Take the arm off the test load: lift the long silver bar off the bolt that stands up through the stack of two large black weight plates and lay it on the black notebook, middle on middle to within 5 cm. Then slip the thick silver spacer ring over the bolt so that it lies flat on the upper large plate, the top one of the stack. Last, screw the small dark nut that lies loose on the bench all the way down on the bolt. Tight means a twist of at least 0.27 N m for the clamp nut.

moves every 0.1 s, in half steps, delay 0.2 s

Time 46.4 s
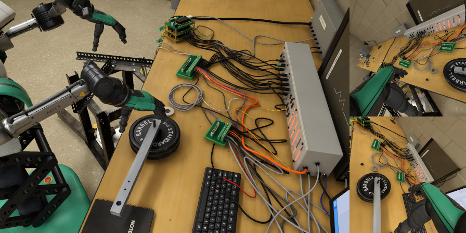C544 R476642385500600500583501556096t515488623i521606624m504606625r487607622l472604602e389609324 L440630475501600500417501444096t515512623i521394624m504394625r487393622l472396602e372626517

hold
R498506502500506500500t500506501i500494501m500494500r500494500l500496502
R496518506500514500500t500511501i500489501m500488500r500488500l500491504
R494532510502522500500t500511501i500488501m500488500r500488500
R493542514502530500500t500512500i500488500m500488500r500488500
R493546514502534500500t500512500i500489500m500488500r500488500l501495503
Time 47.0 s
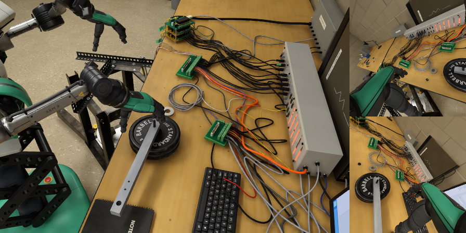C544 R476645386500600500588500548083t515498624i521595626m504596625r488596622l472597606e387607325 L440630475501600500417501444096t515512623i521394624m504394625r487393622l472396602e372626517

R493548516502534500500t500512500i500489500m500488500r500488500l501491503
R491548516502534500500t500506500i500498500m500498500r500494500l501490503
R491550516502536500500t501518498i500492499m500496499r500496500l500491501e505480514
R491554516502536500500t500503500i500497500m500497500e518486513
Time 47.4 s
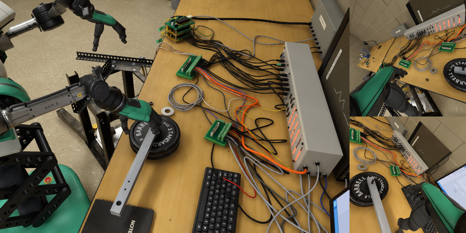C544 R474655390499600501597500525058t515511624i521583626m504583625r488583622l473588609e385600329 L440630475501600500417501444096t515512623i521394624m504394625r487393622l472396602e372626517

R491560518502536500500t500510499i500493499m500495499
R493562516502536500500t499494500i500501500m500498500
R493564514502536500500t500495500
R494564512504536500500
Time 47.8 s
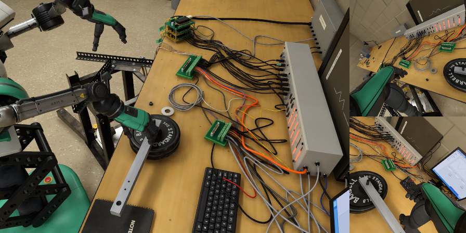C544 R473668393500600502600500499045t515519624i521578625m504580625r488581622l472583609e390596333 L440630475501600501417501444096t515512623i521394624m504394625r487393622l472396602e372626517

R494564510504536500500
R496562508502526500500
R498560506500512500500
R498552504500504500500
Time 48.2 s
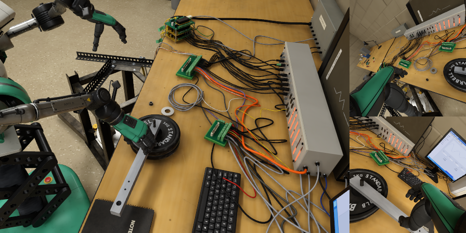C544 R472681395501600504597500476052t515513624i521580625m504580625r488581622l472583609e400597336 L440630475501600501417501444096t515512623i521394624m504394625r487393622l472396602e372626517

R498540502
R498524500 L498498500
R500510500
R500502500
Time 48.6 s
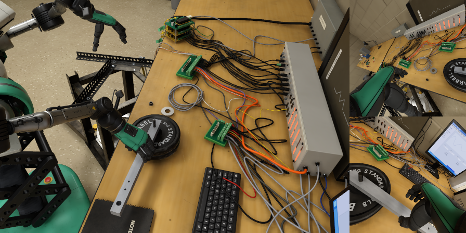C544 R471690396501600504597500474052t515513624i521580625m504580625r488581622l472583609e406601336 L440630475501600500417501444096t515512623i521394624m504394625r487393622l472396602e372626517

hold
hold
R500512502
R502528504
R504542502
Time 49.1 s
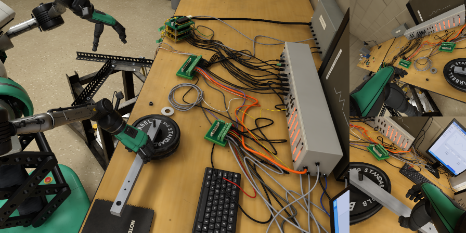C544 R471691396501600504597500475052t515513624i521580625m504580625r488581622l472583609e407602336 L440630475501600500417501444096t515512623i521394624m504394625r487393622l472396602e372626517

R502546502e528526503
R500540500e522522503
R500526500e514516501
R500512500e508510500
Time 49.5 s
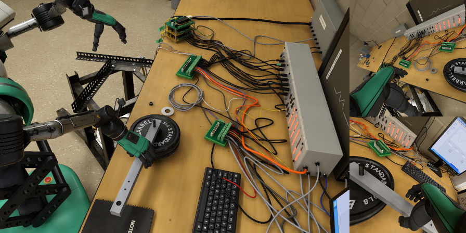C544 R472700396501600504597500475052t515513624i521580625m504580625r488581622l472583609e412607337 L440630475501600500417501444096t515512623i521394624m504394625r487393622l472396602e372626517

hold
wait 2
Rt500506500i500494500m500495500r500494500l500494500
Rt500511500i500489500m500489500r500489500l500488500
Rt500512500i500488500m500489500r500488500l500487500
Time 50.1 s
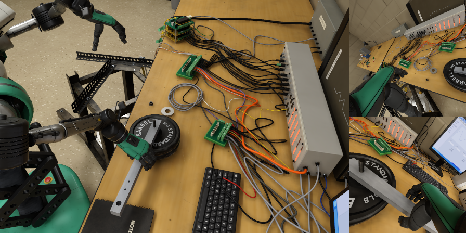C544 R472702396501600504597500475052t515513624i521580625m504580625r488581622l472583609e413608337 L440630475501600500417501444096t515512623i521394624m504394625r487393622l472396602e372626517

Rt500510500i500489500m500489500r500488500l500488500
Rt500509500i500489500m500489500r500489500l500495500
R500500500t500506499i500498499m500500499r500497500l500499500
Rt502521493i499492497m500499498
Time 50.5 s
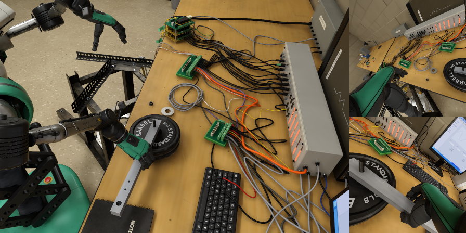C544 R472702396501600504597500475029t515524624i521568625m504568625r488567622l472568609e413608337 L440630475501600500417501444096t515512623i521394624m504394625r487393622l472396602e372626517

Rt504535486i499486494m500496497r500502499
Rt504534486i499484494m500493497r500498499
Rt504534486i500479493m500489497r501493498l500498500
Rr501493498l500496500
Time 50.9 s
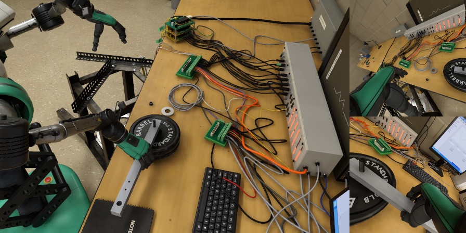C544 R472702396501600504597500475026t515527624i521568625m504568624r487568622l472568609e413608337 L440630475501600500417501444096t515512623i521394624m504394625r487393622l472396602e372626517

Rm501489497
R500498500t503535486l501498500
R500494500502502498500l501498500
R500488500504502498500
R500482500
R500474500502500498500
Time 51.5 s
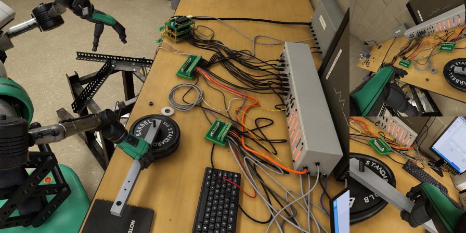C544 R472702396501600505597500474026t516526624i522567625m504567625r488566622l473566609e413608336 L440630475501600500417501444096t515512623i521394624m504394625r487393622l472396602e372626517

R500462500
R500456500500500500500
R498450502498500500500
R498452502
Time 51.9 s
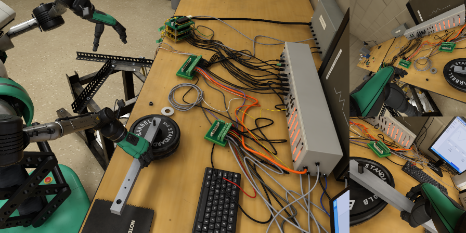C544 R472697396502600506597500474026t516526624i522567625m504567625r488566622l473566609e409604336 L440630475501600500417501444096t515512623i521394624m504394625r487393622l472396602e372626517

R500454500498500500500
R500456500496500502500
R500452502490502504500e491478514
R500456502488502504500e497478518
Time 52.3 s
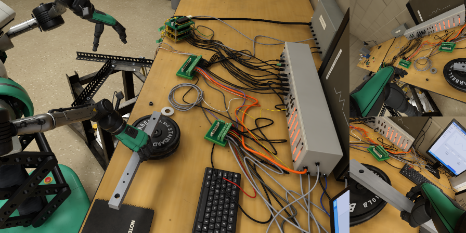C544 R472689396501600505597500475026t516526624i522567625m504567625r488566622l473566609e405600337 L440630475501600500417501444096t515512623i521394624m504394625r487393622l472396602e372626517

R500462502486500503500
R498472502490500504500
hold
hold
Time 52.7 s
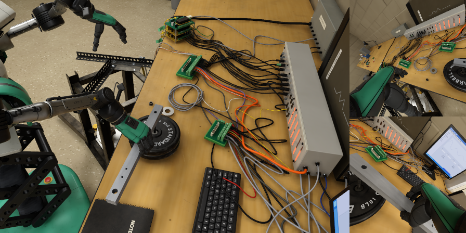C544 R472681396499600496597500474026t516526624i522567625m504567625r488566621l473565609e405596340 L440630475501600500417501444096t515512623i521394624m504394625r487393622l472396602e372626517

hold
R491496474
R482496445
R473496415e421494467
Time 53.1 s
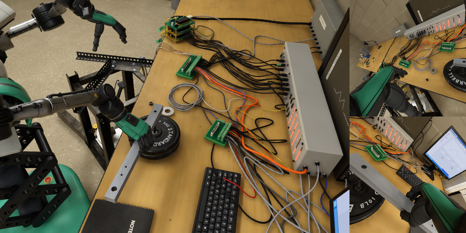C544 R472681396498600496597501474026t517526624i522567625m504567625r488566621l473565609e404596339 L441630475501600500417501444096t515512623i521394624m504394625r487393622l472396602e372626517

R470496399498500498500e408510454
R468498393e400528448
R468500395e400540454
R470506403e407546460
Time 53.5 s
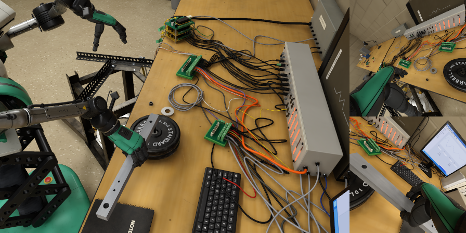C544 R467682378499600495597500474026t517526624i522567625m504567625r488566621l473564609e385598330 L440630475501600500417501444096t515512623i521394624m504394625r487393622l472396602e372626517

R473510413e419552467
R477520425e439546478
R480532435e458524492
R486544449e480510499
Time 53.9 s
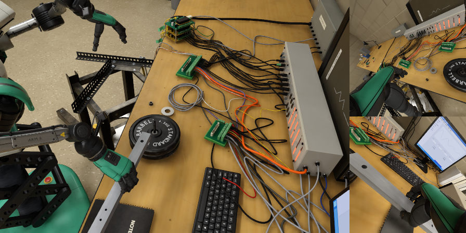C544 R461685358499600496597500474026t517526624i522567625m504567625r488566621l473564609e368608323 L440630475501600500417501444096t515512623i521394624m504394625r487393622l472396602e372626517

R489554462
R491568474
R493576484
R496574492500500500500t501535485r500496499l499499500
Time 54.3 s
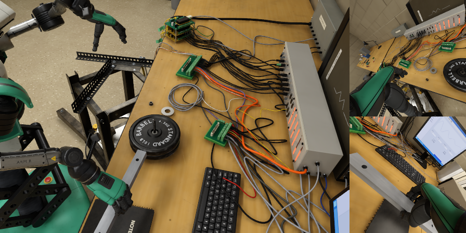C544 R458696347499600495597500474026t517526624i522567625m504567625r488566621l473564609e366611322 L440630475501600500417501444096t515512623i521394624m504394625r487393622l472396602e372626517

R498564500502500500500
R500544502504500498500
R498526502504500498500
R498512500504500498500
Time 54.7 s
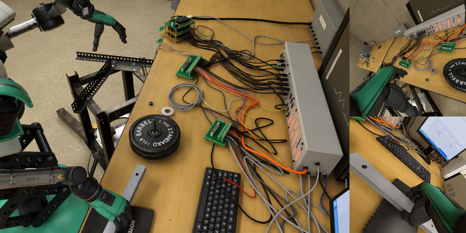C544 R458712346498600497597501474026t517526624i522567625m504567625r488566622l472564609e372617319 L441630475501600500417501444096t515512623i521394624m504394625r487393622l472396602e372626517

R498506500504500498500
R498500500
hold
hold
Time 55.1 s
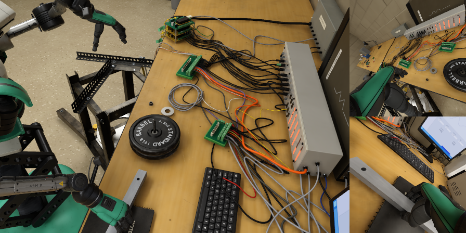C544 R458715346500600499597500474026t517526624i522567625m504566625r488565621l472564609e372619319 L440630475501600500417501444096t515512623i521394624m504394625r487393622l472396602e372626517

R498504500t499519494i499490497m500495498r500498500 L494500510
R498502500t501500500i500499500m500499500r500499500l500499500 L487502520e485494521
Rt500499500i500501500m500501500r500501500l500501500 L483502529e475486533
Rt500499500i500502500m500502500r500502500l500502500 L479502535e468484539
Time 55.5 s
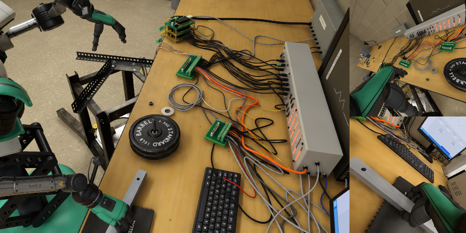C544 R458715346500600499597500474027t517525624i521567625m504567625r488566622l472564609e372619319 L439631477501600500417501444096t515512623i521394624m504394625r487393622l472396602e371626519

R498500500t500499500i500502500m500503500r500503500l500503500 L477504537e464484541
R498496500t500498500i500503500m500503500r500503500l500504500 L476504539e462482539
R500476500t499491500i500509500m500508500r500508500l500511500 L476502539e463486537
R500450502t499487500i500515500m500513500r500512500l500515500 L476502539e463484533
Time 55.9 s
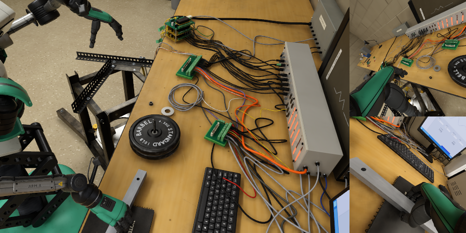C544 R457715346500600500597500474032t517523624i522570625m504570625r488569622l472567609e372618319 L435632485501600501417501444096t515512623i521394624m504394625r487393622l472396602e363623527

R502430510t499484500i500517500m500517500r500513500l499520499 L477502537e459482532
R503422518t499485500i499515500m500516500r500515500l500517498e483452519 L476502539e455480530
R511432538500496500500i499508500m500510500r500513500 L476504539e455482530
R516446559500492500500t499495500 L476502539e455484528
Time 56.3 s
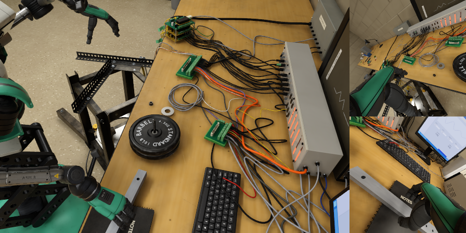C544 R458702348500600500597500474066t516507624i521588626m504587625r488583622l471589609e368611322 L430632493501600501417501444096t515512623i521394624m504394625r487393622l472396602e354620534

R523464579502492500500m500501500 L479504537e457486522
R528474593502492500500r500501500 L479504537e459492522
R528480601500490500500 L479504537
R530478601500490500500 L479502537
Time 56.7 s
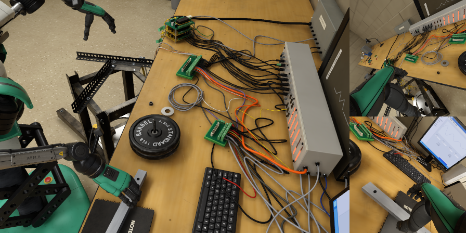C544 R462694363500600500598500479075t515502624i521592626m504591625r487592622l472593608e375611322 L425634501501600501417501444096t515512623i521394624m504394625r487393622l472396602e345617540

R528478601500490500500 L483504529
R528478601500490500500 L487502522
R528478599500490500500
R530478601502490500500 L498498502
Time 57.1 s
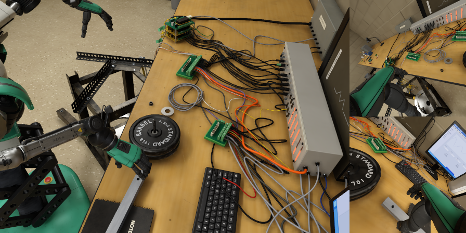C544 R469689385500600499599500486075t515502624i521592626m504591625r487592622l472593608e394619322 L421634507501600501417501444096t515512623i521394624m504394625r487393622l472396602e340619543

R530478605502490500500 L500498500
R530478607500490498500
R532480611500490498500
R532482611500490500500
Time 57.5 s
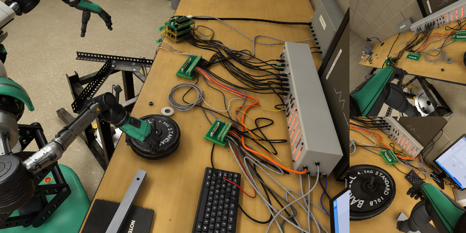C544 R475685406500600500600500493075t515502624i521592626m504591625r487592622l472593608e416635329 L421634507501600501417501444096t515512623i521394624m504394625r487393622l472396602e339619544

R530486609500490500500
R528490607500492498500e566564603
R526494603500494498500
R526496599502496498500
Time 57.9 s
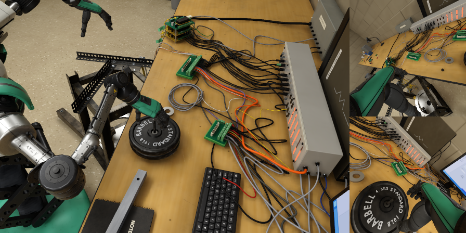C544 R481682426499600500600501499075t515502624i521592626m504591625r487592622l472593608e430651344 L421634507501600501417501444096t515512623i521394624m504394625r487393622l472396602e339619544

R522502595
R522504593
R523510591
R523516589
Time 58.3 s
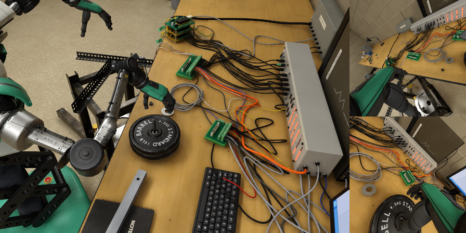C544 R487682449499600500600501502075t515502624i521592626m504591625r487592622l472593608e441660371 L421634507501600501417501444096t515512623i521394624m504394625r487393622l472396602e339619544

R521526585
R519536577
R518550565
R514560553e496512542
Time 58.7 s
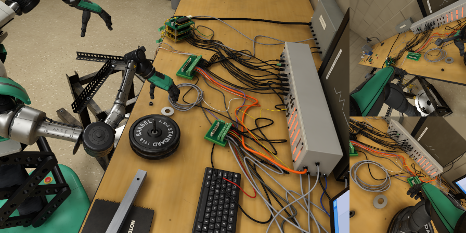C544 R491686465499600500600501502075t515502624i521592626m504591625r487592622l472593608e443662384 L421634507501600501417501444096t515512623i521394624m504394625r487393622l472396602e339619544

R511574538
R509580528
R505574516
R504556508
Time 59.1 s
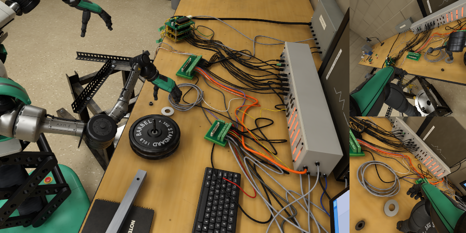C544 R494701477500600500600500502075t515502624i521592626m504591625r487592622l472593608e441666396 L421634507501600501417501444096t515512623i521394624m504394625r487393622l472396602e339619544

R502532502
R500512500
R500502498500500500500
hold
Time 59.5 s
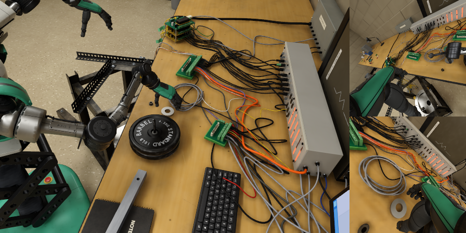C544 R494709478500600500600500502075t515502624i521592626m504591625r487592622l472593608e440669397 L421634507501600501417501444096t515512623i521394624m504394625r487393622l472396602e339619544

R500500500
hold
R500502500
R502512502
R502522504
R504530504
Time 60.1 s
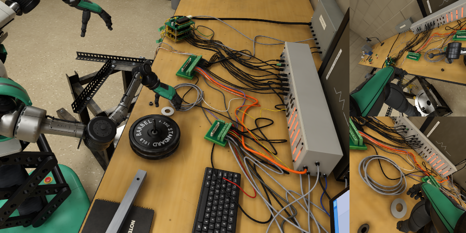C544 R494710478500600500600500502075t515502624i521592626m504591625r487592622l472593608e440669397 L421634507501600501417501444096t515512623i521394624m504394625r487393622l472396602e339619544

R504532502
R502530502
R500526502
R500520500
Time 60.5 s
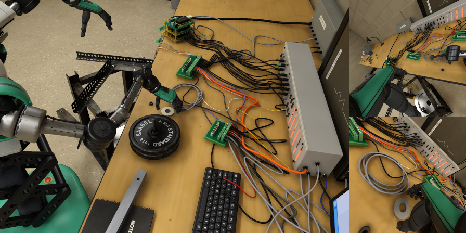C544 R495716478500600500600500502075t515502624i521592626m504591625r487592622l472593608e439671398 L421634507501600501417501444096t515512623i521394624m504394625r487393622l472396602e339619544

R500512500
hold
hold
hold
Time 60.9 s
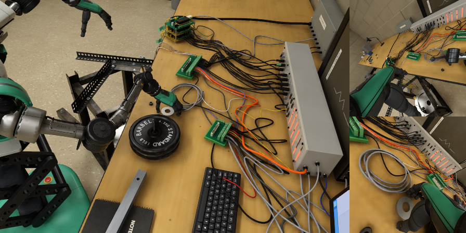C544 R495719479500600500600500502074t515502624i521592626m504591625r487592622l472593608e438672399 L421634507501600501417501444096t515512623i521394624m504394625r487393622l472396602e339619544

R500502500t500506500i500495500m500494501r500495500l500491501
R500498498t500511500i500489500m500489501r500489500
Rt500512500i500489500m500488500r500488500l500492501
Rt500506500i500494500m500493500r500494500l500497500
R498500500t501506500m500500499r500496500l500497500
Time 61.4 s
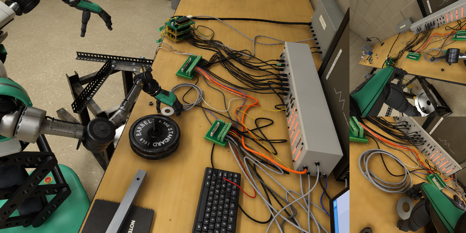C544 R495719479500600500600500502066t515507624i521587626m504588626r487587622l472586609e438672399 L421634507501600501417501444096t515512623i521394624m504394625r487393622l472396602e339619544

Rt501513499i500494500m500500499
Rt501517498i500492499m500498499
Ri500491499m500496500
Rt501516498i500488499m500494500r500497500l500497500
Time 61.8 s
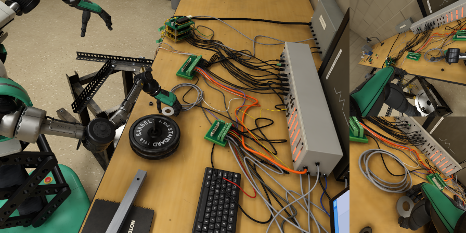C544 R495719479500600500600500502054t515513624i521583626m504583625r488579622l472581609e438672398 L421634507501600501417501444096t515512623i521394624m504394625r487393622l472396602e339619544

R500498500i500487499m500493500
R500492500
R500484500t501516498e506488498
R500466500
R500452498
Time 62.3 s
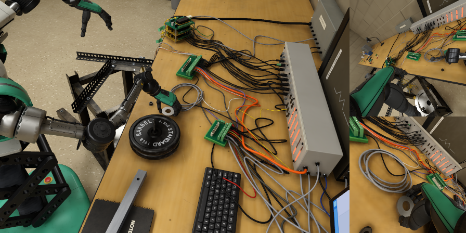C544 R495718479500600500600500502053t515514624i521582625m504581625r488576622l472578609e439671398 L421634507501600501417501444096t515512623i521394624m504394625r487393622l472396602e339619544

R498450500
R500460500
R500478500
R500490500
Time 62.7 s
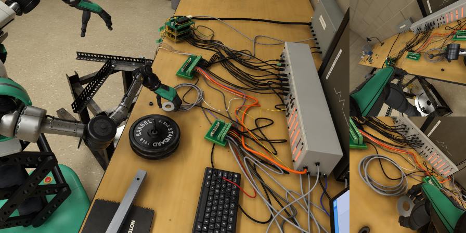C544 R495710479500600500600500502053t515514624i521582625m504581626r488576622l472578609e440668398 L421634507501600501417501444096t515512623i521394624m504394625r487393622l472396602e339619544

hold
hold
R498476494500494500500
R496450488500488500500
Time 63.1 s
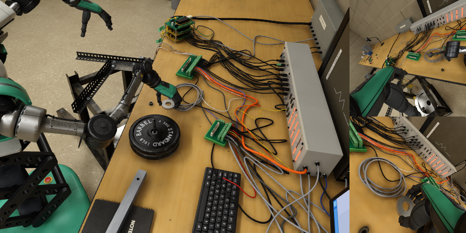C544 R495708479500600500600500502053t515514624i521582625m504581626r488576622l472578609e440668398 L421634507501600501417501444096t515512623i521394624m504394625r487393622l472396602e339619544

R495424482500482500500
R491414478500480500500e513468464
R491416470500478500500
R489426462500478500500
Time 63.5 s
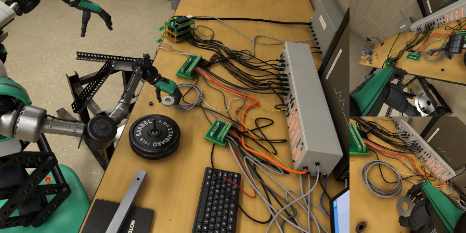C544 R495699477500600500600500509053t515514624i521582625m504581626r488576622l472578609e442665395 L421634507501600501417501444096t515512623i521394624m504394625r487393622l472396602e339619544

R486440451500480500500
R484454443500482500500
R481470433500482502500
R479482425500484502500
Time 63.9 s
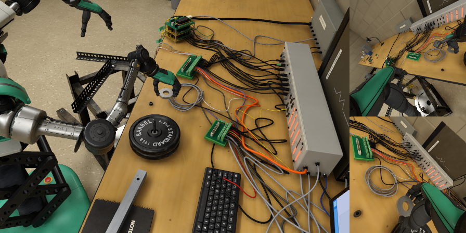C544 R492682467501600500597499526053t515514624i521582625m504581626r488576622l472578609e443660381 L421634507501600501417501444096t515512623i521394624m504394625r487393622l472396602e339619544

R477494417500484500500
R475500411498484500500
R473504409498484502500e464472399
R473504413500486502500
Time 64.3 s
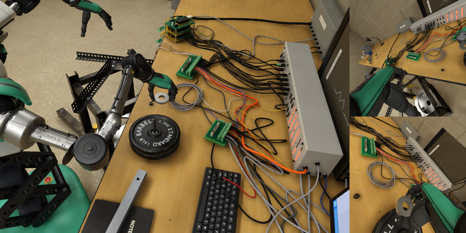C544 R487679452501600500593499538053t515514624i521582625m504581626r488576622l472578609e439658362 L421634507501600501417501444096t515512623i521394624m504394625r487393622l472396602e339619544

R479504429500488502500
R484504447500492502500
R493502472500496502500
R498500488
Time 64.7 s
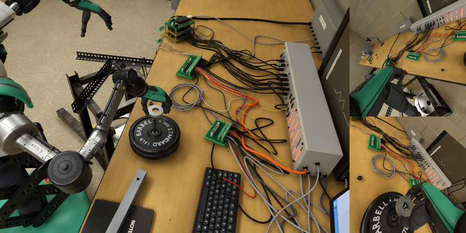C544 R482680435500600500588500547053t515514624i521582625m504581626r488576622l472578609e431651345 L421634507501600501417501444096t515512623i521394624m504394625r487393622l472396602e339619544

hold
R500498500500500500500
hold
hold
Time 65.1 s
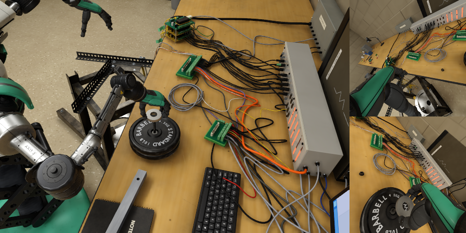C544 R482680433500600500588500548053t515514624i521582625m504581626r488576622l472578609e430650343 L421634507501600501417501444096t515512623i521394624m504394625r487393622l472396602e339619544

hold
R500512500
R500528500
R500546500
R500560500
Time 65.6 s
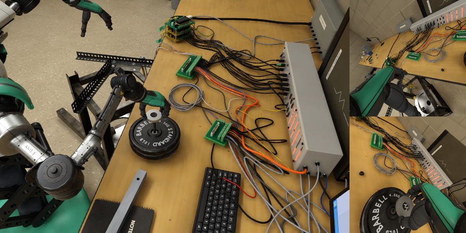C544 R482683433500600500588500548053t515514624i521582625m504581626r488576622l472578609e429650343 L421634507501600501417501444096t515512623i521394624m504394625r487393622l472396602e339619544

R500570500
R500568500
R500552500t502517498i498488499m501494499
R500532500
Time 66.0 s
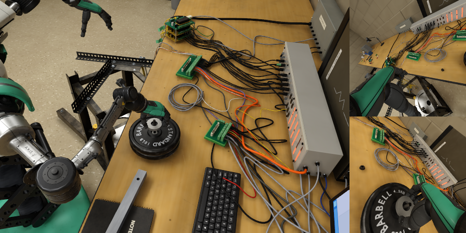C544 R482696433500600500588500548053t515514624i521582625m504581626r488576622l472578609e428652342 L421634507501600501417501444096t515512623i521394624m504394625r487393622l472396602e339619544

R500516500
R498510500
hold
hold
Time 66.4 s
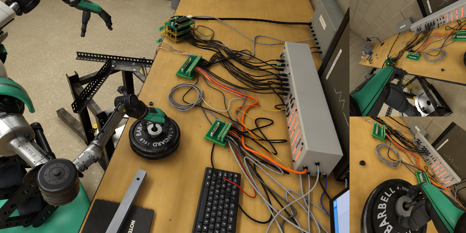C544 R482701433500600500588500548053t516513625i520582626m504581625r488576622l472578609e428653342 L421634507501600501417501444096t515512623i521394624m504394625r487393622l472396602e339619544

R500502500
R500504500
hold
Rt500517498
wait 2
Rt500509499i500494499m500497499
Rt501500500i500500501m500499500
Rt500499500i500501500m500501500r500501500l500501500
Rt500498500i500502500m500502500r500502500l500502500
Rt500498500i500502500m500503500r500503500l500503500
Rt500497500i500503500m500503500r500504500l500504500
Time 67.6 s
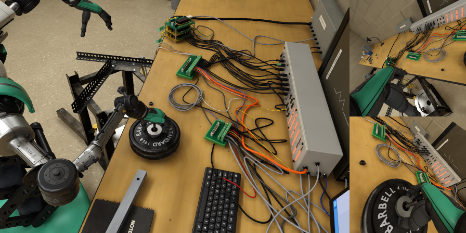C544 R482702433500600500588500548057t516511624i520584626m504583625r488578622l472580609e428654342 L421634507501600501417501444096t515512623i521394624m504394625r487393622l472396602e339619544

Rt500492500i500506500m500507500r500511500l500510500
Rt499492500i500507500m500508500l500510500
Rt499492499i501506499m500507500
Ri501500499m500505500
Rt500499500i501499500m500501501 L500500500
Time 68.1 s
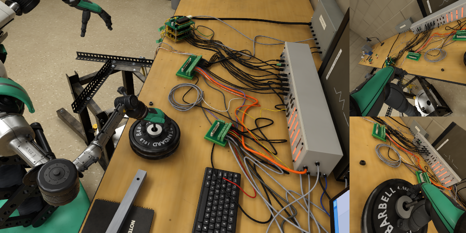C544 R482702433500600500588500548071t515504624i520591626m504589625r487588622l472590609e428654342 L421634507501600501417501444096t515512623i521394624m504394625r487393622l472396602e339619544

R500500500t500504501m500499501l500501500
Rt500510501i500497501m500497501
Rt501514500i499494500m500496500
R498488500t501513499i499494500m500495499
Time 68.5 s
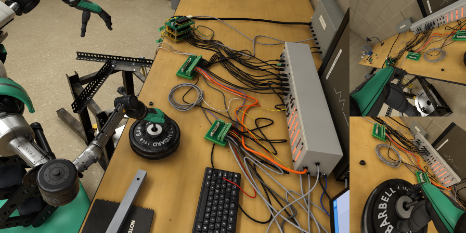C544 R482702433500600500588500548069t515506625i521590626m504590625r487589622l473590609e428654342 L421634507501600501417501444096t515512623i521394624m504394625r487393622l472396602e339619544

R498464500t501508500i500495500
R500436500t500502500m500496500r500490500l500494501
R500414498t499496500i500499500m500498501l500490500
R498410506500498500500
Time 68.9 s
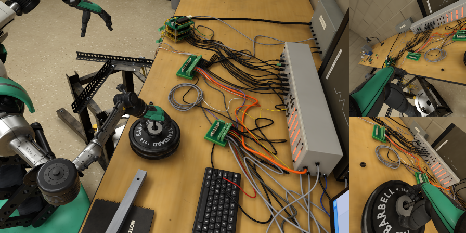C544 R482695433500600500588500548056t516514625i521585626m504585625r487587622l473589609e428652342 L421634507501600501417501444096t515512623i521394624m504394625r487393622l472396602e339619544

R497420522500494500500m500499500
R492450548500488500500t500496500i500501500m500502500r500507500l500507500e530512545
R489484580500480500500t500494500i500504500m500505500r500510500l500508500e538524563
R484506603500474500500l500506500
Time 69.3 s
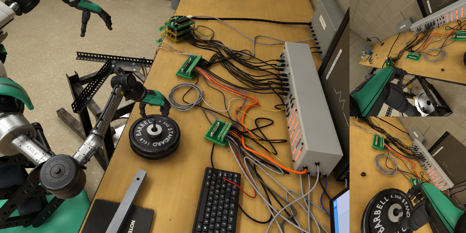C544 R482680436500600500587500550058t515511624i521585626m504583625r487579622l473581609e430652345 L421634507501600501417501444096t515512623i521394624m504394625r487393622l472396602e339619544

R484514611500470500500
R484516611500470500500
R482518605500472498500
R484524597500472498500
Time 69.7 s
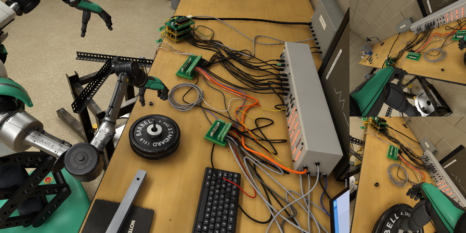C544 R479681457499600500575501566067t515506624i521588626m504588626r487589622l473589609e438658360 L421634507501600501417501444096t515512623i521394624m504394625r487393622l472396602e339619544

R487534590502472498500
R489546580502476500500
R489560568502486500500
R492570558
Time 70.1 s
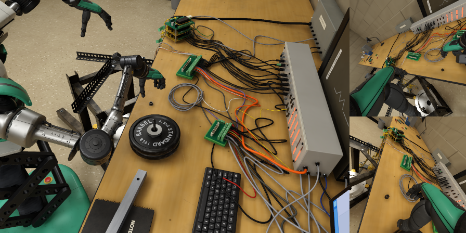C544 R475687477500600499560501580068t515505624i521588626m504588626r487589622l473588609e442663378 L421634507501600501417501444096t515512623i521394624m504394625r487393622l472396602e339619544

R492582546e491526530
R495580534502500498500
R497570522
R498548510
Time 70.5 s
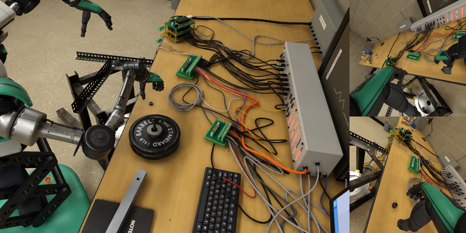C544 R474704490500600500557501582068t515505624i521588626m504588626r487589622l473588609e440669388 L421634507501600501417501444096t515512623i521394624m504394625r487393622l472396602e339619544

R500522504
R500506500500500500500
hold
hold
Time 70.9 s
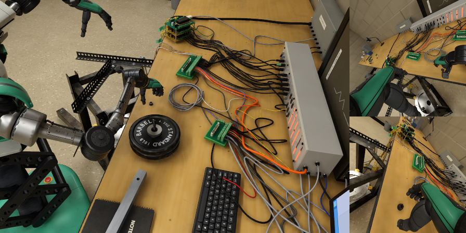C544 R473710491500600500557500582068t515505624i521588626m504588626r487589622l473588609e439672389 L421634507501600501417501444096t515512623i521394624m504394625r487393622l472396602e339619544

R502502500500492500500t500504500i500498500m500497500r500498500l500497500
R502508502500482500500t500510500i500493500m500492500r500492500l500491500
R502510504500472500500t500513500i500489500m500488500r500489500l500488500
R502512504500466500500t500512500i500489500m500488500r500488500l500488500
R504514504502464500500t500510500i500488500m500489500r500489500l500495500
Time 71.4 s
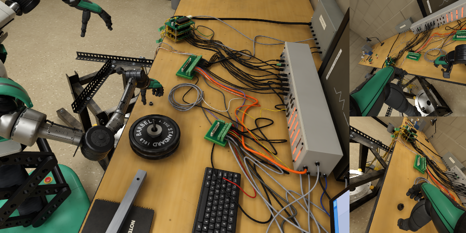C544 R474711491500600500552500586062t515509624i521586626m504585626r487586622l473584609e439672389 L421634507501600501417501444096t515512623i521394624m504394625r487393622l472396602e339619544

R502516504502464500500t500502500i500494500m500494500r500495500l500497500
R502516504500466500500t500502500i500495500m500497500r500496500
R502516502500472500500m500499500
R500518502500484500500t501507499i500495499m500497499
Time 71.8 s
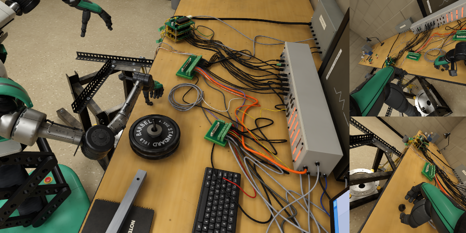C544 R474715492500600500525500597035t515521624i521572626m504571626r487573622l473574609e439672391 L421634507501600501417501444096t515512623i521394624m504394625r487393622l472396602e339619544

R500520500t500501500i500499500m500499500
R500518500t500501500
R500512500m500501500
R498506500
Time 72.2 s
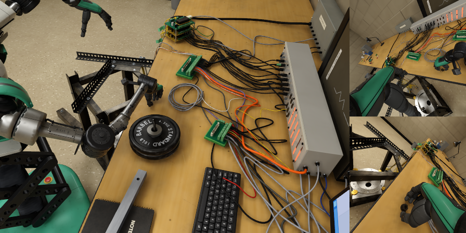C544 R474718493500600500515500599029t515525624i521568625m504569625r488571622l473573609e439673393 L421634507501600501417501444096t515512623i521394624m504394625r487393622l472396602e339619544

Ri500501500
R500506498500500500500
hold
Rt500502500i500497500m500498500r500496500l500497500
R500502500t500504500i500495500m500495500r500494500l500495500
R500498500
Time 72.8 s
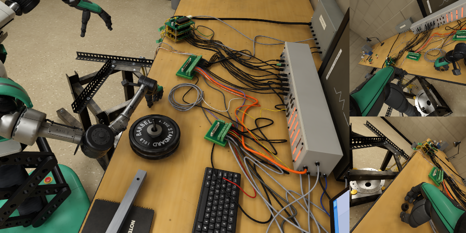C544 R474719493500600500515500599031t515524624i521570625m504570625r488571622l473573609e438673393 L421634507501600501417501444096t515512623i521394624m504394625r487393622l472396602e339619544

Rt500504500i500494500m500495500r500494500l500495500
Rt500504500i500494500m500495500r500494500l500495500
R498498500t500504500i500494500m500495500r500494500
Rt500504500i500494500m500495500r500494500l500495500
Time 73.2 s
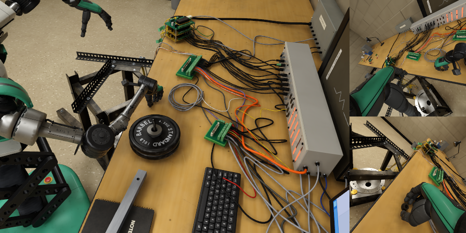C544 R475719493500600500515500599021t515527624i521564626m504564625r487564622l473567609e438673393 L421634507501600501417501444096t515512623i521394624m504394625r487393622l472396602e339619544

Rt500504500m500495500l499495500
Rt500502499i500498499m500500499r500495500l499493500
Rt500506498i500496498m500500499
Rt501511496i500494497m500500499
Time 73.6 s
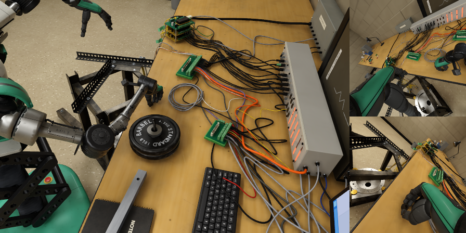C544 R474719493500600500515500599013t515530625i521559626m504558625r487557622l472561609e438673393 L421634507501600501417501444096t515512623i521394624m504394625r487393622l472396602e339619544

Rt501512497i500493498
Rt502511497i499492497m500498499l500499500
R500496500i499491497
R500492500i499489496m500497499r500499500l500498500
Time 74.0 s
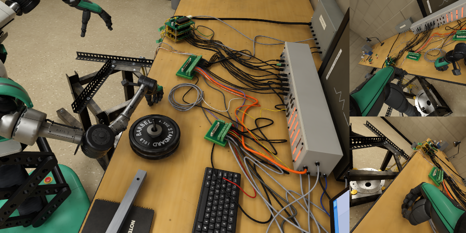C544 R474719493500600500515500599011t515533623i521560625m504559624r488554622l472557609e438673393 L421634507501600501417501444096t515512623i521394624m504394625r487393622l472396602e339619544

R500486500i500490497
R500482498t502507498i500491497m500499500
R500468498
R500458500e510480496
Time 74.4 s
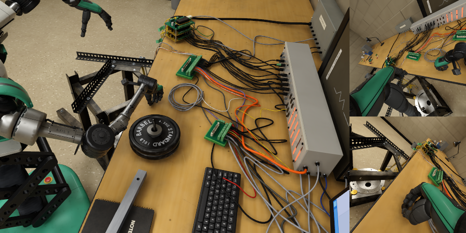C544 R474718493500600500515500599011t515533623i521559626m504558624r487554622l472556609e439673393 L421634507501600501417501444096t515512623i521394624m504394625r487393622l472396602e339619544

R498462500i499492498
R498474500
R500486500
R500494500
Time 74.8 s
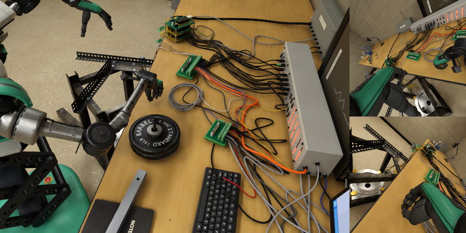C544 R474710493500600500515500599011t515533624i522559626m504558624r488553622l472555609e440669392 L421634507501600501417501444096t515512623i521394624m504394625r487393622l472396602e339619544

hold
hold
R500474488
R503448474500504500500
R505420462500506500500t503509498i499491497m500499500
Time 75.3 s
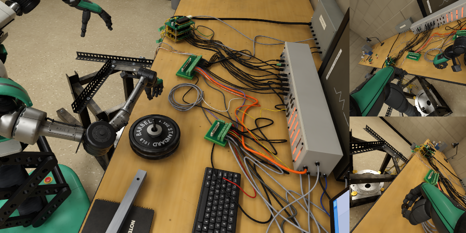C544 R474709493500600500515500599011t515532624i522559626m504558624r488553622l472555609e440669392 L421634507501600501417501444096t515512623i521394624m504394625r487393622l472396602e339619544

R506410454500506500500
R506410448500506500500t503510497i499490496m500498499
R506420442498508500500t502512497i499489496
R509436432498508502500
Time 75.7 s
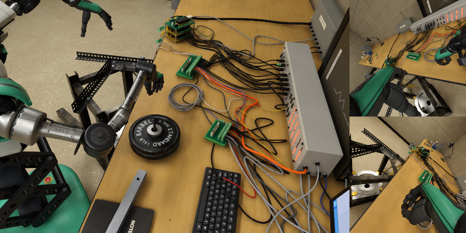C544 R476692484500600500519499598011t516532624i521559626m504558624r488553622l472555609e443663384 L421634507501600501417501444096t515512623i521394624m504394625r487393622l472396602e339619544

R511450424500508502500e496474440
R511470414500508500500
R512482406500508500500
R512496400498506502500
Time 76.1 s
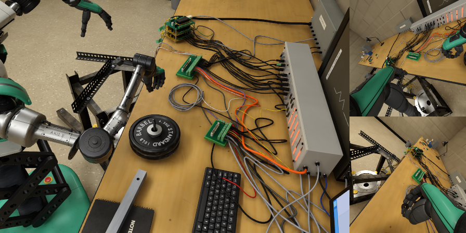C544 R477681472500600500524500597010t515533624i521559626m504557624r488553622l472555609e442659375 L421634508501600501417501444096t515512623i521394624m504394625r487393622l472396602e339619544

R514500398498506502500
R514504396500508502500
R514506398500508500500
R511504416500506500500
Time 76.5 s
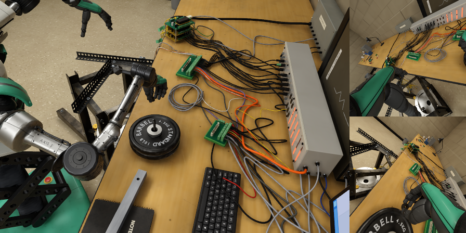C544 R480679449500600500530500595010t515533624i521559626m504557624r488553622l472555609e435655353 L421634507501600501417501444096t515512623i521394624m504394625r487393622l472396602e339619544

R508502440498504500500
R505500468
R502500488
R500500498500500502500
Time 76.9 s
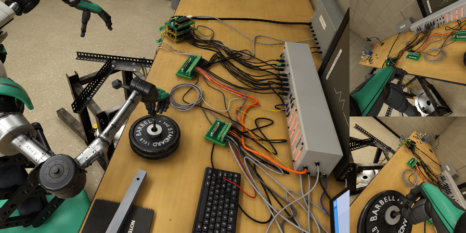C544 R482679433501600500534500594010t515533624i521559626m504557624r488553622l472555609e429650343 L421634507501600501417501444096t515512623i521394624m504394625r487393622l472396602e339619544

hold
hold
hold
R500508500
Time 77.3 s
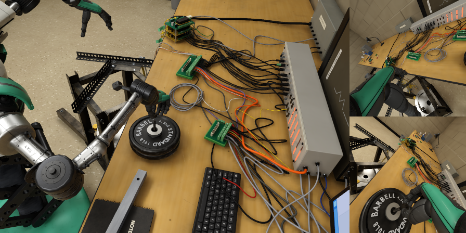C544 R482680433500600500534500594010t515533624i521559626m504557624r488553622l472555609e429650343 L421634507501600501417501444096t515512623i521394624m504394625r487393622l472396602e339619544

R498518500
R498522500
R498520500
R500516500
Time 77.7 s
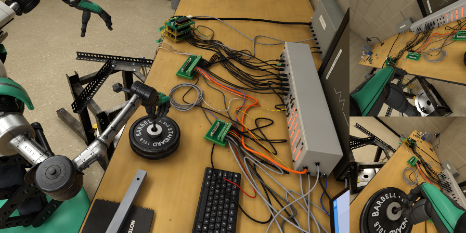C544 R482682433500600500534500594010t515533624i521559626m504557624r488553622l472555609e429650343 L421634507501600501417501444096t515512623i521394624m504394625r487393622l472396602e339619544

R500514500
R500510500
hold
R498504500
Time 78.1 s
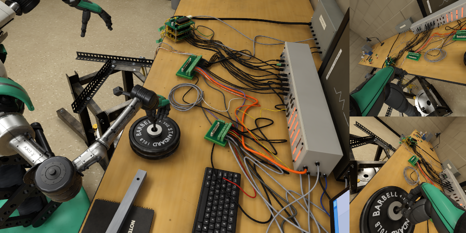C544 R482685433500600500534500594010t515533624i521559626m504557624r488553622l472555609e429651342 L421634507501600501417501444096t515512623i521394624m504394625r487393622l472396602e339619544

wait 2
R500504500500530500500
R500504500500558500500
R500504500500572500500
R500504500500572502500
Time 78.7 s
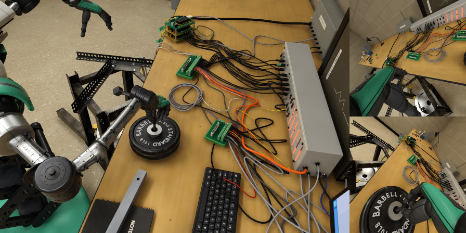C544 R482686433500600500541500591010t515533624i521559626m504557624r488553622l472555609e428650341 L421634507501600501417501444096t515512623i521394624m504394625r487393622l472396602e339619544

R502504500500572502500
R502504500500574500500e517512523
R502504500500574500500t504512496i499489496m501500501
R502504500500574500500
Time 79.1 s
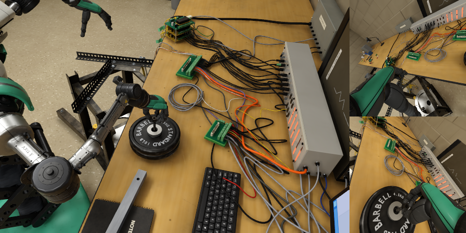C544 R482686433500600500584500554010t514533624i521559626m504557624r488553622l472555609e429651343 L421634507501600501417501444096t515512623i521394624m504394625r487393622l472396602e339619544

R502504500498574502500
R502502500498568502500
R502498502498544500500
R502496502
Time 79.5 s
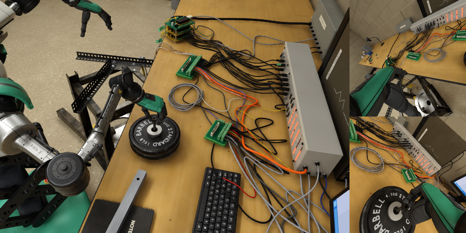C544 R483685433500600500600500505010t515532624i521558626m505557624r488553622l472555609e435656352 L421634507501600501417501444096t515512623i521394624m504394625r487393622l472396602e339619544

R502494500500504500500
hold
Rt505513496
hold
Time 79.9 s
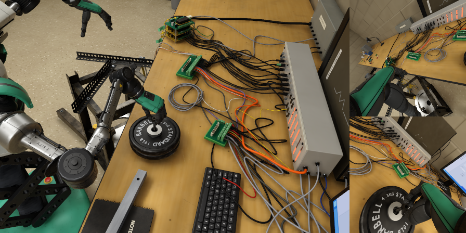C544 R483685433500600500600500491011t515532624i521558625m505557625r488553622l472555609e436657355 L421634507501600501417501444096t515512623i521394624m504394625r487393622l472396602e339619544

Rt504510498i499493498
Rt501503499i500497499
R500498502t499500500i500501500r500501500l500501500
Rt500499500m500502500r500502500l500502500
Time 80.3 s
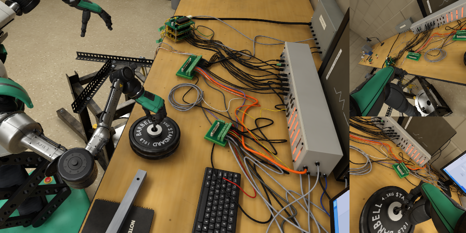C544 R483685433500600500600500491011t515532624i521558626m505557625r488553622l472555609e436657355 L421634507501600501417501444096t515512623i521394624m504394625r487393622l472396602e339619544

Rt500499500i500502500m500503500r500503500l500503500
R500498500t500498500i500503500m500503500r500503500l500503500
Rt500495499i500507499m500507500r500507500l500507500
Rt501491500i500511500m500511501r500510499l500514500
Rt501494500r500515500l500511500
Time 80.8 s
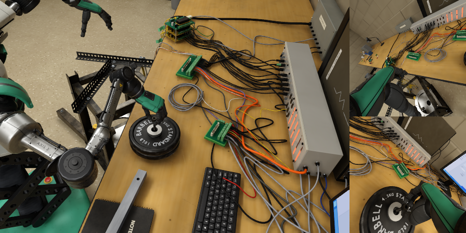C544 R483685433500600500600500491016t514529624i521560626m505560625r488556622l472558609e436657355 L421634507501600501417501444096t515512623i521394624m504394625r487393622l472396602e339619544

Rr500510500l500510500
Rr500506500
Rr500502500
hold
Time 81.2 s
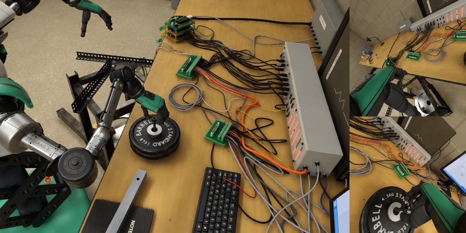C544 R483685433500600500600500491034t515522624i521571626m505571626r487571622l472572609e436657355 L421634507501600501417501444096t515512623i521394624m504394625r487393622l472396602e339619544

hold
R500502500t500501500
hold
R500502500
hold
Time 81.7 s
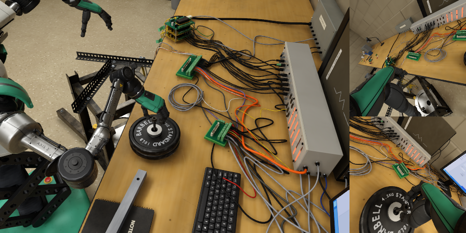C544 R483685433500600500600500491034t515522624i521571626m505571626r487572622l472574609e436657355 L421634507501600501417501444096t515512623i521394624m504394625r487393622l472396602e339619544

R500502500500498500500
R500500496502490500500
R502500492504480500500
R502500490506472500500
R504502488508466502500
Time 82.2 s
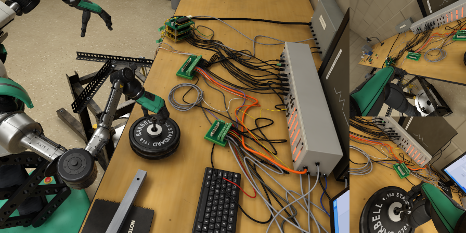C544 R483686433500600500600500494033t515523624i521571626m505571626r487572622l472574609e435657354 L421634507501600501417501444096t515512623i521394624m504394625r487393622l472396602e339619544

R504500488508462502500
R504500488508460500500
R506500488510462500500
R507502486510464502500
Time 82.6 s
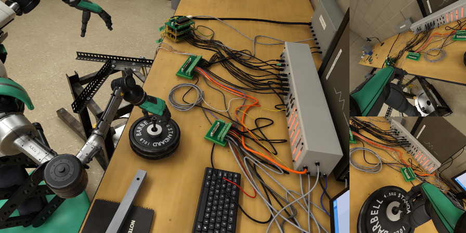C544 R484686431498600505598501518033t515523624i521571626m505571626r487572622l472574609e431653345 L421634507501600501417501444096t515512623i521394624m504394625r487393622l472396602e339619544

R504500488508470502500
R502500492506476500500
R502500496
R502500498500496500500
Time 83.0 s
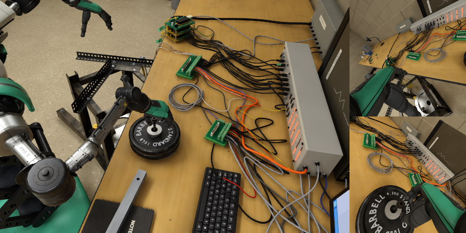C544 R485686428495599510590500544033t515523624i521571626m505571626r487572622l472574609e425647337 L421634507501600501417501444096t515512623i521394624m504394625r487393622l472396602e339619544

R500500500
hold
hold
R486500556
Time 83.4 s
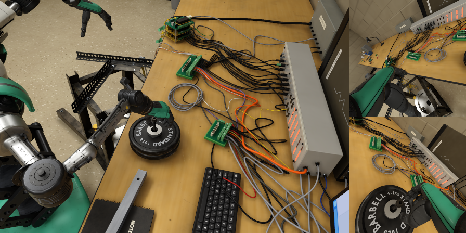C544 R485687428494599510588500548033t515523624i521571626m505571626r487572622l472574609e425647337 L421634507501600501417501444096t515512623i521394624m504394625r487393622l472396602e339619544

R468500599e548554566
R448498560
R445498480
R485498415
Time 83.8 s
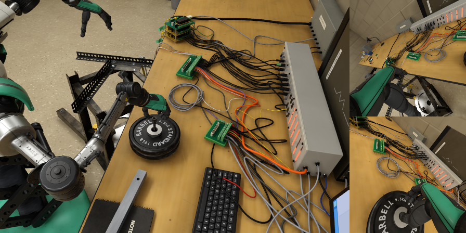C544 R481687440494599511588500548033t515523624i521571626m505571626r487572622l472574609e430653344 L421634507501600501417501444096t515512623i521394624m504394625r487393622l472396602e339619544

R538498401
R568508457r500496499
R567508533i498492499m499496499
R519502585500500502500 L504500500
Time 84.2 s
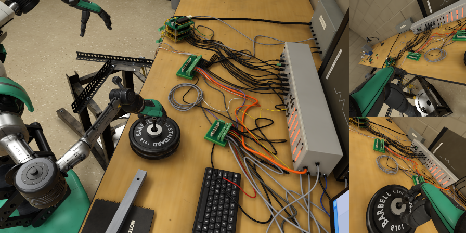C544 R483686427495599510588500548035t515523624i522574626m505572626r487572622l472574609e423645336 L420634507501600501417501444096t515512623i521394624m504394625r487393622l472396602e339619544

R467498587i500499500
R429500537t508507500
R431502473t506507500
R483500415t501502500 L500498498
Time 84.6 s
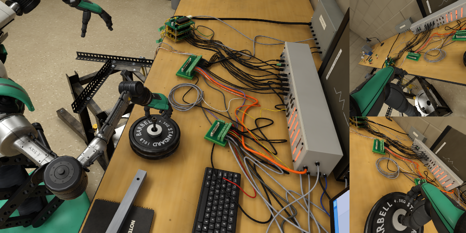C544 R482687441493599510588501548037t513519624i521571626m504571625r487572621l472574609e431654346 L421634507501600501417501444096t515512623i521394624m504394625r487393622l472396602e340619543

R540500399
R570508453t499500500
R565506530i498494499r500499500e546552556 L502502496
R517500585
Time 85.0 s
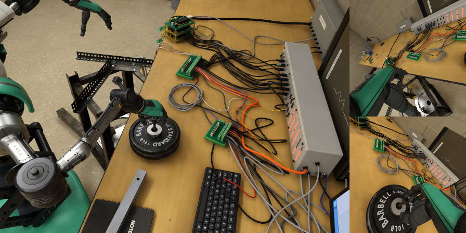C544 R483687427495599510588500548035t515523624i522573626m504572625r487572621l472574609e423645336 L421634507501600501417501444096t515512623i521394624m504394625r487393622l472396602e339619544

R465498589
R431500537t508506500 L496498504
R433502471t506507500
R483500413t502502500 L500498496
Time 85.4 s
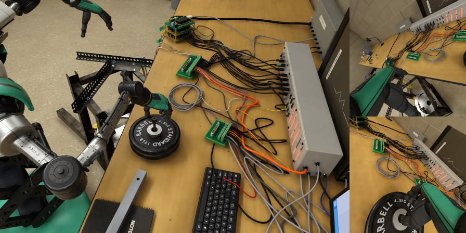C544 R480687441494599510588501548035t514521624i521571625m504571625r487572621l472574609e430654345 L421634508501600501417501444096t515512623i521394624m504394625r487393622l472396602e339619544

R540498401
R568506455
R567506531t499500500 L502500498
R519502585
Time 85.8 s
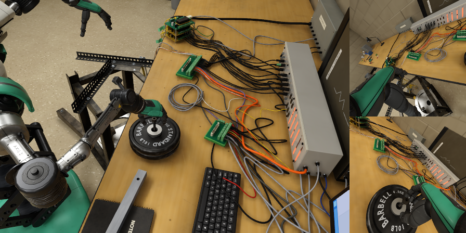C544 R483687427495599510588500548035t516523624i522573626m504572625r487572621l472574609e423645336 L421634507501600501417501444096t515512623i521394624m504394625r487393622l472396602e339619544

R467500587 L500500506
R429500537t508507500
R433502473
R483500415 L500498496
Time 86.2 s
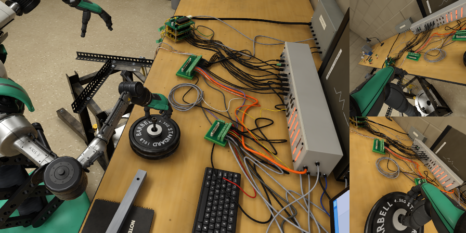C544 R482687441493599510588501548037t512519625i521571625m504571625r487572621l472574609e431655346 L421634507501600501417501444096t515512623i521394624m504394625r487393622l472396602e340619544

R540500399
R570506453 L502500496
R567506531e546554556
R517500585e555566574
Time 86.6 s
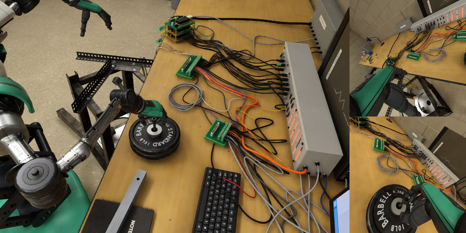C544 R483687427495599510588500548035t515523624i521573626m504572625r487572621l472574609e423645336 L421634507501600501417501444096t515512623i521394624m504394625r487393622l472396602e339619544

R465496589t499500500 L500500504
R428498539t508507500
R433502473
R485500413t501501500 L498498496
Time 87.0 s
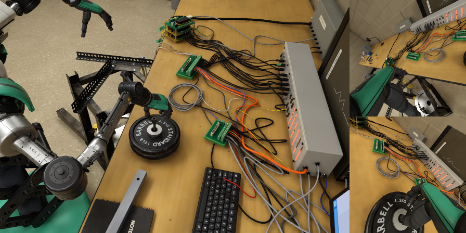C544 R482687441494599510588501548036t513520625i521571625m504571625r487572621l472574609e431654346 L421634507501600501417501444096t515512623i521394624m504394625r487393622l472396602e340620544

R540500399
R568506455 L502500496
R565504532500502502500
R519500585
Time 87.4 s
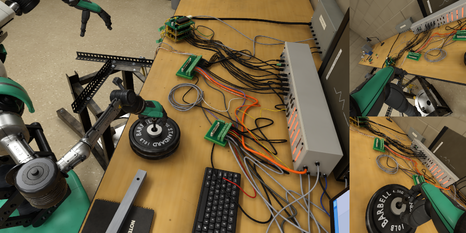C544 R481687427495599510588500548037t515522624i522576626m504572626r487572621l472574609e423644335 L421634508501600501417501444096t515512623i521394624m504394625r487393622l472396602e339619544

R467498587 L500500504
R431500537t508507500
R433500471t505507500
R483500415t501502500 L498498496
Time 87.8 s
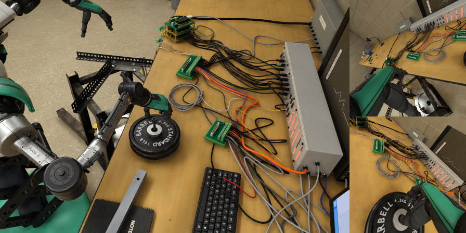C544 R482687441494599511588500548037t513519625i521571625m504571625r487572621l472574609e430655346 L421634507501600501417501444096t515512623i521394624m504394625r487393622l472396602e340620544

R536500395
R547506422 L502500496
R535508465
R514500495
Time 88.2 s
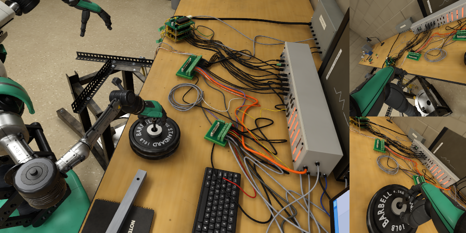C544 R481687426495599511588499548037t515523624i522578626m504573626r487572621l472574609e422644335 L421634508501600500417501444096t515512623i521394624m504394625r487393622l472396602e339619544

R504498502
hold
R500498502 L498498500
hold
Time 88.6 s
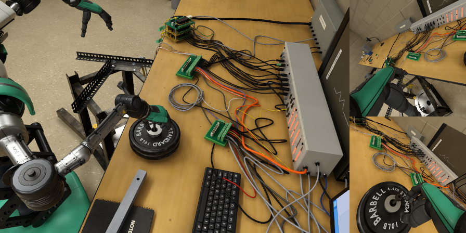C544 R483688425494599511588500548033t515523624i521571625m504571625r487572621l472574609e421643334 L421634508501600501417501444096t515512623i521394624m504394625r487393622l472396602e340620544

R500500510
R493500570e540556546
R483500619
R459500578
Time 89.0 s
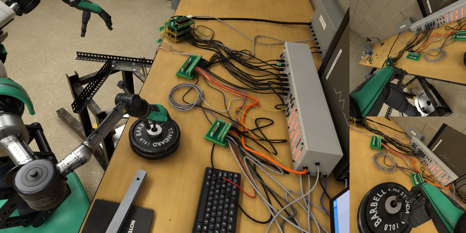C544 R483688429494599511588500548033t515523624i521571625m504571625r487572621l472574609e425648337 L421634507501600501417501444096t515512623i521394624m504394625r487393622l472396602e340619544

R446502488
R485498415
R538498401 L494496494
R570502457r500494499
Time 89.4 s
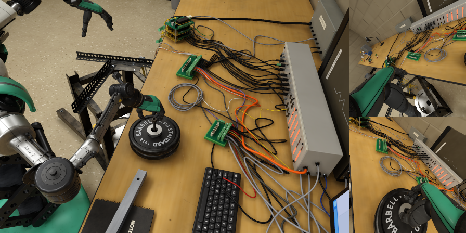C544 R477688434495599511587499548036t515523624i521571625m506577627r487577622l472574609e425648337 L421634508501600500417501444096t515512623i521394624m504394625r487393622l472396602e340619544

R565504530r500499500
R517502585 L504500502
R467500587
R430498539
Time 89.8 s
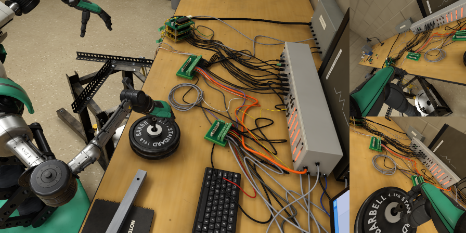C544 R487688434494599510588501548041t507515624i521571625m504571625r487572621l472574609e429654343 L422634507501600501417501444096t515512623i521394624m504394625r487393622l472396602e340620544

R431498471t505508499 L496500504
R481500413t501502500 L498500496
R540500401 L500498492
R570506455r500494499
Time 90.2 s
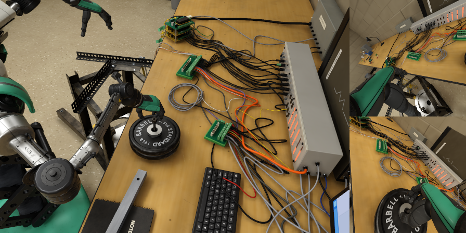C544 R476687434495599512587498549035t515523624i521571625m505575626r487577622l472574609e425648337 L421634508501600500417501444096t515512623i521394624m504394625r487393622l472396602e339620544

R565506532r500499500e544562556 L504500498
R517502585
R465498589
R428498539 L496500502
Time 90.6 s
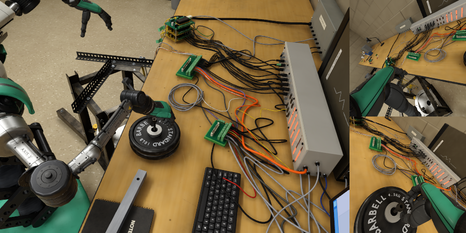C544 R487688432494599511588500548037t512520625i521572625m504571625r487571621l472574609e426651340 L421634507501600501417501444096t515512623i521394624m504394625r487393622l472396602e340620544

R433498471t506508499 L496500502
R485500413t501502500 L498498496
R540500401
R570506455t499499500r500494499
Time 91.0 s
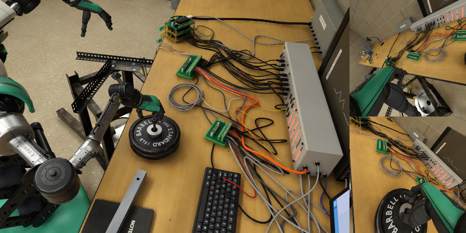C544 R477687434495599512587499549035t516523624i521571625m505575626r487577622l472574609e425648338 L421634508501600500417501444096t515512623i521394624m504394625r487393622l472396602e339620544

R565506530r500499500 L502500498
R517502585
R467498587 L500500506
R431496537t509508500
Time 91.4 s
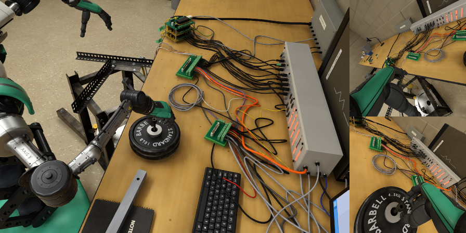C544 R487689433494599511588500548037t512519625i521572625m504571625r487572622l472574609e426651340 L421634507501600501417501444096t515512623i521394624m504394625r487393622l472396602e340620544

R433498471t505508500
R483500413t501502500 L500500496
R540500401
R570506455r500495499 L502500496
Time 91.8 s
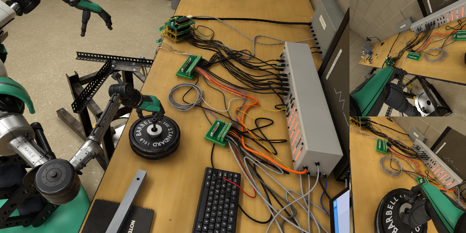C544 R477688434495599512587499549035t516523624i521571625m505575626r487576622l472574609e425649338 L421634508501600500417501444096t515512623i521394624m504394625r487393622l472396602e339620544

R565506530e544566556
R517502585 Le496496500
R467498589
R431496537
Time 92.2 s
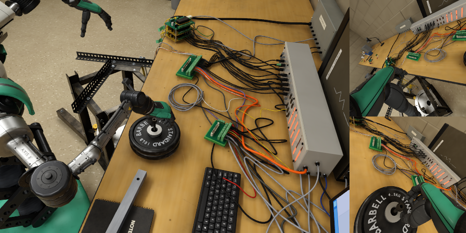C544 R487689434494599510588501548041t507515624i521571625m504571625r487572622l472574609e429655343 L422634507501600501417501444096t515512623i521394624m504394625r487393622l472396602e340620544

R433500471t505508500 L496500504
R483500415t501502500 L498498496
R540500401
R570504455t500499500r501494499
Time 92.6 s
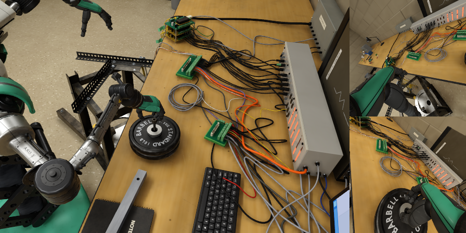C544 R476688436495599511588499548033t515523625i521571625m504571625r487577622l472574609e427653341 L421634508501600500417501444096t515512623i521394624m504394625r487393622l472396602e339619544

R565504529r500499500 L502500498
R517502585
R467498587 L500500504
R431496537t508508500 L498498502
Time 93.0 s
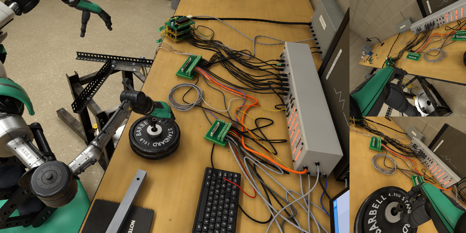C544 R487689432494599511588500548037t513519625i521572625m504571625r487571621l472574609e426652340 L421634507501600501417501444096t515512623i521394624m504394625r487393622l472396602e339619544

R433498471 L496498504
R483500415 L498498498
R536500395
R549506422t499500500r501495499
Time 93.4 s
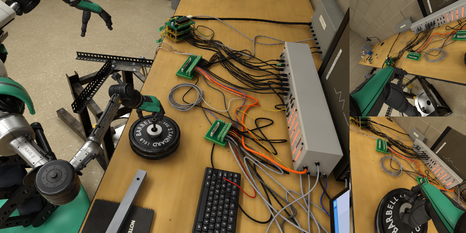C544 R476688434495599512587499549035t516523625i521571625m505575626r487576622l472574609e425650338 L421634508501600500417501444096t515512623i521394624m504394625r487393622l472396602e339619544

R533506465m499495499 L502500498
R514502497
L498500502
hold
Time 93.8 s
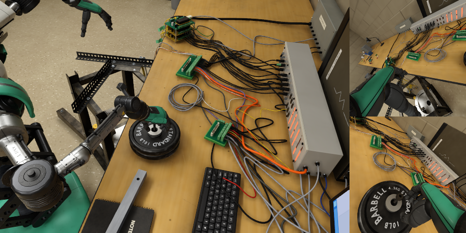C544 R484689424494599511588500548034t515523625i521571625m504571625r488572621l472574609e421643334 L421634507501600501417501444096t515512623i521394624m504394625r487393622l472396602e339619544

R500498500
R500498508
R493498566e538560545
R485498620e565598593
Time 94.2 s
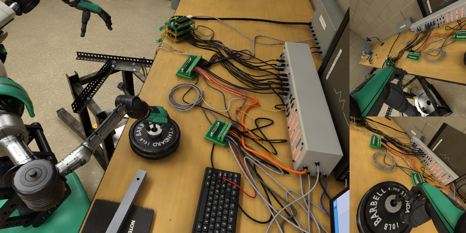C544 R484689425494599511588500548033t515523625i521571625m504571625r488572621l472574609e422644334 L421634507501600501417501444096t515512623i521394624m504394625r487393622l472396602e339619544

R463498583
R446500494
R479498421
R532498399
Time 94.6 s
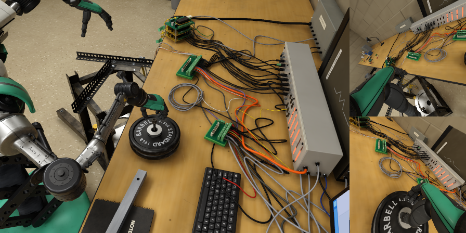C544 R477689438494599510588500548033t515523625i521571625m504571625r488571621l472574609e428654342 L422635508501600500417501444096t515512623i521394624m504394625r487393622l472396602e339619544

R566504448m499496499
R569506525m500495499
R523502583m500499500
R470500591
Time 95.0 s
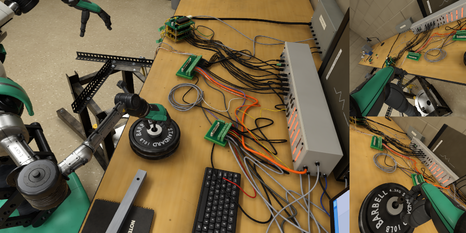C544 R485689428494599511588500548034t515523625i521572626m504571625r488572621l472574609e423646335 L420634507501600501417501444096t515512623i521394624m504394625r487393622l472396602e339619544

R432496543t508507500
R429498479t507509499
R477500419t502502500 L498498498
R536500399
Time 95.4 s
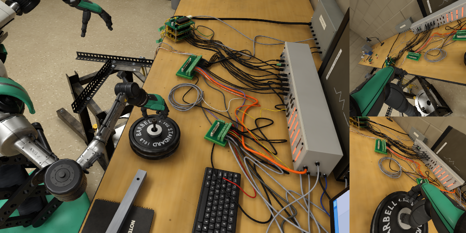C544 R477689438495599510588500548034t515522624i521571625m504571625r488572621l472574609e427655342 L421634508501600500417501444096t515512623i521394624m504394625r487393622l472396602e339619544

R568506449t499499500
R567506525e540566554 L502500498
R521502583
R468498593 L500500504
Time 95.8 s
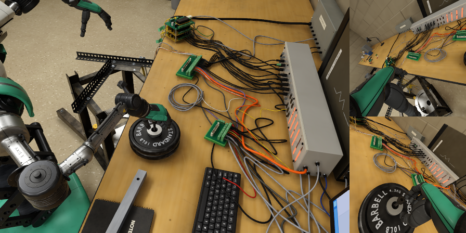C544 R486689430494599511588500548034t515522624i521572625m504571625r488572621l472574609e426652339 L421634507501600501417501444096t515512623i521394624m504394625r487393622l472396602e339619544

R432498545t507507500
R431498479t506509500
R477500417t502503500 L498498498
R534500397t500501500 L500498494
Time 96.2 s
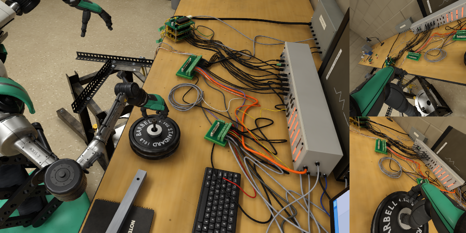C544 R479689440494599511588500548035t514521624i521571625m504571625r488572621l472574609e430658346 L421634508501600500417501444096t515512623i521394624m504394625r487393622l472396602e339619544

R568506449t500499500
R569506525
R523502583t500499500 L504500500
R468500591e538556565
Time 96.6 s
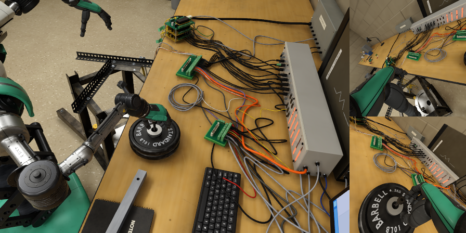C544 R486689430494599511588500548034t515522624i521572626m504571625r488572621l472574609e426653340 L421634507501600501417501444096t515512623i521394624m504394625r487393622l472396602e339619544

R432498543t507507500 L496500504
R431498479t506509500
R477500419t501503500 L498498498
R534500399t500501500
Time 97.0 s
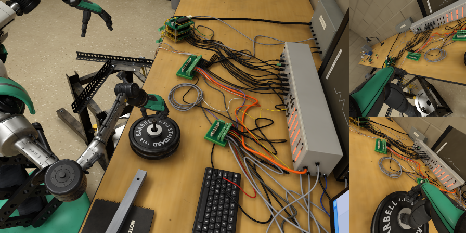C544 R477689438495599510588500548034t515522624i521571625m504571625r488572621l472574609e428655342 L421634508501600500417501444096t515512623i521394624m504394625r487393622l472396602e339620544

R568504449m499497499
R569506525 L502500498
R523502581t500499500
R468500591 L500500504
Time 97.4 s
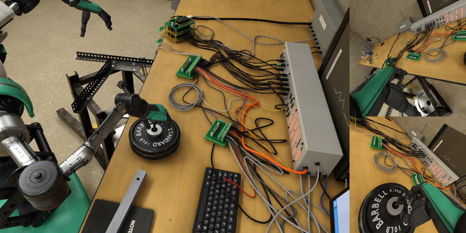C544 R486689430494599511588500548033t515523624i521572625m504571625r488572621l472574609e426653340 L421634507501600501417501444096t515512623i521394624m504394625r487393622l472396602e339619544

R432496543t507507500e504504506
R431498479t506509499e472450447
R477500419t501503500 L498498498
R534500399
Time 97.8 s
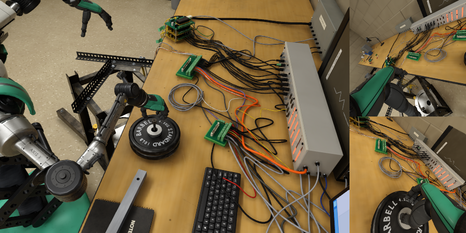C544 R477690438495599510588500548034t515522624i521571625m504571625r488572621l472574609e427656342 L421634508501600500417501444096t515512623i521394624m504394625r487393622l472396602e339620544

R568506449t499499500
R569508525m500496500 L502502498
R523502583m500499500
R470500591 L502500504
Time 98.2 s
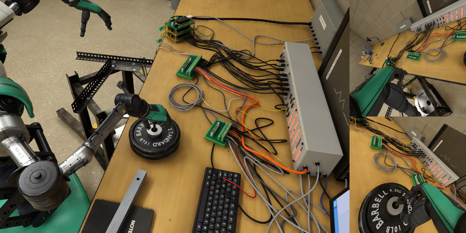C544 R486690430494599511588500548034t515522624i521572626m504571625r488572621l472574609e426654340 L421634507501600501417501444096t515512623i521394624m504394625r487393622l472396602e339620544

R432496543t508507500 L498498502
R431498477t507509500 L496498504
R477500419t502503500 L498498498
R532502395t500501500
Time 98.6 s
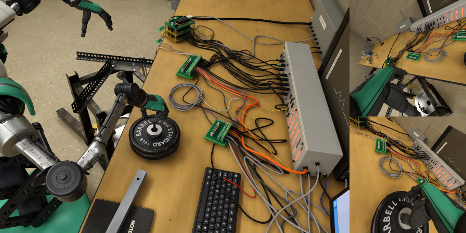C544 R477690438495599511588500548034t515522624i521571625m504571625r488572621l472574609e427657343 L421634508501600500417501444096t515512623i521394624m504394625r487393622l472396602e339620544

R549506420t499499500 L500500496
R535506463
hold
R504498500
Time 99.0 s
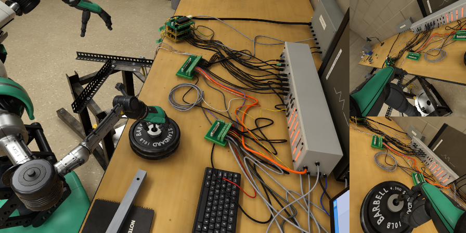C544 R483690424494599511588500548034t515522624i521572626m504571625r488572621l472574609e421644334 L421634507501600501417501444096t515512623i521394624m504394625r487393622l472396602e339620544

hold
R500498500 L500498500
hold
R500500506
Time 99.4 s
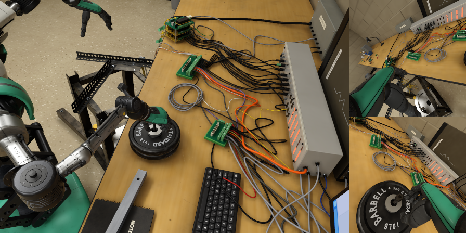C544 R483690425494599511588500548034t515522624i521571625m504571625r488572621l472574609e421644334 L421634507501600501417501444096t515512623i521394624m504394625r487393622l472396602e340620544

R496500554e532560541 L500500500
R490500612e561604588
R470498597
R447498516
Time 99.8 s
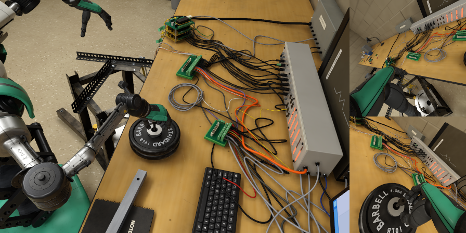C544 R483690435494599511588500548034t515522624i521571625m504571625r488572621l472574609e428656342 L421634507501600501417501444096t515512623i521394624m504394625r487393622l472396602e340620544

R466498437
R516498397 L494496494
R557502434
R574504505m500491498
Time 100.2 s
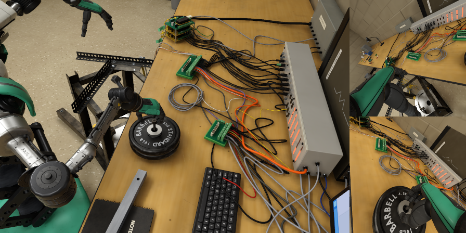C544 R477689433495599511588499548038t515522624i521571625m505579627r488574622l472574609e426652339 L421634508501600501417501444096t515512623i521394624m504394625r487393622l472396602e340620544

R539502572m500498500 L504500500
R484502595
R442498560t504504500m500501500
R424502499t511513500e478466459 L496500502
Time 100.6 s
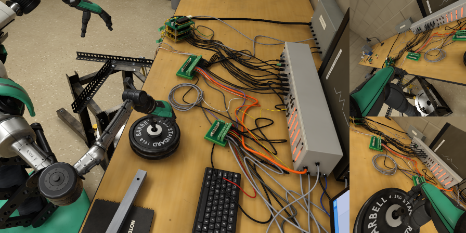C544 R486690437493599510588501548045t506511624i521571625m504571625r488572621l472574609e430660346 L422634507501600501417501444096t515512623i521394624m504394625r487393622l472396602e340620544

R461502432t503504500e453412418 L498500500
R518500397t500501500
R559502432m500499500
R570506503m499493499 L502500498
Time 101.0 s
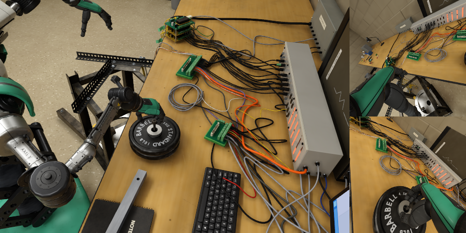C544 R478689430495599511587499549038t516523624i522574626m504578626r488573621l472574609e423647336 L421634508501600501417501444096t515512623i521394624m504394625r487393622l472396602e339620544

R539502568m500498500
R488500594
R445498566
R424498507t511513500 L496498502
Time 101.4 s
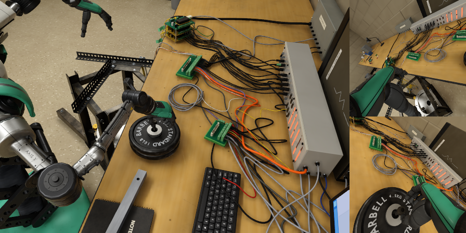C544 R487690434494599510588501548041t507515624i521571625m504571625r488572621l472574609e427657343 L422634507501600501417501444096t515512623i521394624m504394625r487393622l472396602e340620544

R454500438t503504500
R514500398t501501500
R557502426 L500498496
R572504497e525544535
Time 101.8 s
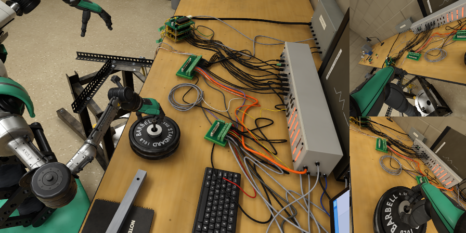C544 R478689431495599511587499549038t516523624i522572626m505579627r488573622l472574609e423648336 L421634508501600500417501444096t515512623i521394624m504394625r487393622l472396602e340620544

R542502564
R488500598
R445500566t502502500
R426500507t510511500 L498500504
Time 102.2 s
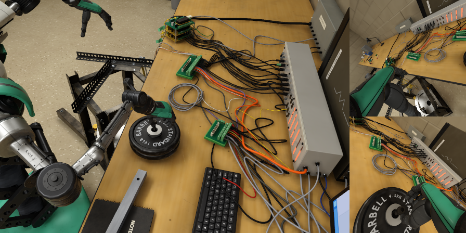C544 R487690434494599511588501548040t508516624i521571625m504571625r488572621l472574609e427656342 L422634507501600501417501444096t515512623i521394624m504394625r487393622l472396602e340619543

R456502440t502504500
R512502400t500501500 L498498494
R555502426
R570502495m499491498
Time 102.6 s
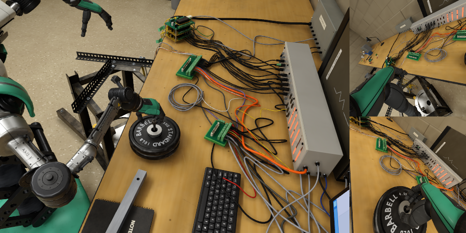C544 R478690431495599511587499549038t515523624i522573626m505579627r488573621l472574609e423648336 L421634508501600501417501444096t515512623i521394624m504394625r487393622l472396602e339620544

R546502562m500498500 L502500500
R492502594
R449498570m500501500
R425496513t511512500e487476471 L496498502
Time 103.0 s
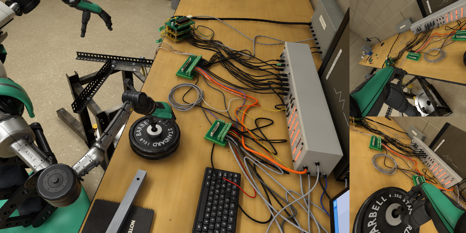C544 R486691436493599510588501548044t505512624i521571625m504571625r488572621l472574609e429661346 L422634507501600501417501444096t515512623i521394624m504394625r487393622l472396602e340620544

R448500446
R506502402t501501500
R551500420 L500498496
R567500483m499490498
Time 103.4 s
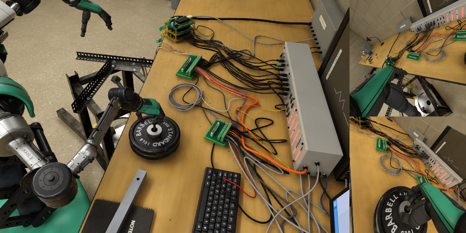C544 R478690432495599511587499549038t516523624i521572626m505580627r488574622l472574609e423649336 L421634508501600500417501444096t515512623i521394624m504394625r487393622l472396602e340620544

R552502546i498495499
R507502586i500499500m500499500
R461498585
R429496533t509509500 Le496496502
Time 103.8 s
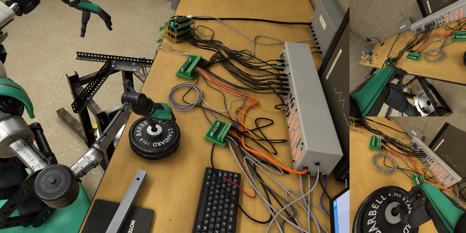C544 R487691435494599510588501548041t507514624i521571625m504571625r488572621l472574609e428661345 L421634507501600501417501444096t515512623i521394624m504394625r487393622l472396602e340620544

R435500465
R487500409t501502500 L500498496
R538502397
R547506428
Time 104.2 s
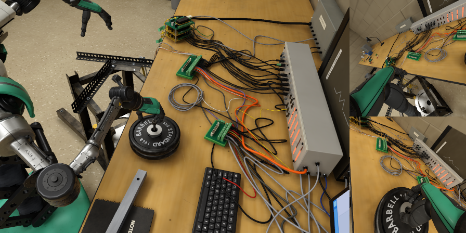C544 R477690434495599512587498549036t516523624i521571626m505577626r488576622l472574609e424652337 L421634508501600500417501444096t515512623i521394624m504394625r487393622l472396602e339619544

R531504473t499499500 L502500498
hold
R504498502 L498498502
hold
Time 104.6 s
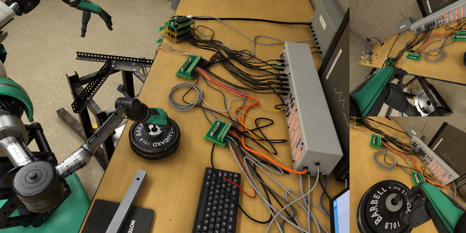C544 R484691424494599511588500548034t515523625i521572626m504571625r488572621l472574609e421645334 L421634507501600501417501444096t515512623i521394624m504394625r487393622l472396602e339619544

hold
R500500498
L500500500
R497500532e519544525
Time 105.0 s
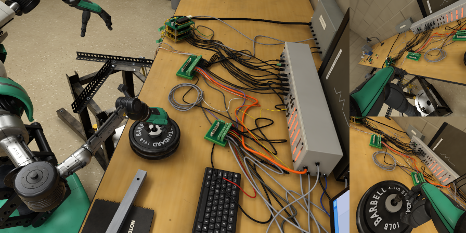C544 R484691425494599511588500548034t515522624i521571626m504571625r488572621l472574609e421646334 L421634507501600501417501444096t515512623i521394624m504394625r487393622l472396602e339619544

R493498586e545598568
R484498613
R462498559
R447500478
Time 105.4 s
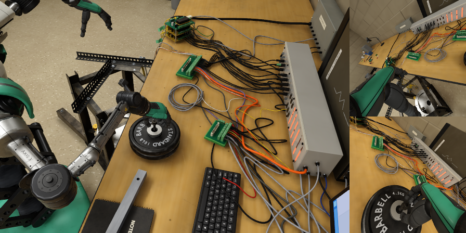C544 R483691435494599511588500548034t515522624i521571626m504571625r488572621l472574609e426655340 L421634507501600501417501444096t515512623i521394624m504394625r487393622l472396602e339619544

R483498415
R536498403
R566504454e498488496
R567504527i498493499e538580557
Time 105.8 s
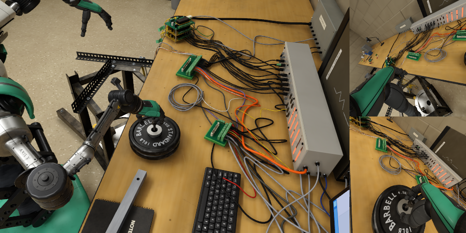C544 R480690429495599511587499549039t515522624i523578626m504575626r488572621l472574609e422647335 L421634508501600501417501444096t515512623i521394624m504394625r487393622l472396602e339619544

R523500581 L504502500
R472500591
R434498548t507506500
R426500487t510512500
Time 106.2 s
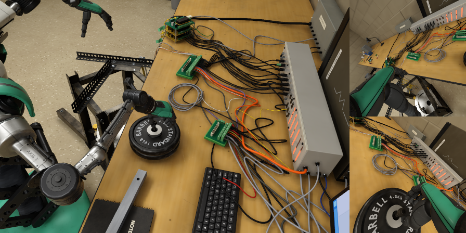C544 R485691438493599511588501548044t507512624i521571625m504571625r488572621l472574609e429661347 L422634507501600501417501444096t515512623i521394624m504394625r487393622l472396602e340619543

R471502425t503503500 L498498500
R530502397t500501500
R564504442t499499500e493466486
R569504519m499494499e536568551 L502500496
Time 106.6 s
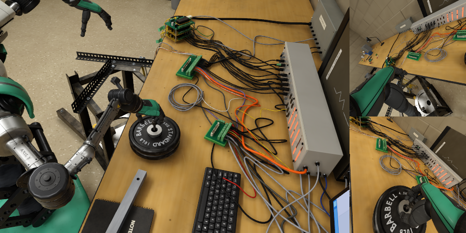C544 R479690430495599511587499549038t516523625i523576626m504576626r488573621l472574609e422647335 L421634508501600500417501444096t515512623i521394624m504394625r487393622l472396602e339619544

R527500581m500499500 L502500500
R474500593
R436498550t506506500
R429500485t507511500
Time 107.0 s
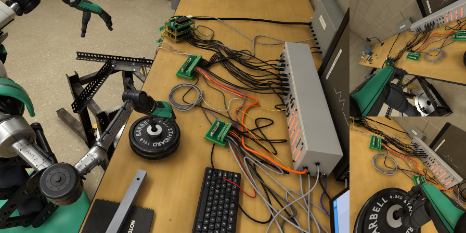C544 R485691438493599511588501548042t509513625i521571625m504571625r488572621l472574609e429661346 L422634507501600501417501444096t515512623i521394624m504394625r487393622l472396602e340620544

R471500423t501503500 L498498498
R528500397 L500498492
R564504442t499499500e492472488
R571504517m499494499e536574553
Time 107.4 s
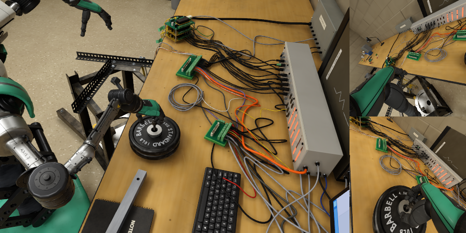C544 R479690430495599511587499549038t515523625i523576626m505577626r488573621l472574609e423647335 L421634508501600500417501444096t515512623i521394624m504394625r487393622l472396602e339619544

R529500579e551600582 L502500500
R474500593
R434500550t507505500m500501500
R426502487t510512500m500501500
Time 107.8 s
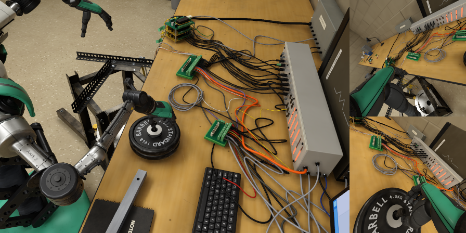C544 R485691438493599511588501548043t507513624i521571625m504571625r488572621l472574609e429661346 L422634507501600501417501444096t515512623i521394624m504394625r487393622l472396602e340620544

R471500423t502503500 L500498498
R530500397
R566504442e492472488 L502500494
R571504517m500494499
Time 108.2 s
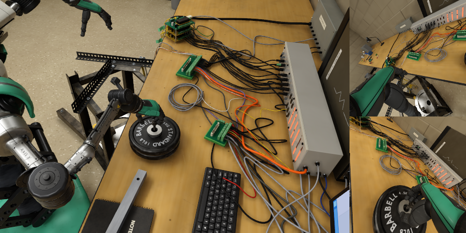C544 R477690432495599511587499549037t516523625i521571625m505579627r488574622l472574609e425653338 L421634508501600500417501444096t515512623i521394624m504394625r487393622l472396602e339620544

R527500579 L502500500
R474502595m500499500
R436500550
R426502487t509511500 L496500504
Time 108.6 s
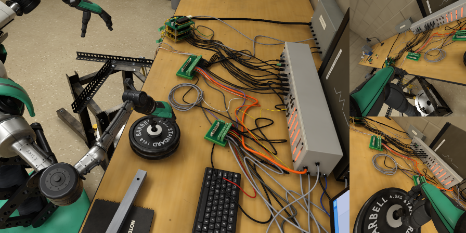C544 R487691435494599510588501548042t505514624i521571625m504571625r488572621l472574609e428658343 L422634507501600501417501444096t515512623i521394624m504394625r487393622l472396602e340620544

R471500423t502503499 L498500498
R530500397
R564504440t499499500
R569504515e534574551 L502500498
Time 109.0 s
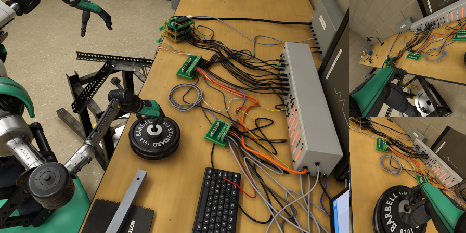C544 R479691430495599511587499549037t516523624i523576626m504576626r488573621l472574609e422647335 L421634508501600500417501444096t515512623i521394624m504394625r487393622l472396602e339620544

R531502575
R478500595
R438498554t505505500 L498498502
R426498493t510513500 L496498502
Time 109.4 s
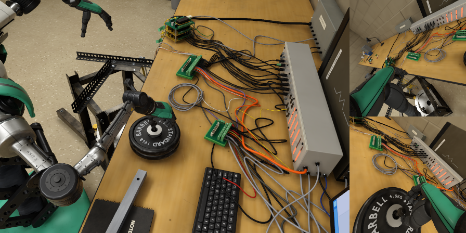C544 R485692438493599510588501548044t507511624i521571625m504571626r488572621l472574609e429661346 L422634507501600501417501444096t515512623i521394624m504394625r487393622l472396602e340620544

R467500427t503504500
R522502395t500501500 L500498496
R545504414t499499500
R538504457m500493498
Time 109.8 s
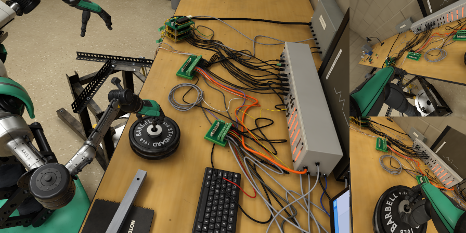C544 R479691430495599512587499549038t516523625i523575626m504577627r488573621l472574609e422648335 L421634508501600501417501444096t515512623i521394624m504394625r487393622l472396602e339620544

R518500491
R508498502m501500500 L498500502
Rm500501501
R498500500
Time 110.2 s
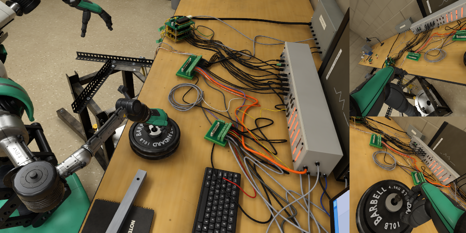C544 R484692424494599511588500548033t515522625i521571625m504571625r488572621l472574609e421645334 L421634507501600501417501444096t515512623i521394624m504394625r487393622l472396602e340620544

hold
R500500500
hold
R500498502
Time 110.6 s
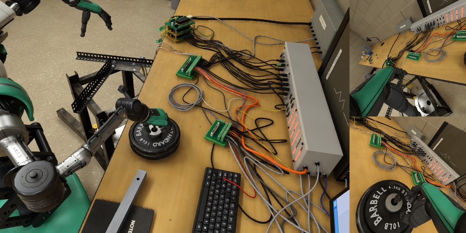C544 R484692424494599511588500548034t515522625i521571625m504572626r488572621l472574609e421645334 L421634507501600501417501444096t515512623i521394624m504394625r487393622l472396602e339620544

R496500540e523546529
R490500598e551596574
R476498609 L502500500
R452498540
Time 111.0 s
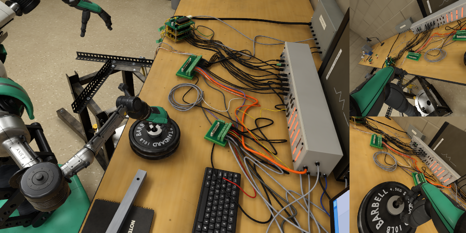C544 R483692433494599511588500548034t515522625i521571625m504572626r488572621l472574609e426655341 L421634507501600501417501444096t515512623i521394624m504394625r487393622l472396602e339620544

R456498458
R502498404
R547498416
R569504483m499491498
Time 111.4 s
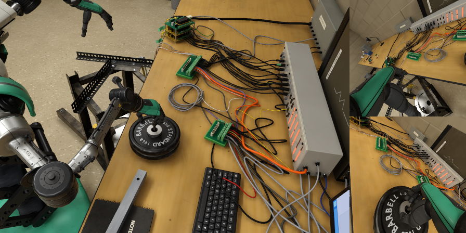C544 R478691432495599511587499548038t515522625i521571625m505580627r488573622l472574609e424649336 L421634508501600501417501444096t515512623i521394624m504394625r487393622l472396602e340620544

R554504552i498494499 L504502500
R500502592
R453498574 L498500504
R425500519t510511500i500501500
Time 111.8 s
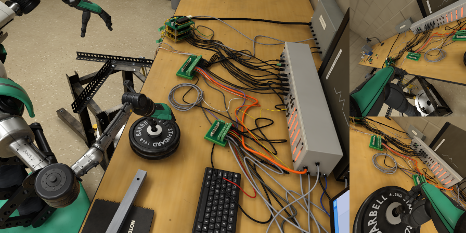C544 R486692436493599510588501548043t506513624i521571625m504571625r488572621l472574609e429660345 L422634507501600501417501444096t515512623i521394624m504394625r487393622l472396602e340620544

R446500454e463426429 L496498502
R502500406t501501500 L500498496e500494500
R549502414 L502498494e498492496
R571506477
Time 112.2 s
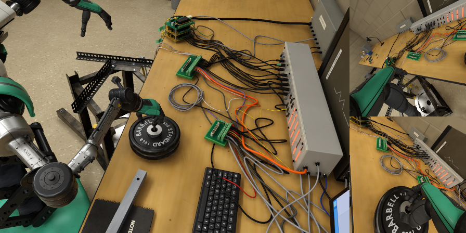C544 R477691433495599511587499549037t516523624i521572625m506578626r488574622l472574609e424649337 L421634508501600501417501444096t515512623i521394624m504394625r487393622l472396602e339620544

R552502552i499495500 L502500498
R500500594
R453498576i500499500 L498500504
R425500519t510511500e491482482
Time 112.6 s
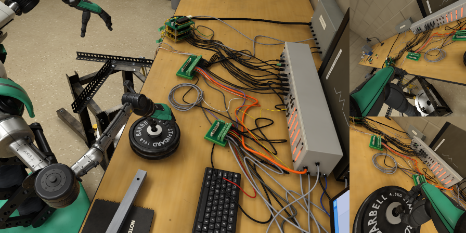C544 R486692435494599510588501548043t506513624i521571626m504571625r488572621l472574609e428660345 L422634507501600501417501444096t515512623i521394624m504394625r487393622l472396602e339619544

R446500452t503505500e463426431 L498498502
R502500406t500501500 L500498496
R549500416
R573504479e515524519
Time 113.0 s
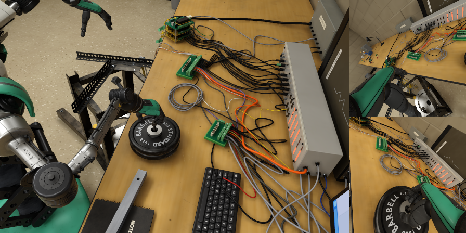C544 R477691432495599511587499549037t516523625i521571625m506579627r488574622l472574609e424649337 L421634508501600501417501444096t515512623i521394624m504394625r487393622l472396602e339619544

R552502550e545588568
R500500594 L502500502
R453496576
R425496521t511511500
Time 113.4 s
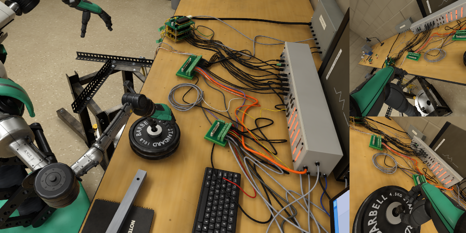C544 R487692433493599510588501548039t510517625i521571625m504571625r488572621l472574609e427655341 L421634507501600501417501444096t515512623i521394624m504394625r487393622l472396602e339619544

R446498454t504506499
R502500404t501501500 L500498496
R549502414
R569506479t499499500
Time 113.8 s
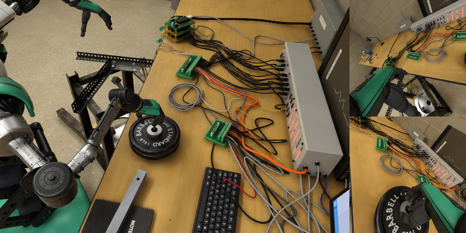C544 R478691432495599511587498549035t516523624i521571625m505575626r488574622l472574609e423649336 L421634508501600500417501444096t515512623i521394624m504394625r487393622l472396602e339619544

R554502550 L502500498
R503500590
R457498578
R427500525t511509501e493488486
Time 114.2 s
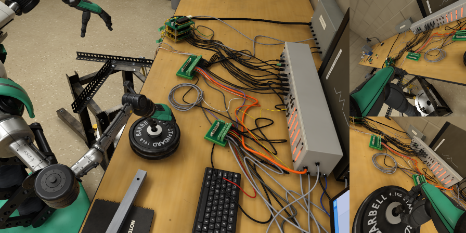C544 R488692433494599511588501548038t510518624i521571625m504571625r488572621l472574609e426657341 L421634507501600501417501444096t515512623i521394624m504394625r487393622l472396602e339619544

R441500460t505506500e466432435 L498500502
R493500410t501502500e453390420
R545500410
R569506465t499499500 L502498498
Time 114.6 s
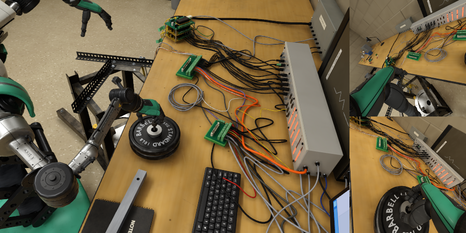C544 R477691433495599511587499549036t516523624i521571625m505577626r488575622l472574609e424650337 L421634508501600500417501444096t515512623i521394624m504394625r487393622l472396602e339619544

R561502536 L502500498
R511500584
R463498589
R430498539t508507500 L496498502
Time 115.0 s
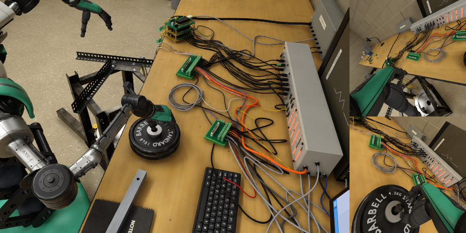C544 R487693434494599510588501548040t507516624i521571625m504571625r488572621l472574609e428659344 L422634507501600501417501444096t515512623i521394624m504394625r487393622l472396602e339619544

R433500471t506508500 L498498504
R483500413t502502500 L500498498
R536500397 L500498494
R547506424t499499500
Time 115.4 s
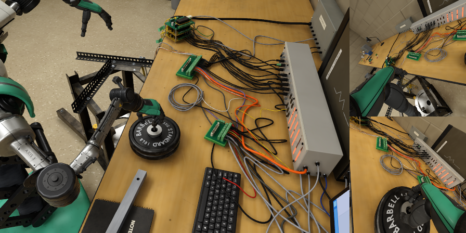C544 R477692434495599512587499549035t516523624i521571625m505575626r488576622l472574609e424652337 L421634508501600500417501444096t515512623i521394624m504394625r487393622l472396602e339619544

R531502469 L502500496
R514498499
hold
R500498500 L498498502
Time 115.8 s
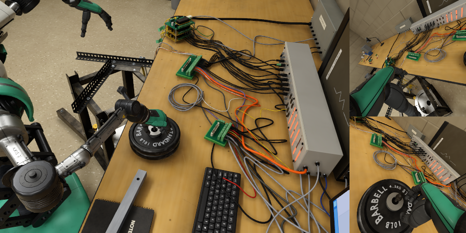C544 R484693424494599511588500548034t515522624i521571625m504571625r488572621l472574609e421645334 L421634507501600501417501444096t515512623i521394624m504394625r487393622l472396602e339619544

hold
R500500508
R496502554e531564539
R490500608e555604584
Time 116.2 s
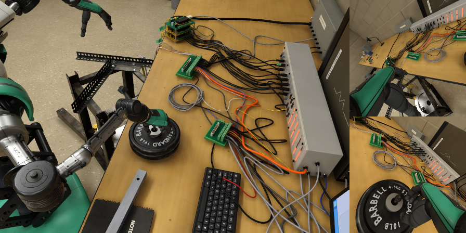C544 R484693425494599511588500548034t515522624i521571625m504571625r488572621l472574609e422646334 L421634507501600501417501444096t515512623i521394624m504394625r487393622l472396602e339619544

R472498597
R449496520
R462498443
R512498398
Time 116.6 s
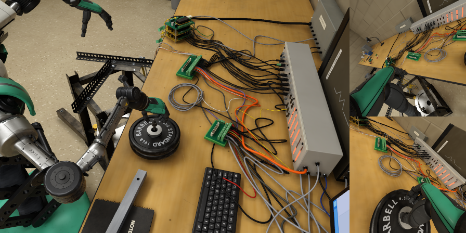C544 R478693439494599510588500548034t515522624i521571625m504571625r488572621l472574609e428658343 L422634508501600500417501444096t515512623i521394624m504394625r487393622l472396602e339619544

R555502428
R572506497 L502502500
R544502566
R490502596
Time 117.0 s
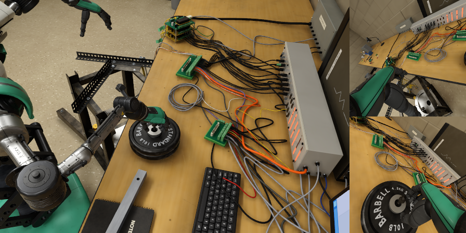C544 R485692428494599511588500548034t515522624i521572625m504571625r488572621l472574609e424652338 L421634507501600501417501444096t515512623i521394624m504394625r487393622l472396602e339619544

R446498564t503503500 L498498502
R422502505t512512500e481472465
R454500440t504505500e459414422
R512500400t501501500
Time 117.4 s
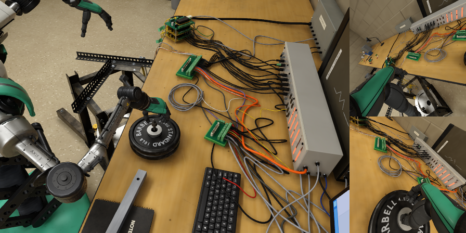C544 R478693439494599510588500548034t515521625i521571625m504571625r488572621l472574609e428660344 L421634508501600501417501444096t515512623i521394624m504394625r487393622l472396602e339619544

R557502426r499497500
R572508495t499499500e525550535 L502500498
R544502564e547596574 L504500498
R490502596
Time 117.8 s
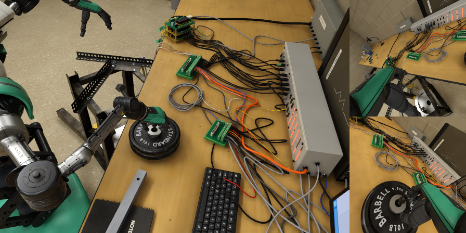C544 R485693428494599511588500548034t516523624i521572625m504571625r487572622l472574609e424651338 L421634507501600501417501444096t515512623i521394624m504394625r487393622l472396602e339619544

R445498566
R424500507t511512500
R454500442t503505500 L496500502
R512500400t501501500 L500498494
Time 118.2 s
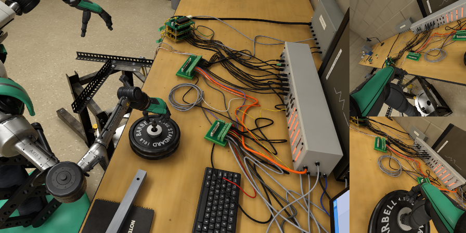C544 R478693439494599510588500548035t514521624i521571625m504571625r487572622l472574609e428659344 L421634508501600501417501444096t515512623i521394624m504394625r487393622l472396602e339619544

R557502426
R574506495e525546535 L502500496
R544502566
R488500596
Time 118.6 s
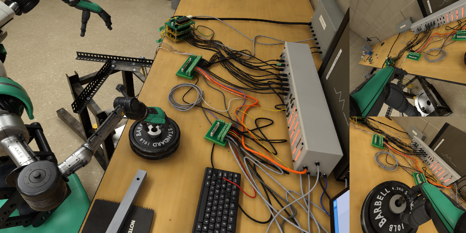C544 R486693428494599511588500548034t515522624i521572625m504571625r487572622l472574609e424651338 L421634507501600501417501444096t515512623i521394624m504394625r487393622l472396602e339619544

R443498566
R424500507t511512500 L498498502
R454500442t503505500 L498498502
R514500398t500501500 L500498494
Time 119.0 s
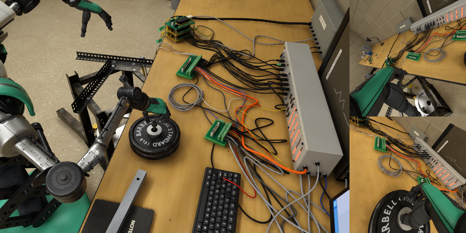C544 R478693439494599510588500548035t515521624i521571625m504571625r487572622l472574609e428659344 L421634508501600500417501444096t515512623i521394624m504394625r487393622l472396602e339619544

R557502426
R572508497e525548535 L502500498
R544502566m500499500 L502500500
R488500596
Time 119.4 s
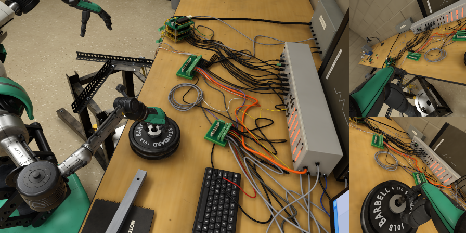C544 R484693427495599511588500548034t515523624i521573626m504571625r487572622l472574609e422647335 L421634507501600501417501444096t515512623i521394624m504394625r487393622l472396602e339619544

R443496566
R424500507t513512500 L498500502
R456502442t504504500 L498500502
R512502400t501501500 L498498496
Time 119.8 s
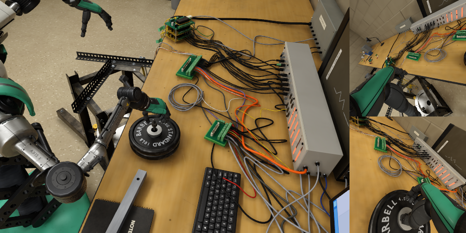C544 R478693439494599510588500548034t515522624i521571625m504571625r487572622l472574609e428659344 L421634508501600500417501444096t515512623i521394624m504394625r487393622l472396602e339619544

R555502426
R570504493t499500500
R546500560
R494500592
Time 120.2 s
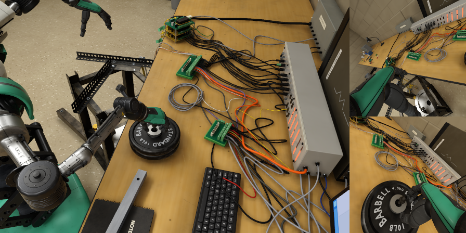C544 R485693428494599511588500548034t516523624i521572625m504572625r487572622l472574609e424652337 L421634507501600501417501444096t515512623i521394624m504394625r487393622l472396602e339619544

R449498570
R425500513t511511500
R450502448t504505500 L498500504
R506500402t501501500 L500498494
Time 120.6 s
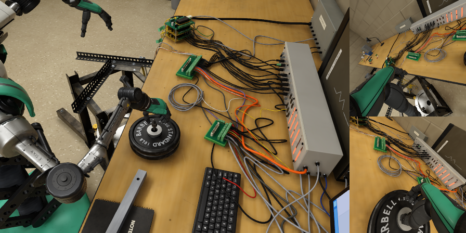C544 R480693441494599511588500548036t514520625i521571625m504571625r487572622l472574609e429663347 L421634507501600501417501444096t515512623i521394624m504394625r487393622l472396602e339619544

R542500406
R542504444t499499500
R523502483i499493499
R510498502i500499500 L500500502
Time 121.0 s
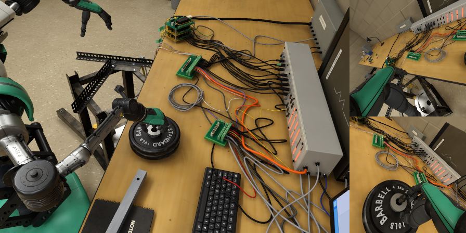C544 R482694424494599511588500548034t516523624i521572625m504572626r487572622l472574609e421644333 L421634507501600501417501444096t515512623i521394624m504394625r487393622l472396602e339619544

hold
R500498502
hold
R497502522e513532517
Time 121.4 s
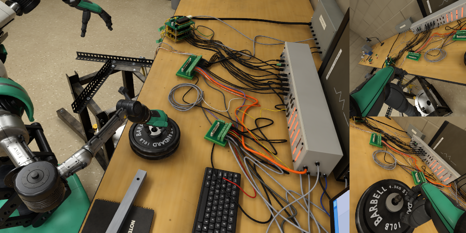C544 R484693425494599511588500548034t515522624i521571625m504571625r487572622l472574609e421646334 L421634508501600501417501444096t515512623i521394624m504394625r487393622l472396602e339619544

R493502576e540586558
R486502616e555606592
R465498571
R446498488
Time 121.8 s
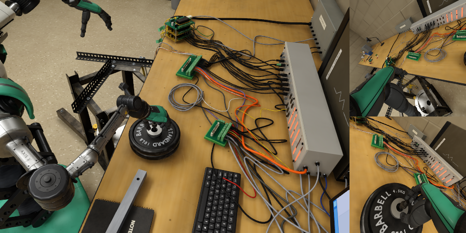C544 R482694438494599511588500548034t515522624i521571625m504571625r487572622l472574609e428659344 L421634507501600501417501444096t515512623i521394624m504394625r487393622l472396602e339619544

R479498419
R532500399
R566502448r501495499
R569504523m499494498
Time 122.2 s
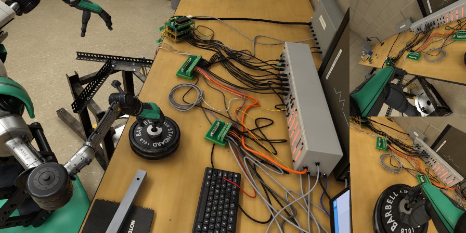C544 R479693429495599512587499549039t515522624i523577626m505576626r487573622l472574609e422647335 L421634508501600501417501444096t515512623i521394624m504394625r487393622l472396602e339619544

R525502579m500499500 L504500500
R472502593
R434498550t507506500
R428498487t509512500e476452449
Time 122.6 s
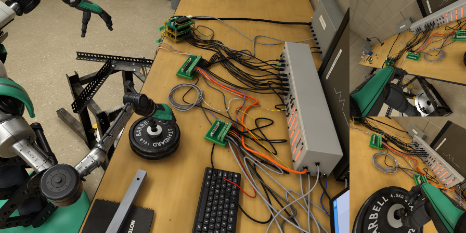C544 R487694435493599510588501548043t505513624i521572626m504571625r488571621l472574609e427660344 L422634507501600501417501444096t515512623i521394624m504394625r487393622l472396602e339619544

R471500423t502503500 L498500498
R528502397
R564504442t499499500 L502498494
R571504517m499493498e534574551
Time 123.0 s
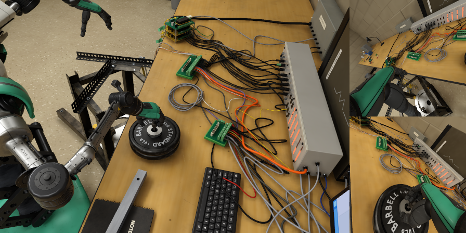C544 R479694430495599511587499549038t516523625i522575626m505577627r488572622l472574609e422647335 L421634508501600500417501444096t515512623i521394624m504394625r487393622l472396602e339619544

R527500579m500499500 L502500500
R474498595
R436498550
R429498485t508511500
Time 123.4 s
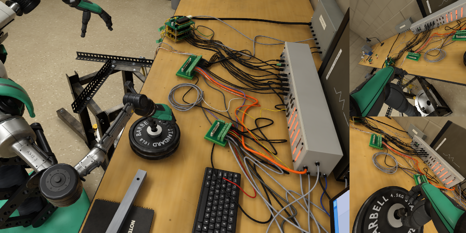C544 R485694438493599511588501548043t509513625i521571626m504571626r488571621l472574609e429662346 L422634507501600501417501444096t515512623i521394624m504394625r487393622l472396602e340620543

R469500423t502503500 L498498498
R528500397t500501500
R566504444m499497499e494474490 L502500496
R571504517m499492498
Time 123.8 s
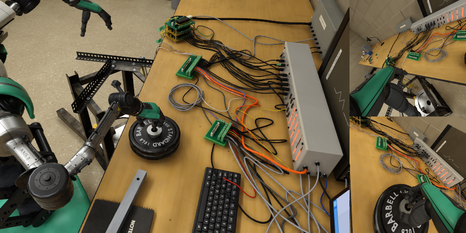C544 R477694432495599511587499549038t516523625i521571626m506580628r488574622l472574609e424653338 L421634508501600500417501444096t515512623i521394624m504394625r487393622l472396602e339620544

R527500581m500498499
R474500593
R436498550t507506500m500501500
R429498485t509511499 L496498504
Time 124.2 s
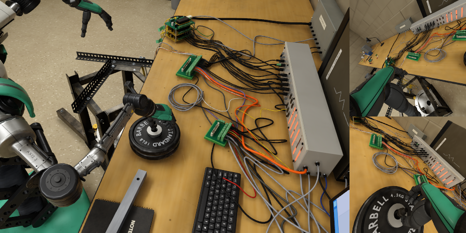C544 R486695436493599510588501548043t505512624i521572626m504570625r488571621l472574609e427659343 L422634507501600501417501444096t515512623i521394624m504394625r487393622l472396602e340620544

R471500423t502503500 L498498498
R528500397
R564504442t499499500
R569504515m499494499e532578551 L502500498
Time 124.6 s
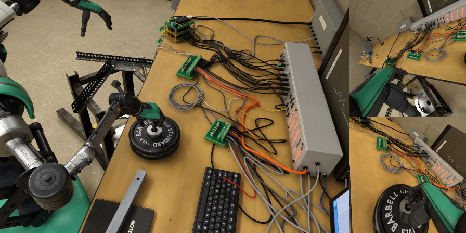C544 R478694432495599511587499549037t516523624i521571626m505579627r488574622l472574609e424653338 L421634508501600500417501444096t515512623i521394624m504394625r487393622l472396602e339620544

R531502577e547604580
R478500595 L500500504
R438498556
R426498491t509513500m501500500 L498498502
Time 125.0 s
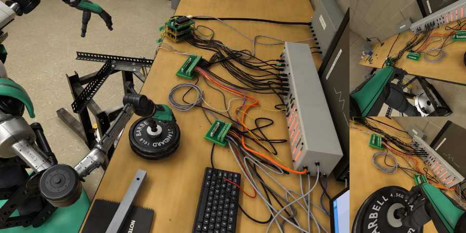C544 R487695435494599510588501548043t506513624i521572626m504571625r488571621l472574609e427659343 L422634507501600501417501444096t515512623i521394624m504394625r487393622l472396602e340620544

R465502427t502504500
R524502397t500501500 L500498494
R561504434
R568504503m499492498 L500500498
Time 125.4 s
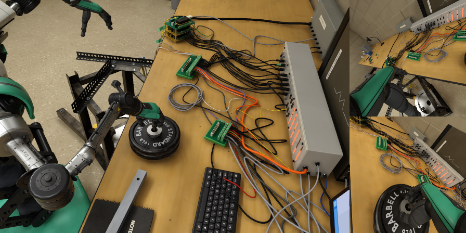C544 R479694430495599512587499549038t516523624i522575626m505578627r488573622l472574609e422648335 L421634508501600501417501444096t515512623i521394624m504394625r487393622l472396602e340620544

R540500566
R490500592m499500500
R449498570 L498500502
R425498513t512512500
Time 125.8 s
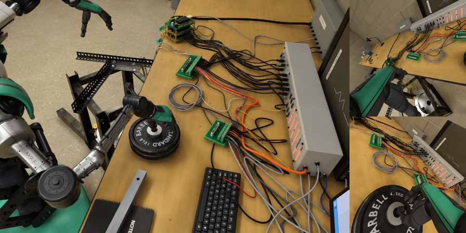C544 R487695434494599510588501548040t508516624i521572626m504571625r488571621l472574609e426660342 L421634507501600501417501444096t515512623i521394624m504394625r487393622l472396602e340620544

R448502446t503505500
R506502402t500501500
R544500406
R542500446m500490498 L500500498
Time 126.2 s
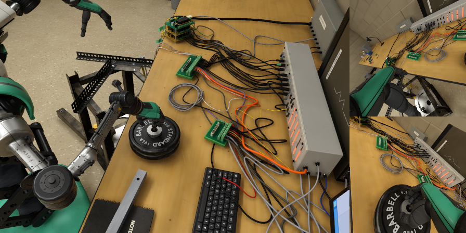C544 R478695431495599511587499549038t516523624i521572626m504580627r488574622l472574609e423652336 L421634508501600500417501444096t515512623i521394624m504394625r487393622l472396602e339620544

R523502483i499493499m500498499 L502500498
R510500500i500498500 L500500502
hold
Ri500501500
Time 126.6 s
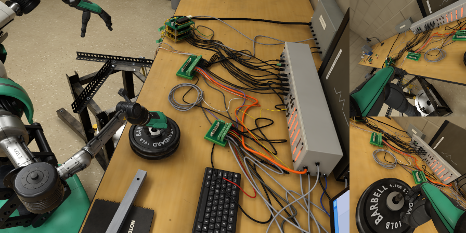C544 R484695424494599511588500548033t515523624i521571625m504571625r488571621l472574609e421646334 L421634507501600501417501444096t515512623i521394624m504394625r487393622l472396602e340620544

hold
Rm500500501 L500498500
R500500506
R496500548e525558535
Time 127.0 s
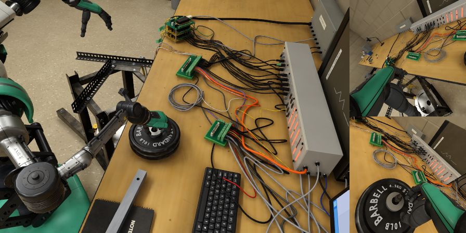C544 R484695424494599511588500548034t515523624i521571625m504571625r488571621l472574609e421646334 L421634507501600501417501444096t515512623i521394624m504394625r487393622l472396602e340620544

R490498600e547606578
R478494603
R453498532
R454500456
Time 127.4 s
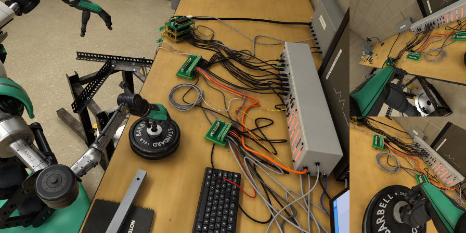C544 R482695437494599511588500548034t515522624i521572625m504571626r488571621l472574609e426658341 L421634507501600501417501444096t515512623i521394624m504394625r487393622l472396602e339620544

R500500406 L496496494
R547500416
R567500479m500490497e511520516
R556502546i498494499m500497499 L502502500
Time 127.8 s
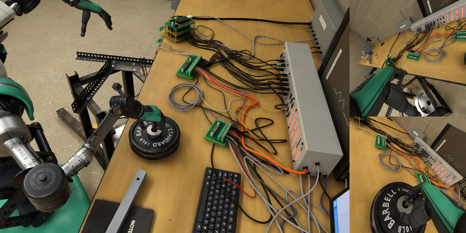C544 R481694428495599511588499548038t515522624i522577626m504574626r488572621l472574609e422648335 L421634508501600501417501444096t515512623i521394624m504394625r487393622l472396602e339620544

R509500588
R459500582i500499500 L500500504
R427500531t510508500m500501500
R437502468t507508500
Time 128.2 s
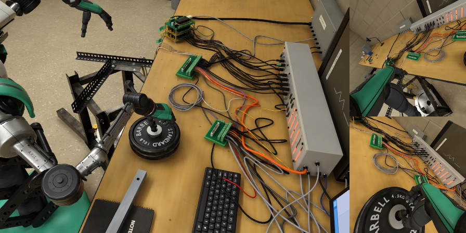C544 R484695439493599511588501548040t509516624i521571625m504571625r488571621l472574609e429663347 L421634507501600501417501444096t515512623i521394624m504394625r487393622l472396602e340620544

R489502414t502502500 L498498496
R542500406
R569504463t499499500m499495499e506496504 L502500496
R561502540e542584564 Le496496500
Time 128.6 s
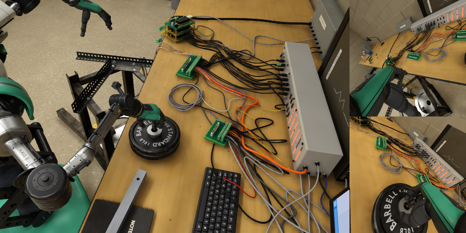C544 R480694428495599511587499549037t516523624i522577626m504574626r488572622l472574609e422648335 L421634508501600500417501444096t515512623i521394624m504394625r487393622l472396602e339620544

R511500590m500499500
R461498585 L500498504
R429500531t510508500
R437502466t506507500
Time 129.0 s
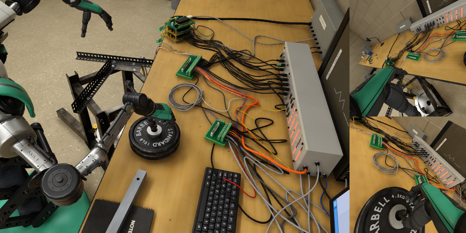C544 R484695439494599511588501548040t510516624i521571625m504571625r488571621l472574609e429662346 L421634507501600501417501444096t515512623i521394624m504394625r487393622l472396602e339619543

R487502411t501502500 L500498498
R542500406 L500498494
R571506463e506504506
R563502540m500496499 L502500498
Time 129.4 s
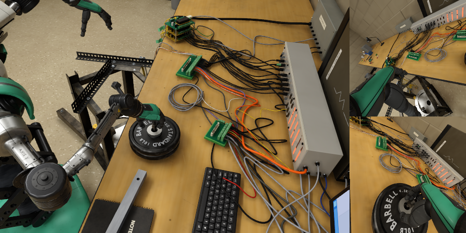C544 R478694431495599511587499549038t516523624i522573626m505578626r488573622l472574609e424652337 L421634508501600500417501444096t515512623i521394624m504394625r487393622l472396602e339619544

R511500590m500499500
R461498585 L500500504
R429500531t510508500
R437502466t506507500
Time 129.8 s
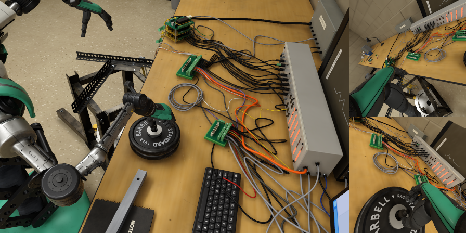C544 R484695439494599511588501548040t510516624i521571625m504571625r488571621l472574609e429662346 L421634507501600501417501444096t515512623i521394624m504394625r487393622l472396602e339619544

R487502411t501502500 L500498496
R542500406
R571506463t499499500e506502506 L502500496
R563502538e540588564
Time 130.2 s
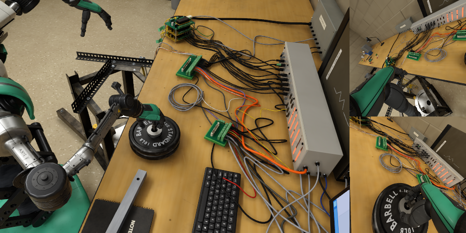C544 R478695431495599511587499549037t516523624i522573626m505578626r488573622l472574609e424652337 L421634508501600500417501444096t515512623i521394624m504394625r487393622l472396602e339619544

R511500590 L502500502
R461498585
R429500531t510508500
R437500466t506507500 L498500504
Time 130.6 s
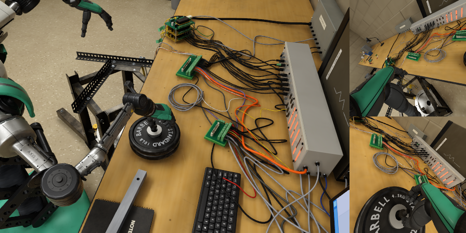C544 R483695439494599511588501548040t510516624i521571625m504571625r488571621l472574609e429662346 L421634507501600501417501444096t515512623i521394624m504394625r487393622l472396602e339619543

R489500412t501502500 L500498496
R544500406r500499500
R570506461
R563502536 L502500498
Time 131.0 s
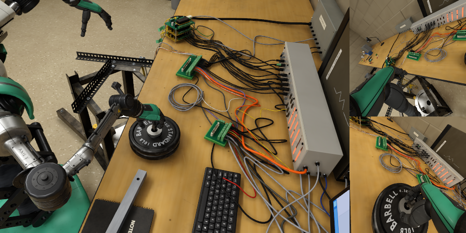C544 R480695428495599511587499549038t515523624i522577626m504574626r488572622l472574609e422647335 L421634508501600500417501444096t515512623i521394624m504394625r487393622l472396602e339619544

R515500587
R465498589
R431500537t509507500e500498498 L496498502
R433502473t509509500 L496500502
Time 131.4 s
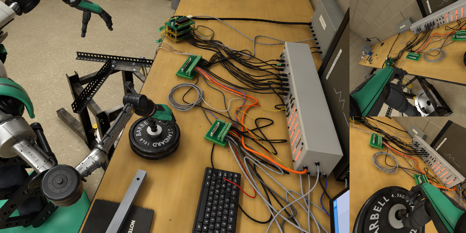C544 R484695439493599511588501548041t508515624i521571625m504571625r488572622l472574609e428664347 L421634507501600501417501444096t515512623i521394624m504394625r487393622l472396602e339619543

R481502415t502502500 L500498498
R534500397
R547504424t499499500
R533502467 L500500498
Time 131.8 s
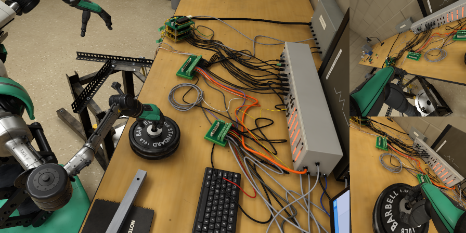C544 R479695429495599511587499549039t516523624i523578626m504575626r488572622l472574609e422647335 L421634508501600500417501444096t515512623i521394624m504394625r487393622l472396602e339619544

R514498497 L500500498
R506498502 L498500502
hold
hold
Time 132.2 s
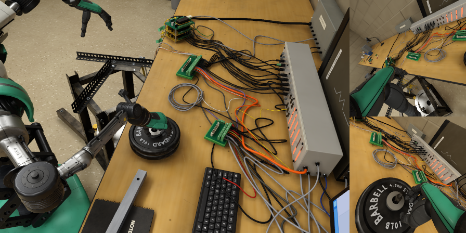C544 R484696424494599511588500548034t515522624i521571625m504571625r488572622l472574609e421646334 L421634507501600501417501444096t515512623i521394624m504394625r487393622l472396602e339619544

R494500556e528570541 L500500500
R490500616e555624590
R470498599
R447500516
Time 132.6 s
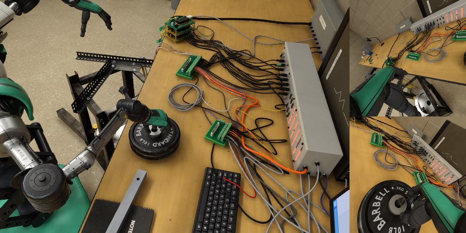C544 R483696435494599511588500548034t515522624i521571625m504571625r488572622l472574609e427658342 L421634507501600501417501444096t515512623i521394624m504394625r487393622l472396602e339619544

R464500439
R516500399
R559500432
R574502505m500491498e527556539 L502500498
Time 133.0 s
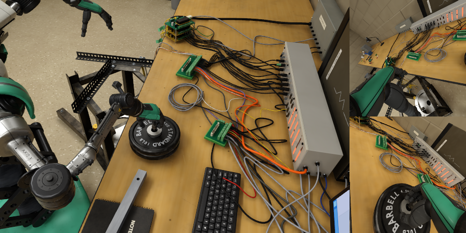C544 R478695430495599511587499549039t515522624i522574626m504579627r488573622l472574609e423649335 L421634508501600501417501444096t515512623i521394624m504394625r487393622l472396602e339619544

R537502571m500498499
R484502597
R442500560t504504500m500501500
R422502501t512512500
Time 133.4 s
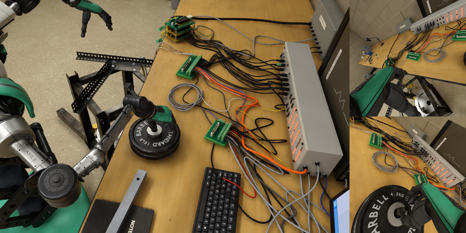C544 R486696437494599510588501548044t505512624i521571625m504571625r488572622l472574609e428661345 L422634507501600501417501444096t515512623i521394624m504394625r487393622l472396602e340619543

R458500436t503504500 L498500502
R518502399t500501500 L500498494
R561504432
R574508503m499494500e527558539
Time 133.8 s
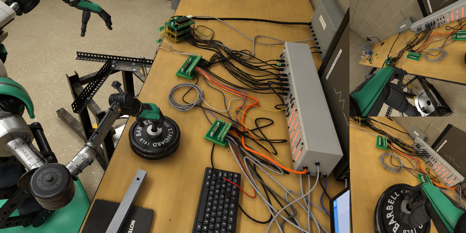C544 R478695431495599512587499549037t516523624i522573626m505576626r488573622l472574609e423648335 L421634508501600501417501444096t515512623i521394624m504394625r487393622l472396602e339619544

R537502571m500498500 L504500498
R484500597
R442498562
R424498499t510513500 L496500504
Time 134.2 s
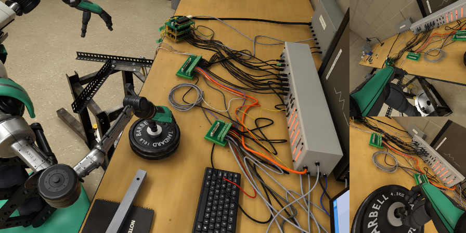C544 R487696435494599510588501548042t507514624i521571625m504571625r488572622l472574609e427658342 L422634507501600501417501444096t515512623i521394624m504394625r487393622l472396602e340619544

R461500432t502504500m500501500
R518502399t500501500 L498498494
R559504432
R572504501m499492499
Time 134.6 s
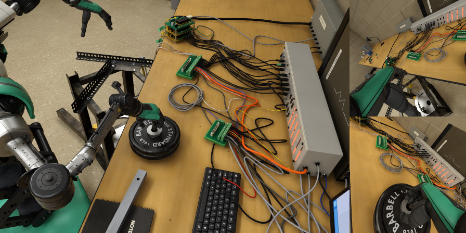C544 R478695430495599511587499549038t515523624i522573626m505578626r488573622l472574609e423649335 L421634508501600501417501444096t515512623i521394624m504394625r487393622l472396602e339619544

R542500566m500498500 L504500498
R488500596e539580578 L502500504
R445498566
R422502507t513511501
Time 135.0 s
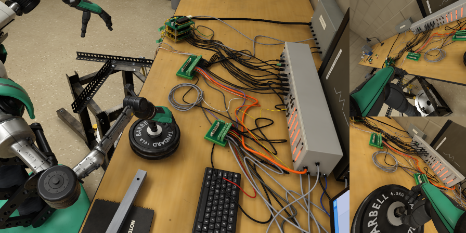C544 R486696436494599510588501548043t504513624i521571625m504571625r488572622l472574609e428662345 L422634507501600501417501444096t515512623i521394624m504394625r487393622l472396602e340619543

R454502442t504505500 L498500502
R512500402t501501500 L500498494
R557502426
R572504495e523550535 L502500498
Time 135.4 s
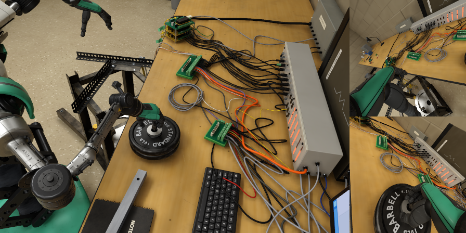C544 R478696431495599511587499549037t516523625i521571625m506579627r488573622l472574609e423650336 L421634508501600500417501444096t515512623i521394624m504394625r487393622l472396602e339619544

R544500562e543598572 L504500496
R490500598 L502500502
R445498568
R422502509t514510501 L496500504
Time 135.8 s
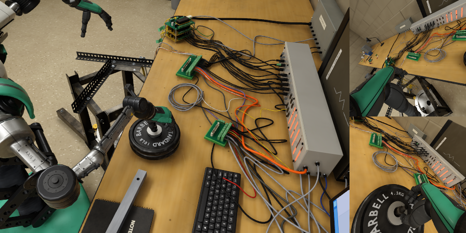C544 R486696436494599510588501548043t503513624i521571625m504571626r488572622l472574609e428662345 L422634506501600501417501444096t515512623i521394624m504394625r487393622l472396602e340619543

R454500442t504505500 L498500504
R512500400t500501500 L500498496
R545502410
R542504448
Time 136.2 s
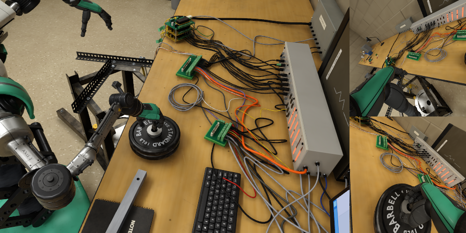C544 R478696431495599511587499549037t516523625i521571625m506579627r488574622l472574609e423650336 L421634508501600500417501444096t515512623i521394624m504394625r487393622l472396602e339619544

R523502483i498493499
R508498500i500499500 L498498502
L496498504
hold
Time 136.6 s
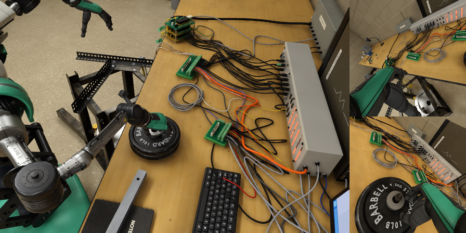C544 R484696424494599511588500548033t515523625i521570625m504571626r488572622l472574609e421645334 L421634507501600501417501444096t515512623i521394624m504394625r487393622l472396602e340619544

R500500500
Rt500499500i500502500
Rt500492501i499511502m500491494r500495498l500499500
Rt500480501i497523501m500480479r500481486l503486496 L500500500
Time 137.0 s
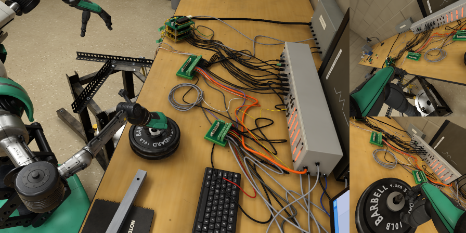C544 R484696424494599511588500548034t515522625i521571625m504571626r488572622l472574609e421646334 L421634507501600501417501444096t515512623i521394624m504394625r487393622l472396602e339619544

Rt500471499i495528499m501474460r502470466l506469480
Rt500473497i495523496m502482457r502474453l506468462
Ri497513497r502489461l502480459
Rm501498490r501498478l501495471
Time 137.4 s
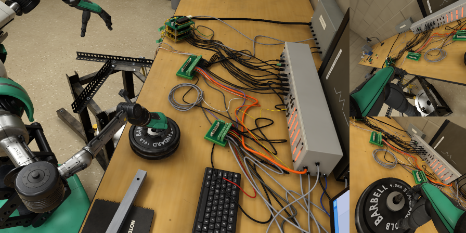C544 R484696424494599511588500548062t515496625i517600625m506544587r490542589l478544590e421646334 L421634507501600501417501444096t515512623i521394624m504394625r487393622l472396602e339619544

Rm500500496l501500490
Rm500500498r500500498l501500498
Rr500500499l501500498
Rl500501497
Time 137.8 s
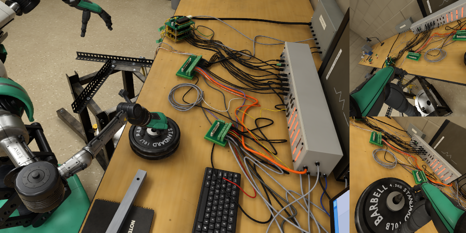C544 R484696424494599511588500548071t515488623i516606624m506543574r490540567l479538563e421646334 L421634507501600501417501444096t515512623i521394624m504394625r487393622l472396602e339619544

hold
hold
R498498500506508500500t500508502i499498501
R498498500512516500500t500514502i499493502
R498498502518522501500t500517501i499489501
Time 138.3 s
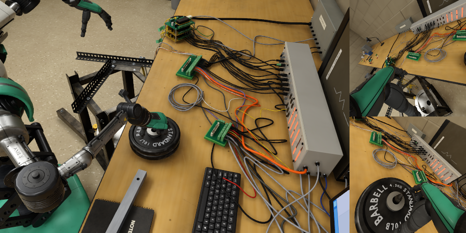C544 R484696424494599511588500547071t515488623i516606624m506543574r490540566l479539560e421646334 L421634507501600501417501444096t515512623i521394624m504394625r487393622l472396602e339619544

R498500502524526501500t500512500i500488500
R496500502526528501500t500510500
R496500502526528501500t500512500i500491500
R494500502526528501500t500515500i500488500
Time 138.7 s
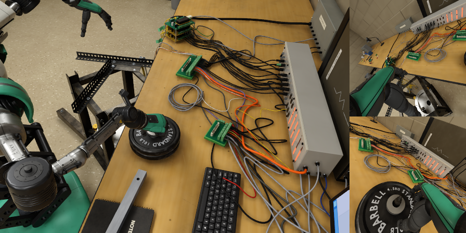C544 R483696425498596528596494529045t515507624i515591625m506543574r490540566l479539560e419637332 L421634507501600501417501444096t515512623i521394624m504394625r487393622l472396602e339619544

R494500502526528501500t500512500i500487500
R494500504524530501500t500509500i500488500
R496500504524530501500t500507500i500488500
R496500504526530501500t500501499i500496499r500500499
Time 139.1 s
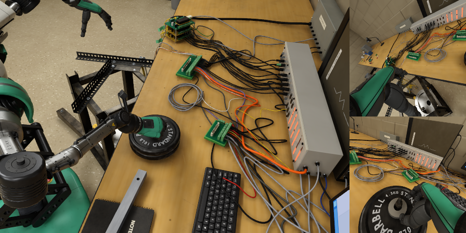C544 R482696426505589545599491507024t515521625i515577625m506543574r490540566l479539560e417632331 L421634507501600501417501444096t515512623i521394624m504394625r487393622l472396602e339619544

R496500502526530501500t501514496i502484496m500500498r500500498l500500498
R494502504524530501500t500502500i500496500m500501500r500501500l500500499
R496502506524528501500t501509499i501491499m500500499r500501499
R496502506526528501500t500494502i499505502m500500502r500500501l500500501
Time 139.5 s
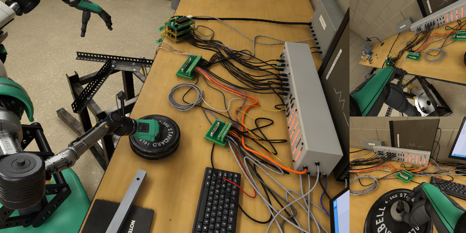C544 R482696427514581557599492487010t515529623i516565623m506543573r490540565l479539559e416633330 L421634507501600501417501444096t515512623i521394624m504394625r487393622l472396602e339619544

R496502506526530501500t500503499i500497499m500500501
R496500508526528501500t499495501i499504501
R498502508524526499500
R500504508522516497500t500496501
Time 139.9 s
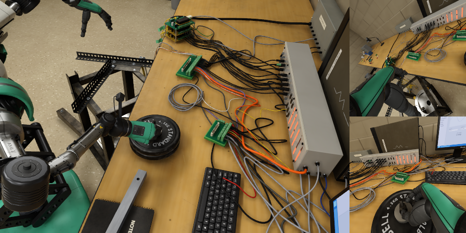C544 R482696429529568567593497463009t515530623i516564624m506543574r490540566l478539560e418638331 L421634507501600501417501444096t515512623i521394624m504394625r487393622l472396602e339619544

R500506508520506495500
R502504506516502493500
R502504506510500494500
R502504504506500496500
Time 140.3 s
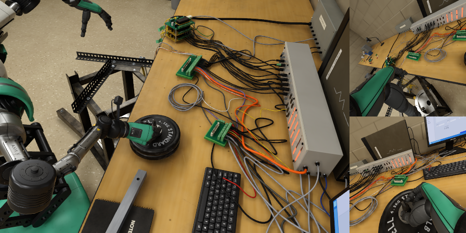C544 R482696431536558573590500456014t515526624i515567625m506543574r490540566l478539560e419641331 L421634507501600501417501444096t515512623i521394624m504394625r487393622l472396602e339619544

R502500502
hold
hold
hold
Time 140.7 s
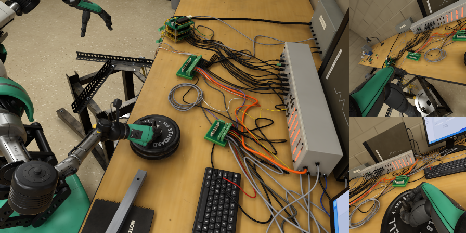C544 R483697432537554575590500456014t515526624i515567625m506543574r490540566l478539560e419642332 L421634507501600501417501444096t515512623i521394624m504394625r487393622l472396602e339619544

R498500498t500506500i500496500
R498500496
Ri500496500
R498500498t500499500i500496500
Ri500496500
Ri500496500
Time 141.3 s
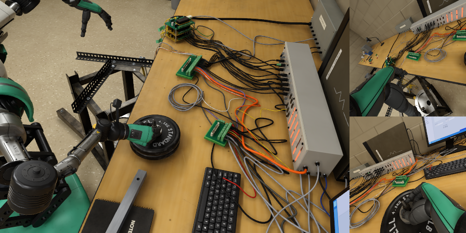C544 R482697432537554575590500456008t515530625i515563625m506543574r490540566l478539560e419642331 L421634507501600501417501444096t515512623i521394624m504394625r487393622l472396602e339619544

Rt500507498i501495498
Rt501517495i502486495m500500497r500500497l501500498
Rt501519494i503484494
Rt501519494i503484494m500500497l501500497
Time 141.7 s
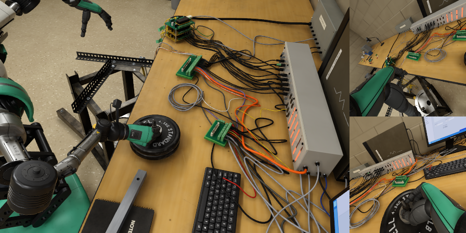C544 R482697431537554575590500456005t516531624i516560625m506544574r490540566l479539559e419642331 L421634507501600501417501444096t515512623i521394624m504394625r487393622l472396602e339619544

R498500500500510502500t501521493i503481492m500500497r500500497l501500497
R498500500500520502500t500515496i502486495m500500497
R496500502500524500500t500515495m500500497r500500497l500500498
R496500502500526500500t501519493i503483493m500500497r500500497l500500498
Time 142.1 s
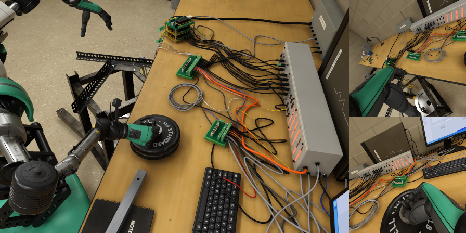C544 R482697431542555573587500450004t516533624i516559625m506544570r491540562l479539556e420645332 L421634507501600501417501444096t515512623i521394624m504394625r487393622l472396602e339619544

R498502502500526500500t503522492i504479491m500500497l500500498
R498502500500526500500t503525490i504475488m500500497r499501497l500501498
R498500500498526500500t504528488i504471485m500500497l500501498
R500498502498526498500t503531485i501468482m500500497
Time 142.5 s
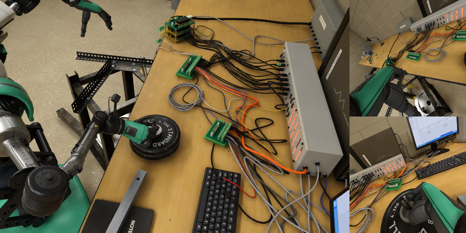C544 R482697432552555565578501437003t516534624i520560625m506544566r491540559l479540554e422652335 L421634507501600501417501444096t515512623i521394624m504394625r487393622l472396602e339619544

R500500502500526498500t505532485i503467481m500501498r500501499l500501499
R500502500500526500500t507532485l500501499
R500502500500526500500i506467482r500501499e514542541
R500504500498526500500
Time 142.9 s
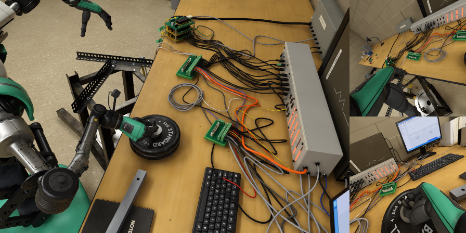C544 R481696432563554555566500424002t513535623i517560625m506544563r490541557l478541552e424663341 L421634508501600501417501444096t515512623i521394624m504394625r487393622l472396602e339619544

R500504500498528500500
R500504500500528500500t509531485i506468482r500502499
R500504498500528500500e502546548
R500504498498528500500
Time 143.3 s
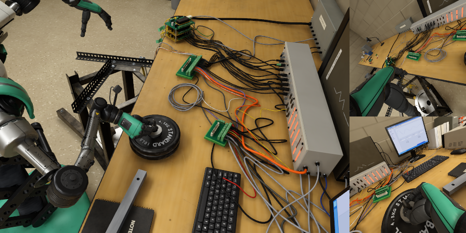C544 R481696432573554542549501413002t512535623i516560625m506545563r490542556l478542551e427674352 L421634508501600501417501444096t515512623i521394624m504394625r487393622l472396602e339619544

R500504502498526498500t511531485i506467482
R502502504500524498500e464584561
R500502496500520500500e446592548
R490502490t503526487
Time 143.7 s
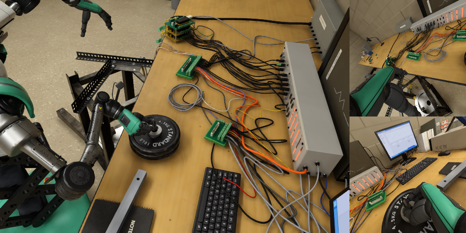C544 R483696433579554529534500406000t519539622i517557624m506545563r490543556l478542551e425685362 L422634507501600501417501444096t515512623i521394624m504394625r487393622l472396602e339619544

hold
hold
Rt500525489i505477488
Rt500511496i502490496
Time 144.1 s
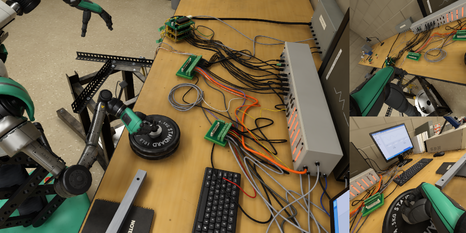C544 R483697433580554525530500405000t521537623i517555623m506545563r490543556l478542551e421691366 L421634508501600501417501444096t515512623i521394624m504394625r487393622l472396602e339619544

Rt500500499i500501500
Rt500499500i500502500
Rt499499500i499502500
Rt499500499i499501499
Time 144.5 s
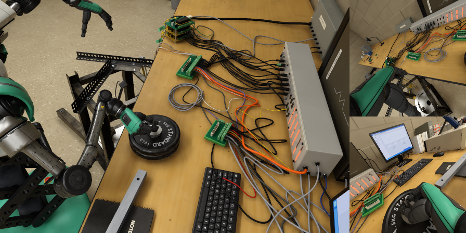C544 R483697432580554525530500404001t522534623i517556624m506545563r490543556l478542551e421691365 L421634508501600501417501444096t515512623i521394624m504394625r487393622l472396602e339619544

R496500498t499498499i500503499
Rt496496500i499506500m500501504r500499502l500499504
Rt494495500i499508501m500500505r500498506l500499503
Rt493495501i499507502m500499508r500498504l501498506
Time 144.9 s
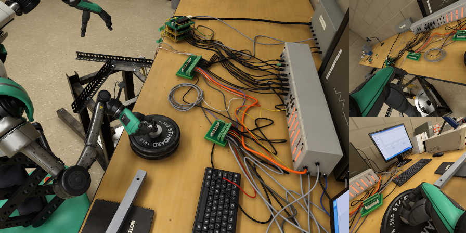C544 R482697432580555525529500404009t521530623i516562624m506545564r490543556l478541552e420691365 L421634507501600501417501444096t515512623i521394624m504394625r487393622l472396602e339619544

Rt496498501i499502501m500499504r500498506l501499504
Rt499499501m500500503r500499505l500500503
Rm500500502l500500502
Rt501501500
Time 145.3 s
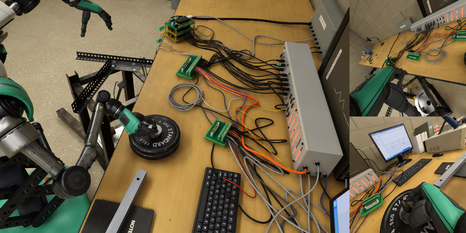C544 R482697432580554525530500404015t514526624i515568625m507544570r490540563l479540558e420691365 L421634507501600501417501444096t515512623i521394624m504394625r487393622l472396602e339619544

Rm500500502r500500501
Rm500500502r500500501l500500501
hold
R500498500500498500500
R500500496500480500500m499500501e479504469
R500500490500458500500e455500428
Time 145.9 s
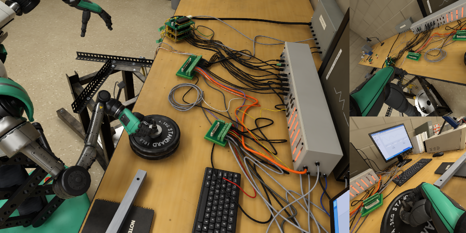C544 R482697432580554525530500405014t515526624i515567625m507544573r490540566l478539559e421691365 L421634507501600501417501444096t515512623i521394624m504394625r487393622l472396602e339619544

R503500486498444500500m500500501e456470398
R504496488500438498500e474428385
R504498492500438498500e488392383
R504500494500440500500t499501500
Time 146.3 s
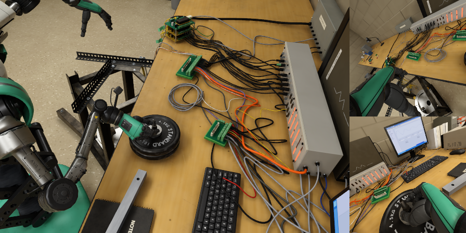C544 R482697431566555552562500421015t516525625i515567625m506544574r490540566l478540559e413685346 L421634507501600501417501444096t515512623i521394624m504394625r487393622l472396602e339619544

R502498498500456500500
R498498500500476500500e497446472
hold
R500498500
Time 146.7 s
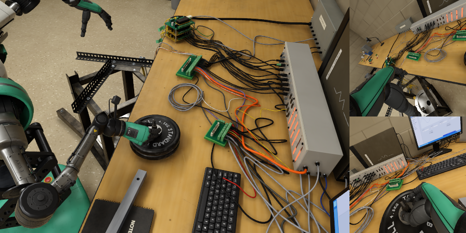C544 R482697431547554569583500444014t515526625i515567625m507544574r490540566l478540559e412665332 L421634507501600501417501444096t515512623i521394624m504394625r487393622l472396602e339619544

hold
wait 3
R500500500500498500500t500505500i500496500e494506500
Rt500506500e492512500
Ri500495500
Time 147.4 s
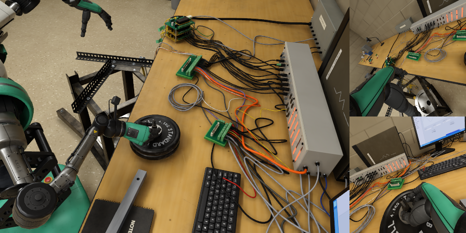C544 R482697431547554570583500445014t515526625i515567625m507544574r490540566l478540559e412665332 L421634507501600501417501444096t515512623i521394624m504394625r487393622l472396602e339619544

Rt500500499i500495500
Rt500499499i501495500
Ri501495500
Rt501509498i501494498m500500499
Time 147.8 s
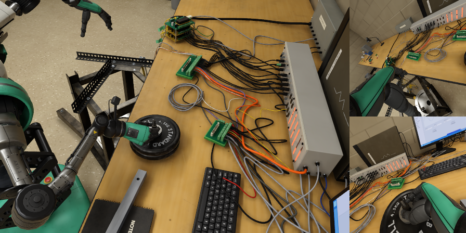C544 R482697431546554570584500445009t515529625i515562626m507544574r490540566l478540559e411666332 L421634507501600501417501444096t515512623i521394624m504394625r487393622l472396602e339619544

Rt502519495i502487495m500500497r500500497l501500498
Rt502521494i502486494
R500500500500502500500t501518495i502486495m500500497r500500497l501501497
R500500500500510500500m500500497r500500497e494534512
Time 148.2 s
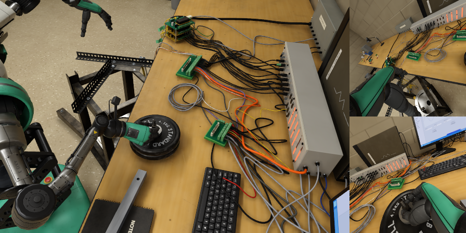C544 R482697431546554570584500445006t516531624i516559625m507544573r490540565l478540559e411666332 L421634507501600501417501444096t515512623i521394624m504394625r487393622l472396602e339619544

R498500500500518500500m500500497r500500497l500500498e493554524
R498502502500522500500t501520493i503482493m500500497r500500497l500500498
R498502502500524500500t502524491i504479490m500500497r500500497l500500498
R498502502500524500500t503527489i505475488m500500497l500501498
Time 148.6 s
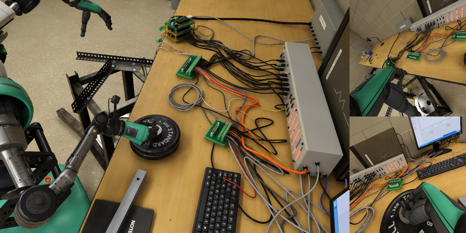C544 R482696431550554567580500440004t515532624i516559625m507544570r490540561l479540556e410672334 L421634507501600501417501444096t515512623i521394624m504394625r487393622l472396602e339619544

R500502502500524502500t504530487i506472486m500500497r500501497l500501498
R500502502500524502500t504533485i506469483m500500497l500501498
R500502500500524500500t506534484i507468482m500500497l500501498
R500502500500526500500m500501498r499501499
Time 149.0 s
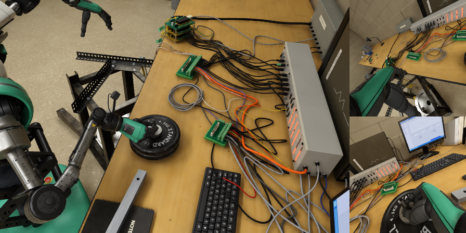C544 R481696432561554558569500428003t514533624i516559625m507544566r491540558l479541553e411683342 L421634507501600501417501444096t515512623i521394624m504394625r487393622l472396602e339619544

R500504500500526500500i507467481
R500504502498526500500
R500504502498526500500r500502499l500500499
R502504500500526500500
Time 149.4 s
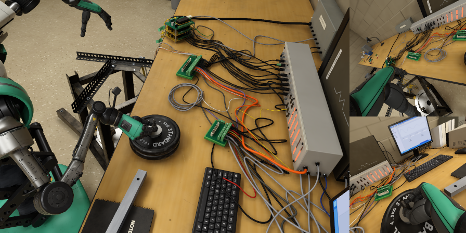C544 R481696432569554547556501417003t513534623i516559625m507545563r490541557l478542552e411691352 L421634507501600501417501444096t515512623i521394624m504394625r487393622l472396602e339619544

R502504500500526500500t509531485e492534556
R502504500498526500500e482540563
R502506500498528500500e479538565
R502506498498528500500e482532563
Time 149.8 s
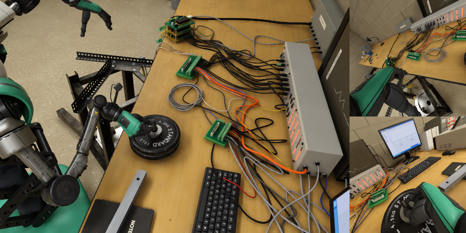C544 R481696432577555534540501408002t511536622i516561626m507545563r490543556l478542551e410699365 L421634507501600501417501444096t515512623i521394624m504394625r487393622l472396602e339619544

R502506500498526500500e484526559
R510504502500516498500
Ri506471484
hold
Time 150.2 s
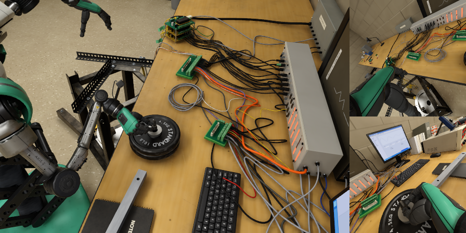C544 R480696432581555520524500403001t514535623i516557624m507545563r490543556l478542551e407704376 L420634507501600501417501444096t515512623i521394624m504394625r487393622l472396602e339619544

hold
Rt504516494i503484493
Rt500499500i500499500
Ri500501500
Rt500499500i500501500
R510504500t501499500i500501500
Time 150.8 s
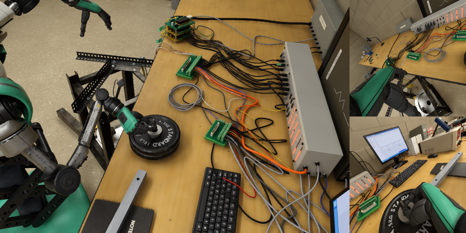C544 R480696432582554519523500403003t513534623i516558624m507545563r490543556l478542551e407704376 L421634507501600501417501444096t515512623i521394624m504394625r487393622l472396602e339619544

Rt501498500i500501499
Rt502495501i500505500m500498503r500498504l500499503
Rt503494501i500507500m500499504
Rt502495501i499508501m499499508r500498507l501498506
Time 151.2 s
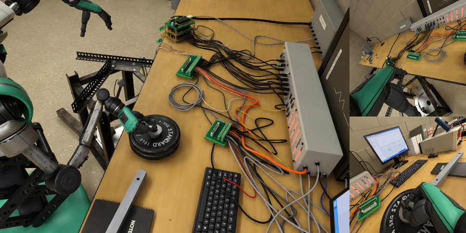C544 R481696432582554519523500403008t513530623i516561624m507545563r490543556l478542551e407704376 L421634507501600501417501444096t515512623i521394624m504394625r487393622l472396602e339619544

Rt501497501i499503501r500500504l500499503
Rt500500501m500500503r500500504l500500503
Ri500498500m500500502r500500502l500500502
Rm500500502r500500502 L500500500
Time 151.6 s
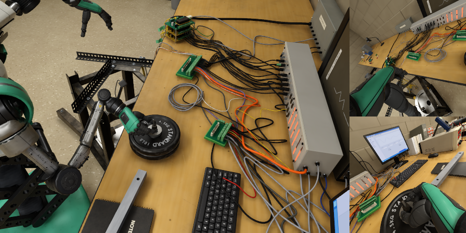C544 R481697432582554519523500403016t515525624i515569625m506543571r490541562l478540556e407704376 L421634507501600501417501444096t515512623i521394624m504394625r487393622l472396602e339619544

Rr500500502
Rm500500502l501500501
Rm500500502r500499501
Rr500499501
R498492500500496500500t500494500i500506500l500499501e492506502
R496476498500488500500t500489500i500511500e484510497
R492460496500480500500t500484500i500516500e476512493
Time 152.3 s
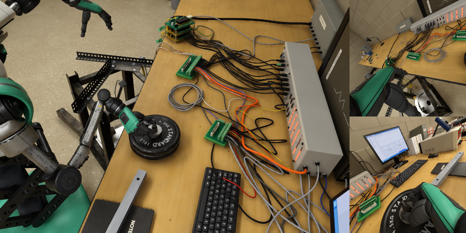C544 R481697432582554519523500403014t515526625i515568625m506543574r490540566l479540559e407704376 L421634507501600501417501444096t515512623i521394624m504394625r487393622l472396602e339619544

R488444492500474500500e474510489
R490438492500470500500e487500479
R494434492500468498500
R498434494500468498500
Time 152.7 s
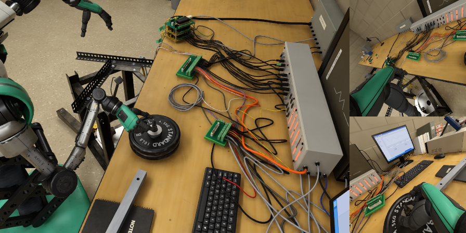C544 R479688431577555532538501407038t515511625i515584625m506543574r490540566l478539559e403706374 L421634507501600501417501444096t515512623i521394624m504394625r487393622l472396602e339619544

R500434496500468498500
R502432498500468500500
R504430496500468500500e527482487
R504438496500472498500
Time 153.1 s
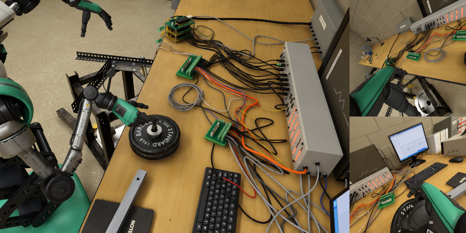C544 R479674431568554549558500419039t515509625i515585625m506543574r490540566l478539559e406703370 L421634507501600501417501444096t515512623i521394624m504394625r487393622l472396602e339619544

R504454498500478498500
R502472498500486500500
hold
hold
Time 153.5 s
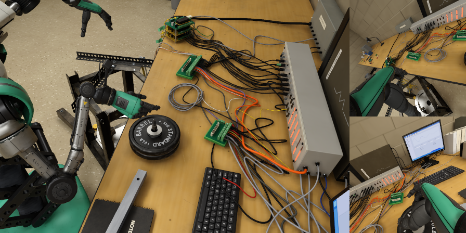C544 R479663431558554561572500431039t515509625i515585625m506543574r490540566l478539559e410701369 L421634507501600501417501444096t515512623i521394624m504394625r487393622l472396602e339619544

R500500500
hold
hold
hold
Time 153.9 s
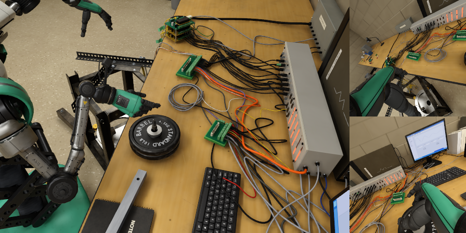C544 R479662431557555561573500432039t515509625i515585625m506543574r490540566l478539559e410701369 L421634507501600501417501444096t515512623i521394624m504394625r487393622l472396602e339619544

hold
hold
hold
hold
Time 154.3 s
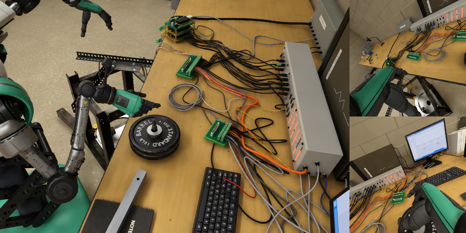C544 R479662431557554561573500432039t515509625i515585625m506543574r490540566l478539559e410701369 L421634507501600501417501444096t515512623i521394624m504394625r487393622l472396602e339619544

hold
hold
hold
hold
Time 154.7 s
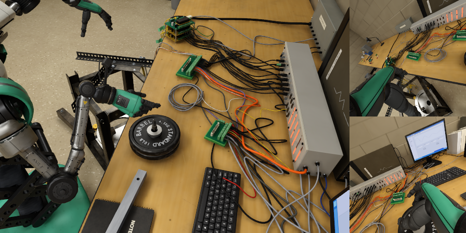C544 R479662431557554561573500432039t515509625i515585625m506543574r490540566l478539559e410701369 L421634507501600501417501444096t515512623i521394624m504394625r487393622l472396602e339619544

done
